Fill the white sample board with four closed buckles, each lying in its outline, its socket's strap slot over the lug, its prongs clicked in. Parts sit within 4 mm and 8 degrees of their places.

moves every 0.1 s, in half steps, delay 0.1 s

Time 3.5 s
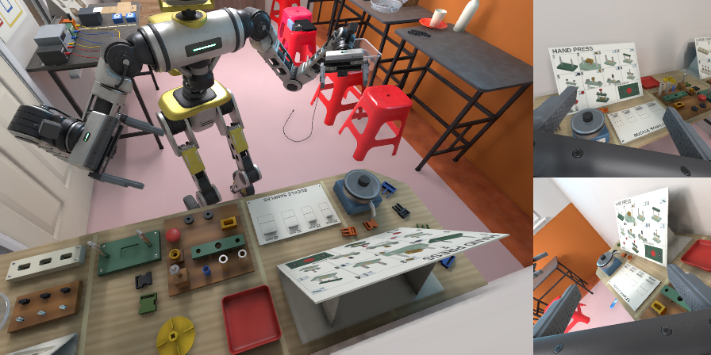C553 R441596337595529490479536409110e366638379 L556599417487517402403519517110e530645503

hold
B501500502
B502500508
B504500516
B506500524
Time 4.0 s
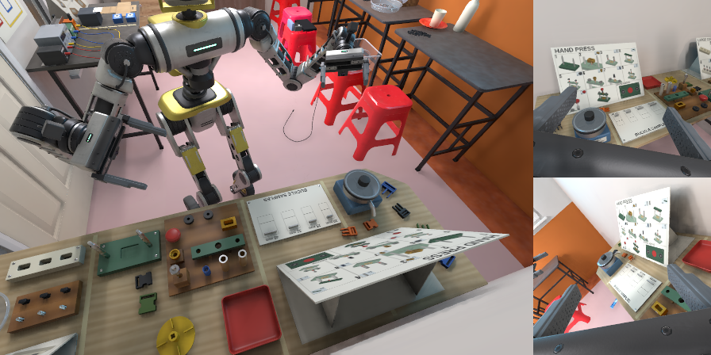C553 R443596337595529491481536409110e367638378 L557599419488517402403519515110e530645504

L501500502 B508500532
R503500500 B510500540
B512501547
B513501553
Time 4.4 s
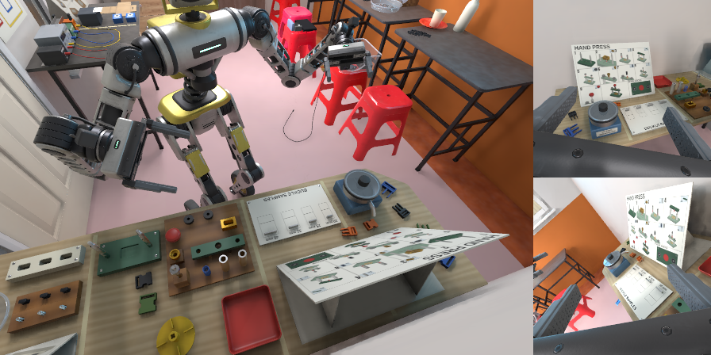C553 R459596335596529502491536407110e378638369 L564599429499517401402519504110e528645510

B515501558
R500500500 B516501564
B517501569
L501500502 B518501573
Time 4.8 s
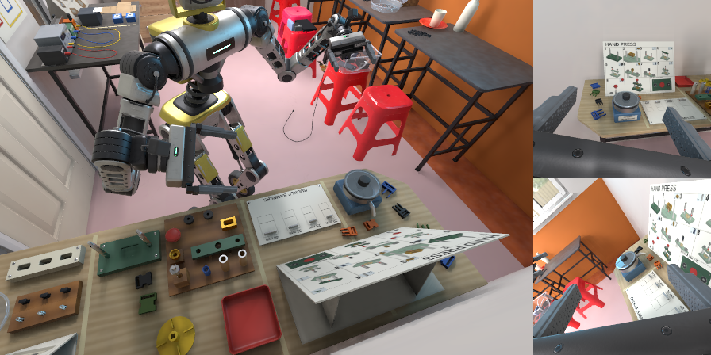C553 R488596337594529519508536407110e400638355 L572599449517517403403519486110e523645521

B519501576
B520501578
R501500502 B520502580
B521502581
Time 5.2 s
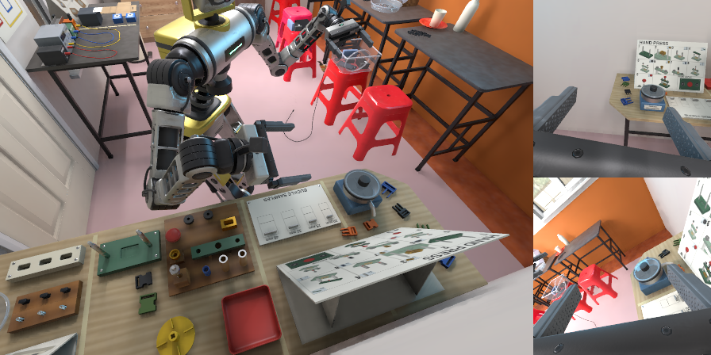C553 R522596346586529541530536412110e432638344 L578599475540517410409519464110e513645533

B521502581
B520501581
B519501579
L498500501 B519501577
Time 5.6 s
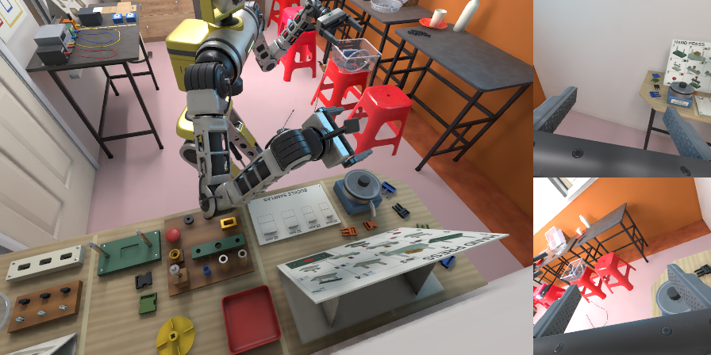C553 R555596366573529561551536422110e468638340 L577599504561517423421519442110e499645544

B519502573
B518501570
B516501565
R499500498 B515501560
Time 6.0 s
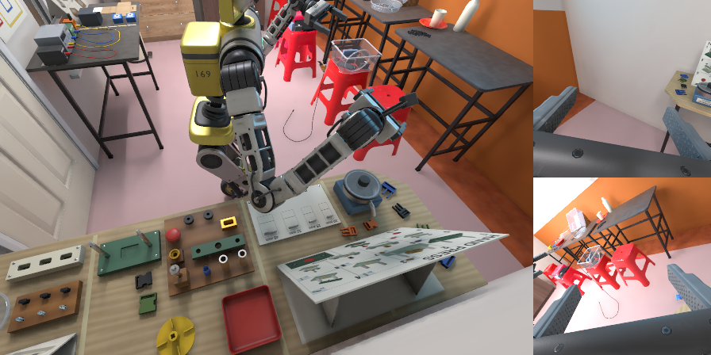C553 R580596389558529576567536435110e501638345 L570599529577517438436519426110e485645550

L502500499 B514501554
B512500548
R499500498 B510500541
B508500534
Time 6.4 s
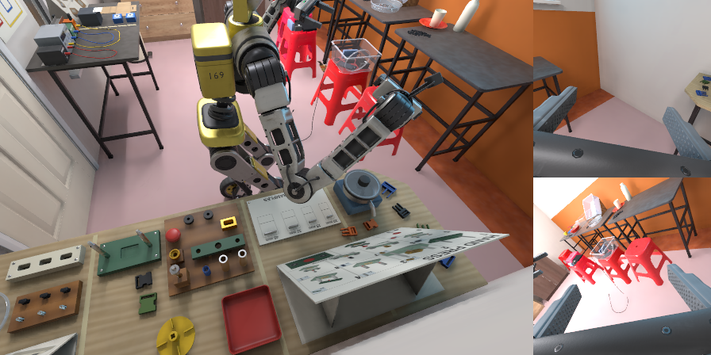C553 R594596408545529584577536447110e525638353 L562599545586517451448519417110e474645553

R499500498 B507500526
B505500518
L500500497 B503500511
R499498498 L500500497 B501500503
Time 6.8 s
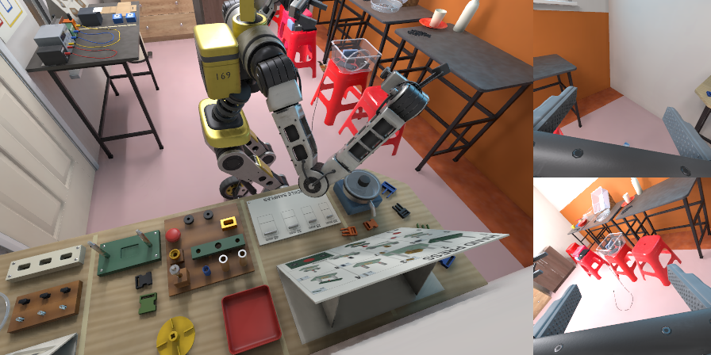C553 R599596418539529587580536452110e536638359 L557599552589517457455519413110e468645553

B501500495
B502500488
B503500482
B505500475
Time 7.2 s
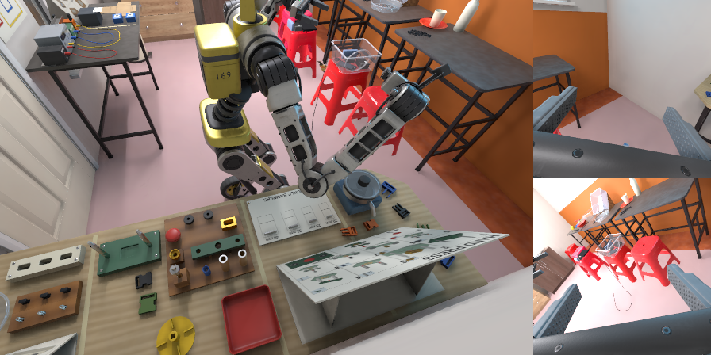C553 R599596415541529587579536451110e535638358 L560599550588517456453519414110e470645553

R500500497 L502500499 B507500469
B508500463
B509500457
B510500451
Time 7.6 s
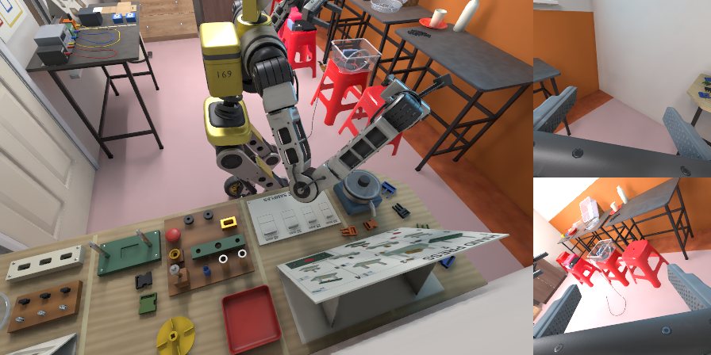C553 R597596403549529582574536443110e529638354 L573599542583517447444519419110e482645554

B511499446
L502500499 B512499441
B513499437
B514499432
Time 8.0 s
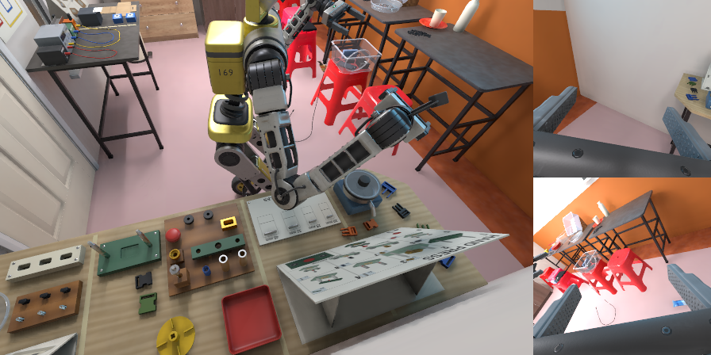C553 R592596384563529572563536431110e517638348 L592599525572517433431519430110e504645553

B515499429
R499502498 B516499426
B516499423
B516499420
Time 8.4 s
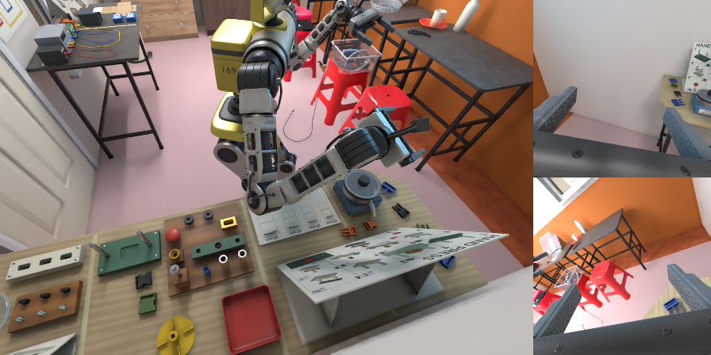C553 R581596361577529556546536419110e500638343 L612599498556517419417519447110e532645546

B517499419
B517499418
B517499417
B517499417
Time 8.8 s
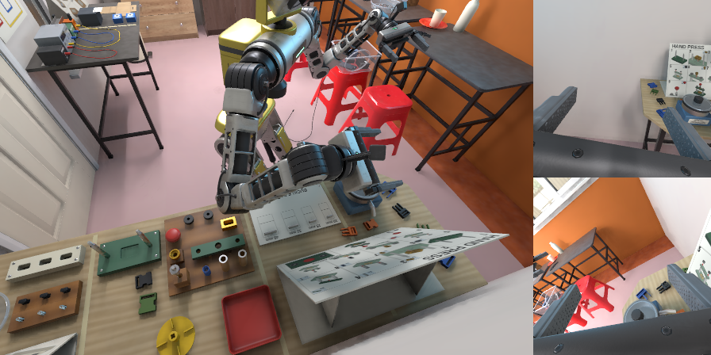C553 R562596340589529535524536410110e479638342 L627599464534517407407519470110e561645531

B517498418
B517498419
B517499420
B516499422
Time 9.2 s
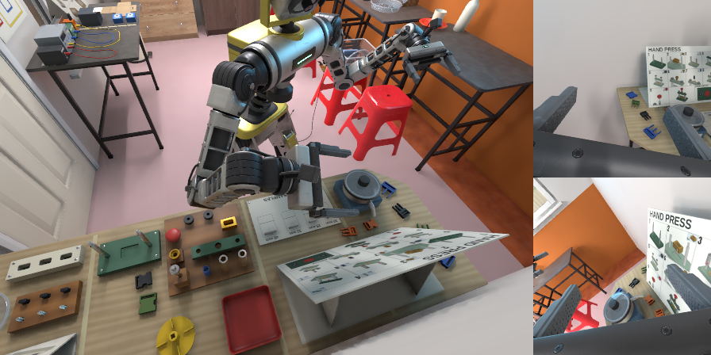C553 R539596323595529512501536407110e459638346 L633599427509517402402519494110e586645508

L500500500 B515499425
B515499428
B514499432
B513499436
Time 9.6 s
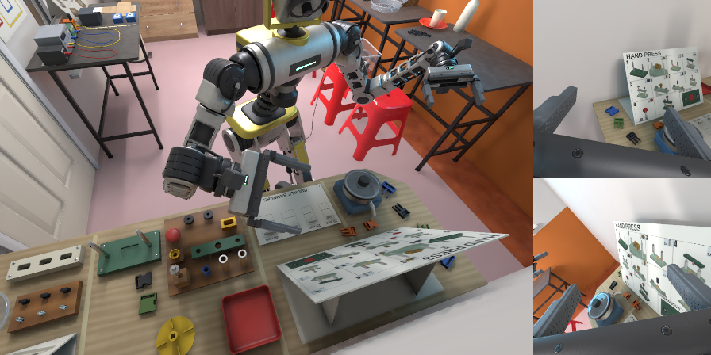C553 R514596313595529490479536409110e442638354 L630599393487517402403519517110e603645482

B512499440
B512500445
L501500502 B511500451
B509500456
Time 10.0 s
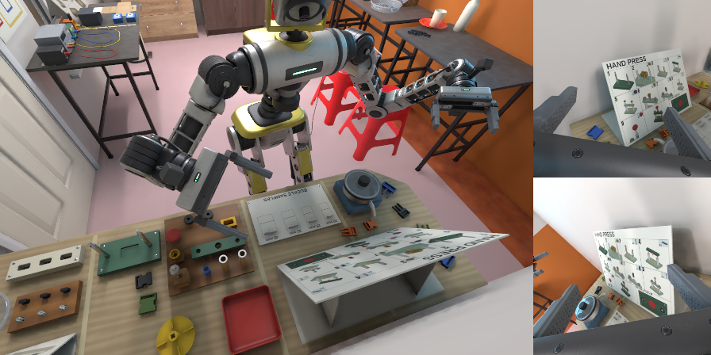C553 R494596310592529473463536414110e430638364 L622599368469517406408519534110e612645459

B507500462
R502498499 B506500468
L501500502 B506500474
B504500480
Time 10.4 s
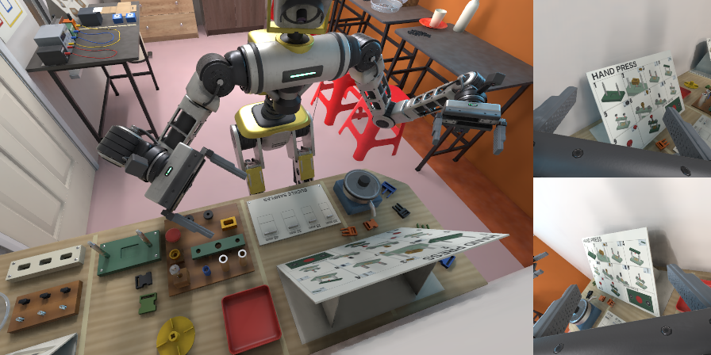C553 R482596310588529463454536419110e423638371 L615599353459517410412519544110e615645444

B503500487
R501500502 L501500504
L501500502
hold
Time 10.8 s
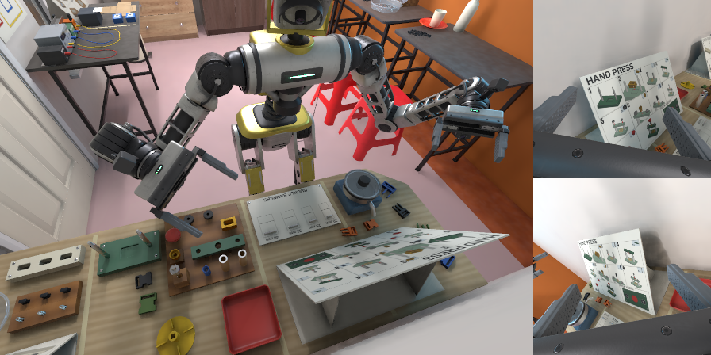C553 R479596309587529460451536420110e421638373 L613599349456517412414519547110e616645439

hold
hold
R492510499510502503500
R481524495522506505465
R463544489540514509500
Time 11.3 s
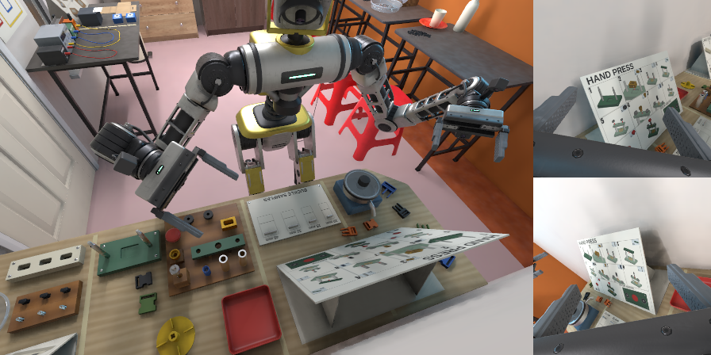C553 R478597310587531460451538422110e420637373 L613599349456517412414519546110e616645439

R448560485555522515500
R436568484565530520500
R432570485567538523500
R429566485561548525500
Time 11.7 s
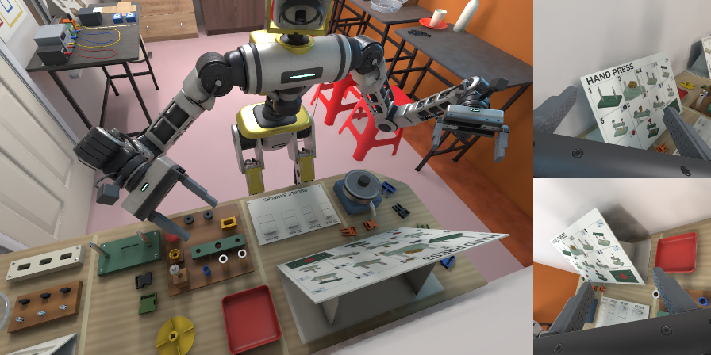C553 R467609307576554464435557450075e412630375 L613599349456517412414519546110e616645439

R428564483555554530500e467450501
R428560483548558531500
R428558483543562532500
R429558485536566533500
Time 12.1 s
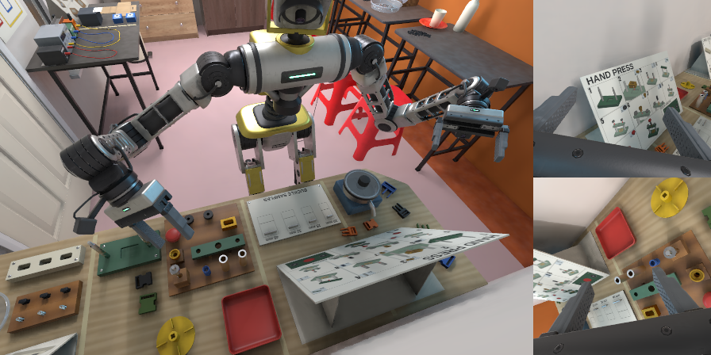C553 R452623303547582469414551505075e404619375 L613599349456517412414519546110e616645439

R429554485530568535500
R430554486523570535500e493464482
R430556486517572538500e505486478
R433564487510572538500e514506476
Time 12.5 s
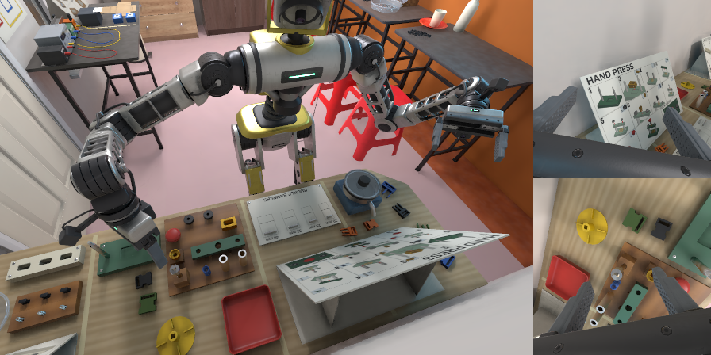C553 R436635300509597476422522559075e401609373 L613599349456517412414519546110e616645439

R436568487504568537500e521524475
R446574490501552530500
R457576491499534521500
R472560494499518511500
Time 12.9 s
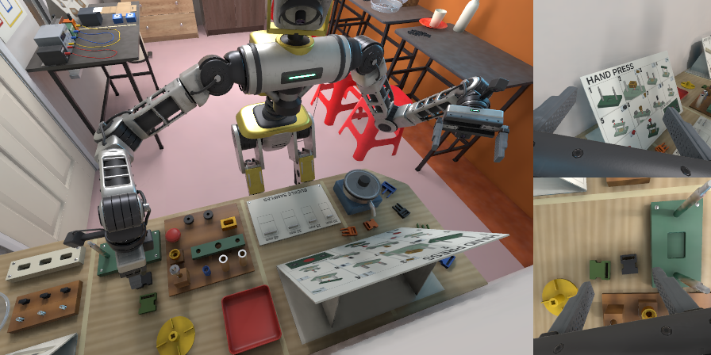C553 R422650297473595486457501590075e405613368 L613599349456517412414519546110e616645439

R486536496
R494516499
R498506501
hold
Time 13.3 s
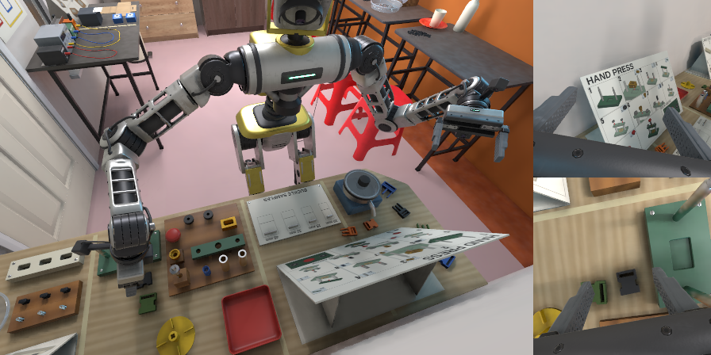C553 R417660296467594488464500593075e406615368 L613599349456517412414519546110e616645439

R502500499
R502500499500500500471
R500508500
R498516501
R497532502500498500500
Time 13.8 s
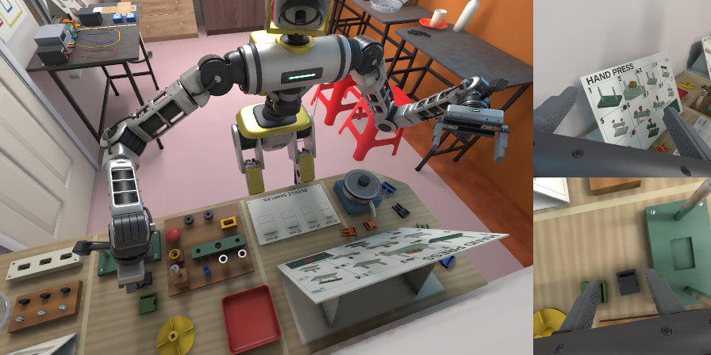C553 R417660296467594487464500593045e406616368 L613599349456517412414519546110e616645439

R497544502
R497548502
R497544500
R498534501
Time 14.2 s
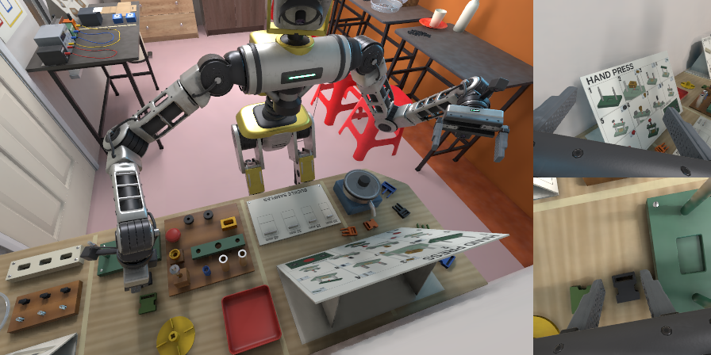C553 R417669296467594487463500593046e406618370 L613599349456517412414519546110e616645439

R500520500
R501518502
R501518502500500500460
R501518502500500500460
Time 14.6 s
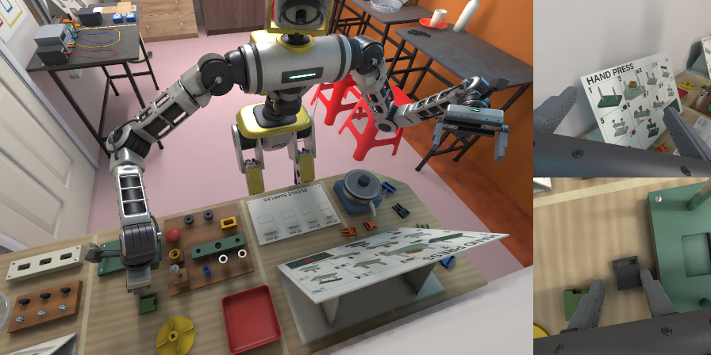C553 R416672296467593487463500593046e407619370 L614599350456517412414519546110e616645439

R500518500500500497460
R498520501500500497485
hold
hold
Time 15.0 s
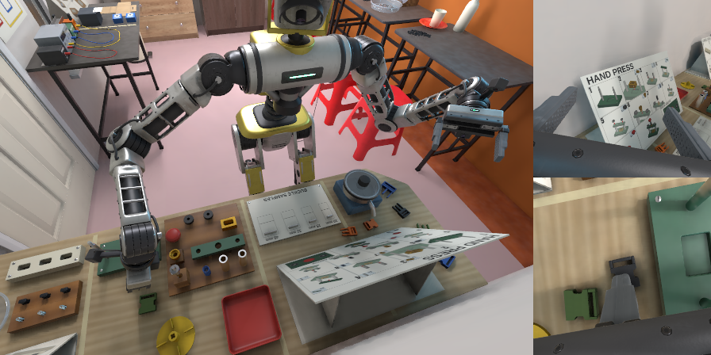C553 R416672296467593486464501593000e407619370 L614599350456517412414519546110e616645439

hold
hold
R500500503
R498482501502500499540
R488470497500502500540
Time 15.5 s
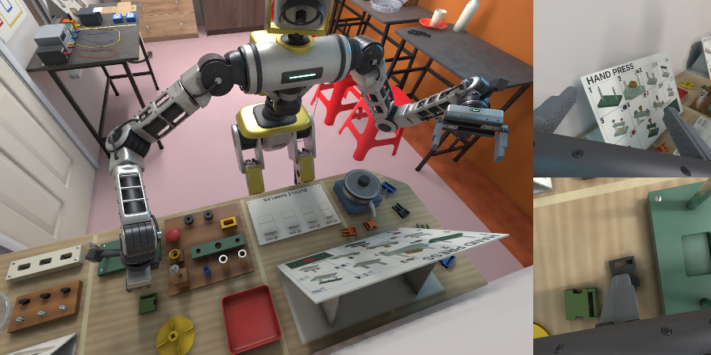C553 R417672296467593487463500593000e407619370 L614599349456517412414519546110e616645439

R479468496500502500540
R475480494500502500522
R477490493
R485494497
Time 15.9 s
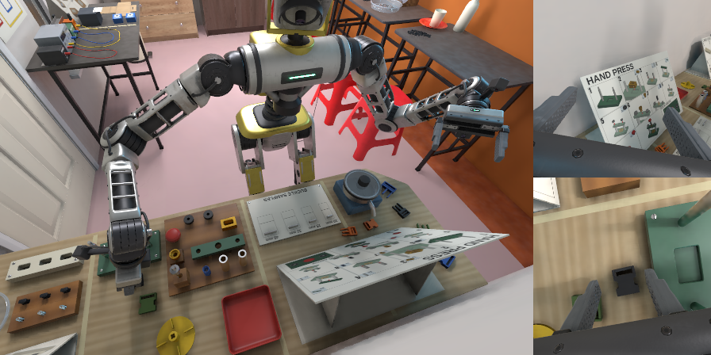C553 R413666296467594487465500594058e405616370 L613599349456517412414519546110e616645439

hold
hold
hold
R500510500500498500488
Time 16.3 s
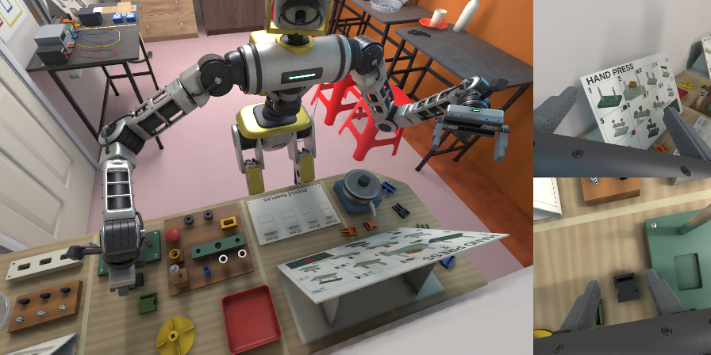C553 R411665295467593487465500594058e405615370 L613599349456517412414519546110e616645439

R501518502
R501530502
R500538503503500500500
R501532502
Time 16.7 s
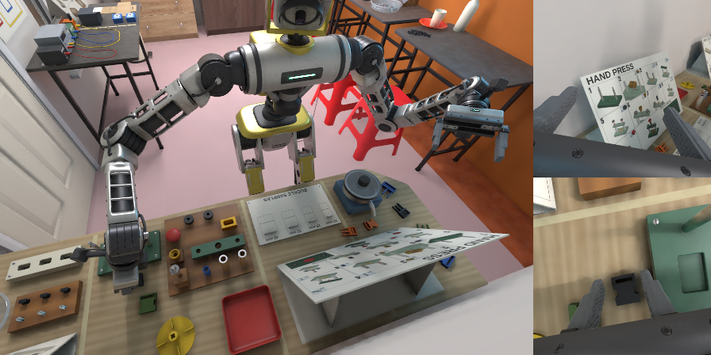C553 R411670295467594487464500593046e405616371 L613599349456517412414519546110e616645439

R502518499
R500508500
R500506500
hold
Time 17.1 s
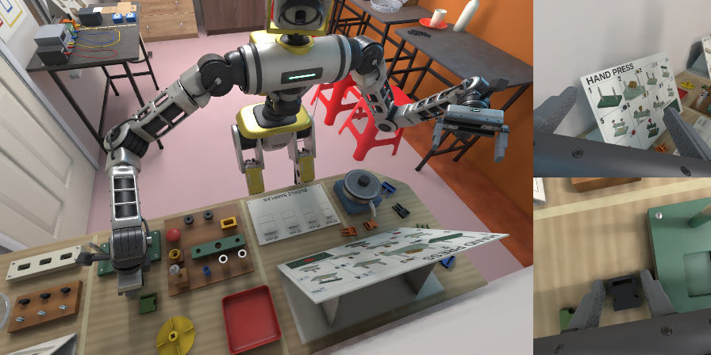C553 R411674296467594488464499593046e406618370 L613599349456517412414519546110e616645439

hold
R500500500500498500460
R500500500500498500460
R500500500500500500460
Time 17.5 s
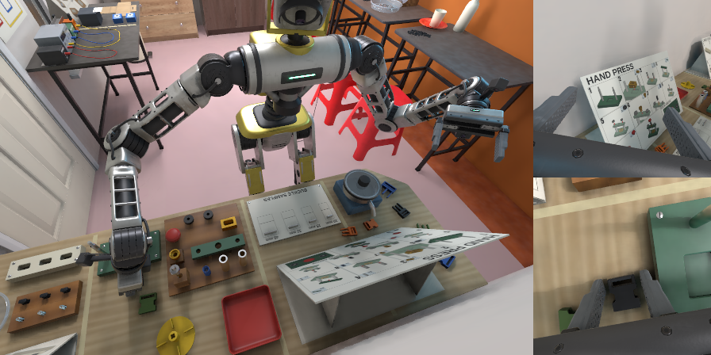C553 R411674295467594488463499593032e406618370 L613599349456517412414519546110e616645439

R500500500500502500490
R500500500500500500490
R500500500500500500490
hold
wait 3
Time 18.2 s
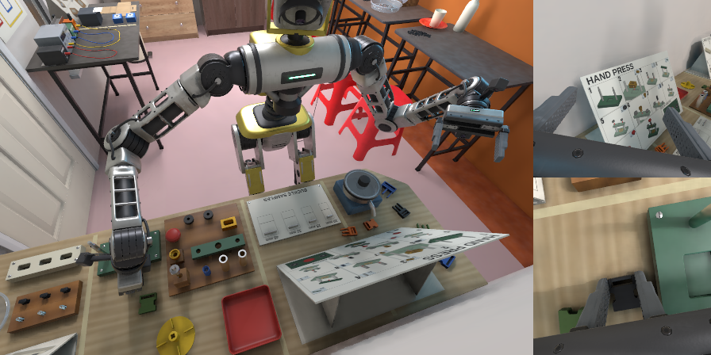C553 R411674296467594488464499593032e406618370 L613599349456517412414519546110e616645439

R501488494
R504474489500498500500
R506448485500494500500
R508424481500490500500
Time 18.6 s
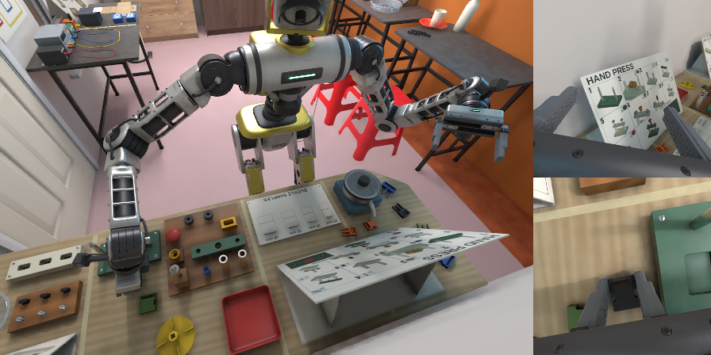C553 R412670294467594488463499593032e406618369 L613599349456517412414519546110e616645439

R510406477500486500500
R511402476500480500500
R517400479500478500500
R527404486500478500500
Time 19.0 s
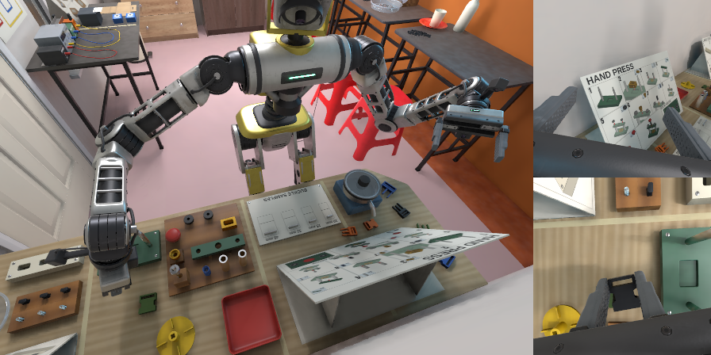C553 R414650289469594483451499587032e406612365 L613599349456517412414519546110e616645439

R556432506500476500500e502478486
R582464527500474500500e493476498
R595488539500472500500e491484505
R597498545502472499500e497490500
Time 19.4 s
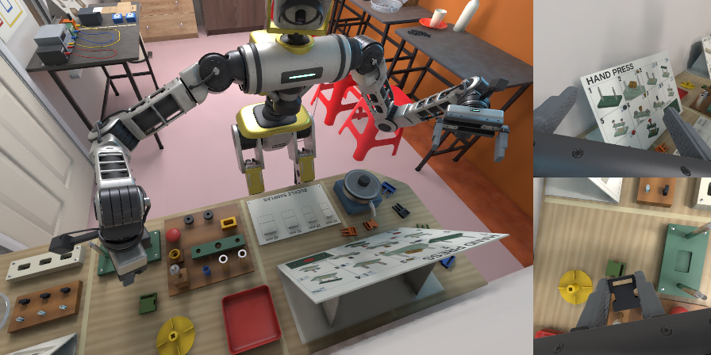C553 R428636292472593477435499576032e406607362 L613599349456517412414519546110e616645439

R599502547502472499500e504496492
R600502546500472497500e509496485
R600502546500470497500e515502480
R600502546502470499500e522500473
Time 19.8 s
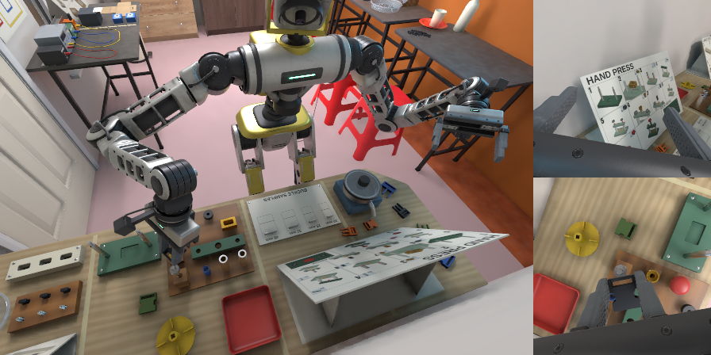C553 R449636302478593472420500560032e407605361 L613599349456517412414519546110e616645439

R600504546502468499500e527494466
R600502546502468499500e529490462
R599500547500470500500e536486456
R599500547500470500500e544486452
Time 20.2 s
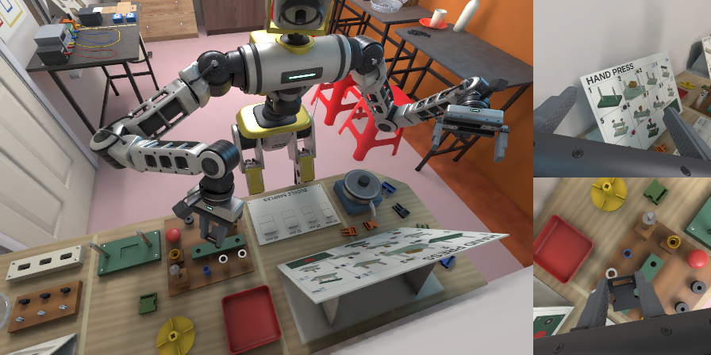C553 R471637312485594468408499539032e412604354 L613599349456517412414519546110e616645439

R599500547502470499500e554482449
R600500546502470499500e560478447
R600500546502470499500e569472448
R599500547502470499500e574464452
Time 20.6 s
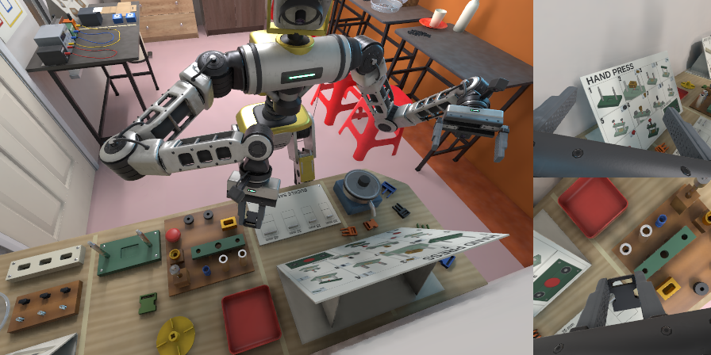C553 R493637323493594465402499517032e425600342 L613599349456517412414519546110e616645439

R596502547499472498500e578460456
R594506545499472498500e589478465
R592518542502474499500e588502473
R585530540502476499500
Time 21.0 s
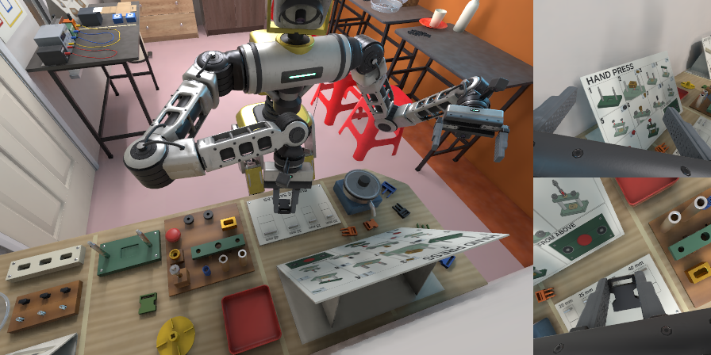C553 R515638333501593464400499495032e443593332 L613599349456517412414519546110e616645439

R574544536500478500500
R565556530500480500500
R551566523502482499500
R541570516500484497500
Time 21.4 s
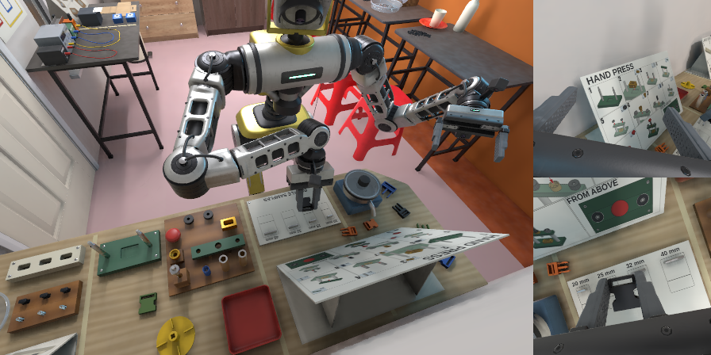C553 R531649340506594466402499480032e460599330 L613599349456517412414519546110e616645439

R531570514499486498500
R524568511500488500500
R518552506500492500500
R510532503
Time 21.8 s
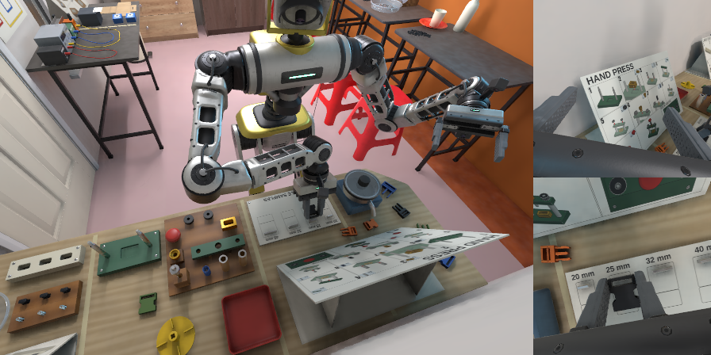C553 R537664343509594466405499470032e466607332 L613599349456517412414519546110e616645439

R504516502500498497500
hold
R500500500500500500500
hold
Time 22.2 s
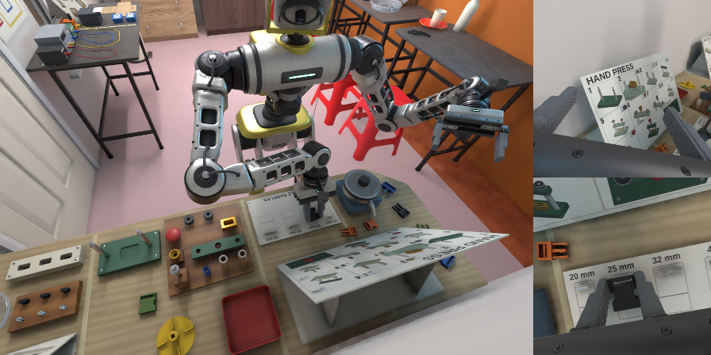C553 R538667343511594467405500469032e466609333 L613599349456517412414519546110e616645439

hold
R500502500
R500506500
R500508500500502503500
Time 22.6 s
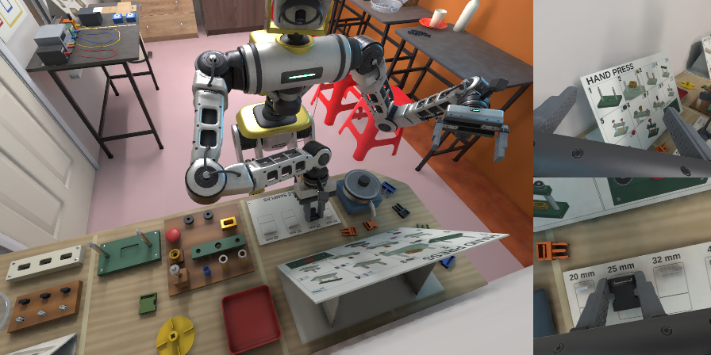C553 R538667343511594466405500469032e466610333 L613599349456517412414519546110e616645439

R500508500
R500508500
R500510500
R500512500
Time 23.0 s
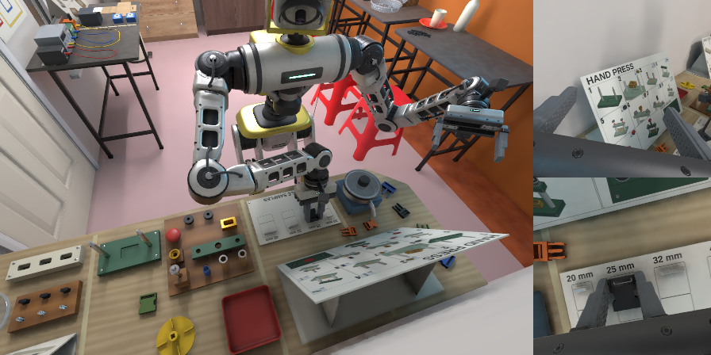C553 R538669343509594466405498470032e467610333 L613599349456517412414519546110e616645439

R500512500
R500512500
R500512500
hold
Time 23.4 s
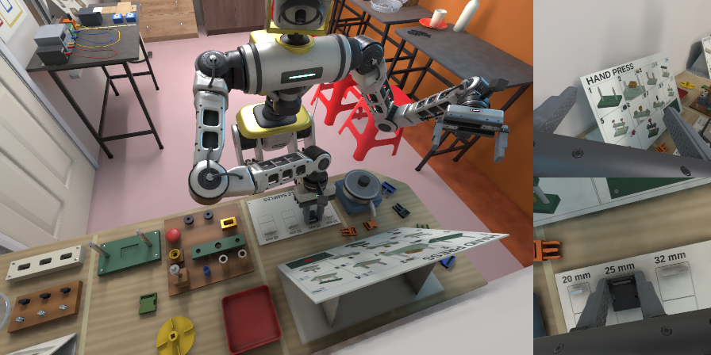C553 R538672343509594466405498470032e467612333 L613599349456517412414519546110e616645439

hold
hold
R500500500500500500514
R500500500500500500512
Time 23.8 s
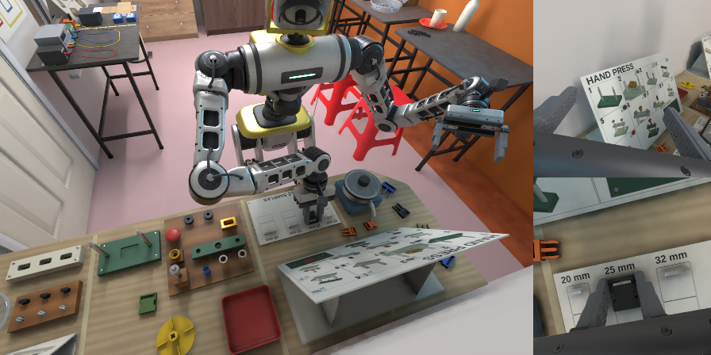C553 R538672343509594466405498470033e467612334 L613599349456517412414519546110e616645439

hold
hold
R500494500
R500480500e501484494
R496456498e497472490
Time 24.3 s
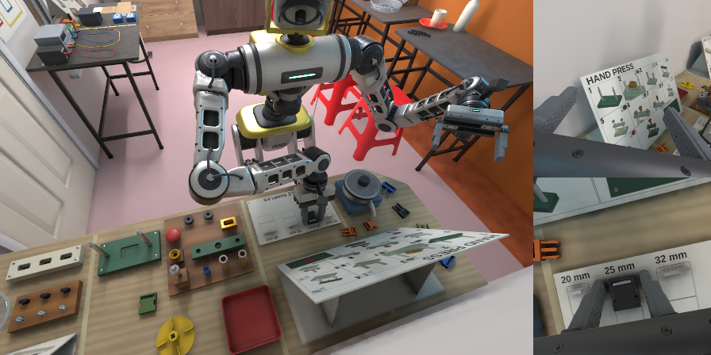C553 R538672343509594466405498470044e467612333 L613599349456517412414519546110e616645439

R488430494e487462487
R480412491500502500530e479454486
R476400489
R470398485
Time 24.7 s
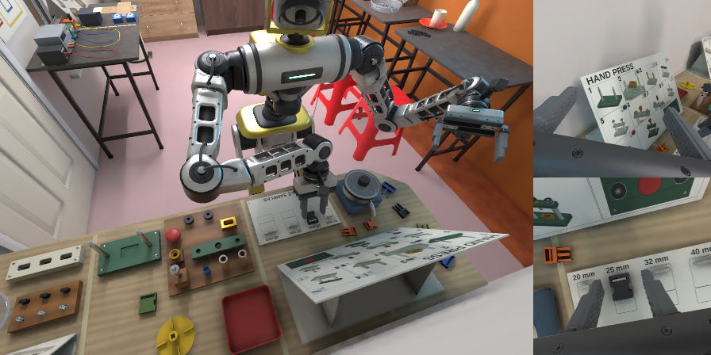C553 R536658342509594466405499470064e465604331 L613599349456517412414519546110e616645439

R461402480497502500500
R446414474
R429432465
R415452458500502500500
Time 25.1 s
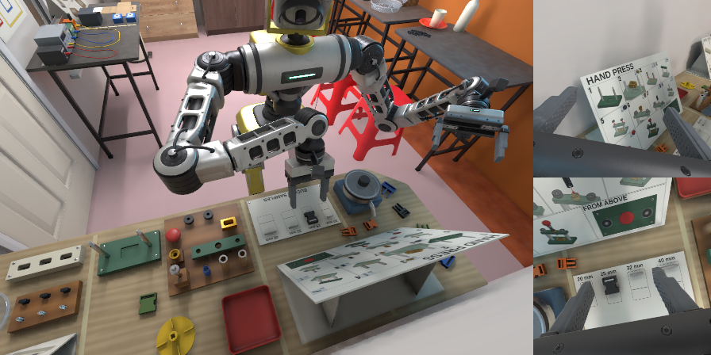C553 R527636338510593465404499471074e455593330 L614599349456517412414519546110e616645439

R407474457
R403488455498502501500
R401496453497502500500
R401500453e392490570
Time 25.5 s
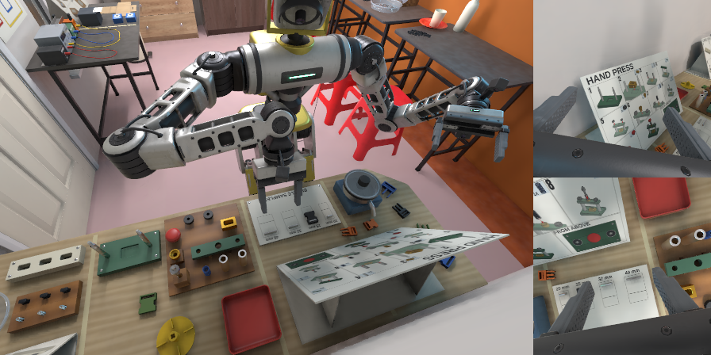C553 R506629328509593464404499472074e431589337 L613599349456517412414519547110e616645439

R400500452500502500500
R400500452498502501500
R401500453497502500500
R401500453
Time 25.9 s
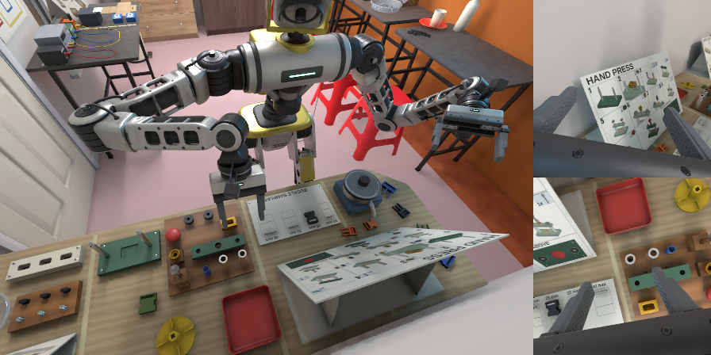C553 R484629317509593463404499473074e410588353 L613599349456517412414519546110e616645439

R400500452497502500500
R400500452
R401500453500502500500
R401502453498504501500
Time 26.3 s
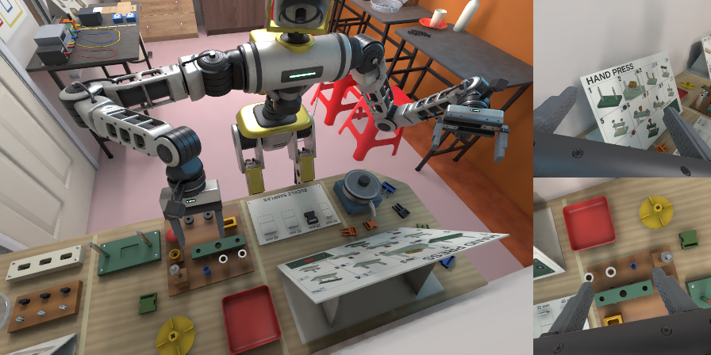C553 R462629307510592462403499474074e399586369 L613599349456517412414519546110e616645439

R403508455497502500500
R410518457497502500500
R416534459
R429550465
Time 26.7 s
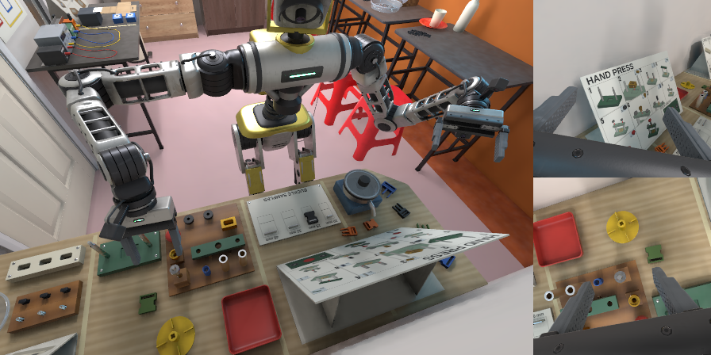C553 R441631297509591461403500476074e395585377 L613599349456517412414519546110e616645439

R440562473
R453570479497502500500
R466574483
R476576489
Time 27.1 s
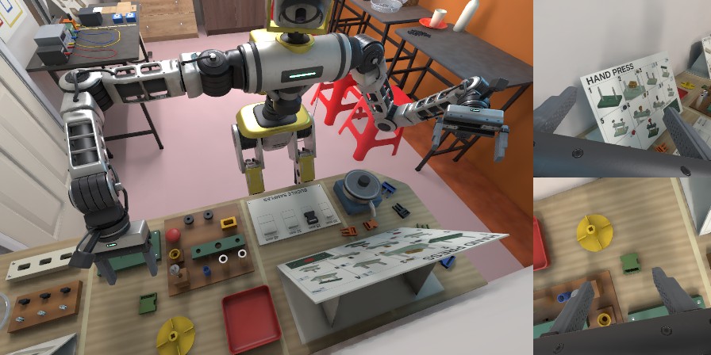C553 R427644290509591460403499477074e395585378 L613599349456517412414519546110e616645439

R480574491
R483564491
R488546494
R493526498
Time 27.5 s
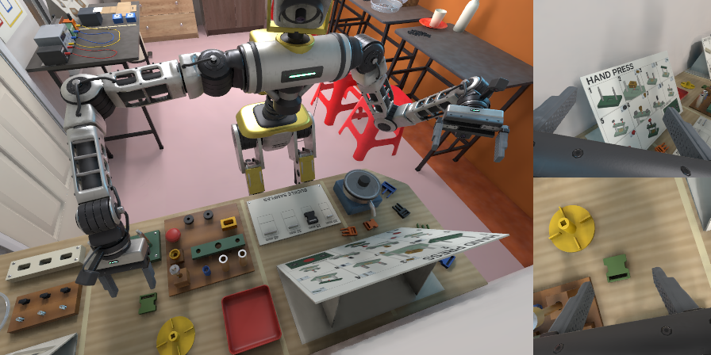C553 R423660288509591460403499477074e396587375 L613599349456517412414519546110e616645439

hold
hold
hold
hold
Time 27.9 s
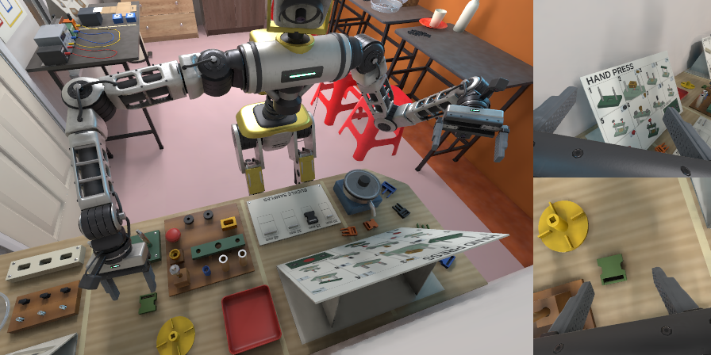C553 R422663287509591460403499477074e396588374 L613599349456517412414519546110e616645439

R506502498500502500472
R512508496
R519520492499500498500
R521530491
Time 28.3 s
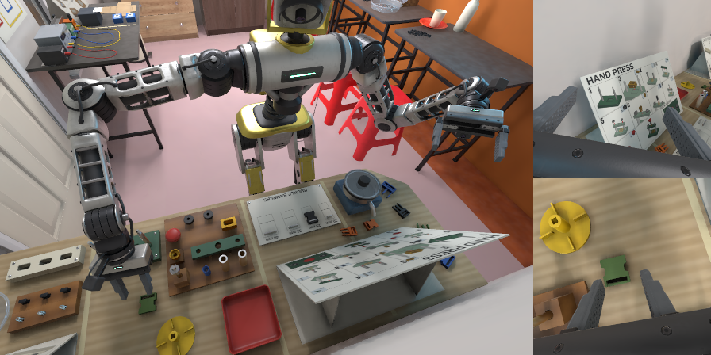C553 R424665287509591459402499478046e397589373 L613599349456517412414519546110e616645439

R515536496
R504534499
R500526500
R500516500
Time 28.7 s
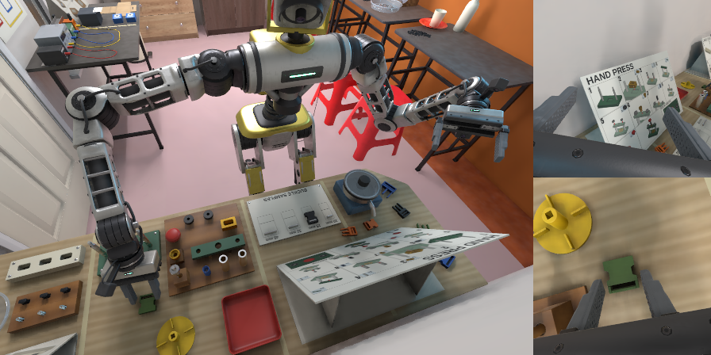C553 R426672286509591459402500478046e398591370 L613599349456517412414519546110e616645439

R500508500
R500504500
hold
R500502500
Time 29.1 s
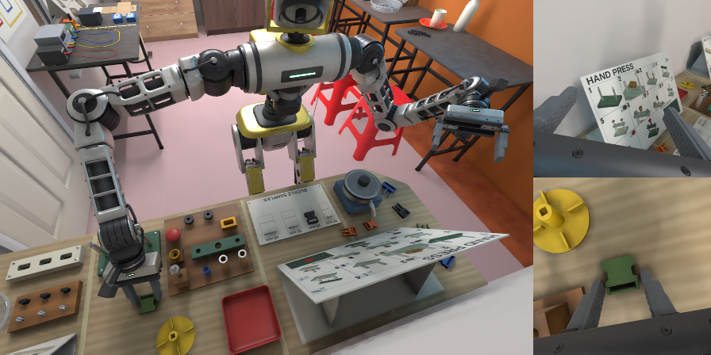C553 R426674286509591459402500478046e399592369 L613599349456517412414519546110e616645439

R500500500500500500460
R500500500500500500460
R500500500500500500461
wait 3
R500486500
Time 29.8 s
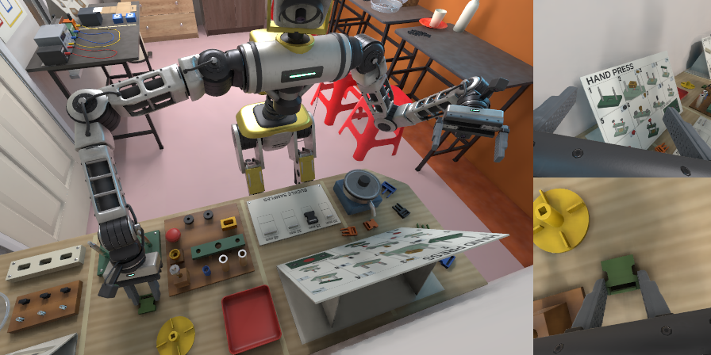C553 R426674286509591459402500478039e399592369 L613599349456517412414519546110e616645439

R503468500
R504440502
R505418503
R508402504
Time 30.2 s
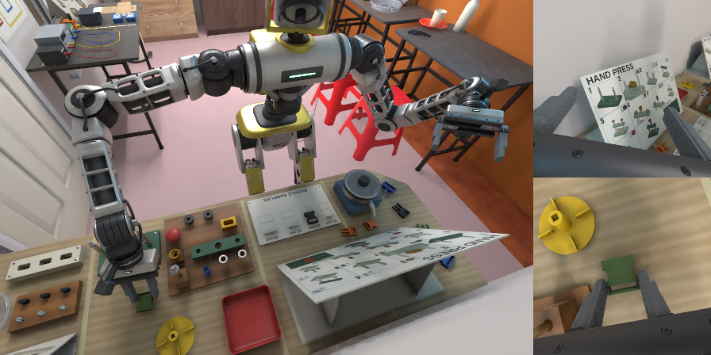C553 R426667286509591459402500478039e398590371 L613599349456517412414519546110e616645439

R512394506
R524398511
R541410519
R566444532
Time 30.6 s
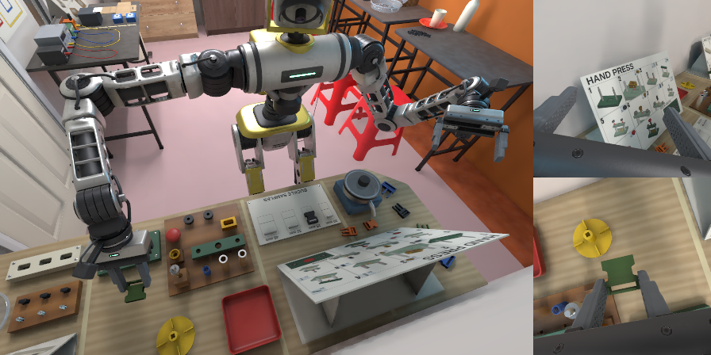C553 R430644288509591459402500478039e396586376 L613599349456517412414519546110e616645439

R588476543502498499500
R601494547500480500500
R603500549500460500500
R601502550502440499500
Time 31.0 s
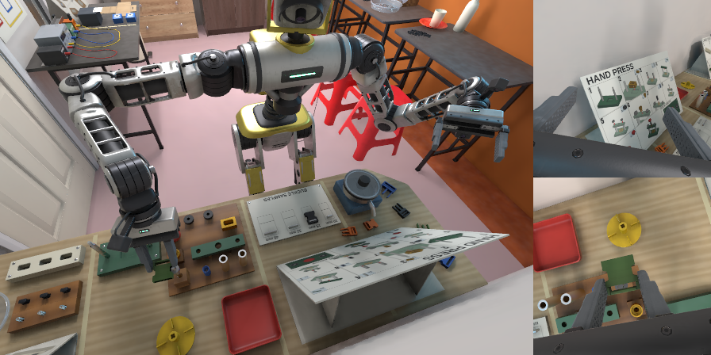C553 R448636296511591459404499472039e396586375 L613599349456517412414519546110e616645439

R600500548502424499500
R593500546502418499500
R584500545502418499500
R579502545500418500500e517508464
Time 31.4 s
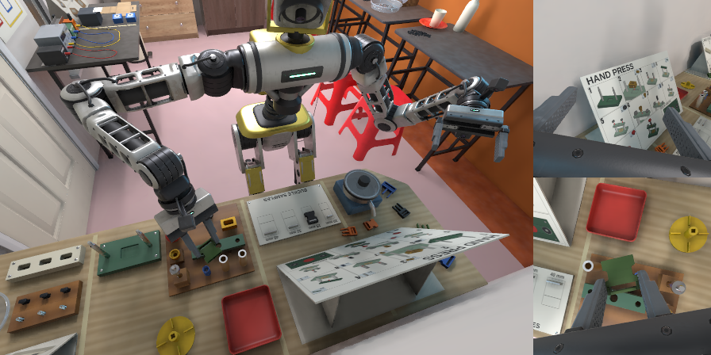C553 R469636307530591471432500427039e398588370 L613599349456517412414519546110e616645439

R575500543499418498500
R571498541500418500500
R566500542500418500500
R566500542502418499500
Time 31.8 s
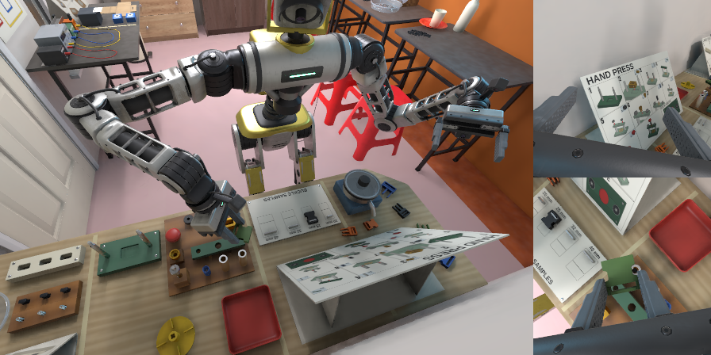C553 R486636317541591495488500401039e404590361 L613599349456517412414519546110e616645439

R565502540502418499500
R562504540500418500500
R561510541500418500500e571514441
R560520540500418500500
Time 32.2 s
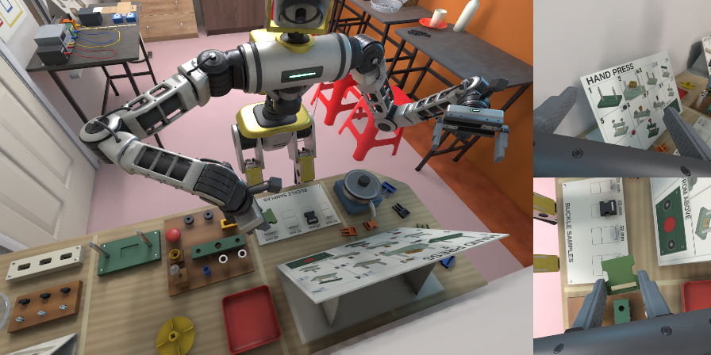C553 R500637326537591521549500413039e416595347 L613599349456517412414519546110e616645439

R557530536499418498500
R552542533499420498500
R546554530498420501500
R538564526500422500500
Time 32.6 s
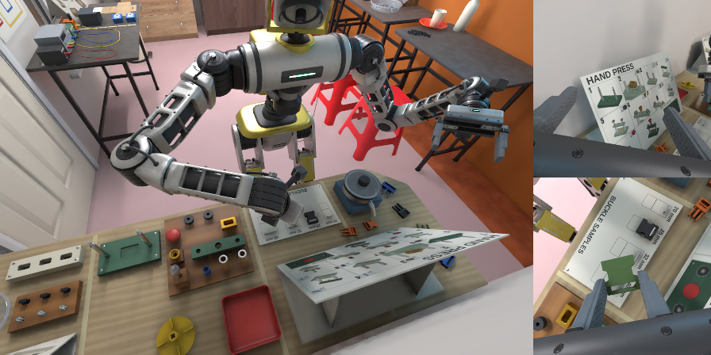C553 R513643334518591538591500458039e435599336 L613599349456517412414519546110e616645439

R531572519499428498500
R522574515499436498500
R517572512500446500500
R512556506500466500500
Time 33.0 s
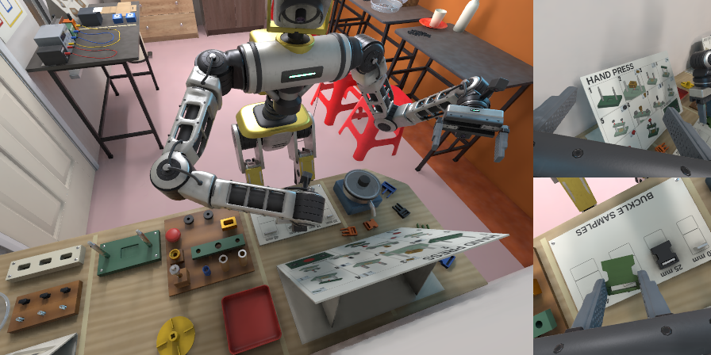C553 R520659339495591542599500513039e453606333 L613599349456517412414519546110e616645439

R508536504499484498500
R504516502
hold
hold
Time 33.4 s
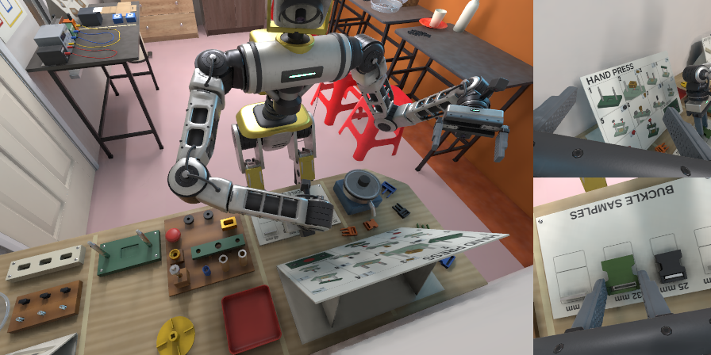C553 R522667340488591540596500529039e458610333 L613599349456517412414519546110e616645439

R502504499
R503506498
R502508499
R500510500
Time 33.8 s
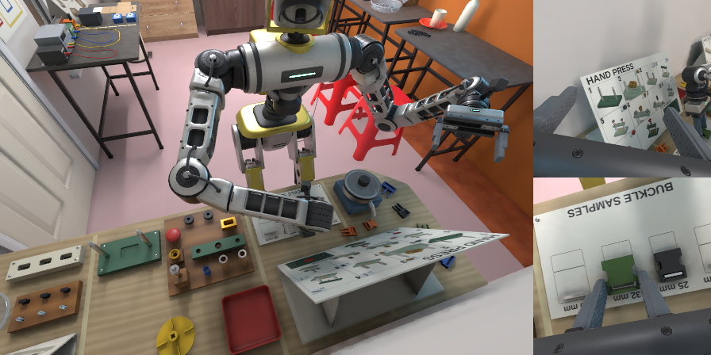C553 R522668340488591540596500529039e459610333 L613599349456517412414519546110e616645439

R500512500
R500512500
R500512500
R500512500
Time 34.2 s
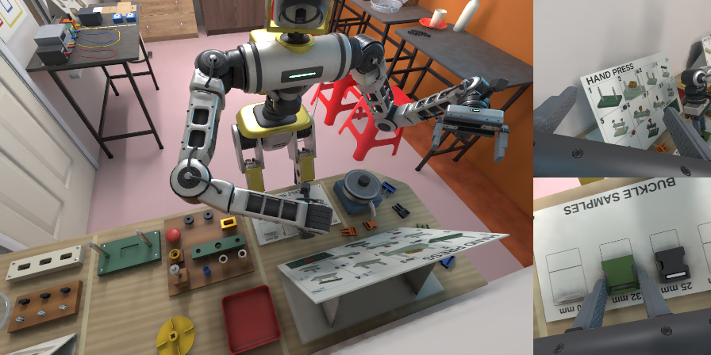C553 R522671340488591540596500529039e459611334 L613599349456517412414519546110e616645439

R500508500
hold
hold
R500502500500500500515
R500502500500500500513
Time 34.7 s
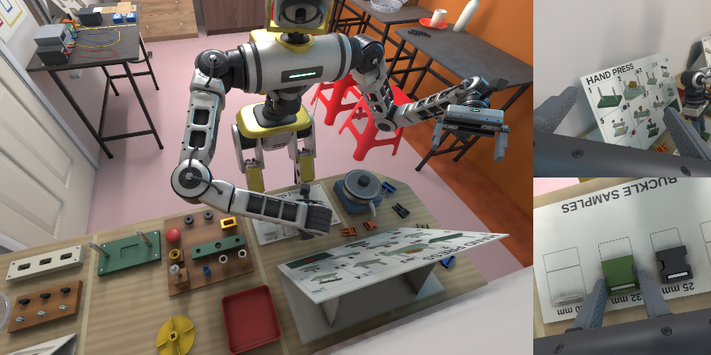C553 R522672340488591540596500529039e459612334 L613599349456517412414519546110e616645439

hold
hold
R500492500
R500480500
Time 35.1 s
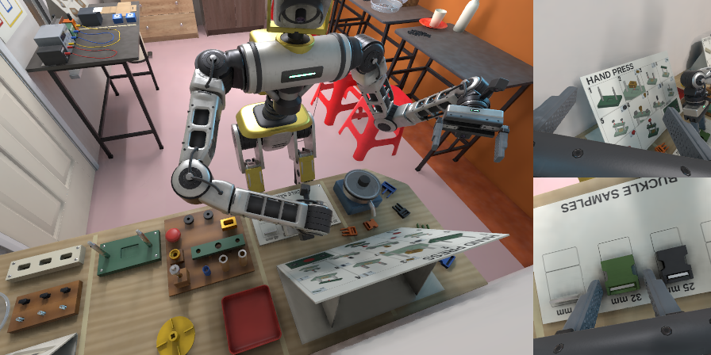C553 R522672340488591540596500529052e459612334 L613599349456517412414519546110e616645439

R504458499500510500500
R513434500500526500500
R532432502500542500522
R560454501500552500500e515482493
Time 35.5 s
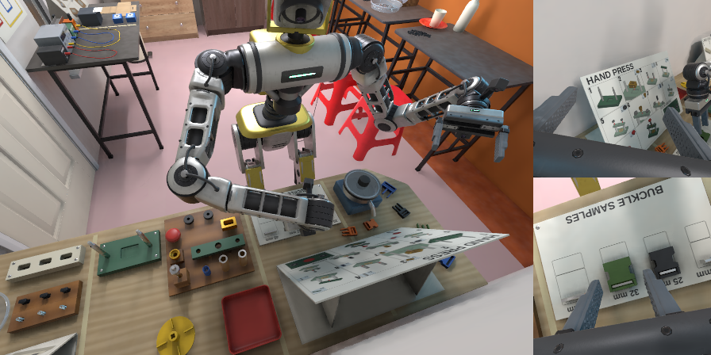C553 R523663340492591541598500520052e458609333 L613599349456517412414519546110e616645439

R575476501501556502500
R577490500501558502500
R576498499500558500500
R574502500499558498500
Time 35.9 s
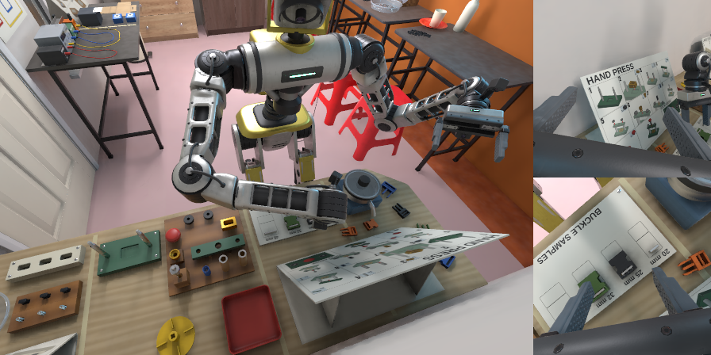C553 R538656340509591541598501478074e463607332 L613599349456517412414519546110e616645439

R574502500499558498500
R574500497500558500500
R576502496500558500500
R577504497499558498500
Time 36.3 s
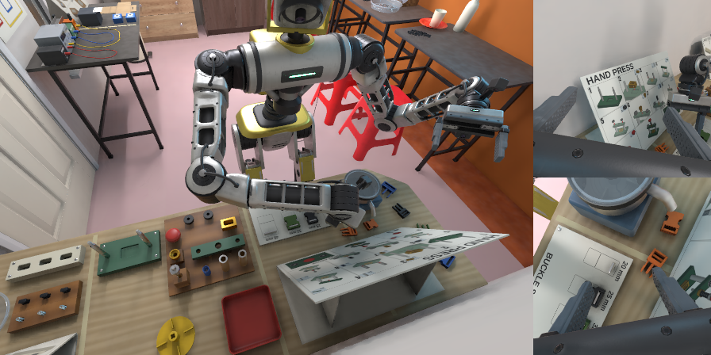C553 R555657340525591533579501438074e470608332 L613599349456517412414519546110e616645439

R580512498499556498500
R580522498500552500500
R563526499500540500500
R537528499500522500500
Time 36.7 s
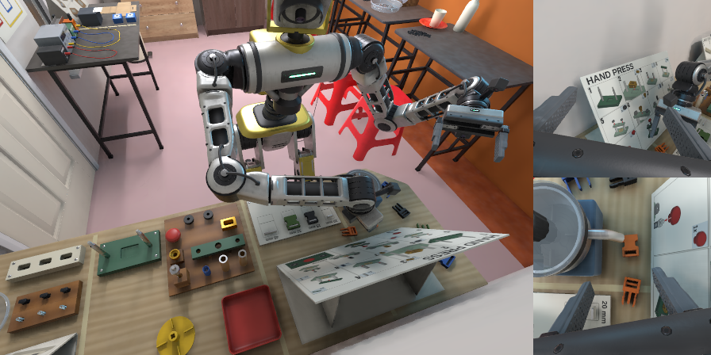C553 R572659339537591520547501412074e480609334 L613599349456517412414519546110e616645439

R514522499
R504510499497502500500
hold
R500500500500500500500
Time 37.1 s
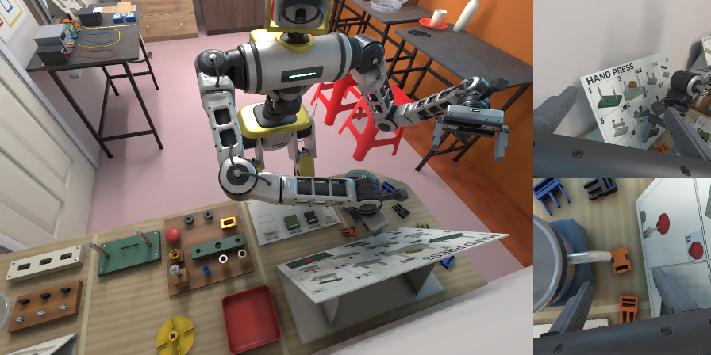C553 R578663339538591516537500407074e484611336 L613599349456517412414519546110e616645439

hold
hold
R501506502500498500467
R505512503
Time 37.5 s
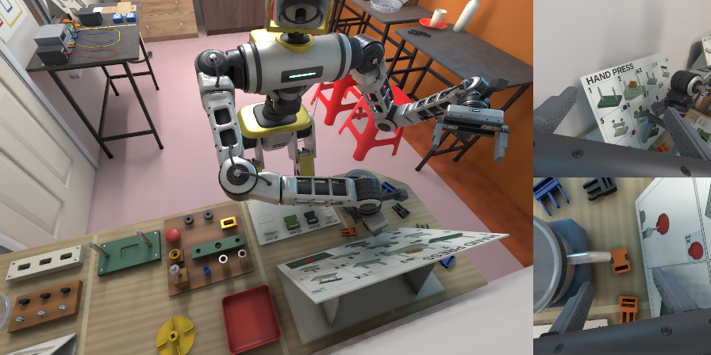C553 R578663339538591516537500407074e485611336 L613599349456517412414519546110e616645439

R508518504
R508524504
R509528505
R512526506
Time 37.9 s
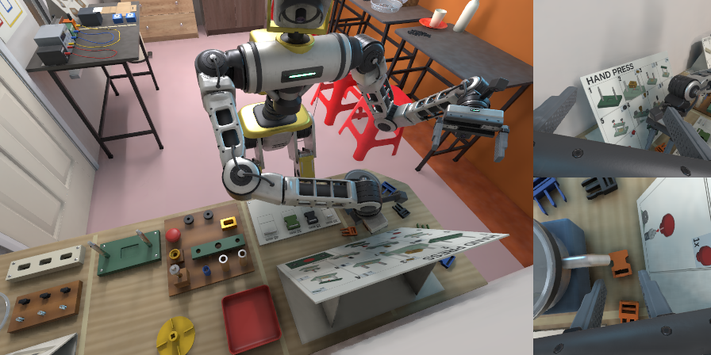C553 R579667340538591516538501407041e486613337 L613599349456517412414519546110e616645439

R512522506
R512518506
R511512504
R507508502
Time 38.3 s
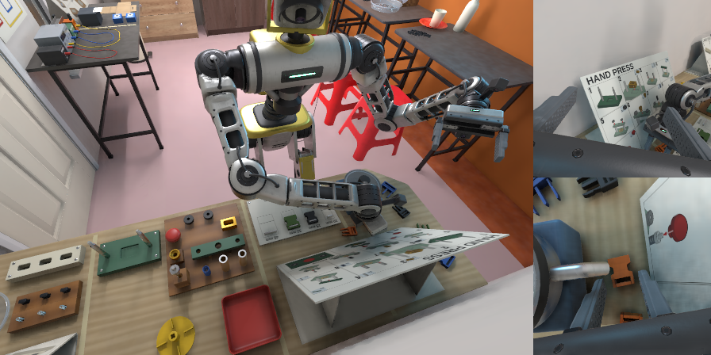C553 R582672341538591516538501408041e489615339 L613599349456517412414519546110e616645439

R504506502
hold
R501502502
R500502500499500498460
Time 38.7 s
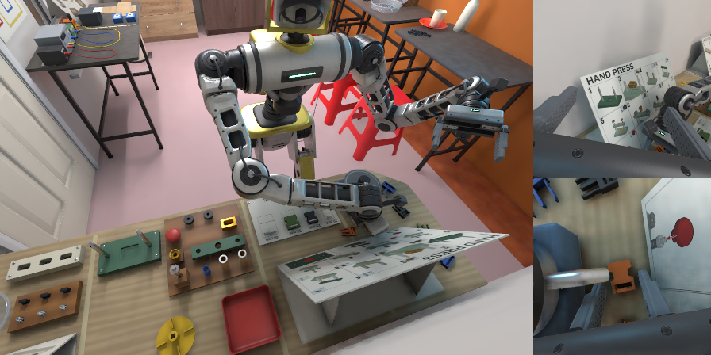C553 R583674342538591516538500407041e490615340 L613599349456517412414519546110e616645439

R500500500500500500460
R500500500500500500465
hold
hold
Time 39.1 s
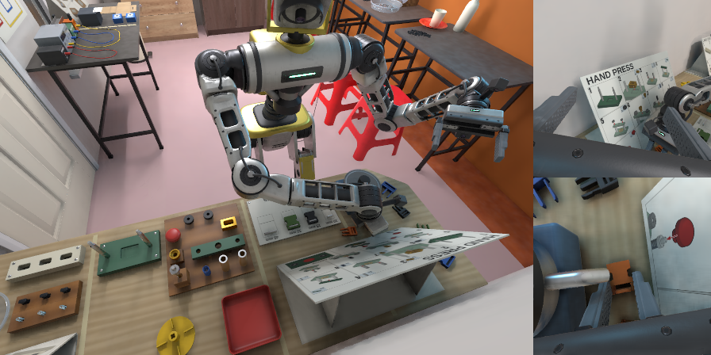C553 R583674342539591516538500407027e490616340 L613599349456517412414519546110e616645439

hold
R492494496
R481488492
R473484488
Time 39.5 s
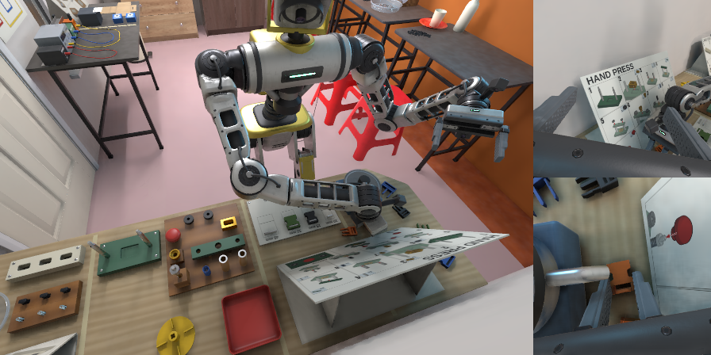C553 R582673341539591516538500407027e490616340 L613599349456517412414519546110e616645439

R469480486500498500500
R463470486500490500500
R459464487501478502500
R458466492501456502500
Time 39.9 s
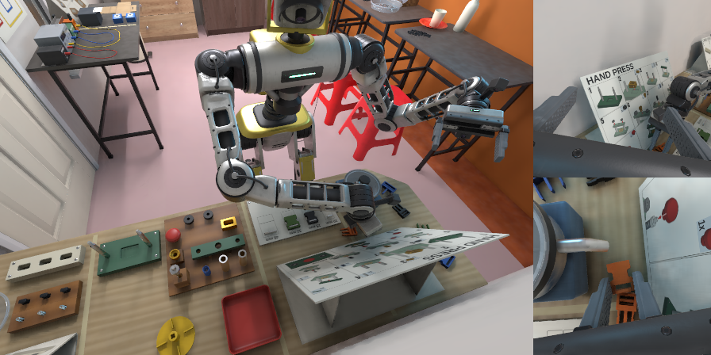C553 R574668338538591518543500410027e483613337 L613599349456517412414519546110e616645439

R460470501500436500500
R460478511500428500500
R461486521501424502500
R463492527501424502500
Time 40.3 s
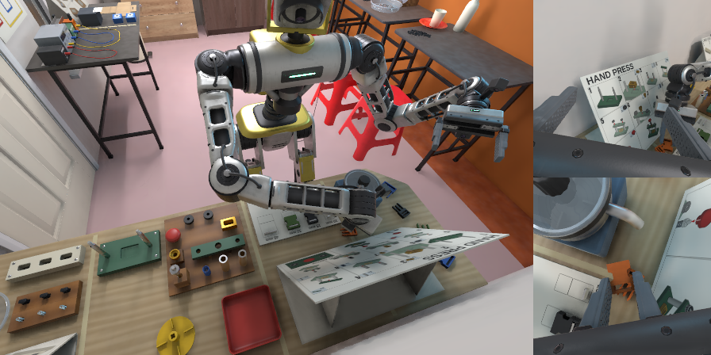C553 R565662339525591533580500440027e480609334 L613599349456517412414519546110e616645439

R463498527500424500500
R463502527500424500500
R464506529500426500500
R467516523500432500500
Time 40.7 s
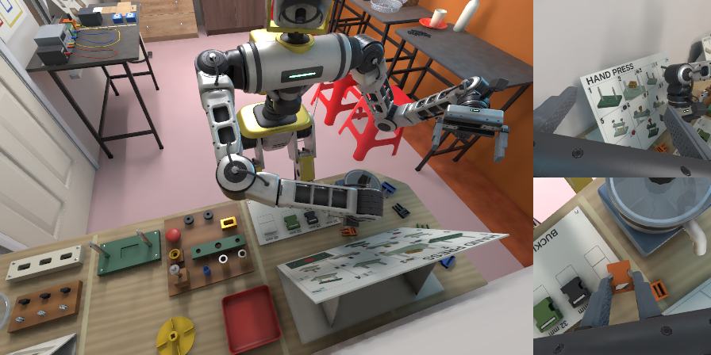C553 R557661345503591542600500493027e484608335 L613599349456517412414519546110e616645439

R472524520500440500500
R483526511500462500500
R494524505500484500500
R498514501
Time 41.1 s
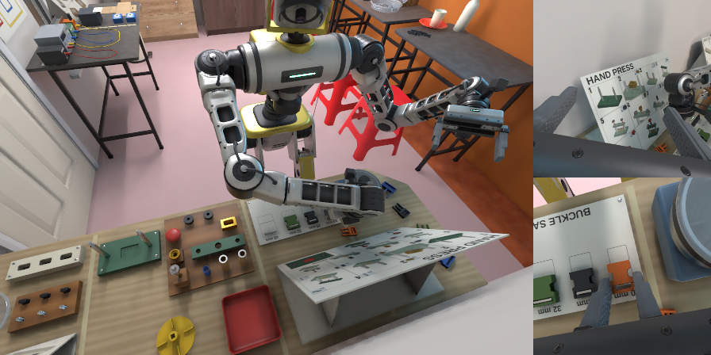C553 R552666349488591540595500530027e487608336 L613599349456517412414519546110e616645439

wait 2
R500500500
hold
R500504500
R500510500
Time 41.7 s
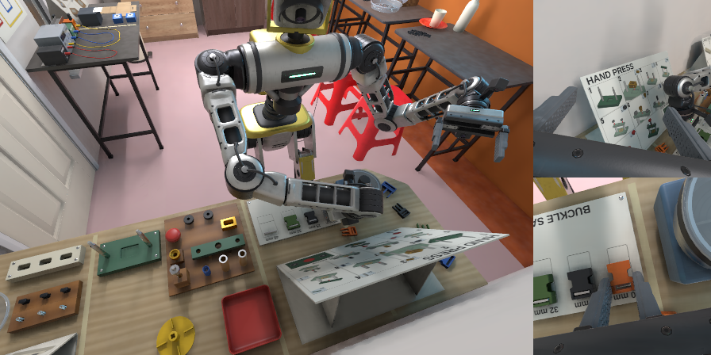C553 R552667349488591540595500530027e487609336 L613599349456517412414519546110e616645439

R500512500
R500512500
R500510500
R500510500
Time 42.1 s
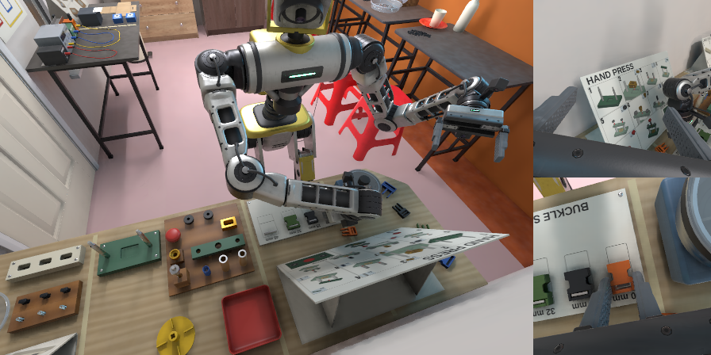C553 R552670349488591540595500530027e488610337 L613599349456517412414519546110e616645439

R500512500
R500510500
hold
R501502502
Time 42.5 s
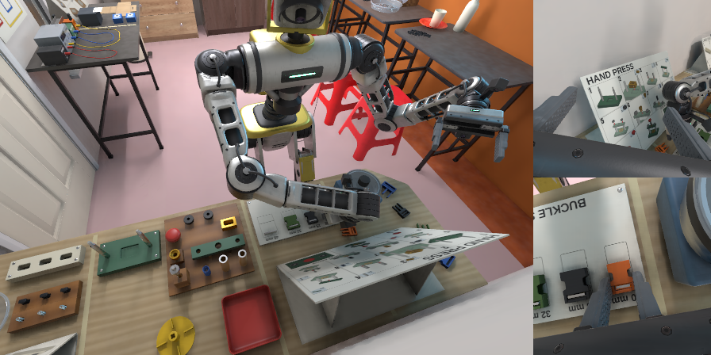C553 R552672349488591540595500530027e488611337 L613599349456517412414519546110e616645439

hold
R500502500
R500502500500502500514
R500502500498502501513
hold
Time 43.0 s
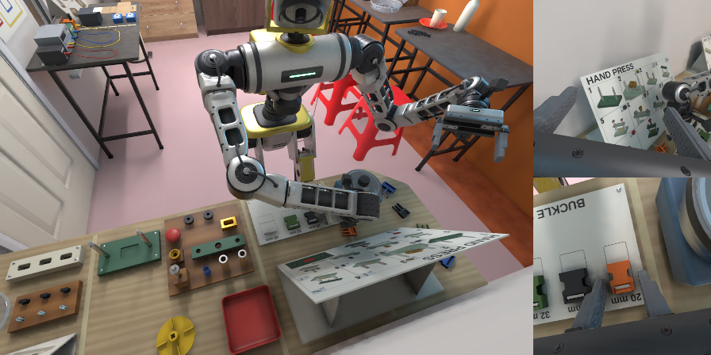C553 R552672349488591540596500530041e488611337 L613599349456517412414519546110e616645439

hold
R500498500
R500488500
R502474499502504499500
R508460494502524499500
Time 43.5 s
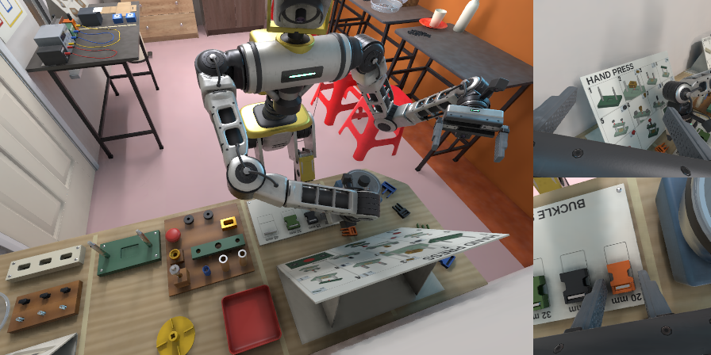C553 R552671349487591540596500530040e488611337 L613599349456517412414519546110e616645439

R514452489500546500500
R519454485500564500500
R519458482500576500535
R519462482501580502500
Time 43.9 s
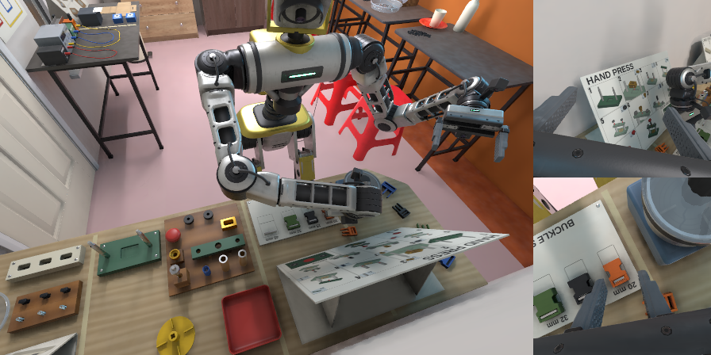C553 R555662347501591542600500498040e483608334 L613599349456517412414519546110e616645439

R519464482501580502500
R519468479500580500500
R520474477500580500500
R520500477500580500500
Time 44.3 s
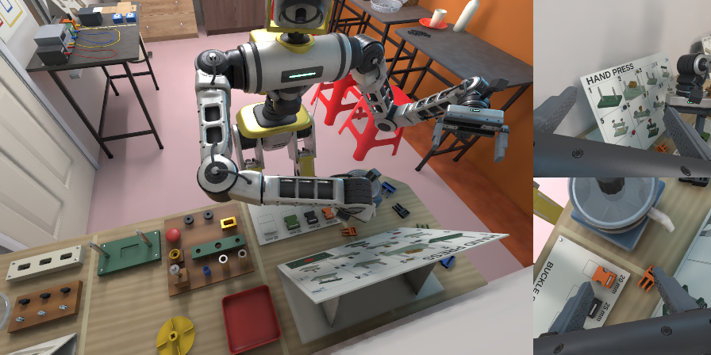C553 R559654343524591534581500441075e474606332 L613599349456517412414519546110e616645439

R518528478500580500500
R512542480500576500500
R511542481500566500500
R507536487502542499500
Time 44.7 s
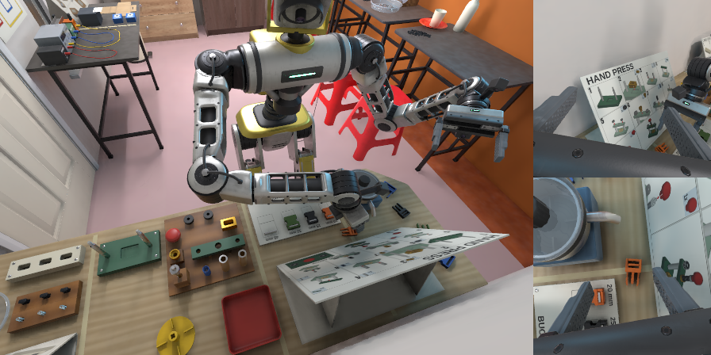C553 R563658338539591514533500406075e469608332 L613599349456517412414519546110e616645439

R507526492502520499500
R502514496
hold
R499502498
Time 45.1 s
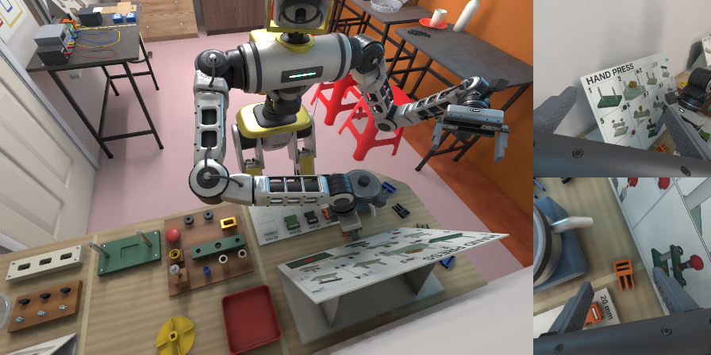C553 R564663336541591506513501401075e469611333 L613599349456517412414519546110e616645439

hold
R500500500498500501466
R506502501
R514508502
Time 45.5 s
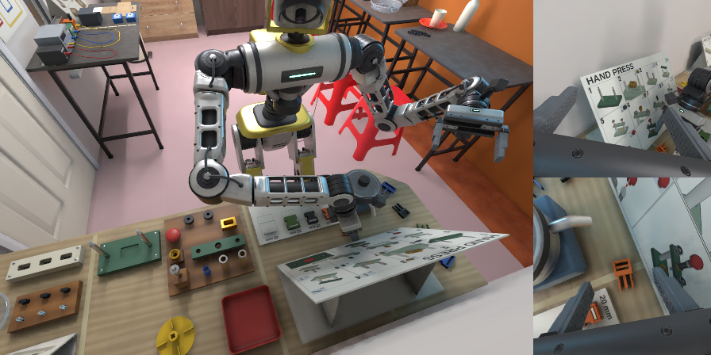C553 R564664336541591506513500401068e469611333 L613599349456517412414519546110e616645439

R520520502500502500500
R524528504
R517536502
R508536501
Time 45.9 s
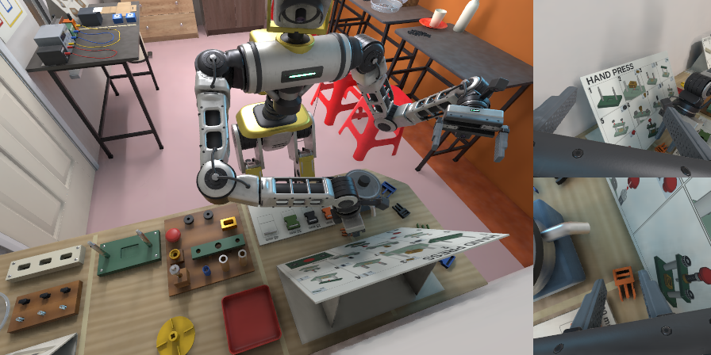C553 R568667336541591505512500401041e473613334 L613599349456517412414519546110e616645439

R500526500
R500514500
R500508500
R500506500
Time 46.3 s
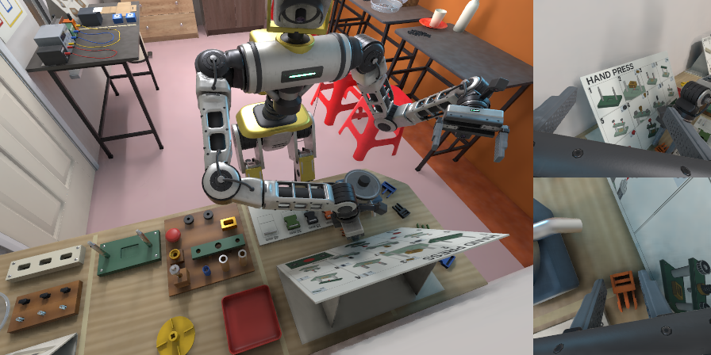C553 R569673336541591505512500401041e474615336 L613599349456517412414519546110e616645439

hold
hold
R500500500500500500460
R500500500500500500460
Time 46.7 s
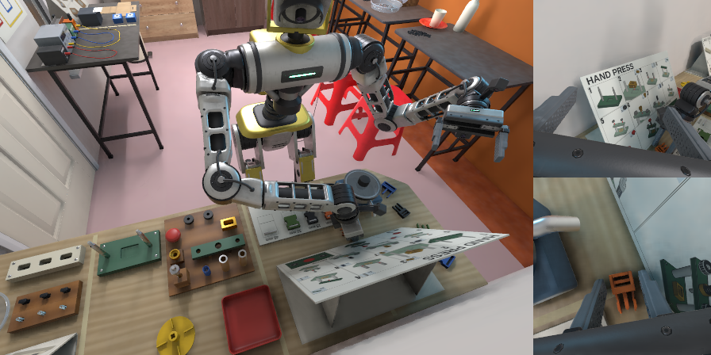C553 R569674336541591505512500401041e475616336 L613599349456517412414519546110e616645439

R500500500500500500472
hold
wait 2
R500488500
R500472503500496500500
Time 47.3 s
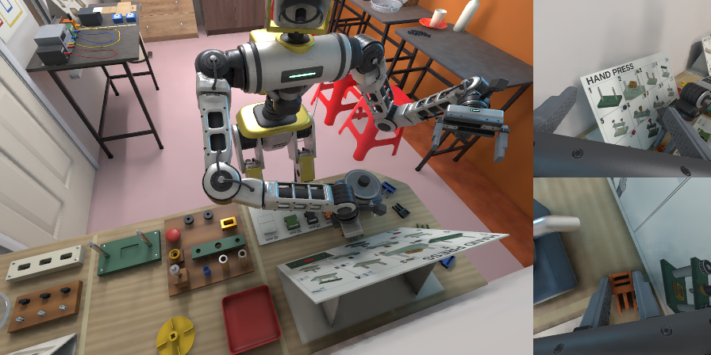C553 R569674336541591505512500401027e475616336 L613599349456517412414519546110e616645439

R493452513500476500500
R484440525500452500500
R477444536500434500500
R474452544500424500500
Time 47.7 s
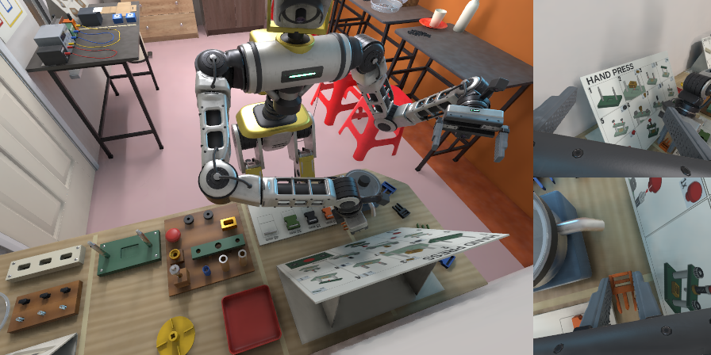C553 R567665339539591512531500405027e473611334 L613599349456517412414519546110e616645439

R467466549500420500500
R463482553500418500500
R463492553501418502500
R463500553501420502500
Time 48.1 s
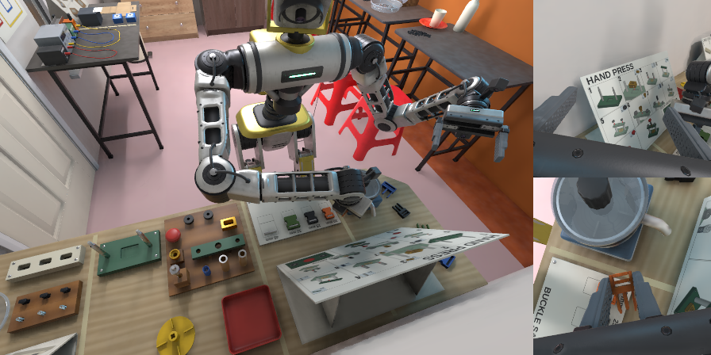C553 R560657350526591532579499439027e473607333 L613599349456517412414519546110e616645439

R461514551500420500500
R460526550500420500500
R464538541500426500500
R471548534500436500500
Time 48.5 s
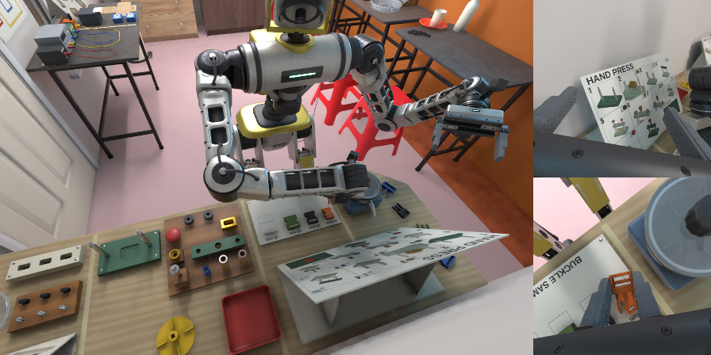C553 R551659361502591541600499496027e478608333 L613599349456517412414519546110e616645439

R481542521500458500500
R490530510500480500500
R497516502
hold
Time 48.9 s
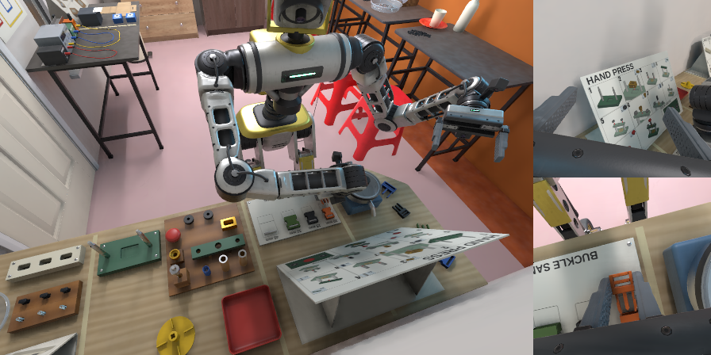C553 R547668366488591540596499529027e482611335 L613599349456517412414519546110e616645439

R500500500
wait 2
R500506497
R499512496500500503500
R500514497
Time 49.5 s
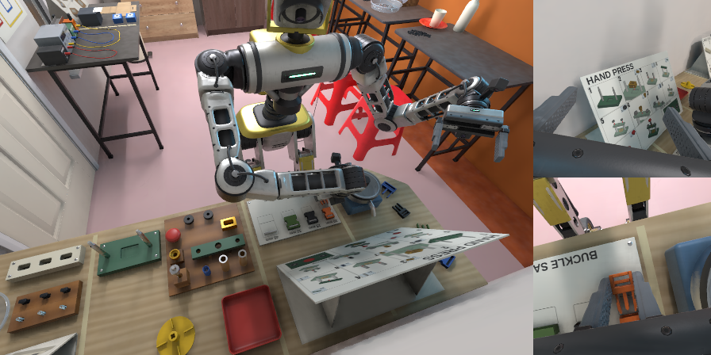C553 R547669366489591540596499529027e482612336 L613599349456517412414519546110e616645439

R502512496
R502510493
R502506493
R504502492
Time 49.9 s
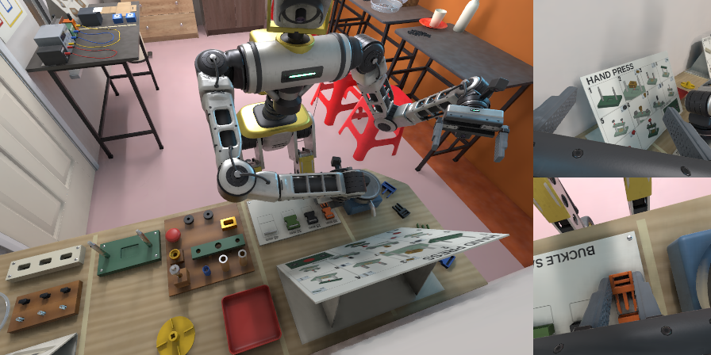C553 R547672365487591540596501529027e483612336 L613599349456517412414519546110e616645439

R504502486
R506502475
R508502468
R507502474
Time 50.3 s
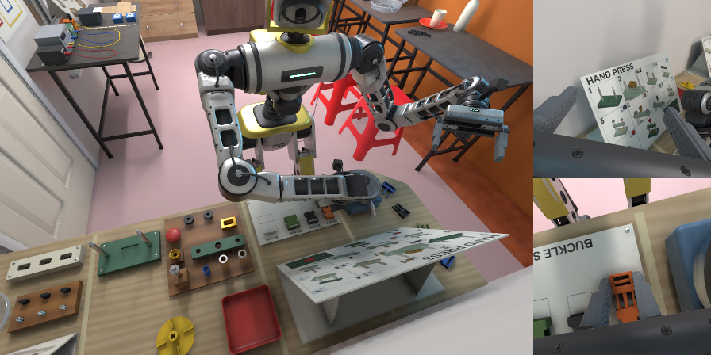C553 R548672362487591540596500529027e483612336 L613599349456517412414519546110e616645439

R506502485
R503502490
R503502490
hold
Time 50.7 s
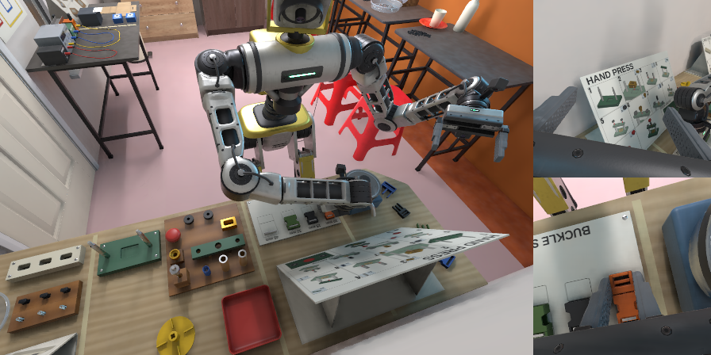C553 R549672358487591540596500530027e485612336 L613599349456517412414519546110e616645439

hold
R499502498
R498502504
hold
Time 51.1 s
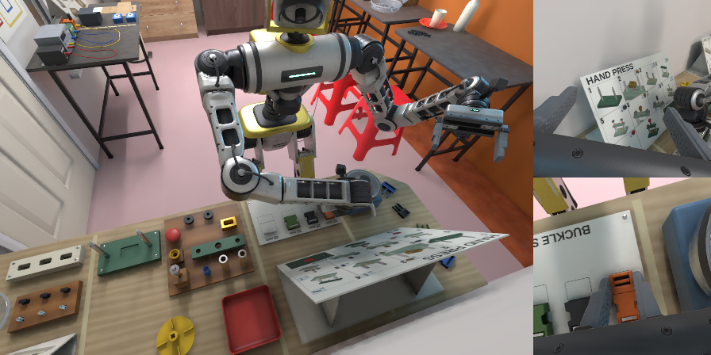C553 R549672358487591540596500529027e485612336 L613599349456517412414519546110e616645439

R498502504
hold
hold
R498502504500500500515 L500514497506504501500
R498500504500500500513 L502532493514508504465
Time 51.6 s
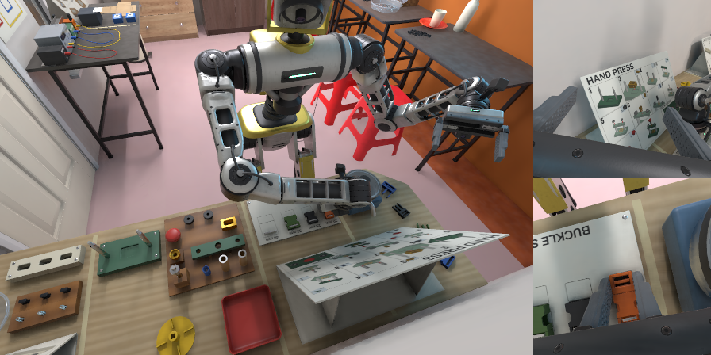C553 R549672358488591539596500529027e484612336 L613599349456517412414519546110e616645439

R500488500 L509558485528512506500
R499472498500502500500 L514584479544512504500
R485450494500516500500 L517602474557504498500
R467434488500534500500 L522610470565492489500e546454481
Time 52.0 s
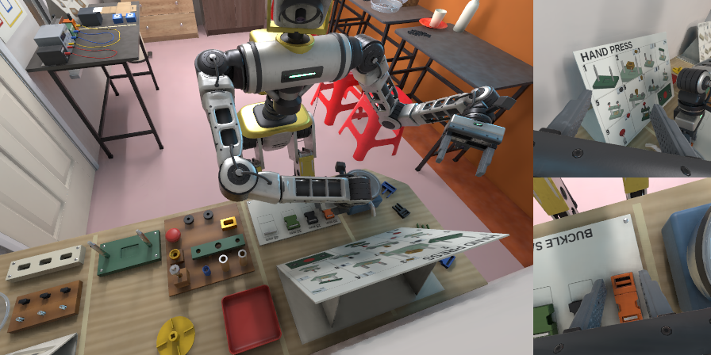C553 R548669359488591539596500529042e483610336 L615611346449533421417506556075e621641439

R446438477500550500500 L528612470569478481500e540456473
R432452469501562502500 L532610472567464475500e531462465
R428466468503566500500 L534610475558454470500e516478462
R430474469502564499500 L531608478546452471500e499496460
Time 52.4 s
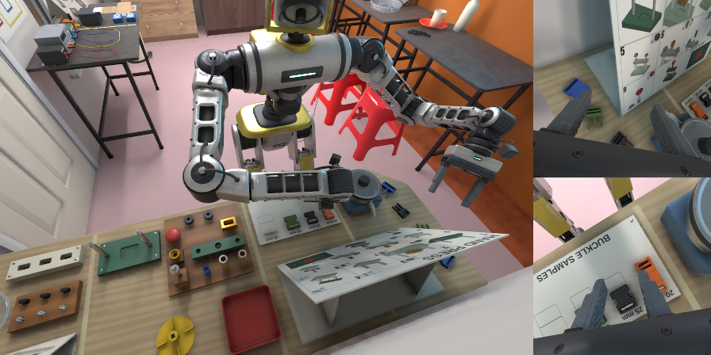C553 R538657354503591541600500493040e464605331 L621636340466574442409490541075e629631433

R434478471500564500500 L522600483531464478500e486510470
R437480469501566502500 L513588487517478486500e482518484
R437482469501566502500 L508564491507488492500
R437482469500564500500 L503540495
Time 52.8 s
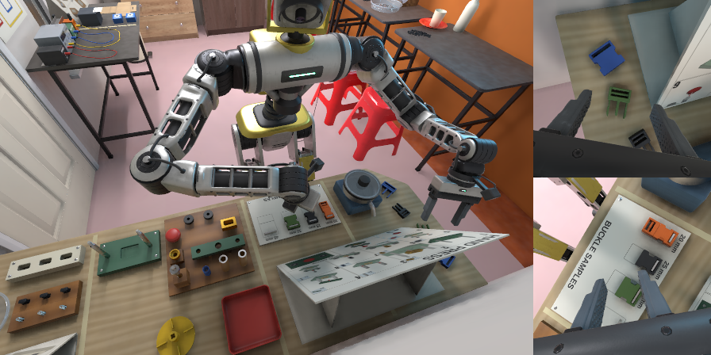C553 R523651347523591535584500446040e439602336 L626658336493591458401499514075e628632427

R438482470500564500500 L500518497
R440482469500566500500
R438484467500566500500
R435482467502564499500
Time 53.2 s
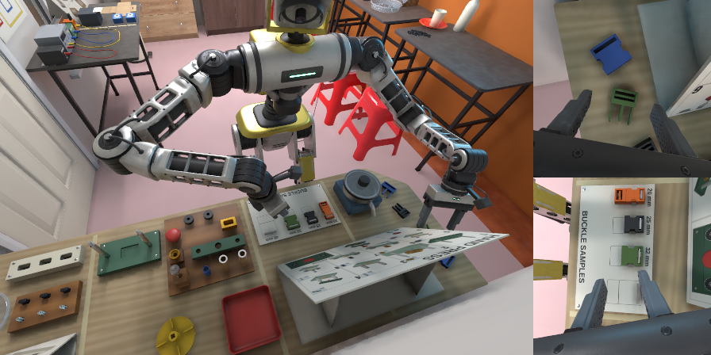C553 R509647340537591519547500412040e418598346 L627664335495591459401500512075e626634427

R433482467502564499500
R431482465500566500500
R429482465501566502500
R425480463501564502500
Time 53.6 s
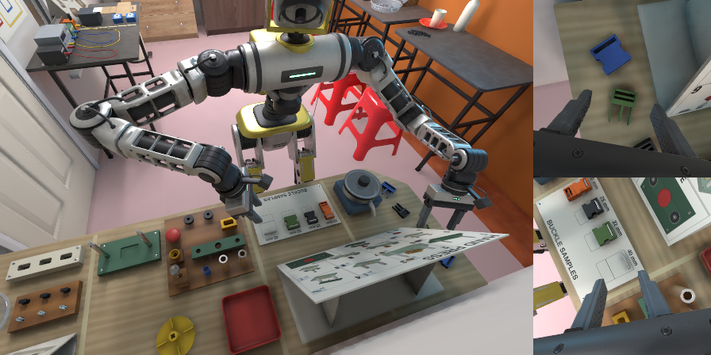C553 R494643332542591499498500400040e404592361 L627663335495591459401500512075e626634427

R418478461500564500500
R413480462500564500500
R415482463500558500500
R421488465500548500500
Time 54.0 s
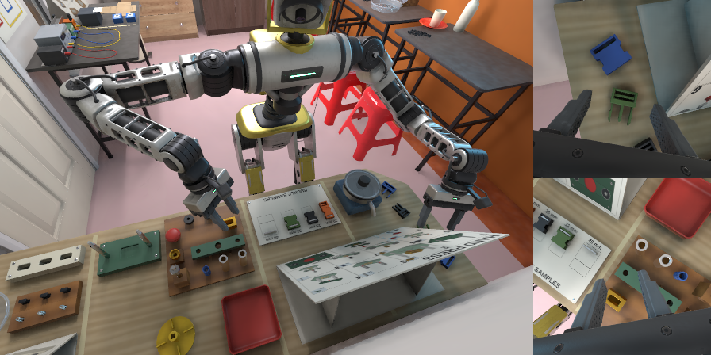C553 R476638324537591480451500413040e396586375 L627663335495591459401500512075e626634427

R442498475498530501500
R466506486498512501500
R488506494
R496504498501500502500
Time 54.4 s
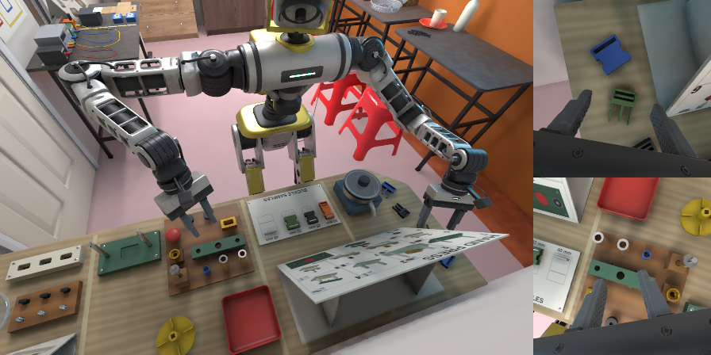C553 R463637318531591471431500428040e393582383 L627663335495591459401500512075e626634427

hold
R500500500
hold
Le518480506
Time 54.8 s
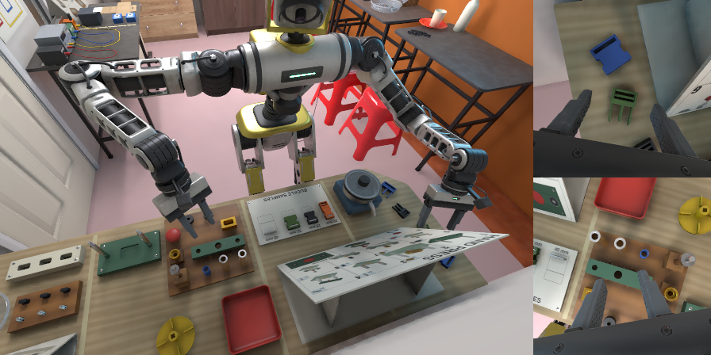C553 R462638318530591471431500428040e393583383 L627663335495591459401500512075e626634427

Le534458511
Le539448510
Le536448507
Le532450505
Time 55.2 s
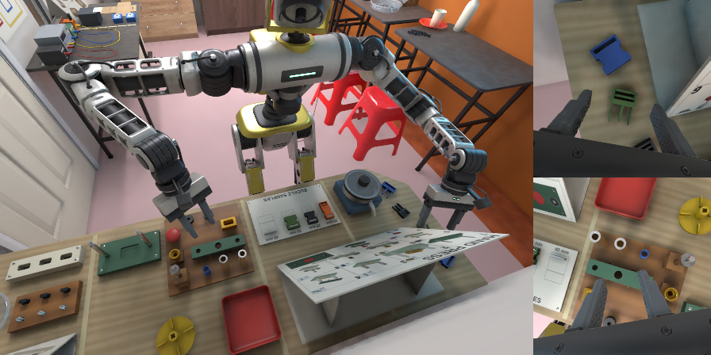C553 R463638318530591471431500428040e393582383 L627664335495591459401500512075e632626429

Le528450503
Le524452501
Le520456499
Le516458498
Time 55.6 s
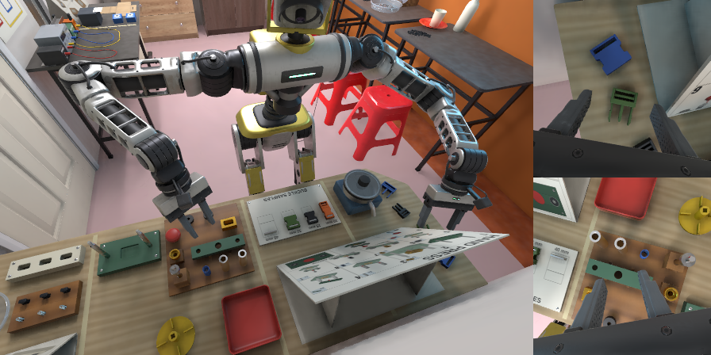C553 R463638318530591471431500428040e393583383 L627664335495591459401500512075e638616429

Le515458496
Le512460493
Le510464497
Le509466498
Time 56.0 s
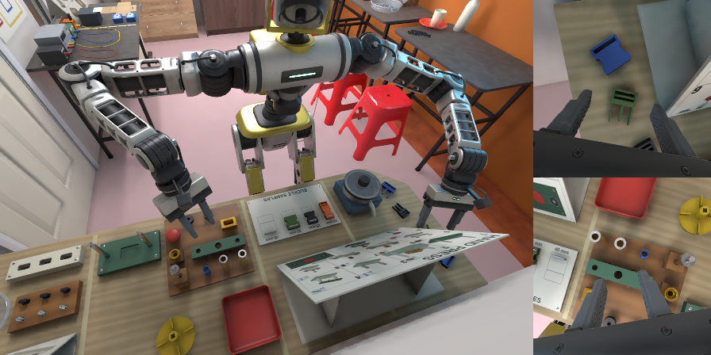C553 R463638318530591471431500428040e393583383 L627664335495591459401500512075e642606429

Le508466494
Le507466492
Le505468493
Le504470492
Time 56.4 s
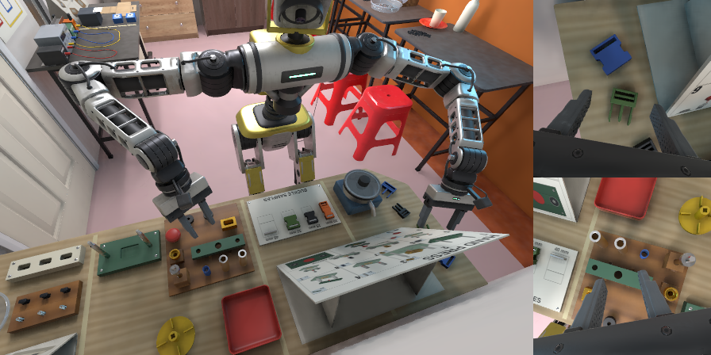C553 R462638318530591471431500428040e393583383 L627663335495591459401500512075e643599427

Le503472490
hold
hold
hold
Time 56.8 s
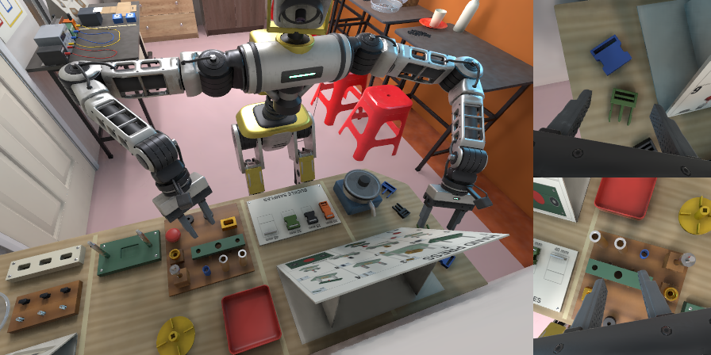C553 R462638318530591471431500428040e393583383 L627663335495591459401500512075e644594426

L499500498500500500478
L498506497
L498512497
L495522494
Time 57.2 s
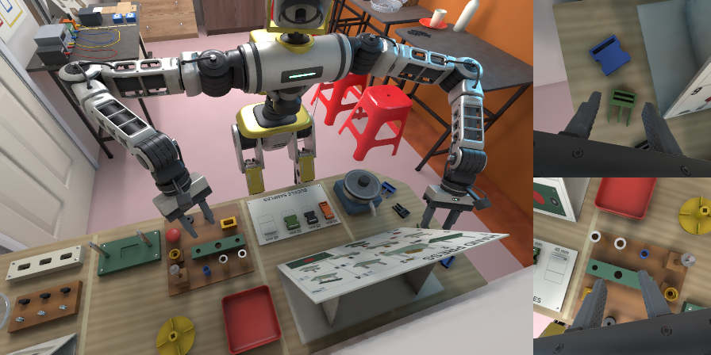C553 R462638318530591471431500428040e393583383 L626664335495591459401500512053e644594425

L493530491
L493534491
L495534494
L499524498
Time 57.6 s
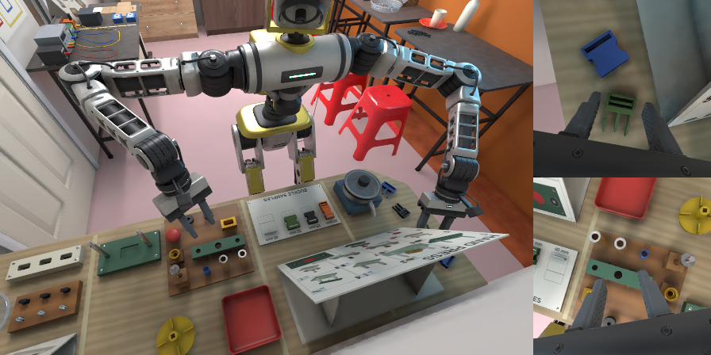C553 R462638318530591471431500428040e393583383 L625671333495591459401500512053e643596422

L500512500
L500506500
L500504500
L500502500
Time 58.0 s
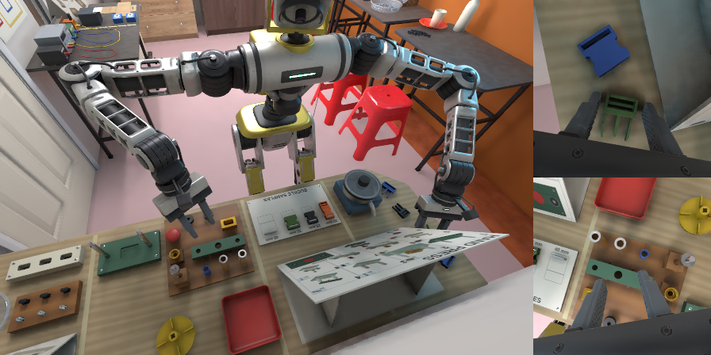C553 R462638318530591471431500428040e393583383 L625674333495591459401500512053e643598421

hold
L500500500500500500460
L500500500500500500460
L500500500500500500460
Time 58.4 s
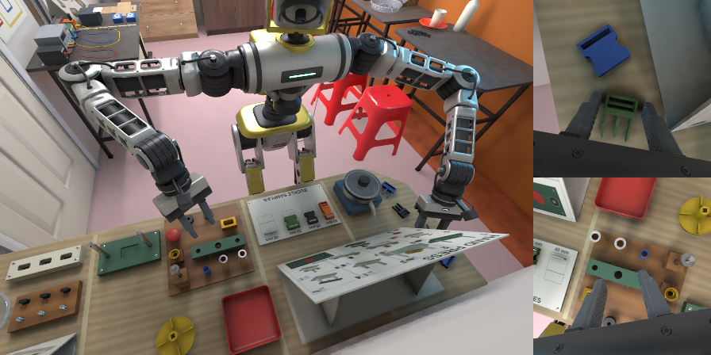C553 R462638318530591471431500428040e393583383 L625674333495591459401500512039e643598421

L500500500500500500490
L500500500500500500490
L500500500500500500490
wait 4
L505488503
L511472507
L516448510e509470524
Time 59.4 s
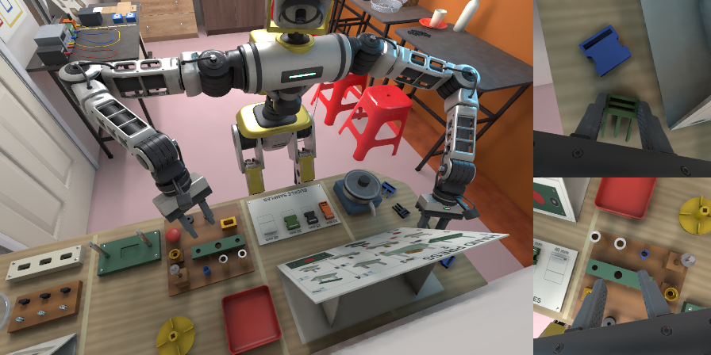C553 R463638318530591471431500428040e393583383 L626672333495591459401500512039e643598422

L520426515
L522410518
L512406521
L471426521
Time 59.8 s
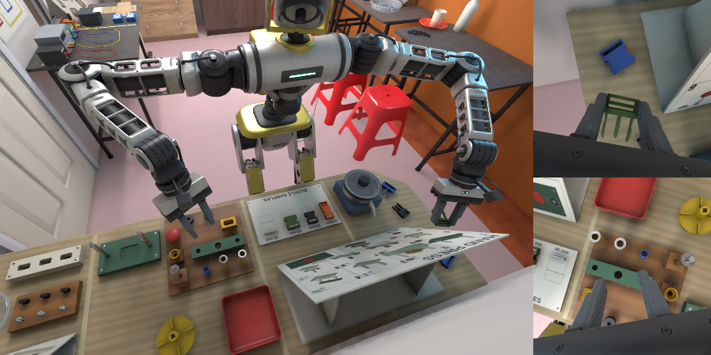C553 R463638318530591471431500428040e393583383 L630655337495591458401500512039e645591428

L425456518
R500500500 L403482516
L396496514501502502500
L392500515501516502500
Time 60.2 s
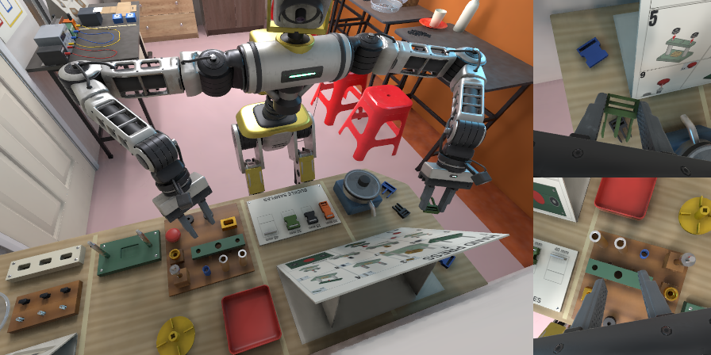C553 R462638318530591471431500428040e393583383 L614646341495591459401500512039e645589430

L389500514500534500500
L392500515500552500500e494500464
Re498504501 L396502514501564502500e492496461
L403500513500568503500
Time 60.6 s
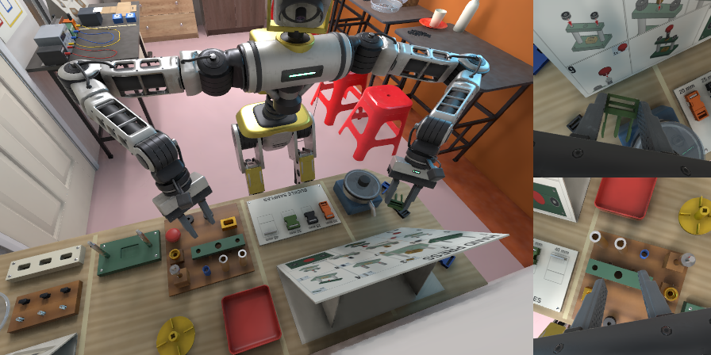C553 R463638318530591471431500428040e393582383 L590646344483591462409500541039e644590422

L410500515498568501500
L416498516500568500500
L418500516500568500500
L423502515500570500500
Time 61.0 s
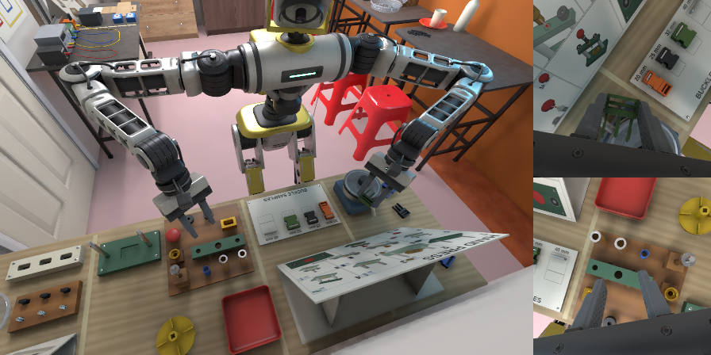C553 R463638318530591471431500428040e393583383 L570646347466591476441500581039e641590412

L426500516500570500500
L427500514501568502500e463504435
L428500516501568502500e461498434
L430500518500568500500e452506433
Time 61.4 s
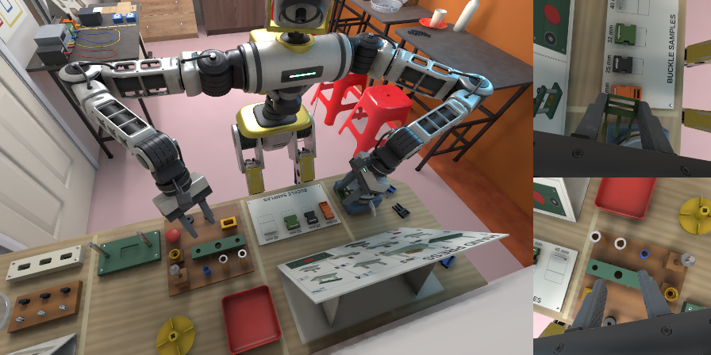C553 R463638318530591471431500428040e393583383 L553647351458591497491499600039e634592399

L431500516500568500500e444510432
L430504515498568501500e436508433
L430510515498568501500
L430520518500568500500
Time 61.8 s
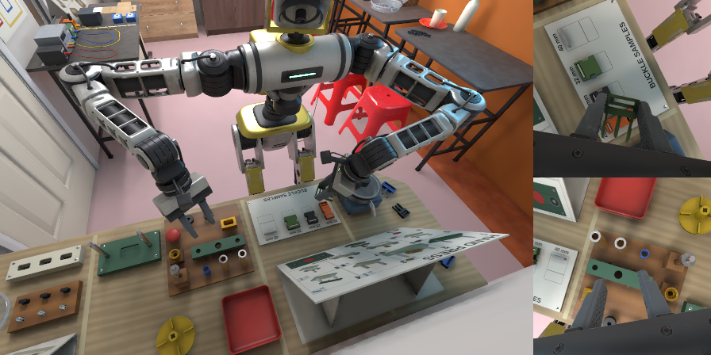C553 R463638318530591471431500428040e393583383 L538647354462591518542500591039e622593384

L431530516500568500500
L437544514500568500500
L444556514498564501500
L453564512498556501500
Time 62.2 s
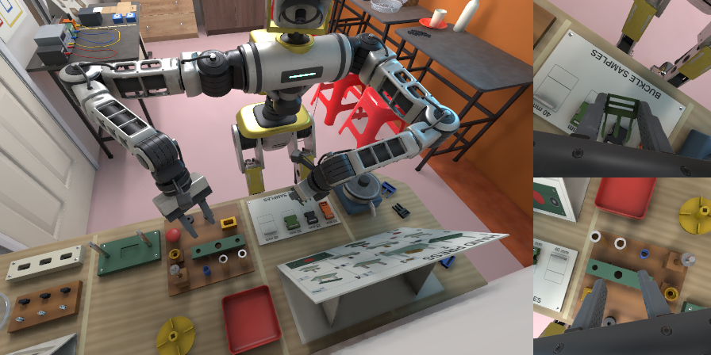C553 R463638318530591471431500428040e393583383 L523655358476591535582499557039e603598371

L465564510497546500500
L477550506497530500500
L488532502500514500500
L496516501500504500500
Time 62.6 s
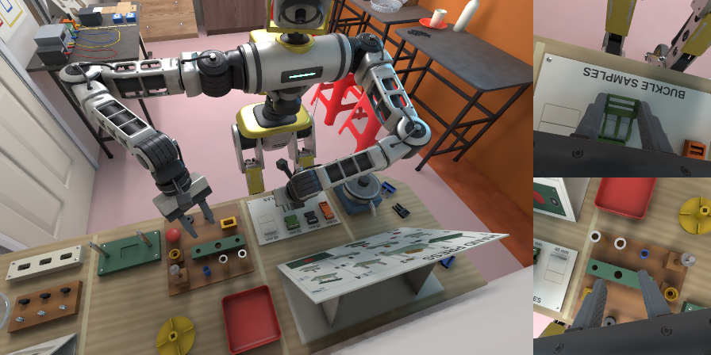C553 R462638318530591471431500428040e393583383 L516667360487591540595500531039e588604367

hold
L500500500
hold
L502500499
L503504498
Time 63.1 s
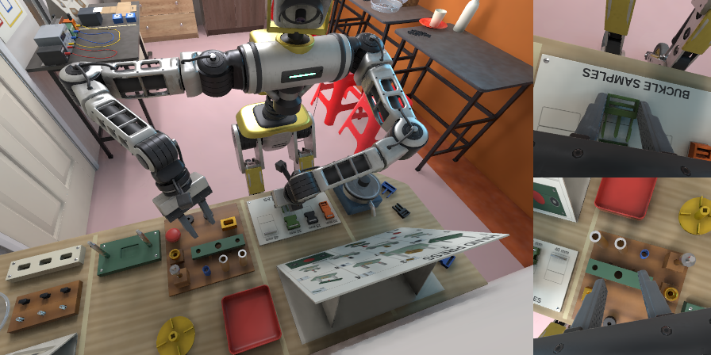C553 R463638318530591471431500428040e393583383 L516669360488591540595500530039e587606367

L503510495
L503514495
L502512496
L502510496
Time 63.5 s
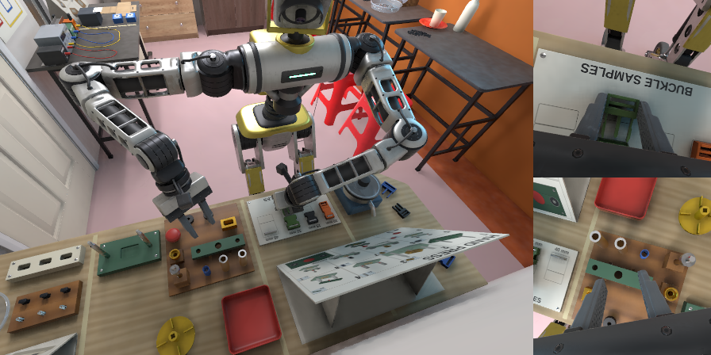C553 R463638318530591471431500428040e393583383 L516671359488591540595500530039e587606367

L502506493
L503504490
L504500486
L506500482
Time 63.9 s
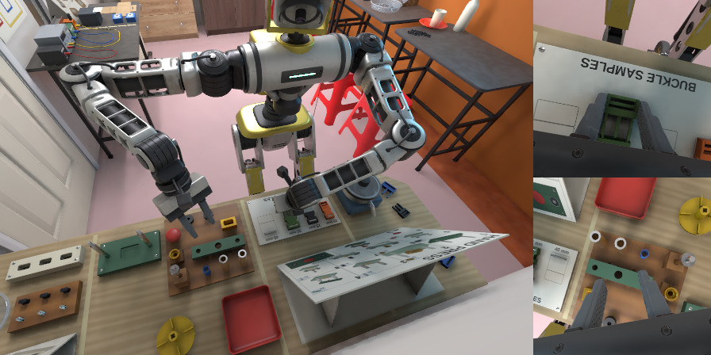C553 R463638318530591471431500428040e393583383 L517672357487591540595500530039e587607367

L508500478
L507500477
L507500477
L506500482
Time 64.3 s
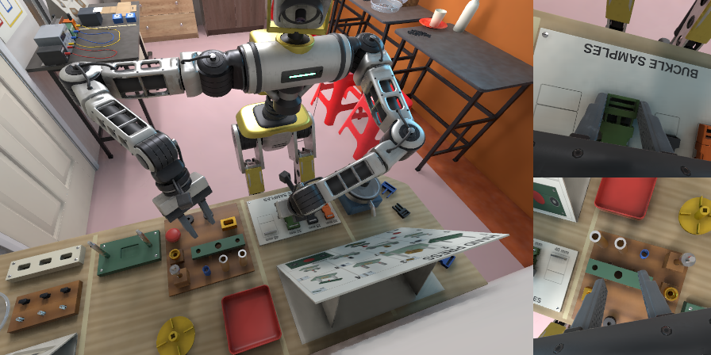C553 R463638318530591471431500428040e393583383 L519672352488591540595500530039e586607367

L503500488
L503500490
L504500492
L504502492
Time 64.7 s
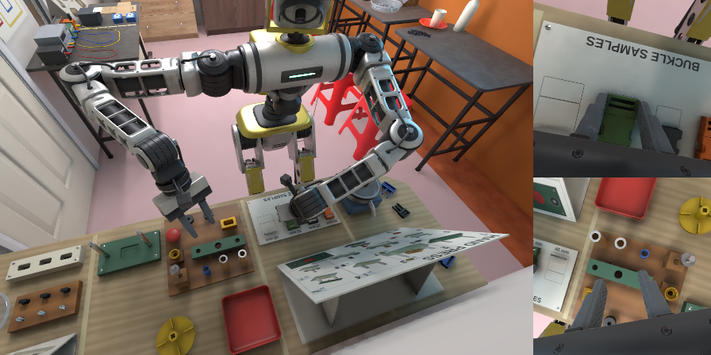C553 R462638318530591471431500428040e393583383 L519672350488591540595500530039e585607367

hold
L502502499
L501502504
hold
L501500504
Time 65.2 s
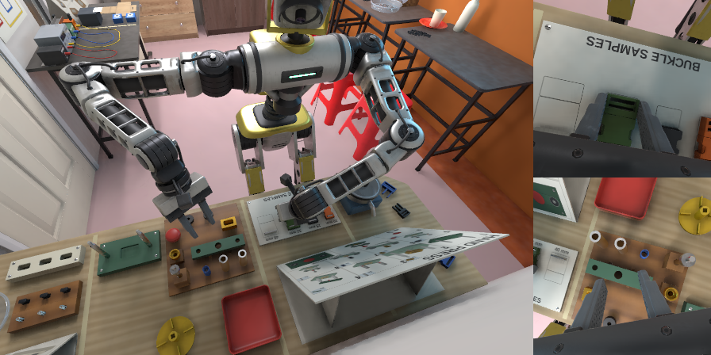C553 R463638318530591471431500428040e393583383 L519672351487591540595500530039e585606367

hold
hold
L500500503500500500514
L500500503500500500513
hold
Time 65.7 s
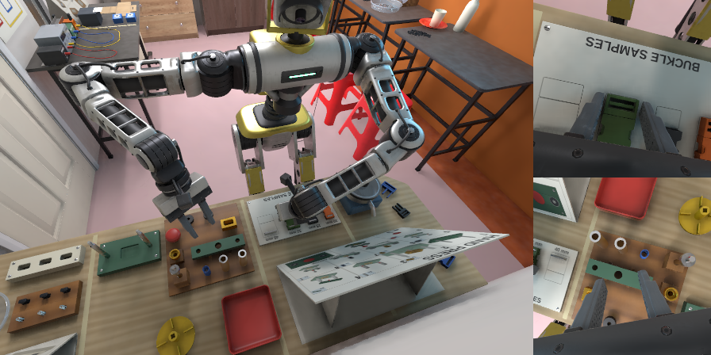C553 R463638318530591471431500428040e393583383 L519672351488591539596500530053e585606367

hold
L500494500
L500480500
L504458499500496500500
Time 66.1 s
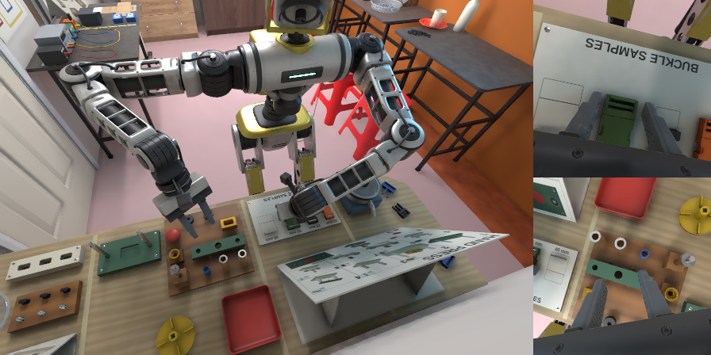C553 R463638318530591471431500428040e393583383 L519671351488591539595500530052e586606367

L513432497500488500500
L521410494500480500523
L522398493503476500500
L528398490503472500500
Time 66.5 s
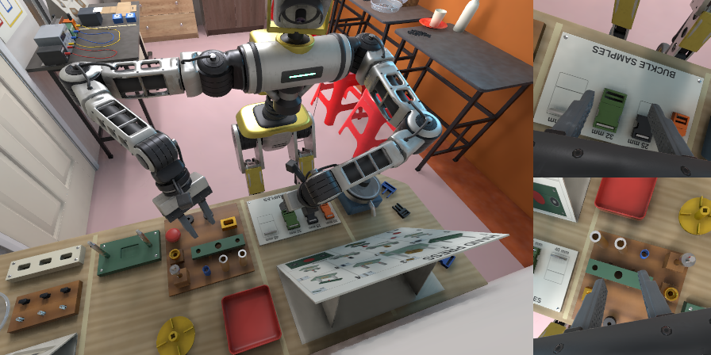C553 R463638318530591471431500428040e393583383 L522654350483591538592500540075e592599367

L540402489500468500500e555446515
L557414488500466500500e566448525
L576432486500466500500
L589454483503464500500
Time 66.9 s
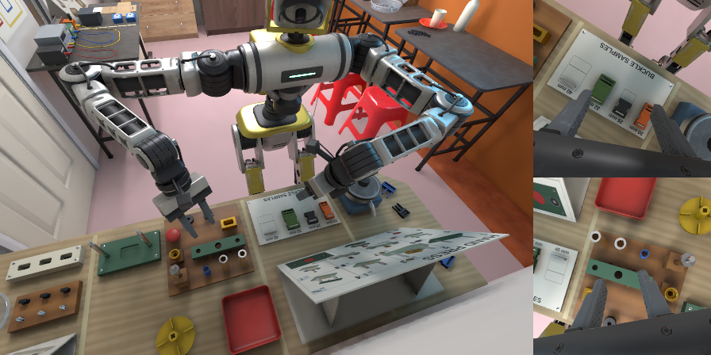C553 R463638318530591471431500428040e393583383 L533634348474591532579500562075e604588370

L595474481503464500500
L598488481500464500500
L598496481500462500500
L596502483500462500500
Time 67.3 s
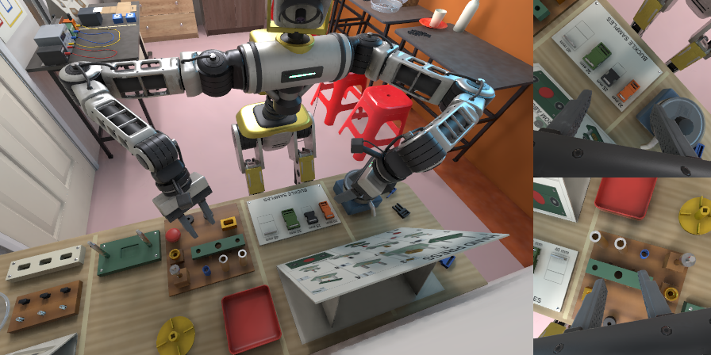C553 R463638318530591471431500428040e393583383 L554629343466591524558500581075e620585381

L595502481502464499500
L593500482502464499500
L593500482500462500500
L593500482499462498500
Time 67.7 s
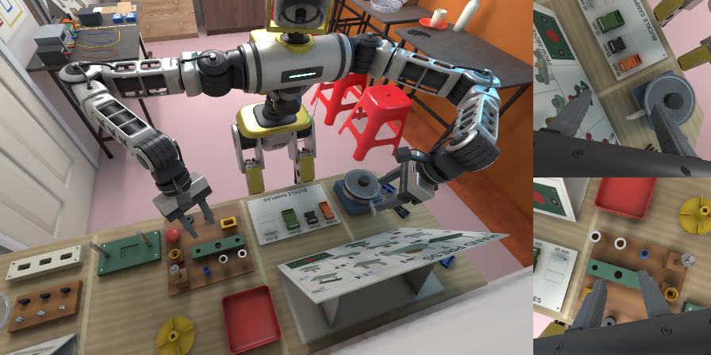C553 R462638318530591471431500428040e393583383 L575629340460591514533500595075e631586393

L593500482499462498500e528494542
L595502481500464500500e523494538
L596502480500464500500e516496533
L596500480500462500500
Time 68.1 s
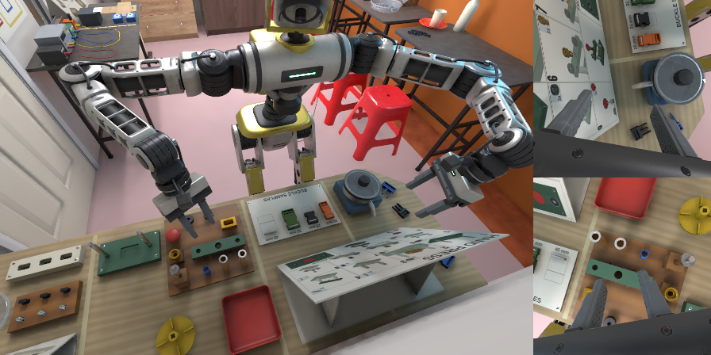C553 R463638318530591471431500428040e393583383 L596629336458591502504500600075e637585403

L599498480500462500500
L602500480500462500500
L605502481500462497500
L598512478500464497500
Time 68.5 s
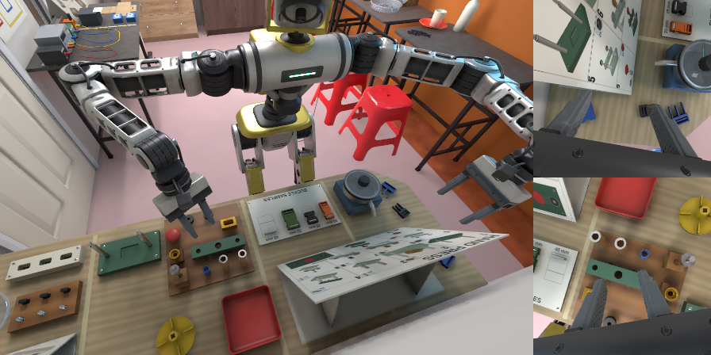C553 R463638318530591471431500428040e393583383 L618629331459591490475500597075e640585408

L584532474500468500500
L557554472500472500500
L526570474499474498500
L504576473499476498500
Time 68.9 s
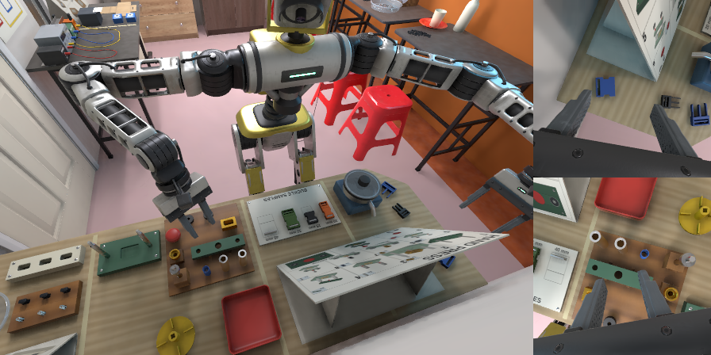C553 R463638318530591471431500428040e393583383 L634637326463591481453499588075e639587407

L496578475500478500500
L494578477500480500500
L494576477499482498500
L497564480499486498500
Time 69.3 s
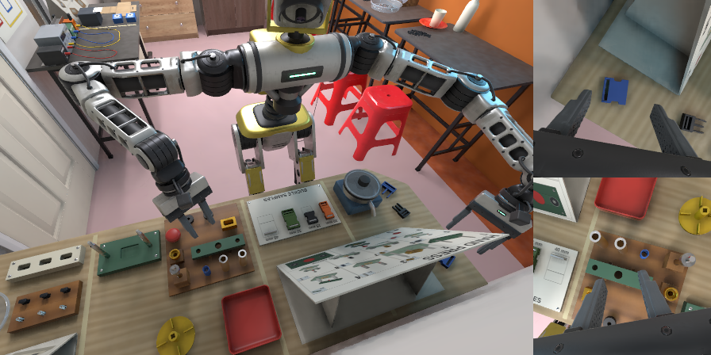C553 R463638318530591471431500428040e393583383 L634655320466591475439499579075e637594405

L497546487500492500500
L499526493500496500500
L499510496
hold
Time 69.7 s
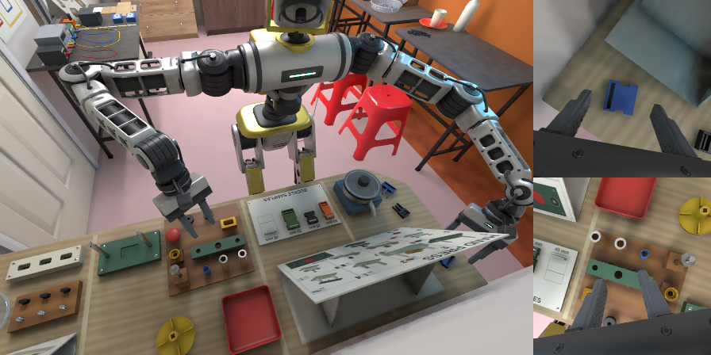C553 R463638318530591471431500428040e393583383 L633664318468591473435500576075e635599402

hold
L497508500500500500484
L493520498
L491534495
L489542493499498498500
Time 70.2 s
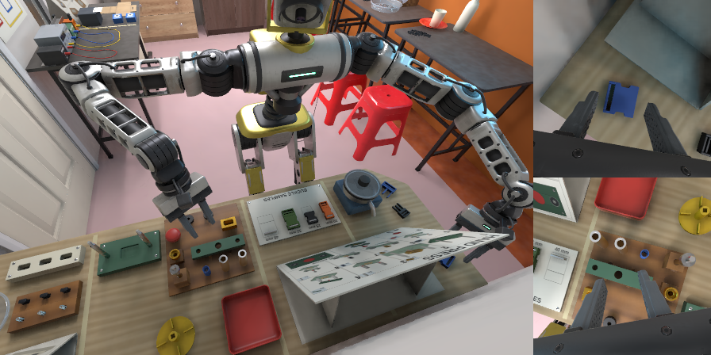C553 R463638318530591471431500428040e393583383 L633666317468591473435500576059e634600401

L493536495
L499524498
L500512500
L500506500
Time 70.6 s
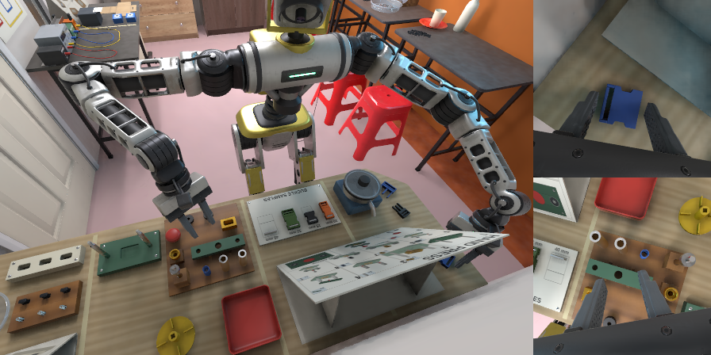C553 R463638318530591471431500428040e393583383 L631673316469591472434501575059e632603399

L500502500
hold
L500500500500500500460
L500500500500500500460
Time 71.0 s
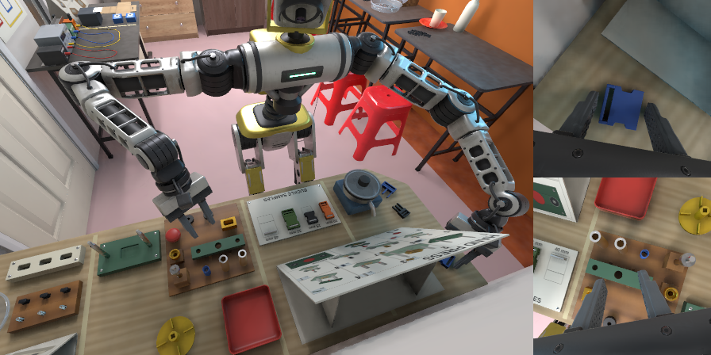C553 R463638318530591471431500428040e393583383 L631674316469591472434501575059e632604399

L500500500500500500460
L500500500500500500490
L500500500500500500490
L500500500500500500490
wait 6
L502488503e507484502
L508474507e512478508
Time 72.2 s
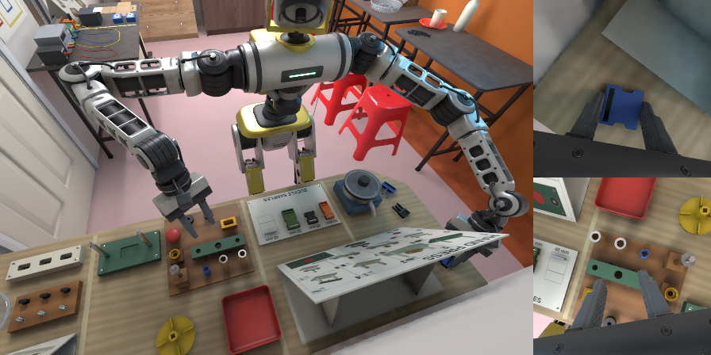C553 R463638318530591471431500428040e393583383 L631674316469591472434501575045e632604399

L512446508
L512422508501502502500
L511406507501504502500
L509398508500506500500
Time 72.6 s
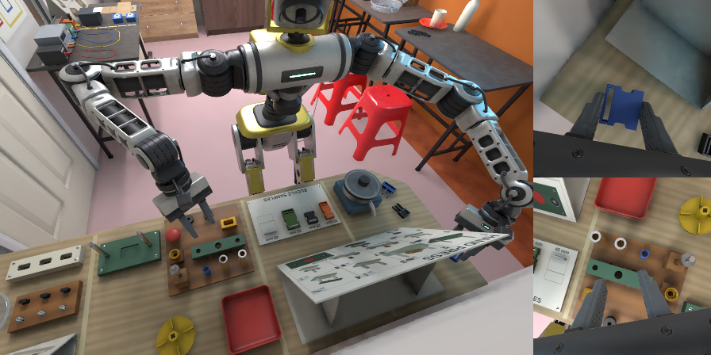C553 R463638318530591471431500428040e393583383 L633663318469591472434500575045e636598402

L510396510
L510394510500504500500
L511394507500506500500
L512396508501506502500
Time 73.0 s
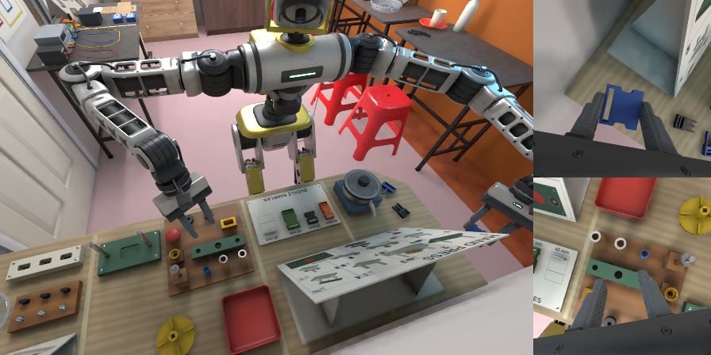C553 R463638318530591471431500428040e393583383 L636640320468591473437501577045e638588405

L510396510501504502500
L503398508500506500500
L476410509502506499500
L447428511502506499500
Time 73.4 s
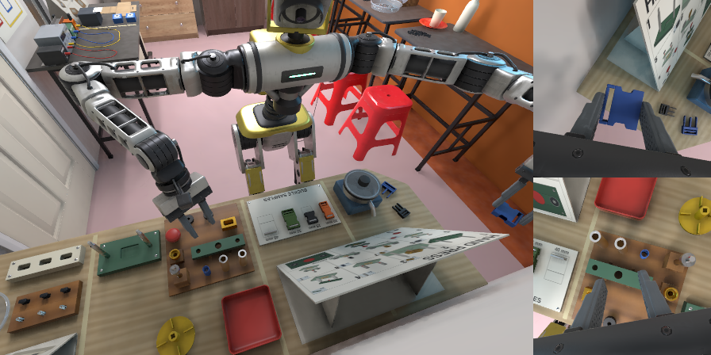C553 R463638318530591471431500428040e393583383 L638617322467591474440500580045e638580405

L420460512500506500500
L402486512498506501500e507490515
L393500511501506502500
L393500511501506502500
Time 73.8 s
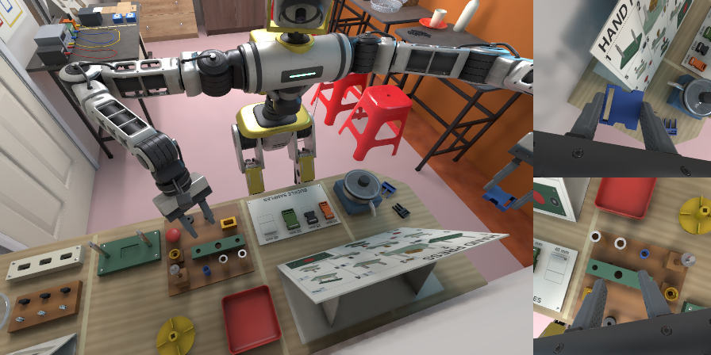C553 R463638318530591471431500428040e393583383 L621606324466591476444501583045e638576407

L392500509500506500500
L393500511498506501500
L393500511500506503500
L393500511501508502500
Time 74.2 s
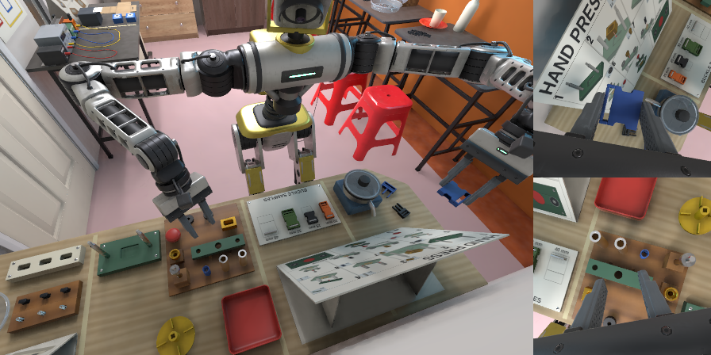C553 R463638318530591471431500428040e393583383 L598606327465591477447501585045e638575405

L393500511500508500500
L393500511500506500500e477486465
L393500511501506502500e472482461
L395500509501506502500
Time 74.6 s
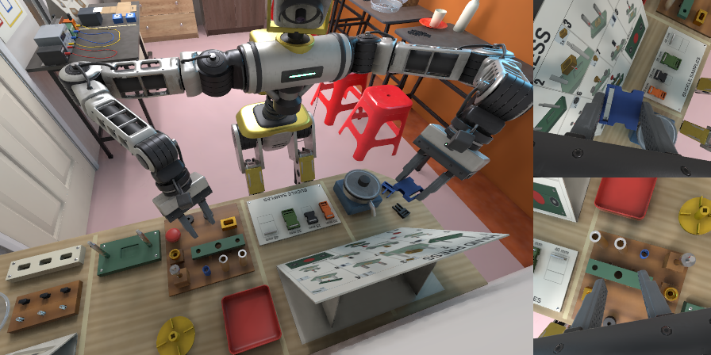C553 R463638318530591471431500428040e393583383 L574607329464591480452501588045e633573398

L395500509500506500500
L393500511498506501500
L393500511498508501500
L396500511
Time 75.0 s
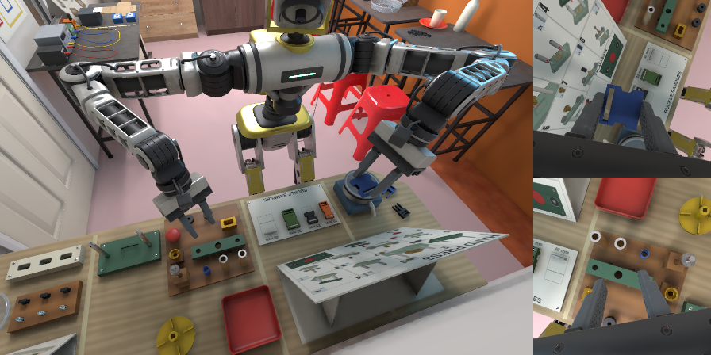C553 R463638318530591471431500428040e393583383 L550607331463591482456500590045e624570388

L398504510500506500500
L398512510500506500500
L408526509500506500500e439492462
L418542509498506501500
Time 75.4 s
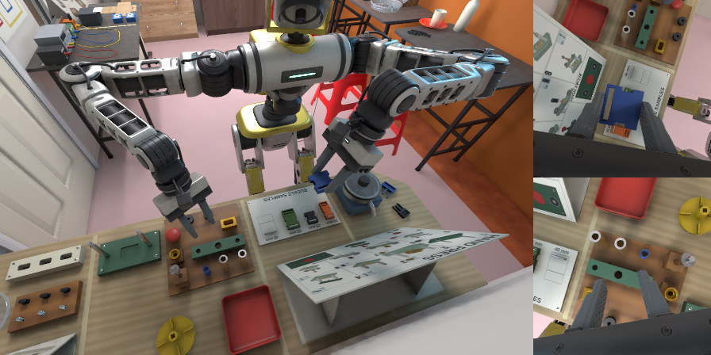C553 R463638318530591471431500428040e393583383 L527608333462591483460500592045e611567377

L434556507500504503500
L450568504501504502500
L467574503500504500500
L477576503498504501500
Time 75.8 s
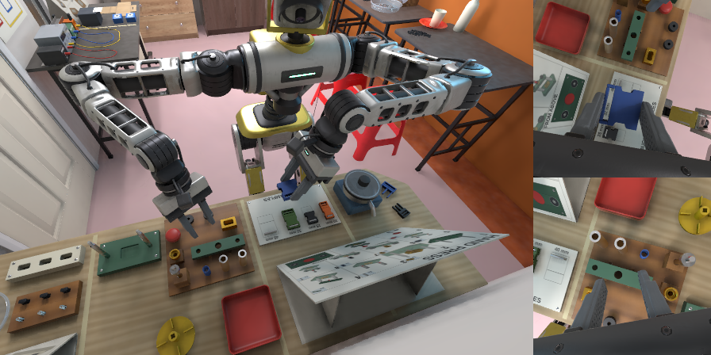C553 R463638318530591471431500428040e393583383 L512620335461591485464500593045e600571370

L482578504498504501500
L487578503
L487576503500502500500
L490576503500504500500
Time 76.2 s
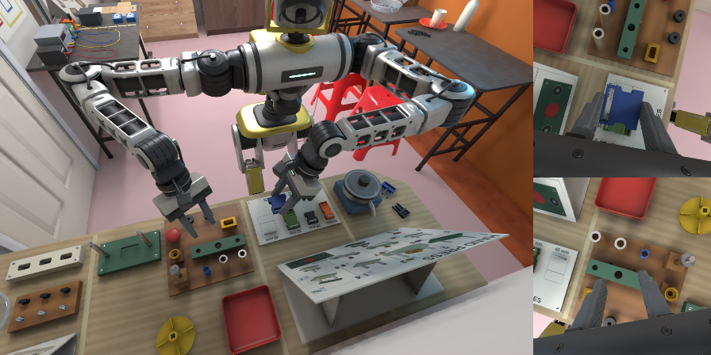C553 R463638318530591471431500428040e393583383 L507637336461591486466500594045e597580367

L488576502
L487576503500502500500
L487576503500502500500
L488570502500502500500
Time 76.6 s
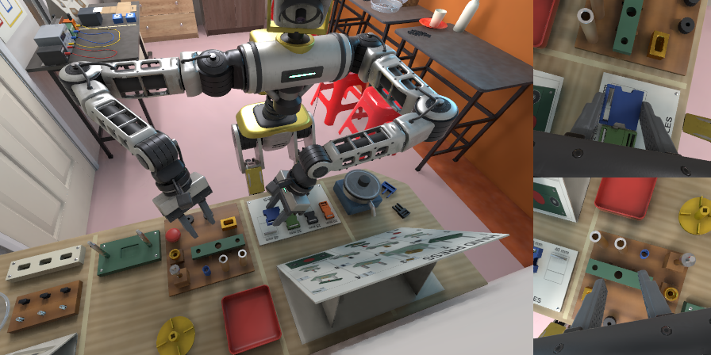C553 R463638318530591471431500428040e393583383 L505654336461591487468500595045e593589366

L493554501500502500500
L496534501
L498516501
hold
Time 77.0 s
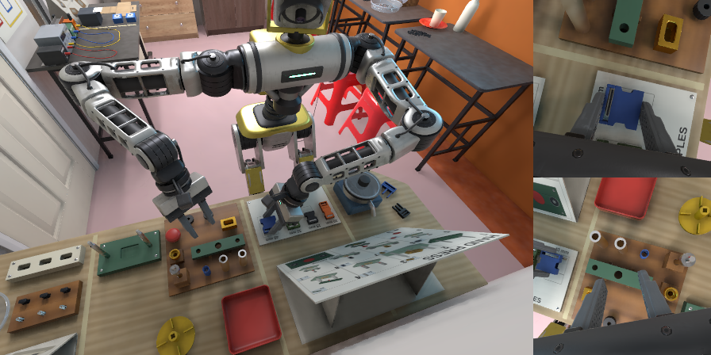C553 R463638318530591471431500428040e393583383 L503666336460591487470500595045e590596366

L500500500
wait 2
L500504500
L500508500497500500500
L500510500
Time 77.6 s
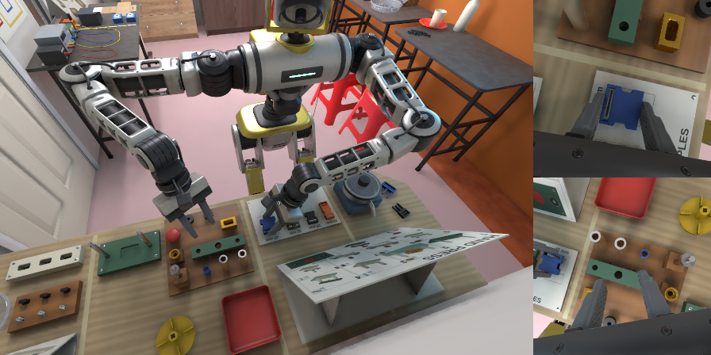C553 R463638318530591471431500428040e393583383 L503667336460591487470500595045e590597366

L500510500
L502510499e496496498
L500512500e497502500
L499510498e494506499
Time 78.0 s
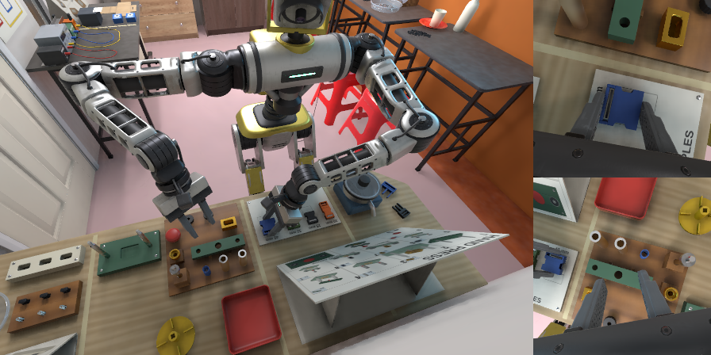C553 R463638318530591471431500428040e393583383 L503670336460591486470501595045e590597366

L500510500
hold
hold
hold
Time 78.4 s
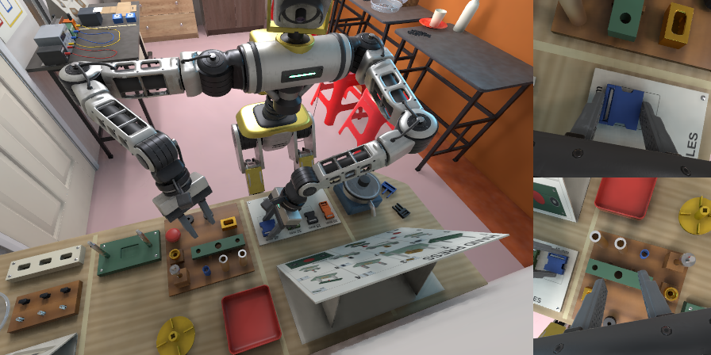C553 R463638318530591471431500428040e393583383 L503672336460591486470501595045e589598366

L500500500500500500515
L500500500500500500513
hold
hold
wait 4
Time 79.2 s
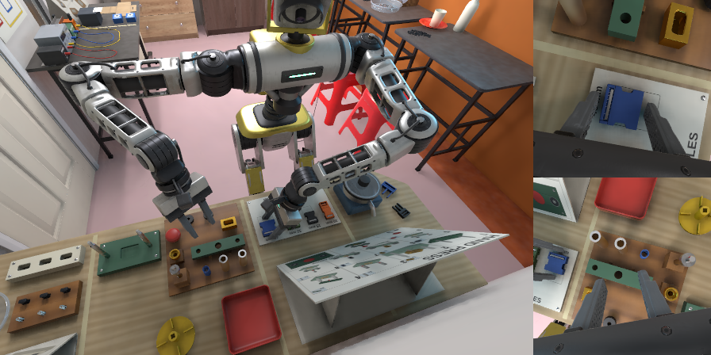C553 R463638318530591471431500428040e393583383 L503672336460591486470501595058e589598366

L500494500
L500482500
L507460499502496499500
L518436501502486499500
L532418502500476500517
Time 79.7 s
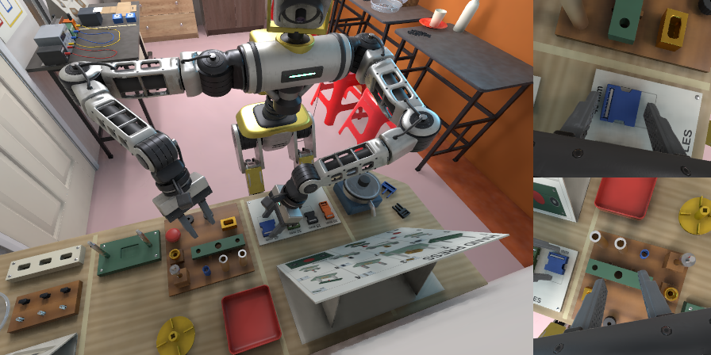C553 R463638318530591471431500428040e393583383 L503667336461591486468501595058e590596366

L542412505500470500500
L553418506502466499500
L567436508502464499500
L577456510502464499500
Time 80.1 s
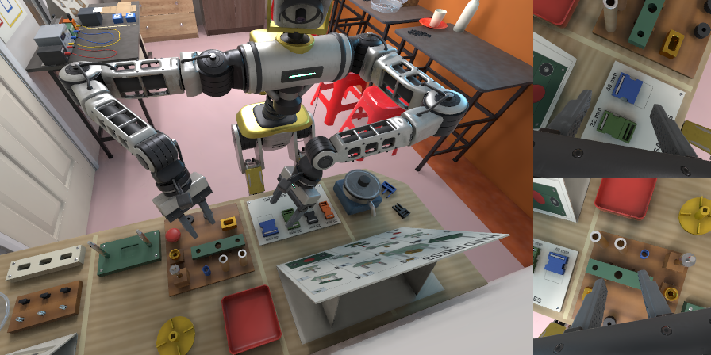C553 R463638318530591471431500428040e393583383 L512649337465591478449501586075e600584368

L583474511502464499500e559470535
L583486511502464499500
L583494511502464499500
L581498512502464499500
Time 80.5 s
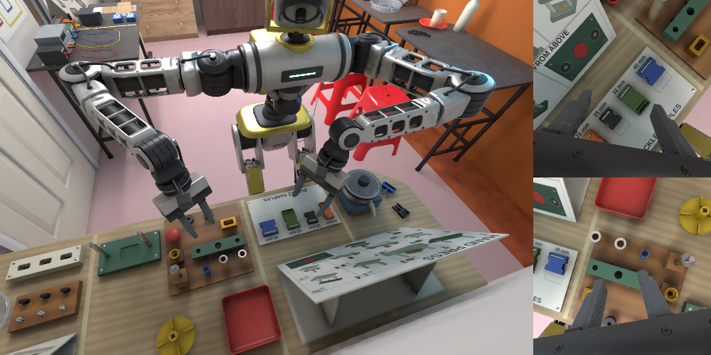C553 R463638318530591471431500428040e393583383 L530642340473591470427501568075e613577376

L578500512503464498500
L578502512503464498500
L578502512502464499500e540494544
L577502513502464499500e539492546
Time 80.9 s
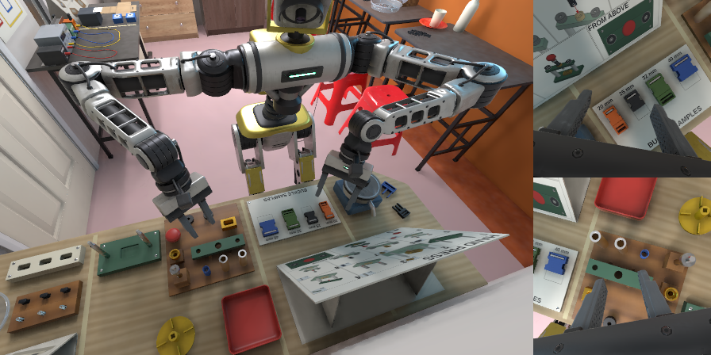C553 R462638318530591471431500428040e393583383 L548641342483592465411501545075e624577386

L576500511502462499500
L578500512502462499500
L580500513502464499500
L580500513502464499500
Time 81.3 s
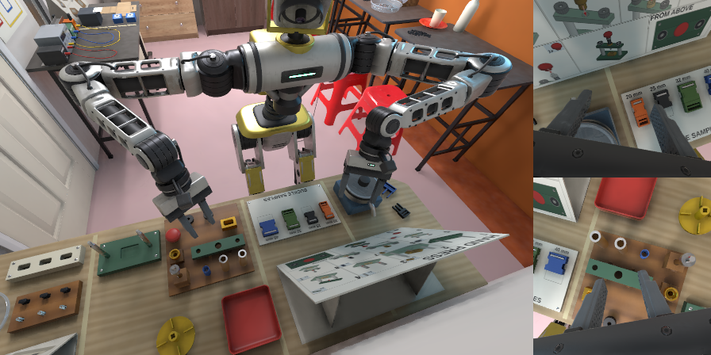C553 R463638318530591471431500428040e393583383 L565641345494592462402500518075e633577396

L580500513503464500500e528500554
L582502514503464500500e528500557
L584506515502464499500e526506558
L586516516502464499500e523512558
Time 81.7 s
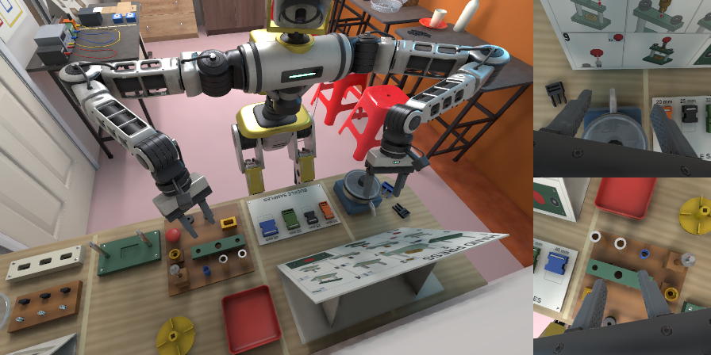C553 R462638318530591471431500428040e393583383 L583641348504593463400500490075e640577409

L586524516500464500500e516516556
L581538515500464500500
L572550514502468499500
L560560511503472500500
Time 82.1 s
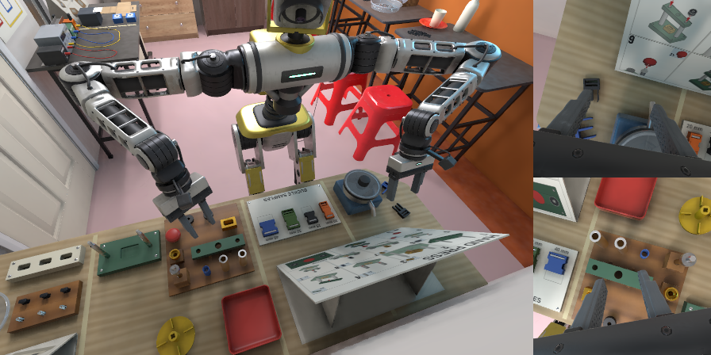C553 R463638318530591471431500428040e393583383 L602647352513593466407500463075e644581421

L547566508501474502500
L536558507500480500500
L521542504
L510524503500498500500
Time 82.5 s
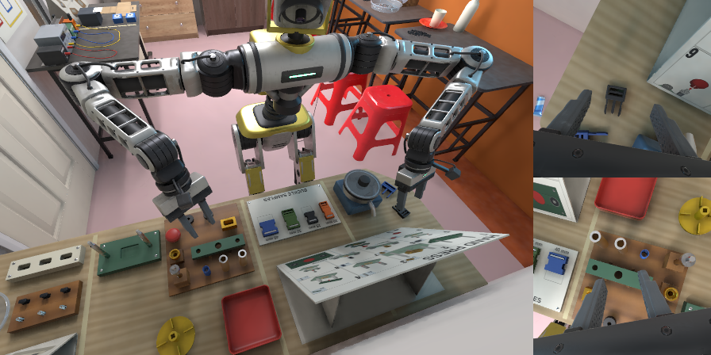C553 R463638318530591471431500428040e393583383 L613661354519594471416500446075e644586425

hold
hold
hold
L500508497500500500471
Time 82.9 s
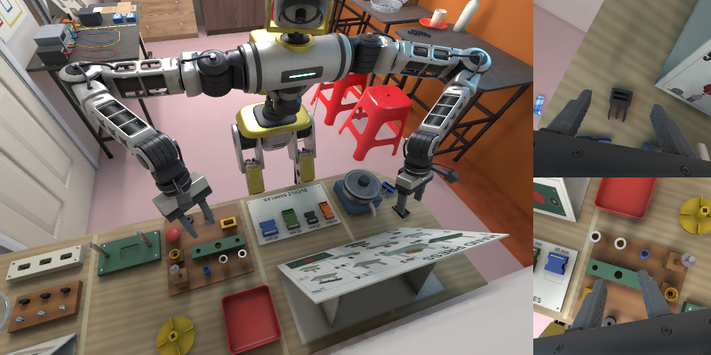C553 R463638318530591471431500428040e393583383 L614664354519594471416500445075e644587425

L501520494
L502536493499498498500e495504478
L503544495e494506477
L502534496e496510485
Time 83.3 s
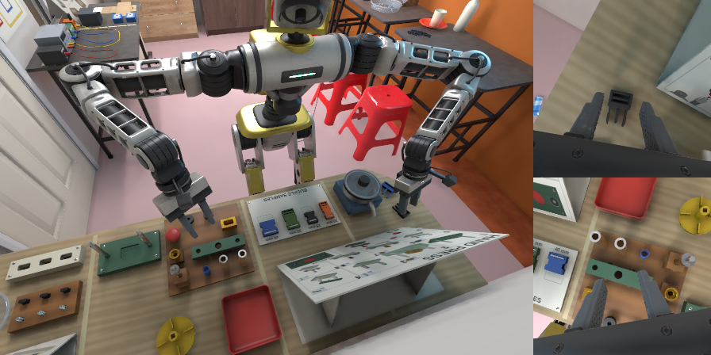C553 R463638318530591471431500428040e393583383 L615668353520594471417500445046e644588422

L502524499e498512494
L500512500
L500506500
hold
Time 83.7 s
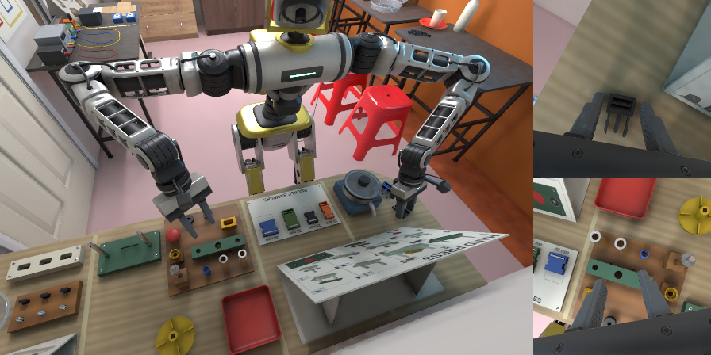C553 R463638318530591471431500428040e393583383 L615674353520593470417500444046e643590420

hold
L500500500500500500460
L500500500500500500460
L500500500500500500467
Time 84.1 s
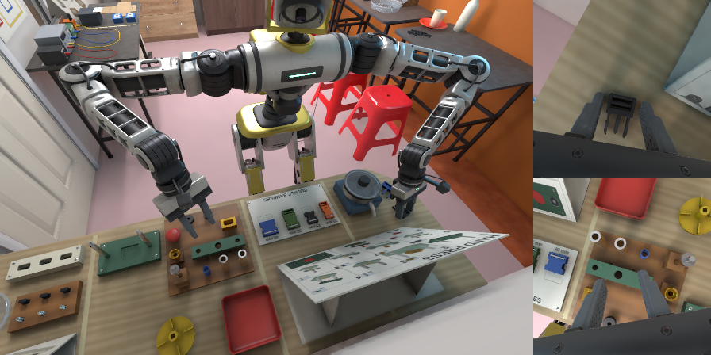C553 R463638318530591471431500428040e393583383 L615674353520593470417500445033e643590420

hold
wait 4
L500488500
L500470500500502500500
L494446499500516500500
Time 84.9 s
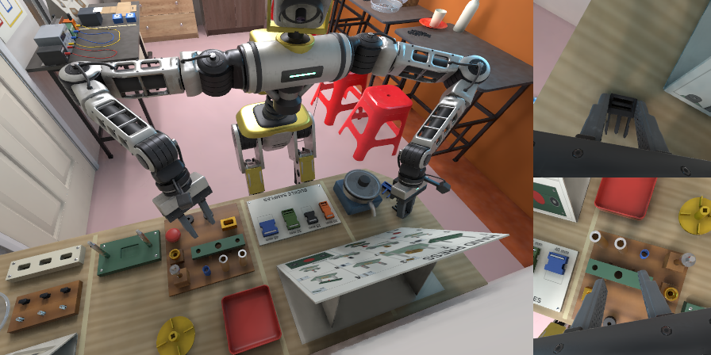C553 R463638318530591471431500428040e393583383 L615673353520593470417500445032e643590420

L489424499501536502500
L489410499500552500500
L486404498500562500500
L479408499502566499500
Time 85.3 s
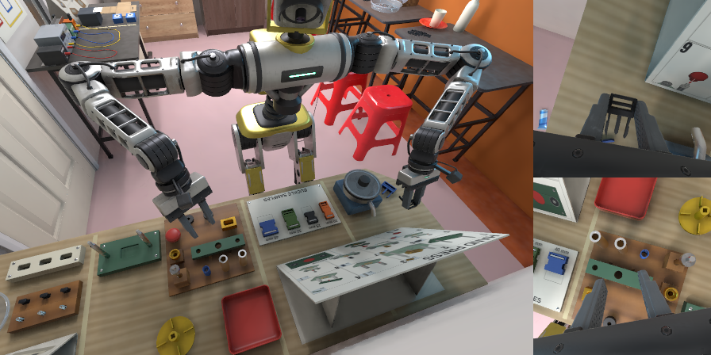C553 R463638318530591471431500428040e393583383 L613658353512593466406500466032e645585428

L473416501502568499500
L456436502500570500500e498482507
L437458504500570500500e499482493
L425478506500568500500e496488473
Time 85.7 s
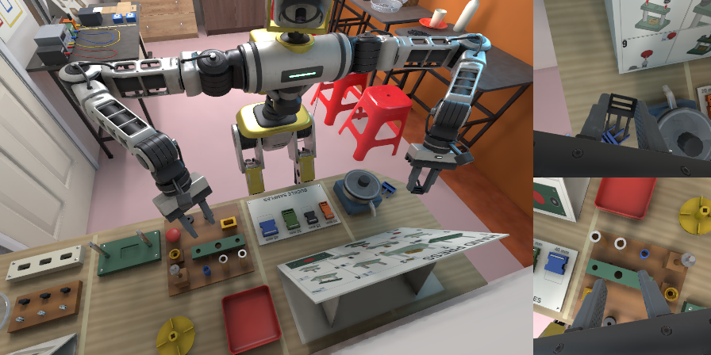C553 R463638318530591471431500428040e393583383 L606639353494593465402501517032e645580435

L421492507500568500500e497488467
L421500509501568502500
L422500508501568502500
L425500509500568500500
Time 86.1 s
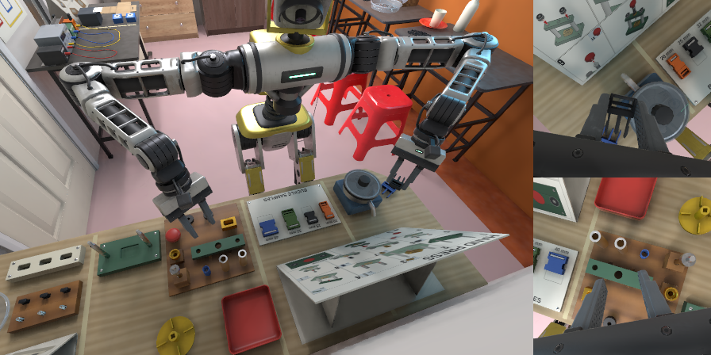C553 R463638318530591471431500428040e393583383 L589637355478594473423500564032e644578427

L426502510500568500500
L426500510500568500500
L426500510500568500500
L428500509498568501500e474496432
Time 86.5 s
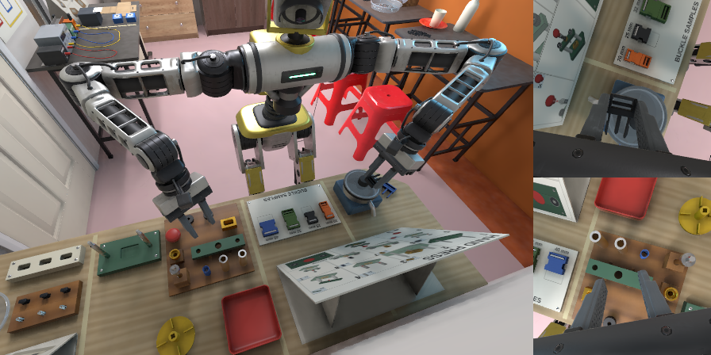C553 R463638318530591471431500428040e393583383 L573637357467594488466500594032e641577414

L429502510501568502500e464494426
L427506512501568502500
L427514512500568500500
L431524509498566501500
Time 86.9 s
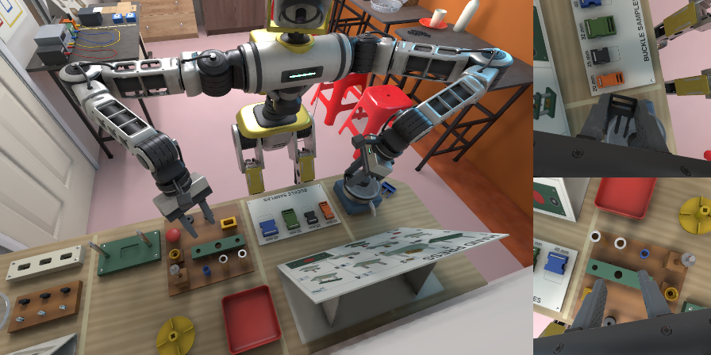C553 R463638318530591471431500428040e393583383 L557637359465593507518500598032e633576398

L433536509498566501500
L439548510500566500500
L448558508500564500500e434530440
L459568507498560501500
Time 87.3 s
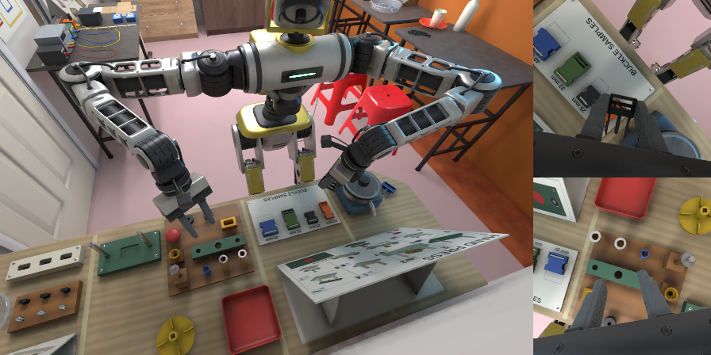C553 R463638318530591471431500428040e393583383 L542645361473593523564500577032e620582381

L468572505498556501500
L475572504500548500500
L481566502499540498500
L487552503497526500500
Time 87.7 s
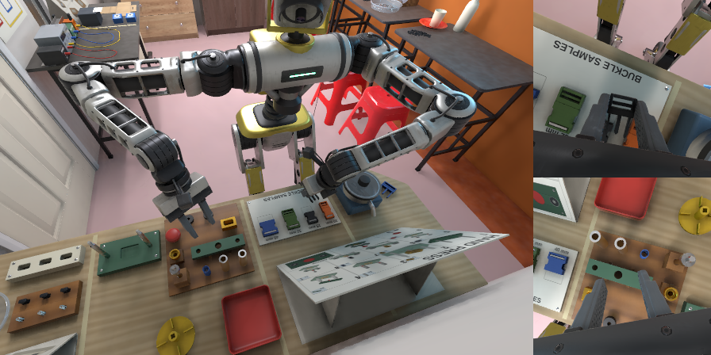C553 R463638318530591471431500428040e393583383 L534660362484593533590500543032e607591372

L490532500498512501500
L496516501
hold
L500500500
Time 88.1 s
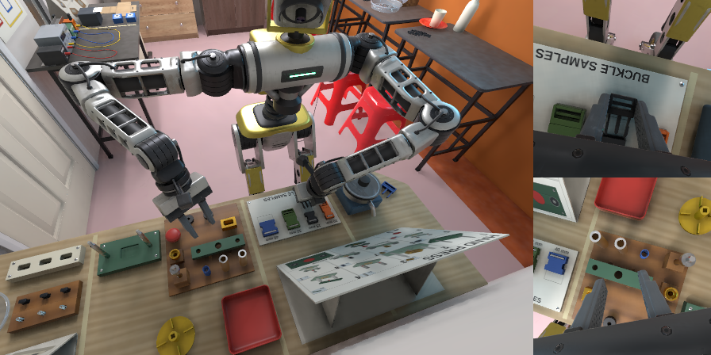C553 R463638318530591471431500428040e393583383 L532669363488593534595501531032e602595370

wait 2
L502504499
L502510499502502499500
L500514497
L500514497
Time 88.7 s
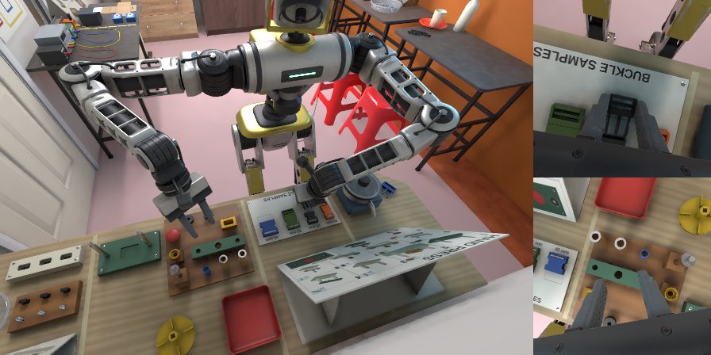C553 R463638318530591471431500428040e393583383 L532670362489593534595500531032e602596370

L502510496
L502506493
L503502490
L504500486
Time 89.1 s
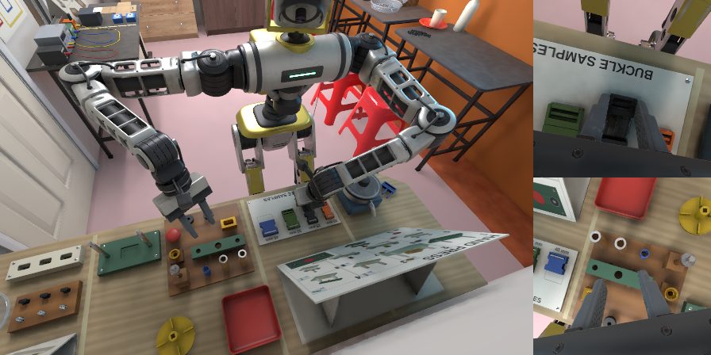C553 R463638318530591471431500428040e393583383 L532672361489593534595500530032e601597370

L505500483
L506500482
L507500479
L505500481
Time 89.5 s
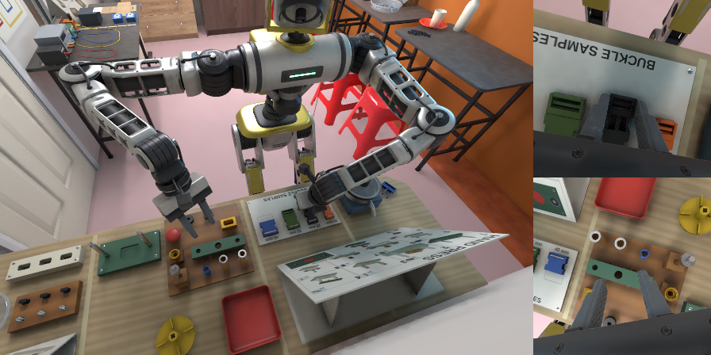C553 R463638318530591471431500428040e393583383 L533672358489593534595500530032e601597370

L503500485
L504500489
L504500492
L504500492
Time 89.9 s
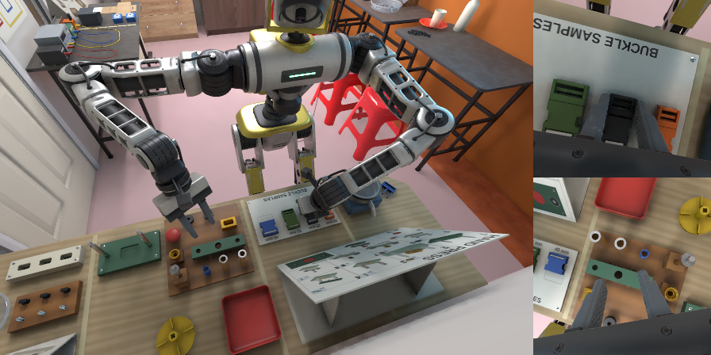C553 R463638318530591471431500428040e393583383 L534672355489593534595500530032e600598369

hold
hold
L500500500
L499500506
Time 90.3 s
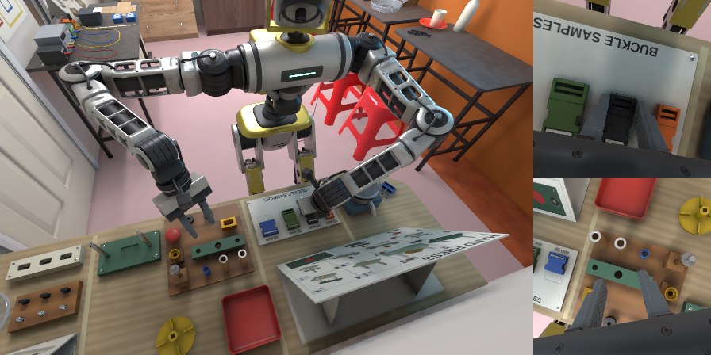C553 R463638318530591471431500428040e393583383 L535672354489593535595500530032e600598369

L498500507
hold
hold
L498500504500500500514
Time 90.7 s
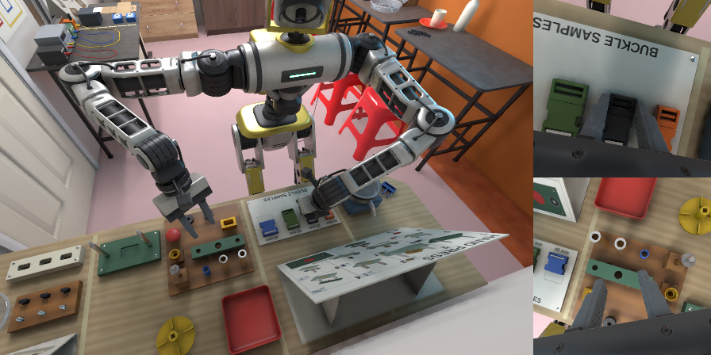C553 R463638318530591471431500428040e393583383 L534672355489594534595500531032e600597370

L498500504501500502513
hold
hold
L500492500
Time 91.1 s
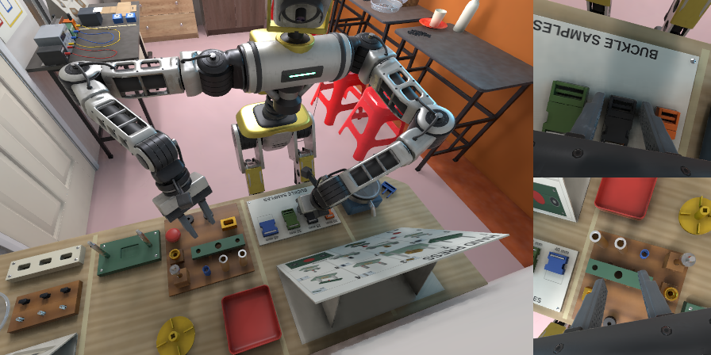C553 R463638318530591471431500428040e393583383 L534672355489593534595500531045e600598370

L500480500
L507460502499494498500
L517438505499482498500e533454509
L525420509500470500530
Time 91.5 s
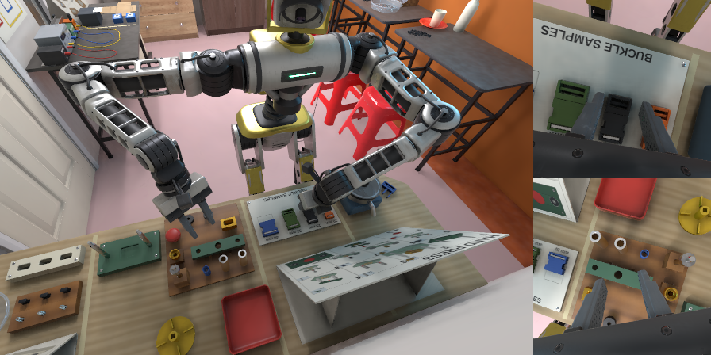C553 R463638318530591471431500428040e393583383 L535666356488594533594500534045e602595370

L530414512501460502500
L540422514501456502500
L549438517502454499500
L557456521502454499500
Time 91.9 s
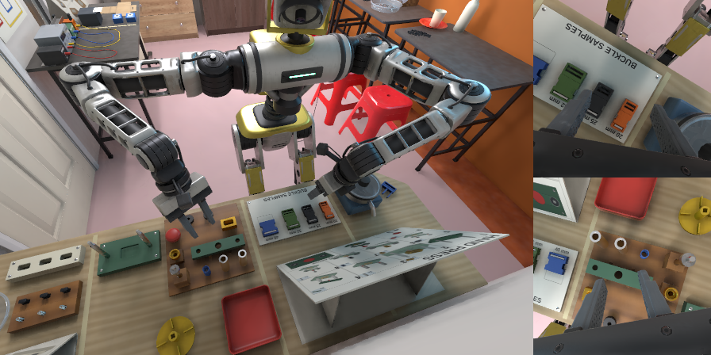C553 R463638318530591471431500428040e393583383 L543648358478594528579501561075e615584377

L561470523500454500500
L564482523500454500500
L566490522502456499500
L565496520503456500500e551494580
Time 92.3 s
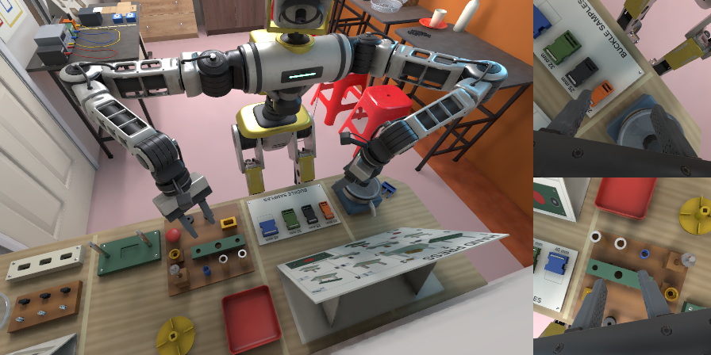C553 R463638318530591471431500428040e393583383 L557642363470594518552500585075e630580392

L565498520500454500500e544494585
L565500520500454500500
L565500520500456500500
L565500520502456499500
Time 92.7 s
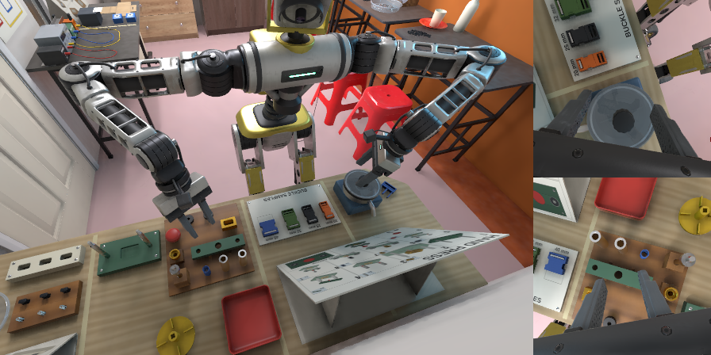C553 R463638318530591471431500428040e393583383 L571642368465593507520500598075e641579412

L566500522502454499500
L569504522500454500500
L570508521500456500500
L570514521502456499500
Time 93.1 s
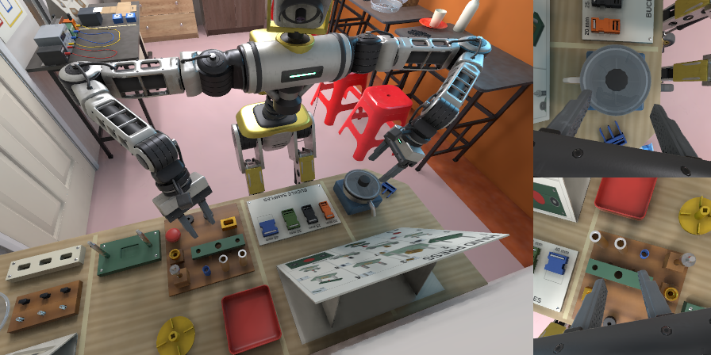C553 R463638318530591471431500428040e393583383 L586642373465593494485500599075e645582433

L570524524502454499500
L569538522500454500500
L566550519500456500500
L556560516502460499500
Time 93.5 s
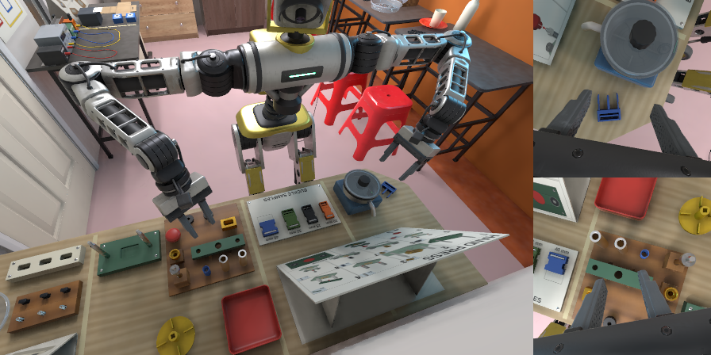C553 R463638318530591471431500428040e393583383 L602649377468593483452500587075e644586452

L545564515502466499500
L533558509500476500500
L519542505499486498500
L510524503
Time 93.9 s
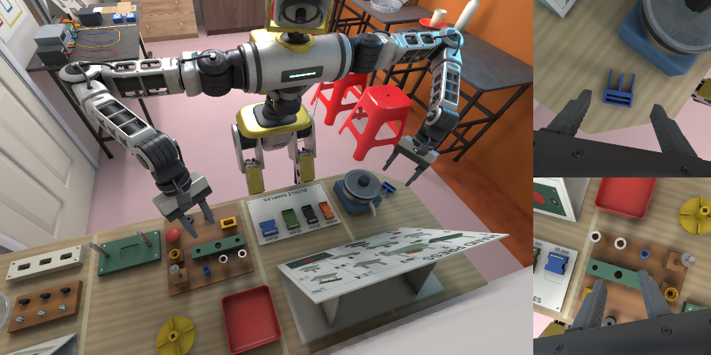C553 R463638318530591471431500428040e393583383 L611662380473593477433499574075e642587459

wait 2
L500500500500500500500
hold
L499504498500500500486
L498514497
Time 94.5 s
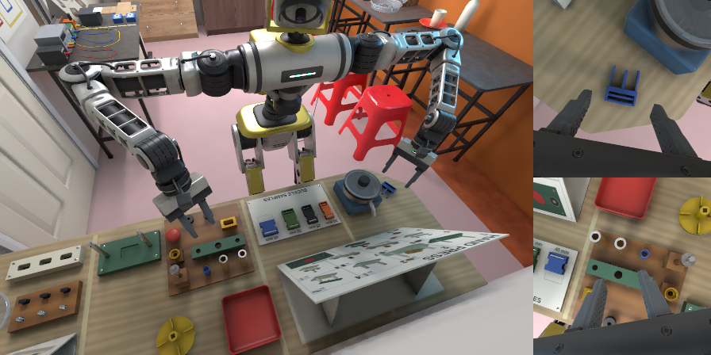C553 R463638318530591471431500428040e393583383 L611664380474594476432500573075e642587459

L495528497
L495542497
L496542495500498500500
L498528497
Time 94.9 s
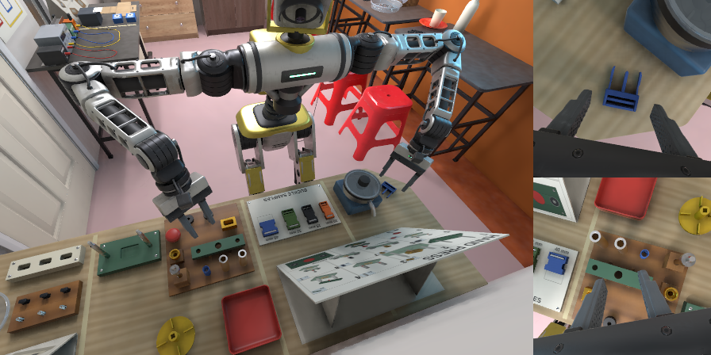C553 R463638318530591471431500428040e393583383 L610670380474594476432500573075e643588456

L500516500
L498508501
L500504500
L500502500
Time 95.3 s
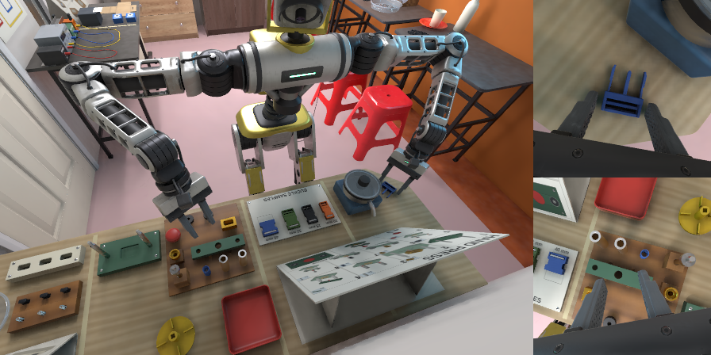C553 R463638318530591471431500428040e393583383 L610674379474594476432500573061e643588453

hold
L500500500500500500460
L500500500500500500460
L500500500500500500460
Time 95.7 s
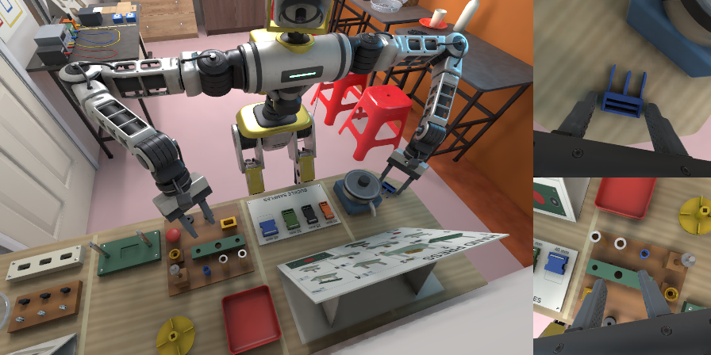C553 R463638318530591471431500428040e393583383 L610674379474594476432500573060e643588453

L500500500500500500490
L500500500500500500490
L500500500500500500490
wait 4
L499488506
L497472510
L496448514
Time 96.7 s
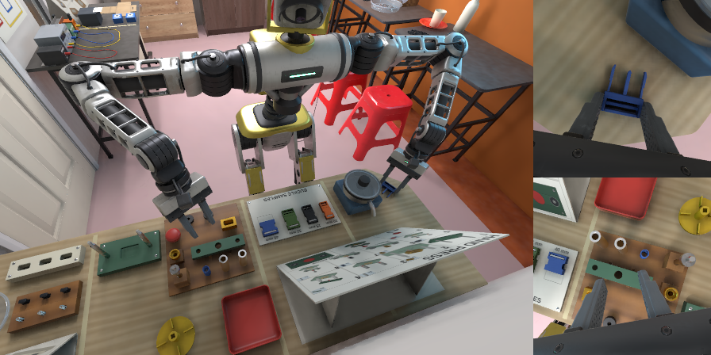C553 R463638318530591471431500428040e393583383 L610673380474594476432500573047e643588454

L497428518
L498412520e480502555
L495402519e478508553
L495398519e481512543
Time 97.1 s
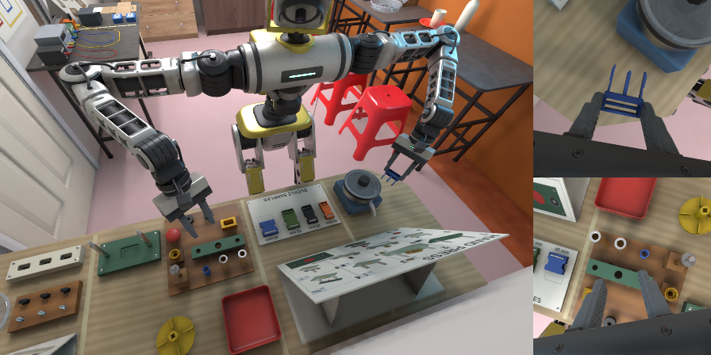C553 R463638318530591471431500428040e393583383 L609658383474594476431500573047e640587464

L494400518
L479406506
L461416490
L440448463
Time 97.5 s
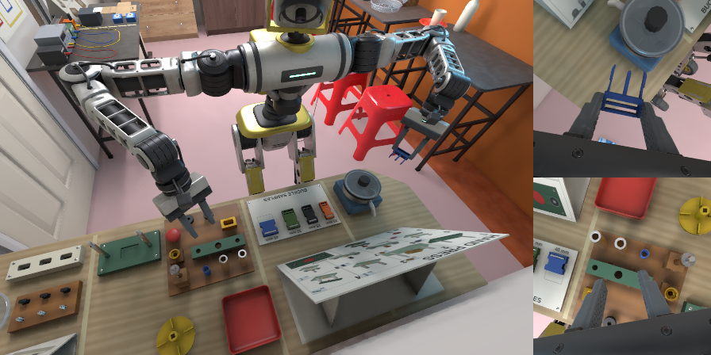C553 R463638318530591471431500428040e393583383 L607636387474594476431500573047e637589470

L424480443
L418496435500498500500
L417498434498494501500
L415500435498486501500e506466370
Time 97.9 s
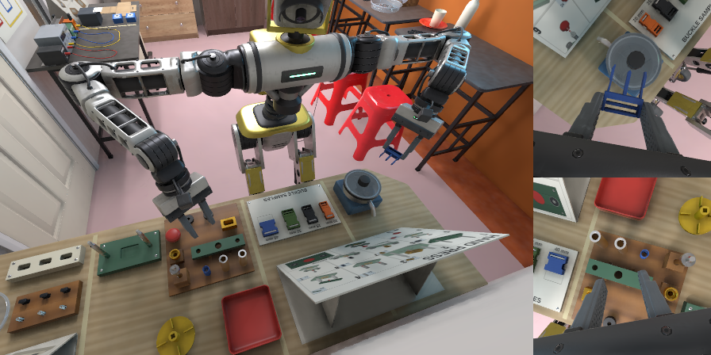C553 R463638318530591471431500428040e393583383 L592629376475594476431500572047e644583450

L415500438498480501500
L411500446498476501500
L407500454498474501500
L403500462498472501500e448468370
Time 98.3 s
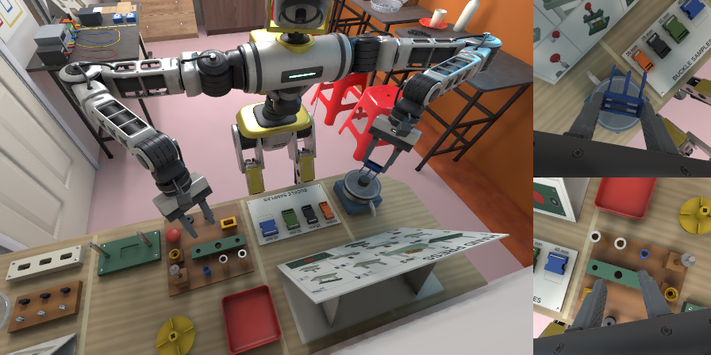C553 R463638318530591471431500428040e393583383 L573629363478594473422500563047e643576421

L400500470498470501500e432468373
L397500482498468501500e420472380
L397498492500466500500e406472388
L398498497500466500500e392476399
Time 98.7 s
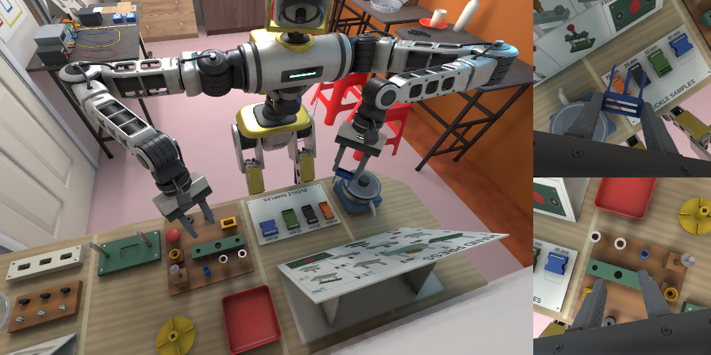C553 R463638318530591471431500428040e393583383 L551629357485594468410500543047e629570393

L398500500500466503500e384478416
L399502501500468503500
L402508502500468500500
L407520502500468500500
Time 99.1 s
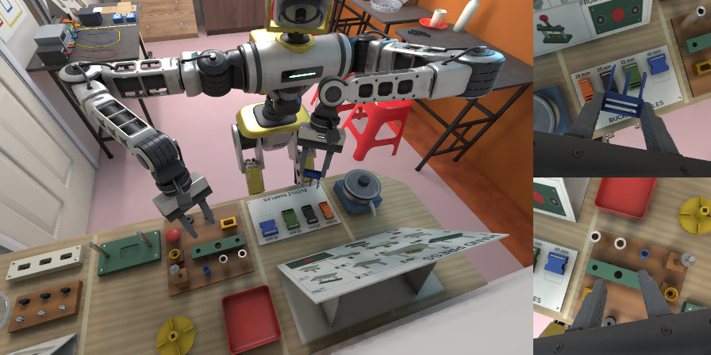C553 R463638318530591471431500428040e393583383 L528629356493594466402500519047e603565373

L414534502498470501500
L428548499498474501500
L440558499500476500500
L455568498501478502500
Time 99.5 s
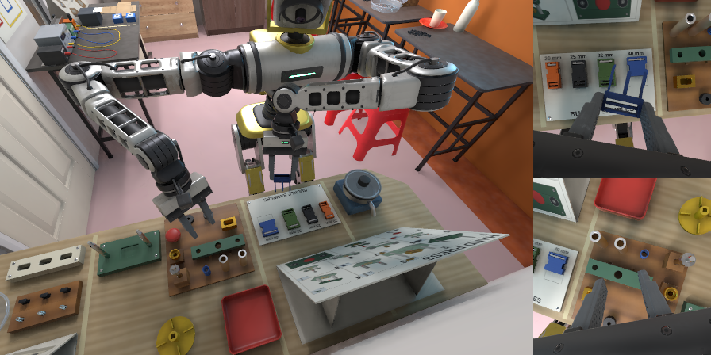C553 R463638318530591471431500428040e393583383 L510637356502594465400500496047e578568365

L466572496500480503500
L476572496498480501500
L482572497500482500500
L483572498500486500500e469560499
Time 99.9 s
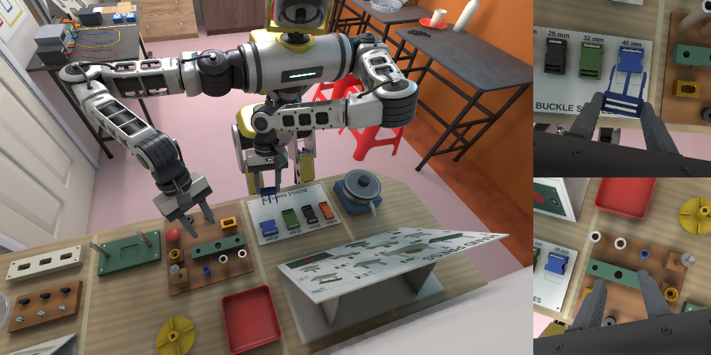C553 R463638318530591471431500428040e393583383 L501652356507594465402500480047e565578363

L485568497500488500500e481576502
L489552499500492500500e491574505
L492534499500496500500e499556506
L497516500e502528503
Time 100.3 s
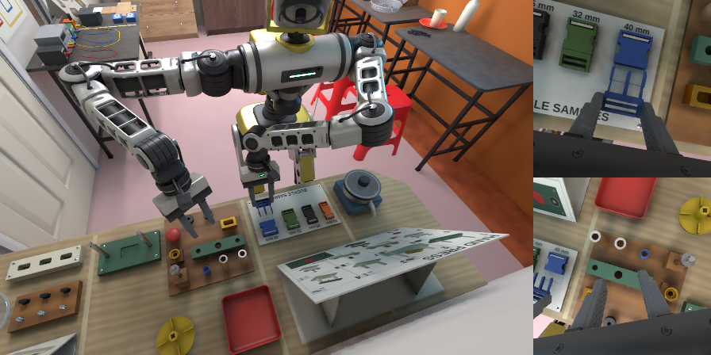C553 R463638318530591471431500428040e393583383 L498666355511594467404500471047e560592364

hold
hold
hold
L500506497498498501500
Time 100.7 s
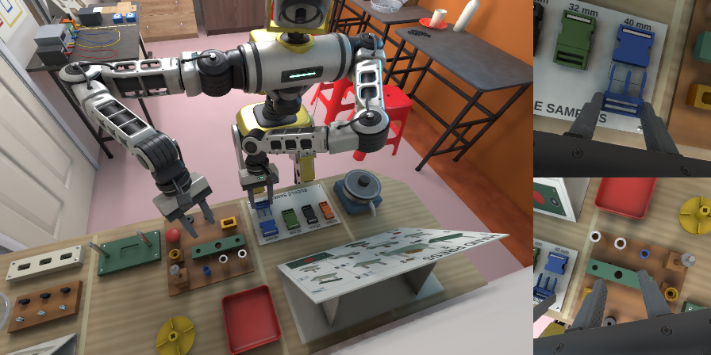C553 R463638318530591471431500428040e393583383 L498668355511594466405500470047e560596364

L500512497e507518502
L500514497e508528504
L502514496e508524504
L501510494e507514502
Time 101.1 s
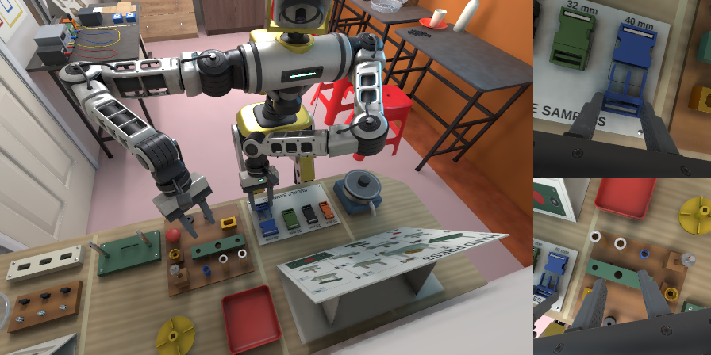C553 R463638318530591471431500428040e393583383 L498671354511593466405500469047e561599364

L502506493
L503502490
L504502486
L507500479
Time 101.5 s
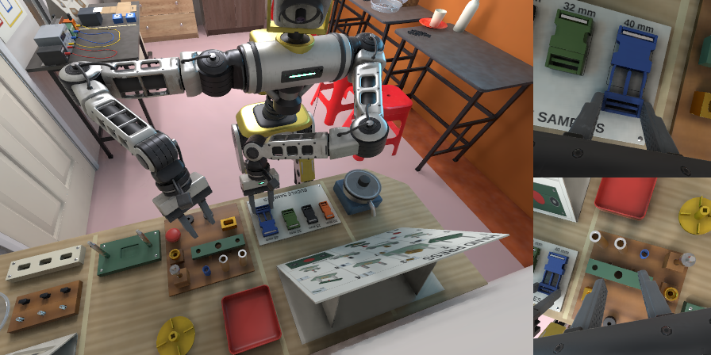C553 R463638318530591471431500428040e393583383 L498672352511593466405500469047e562601365

L509500475
L507500474
L507500474
L507500479
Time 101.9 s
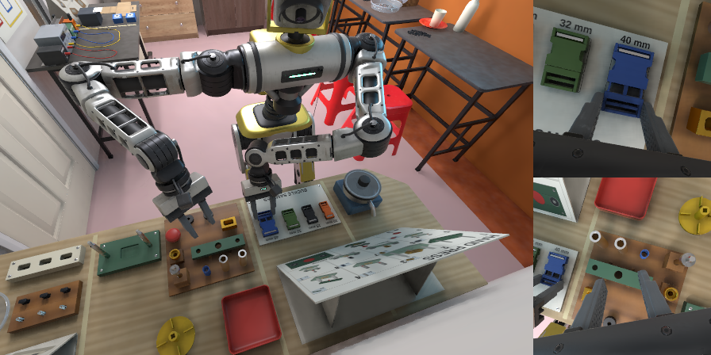C553 R463638318530591471431500428040e393583383 L500672347511593466405500469047e563601364

L504500486
L504500492
L504500492
L504500492
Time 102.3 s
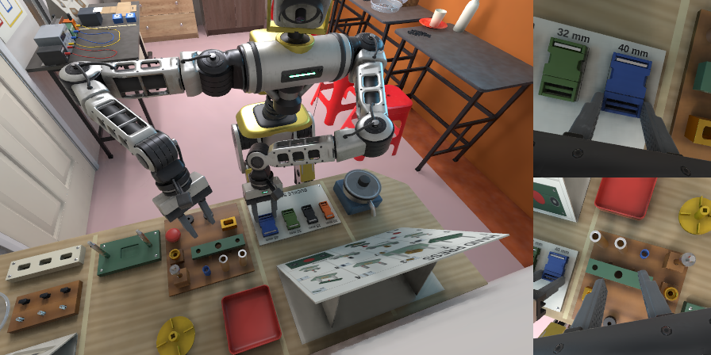C553 R462638318530591471431500428040e393583383 L501672345510594467405500469047e564601364

hold
L502500499
L500500503
L498500504
hold
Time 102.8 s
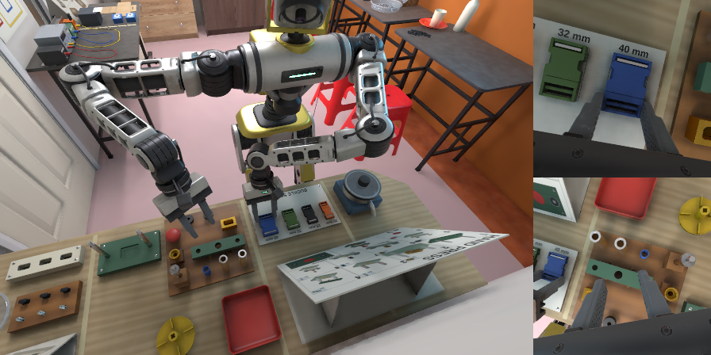C553 R463638318530591471431500428040e393583383 L501672345510593466405499469047e565601364

L500500503
hold
L500500503501500502514
L500500503503500500513
hold
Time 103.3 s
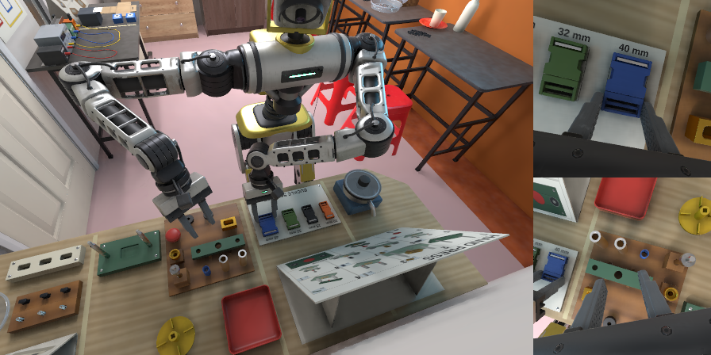C553 R463638318530591471431500428040e393583383 L501672346510594466405499469061e564601364

L500500500500500500500
L500498500
L500488500
L500476500
L507456505
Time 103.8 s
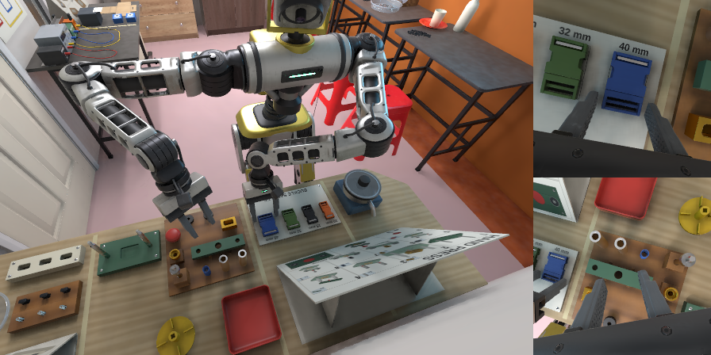C553 R463638318530591471431500428040e393583383 L501671346510594466405499469060e565600364

L516438510
L535432521
L548436531
L553442535
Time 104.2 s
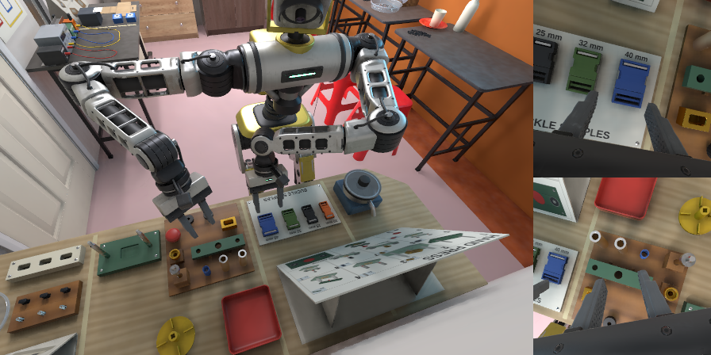C553 R463638318530591471431500428040e393583383 L505659348510594466405499469060e570594363

L548452531
L534468524
L521480514
L509490505
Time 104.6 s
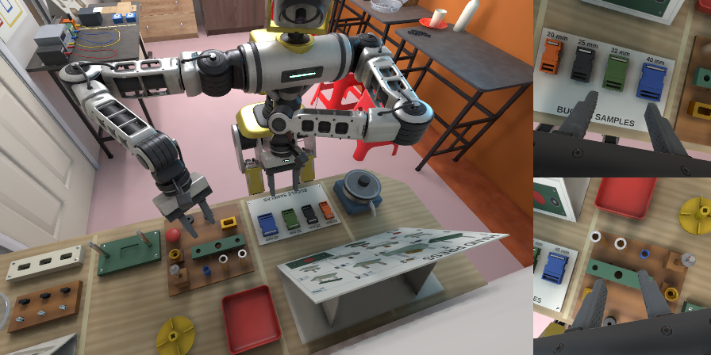C553 R463638318530591471431500428040e393583383 L515648355510594466405499469060e580588363

hold
hold
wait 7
L501500502
hold
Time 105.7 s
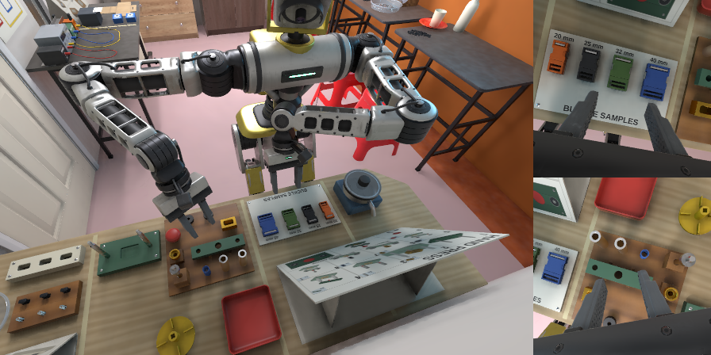C553 R463638318530591471431500428040e393583383 L516647356510594466405499469060e581587363

hold
hold
hold
hold
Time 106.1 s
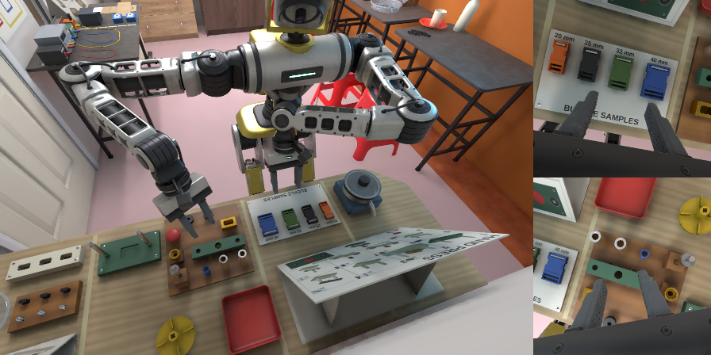C553 R463638318530591471431500428040e393583383 L516647356510594466405499469060e581587363

done
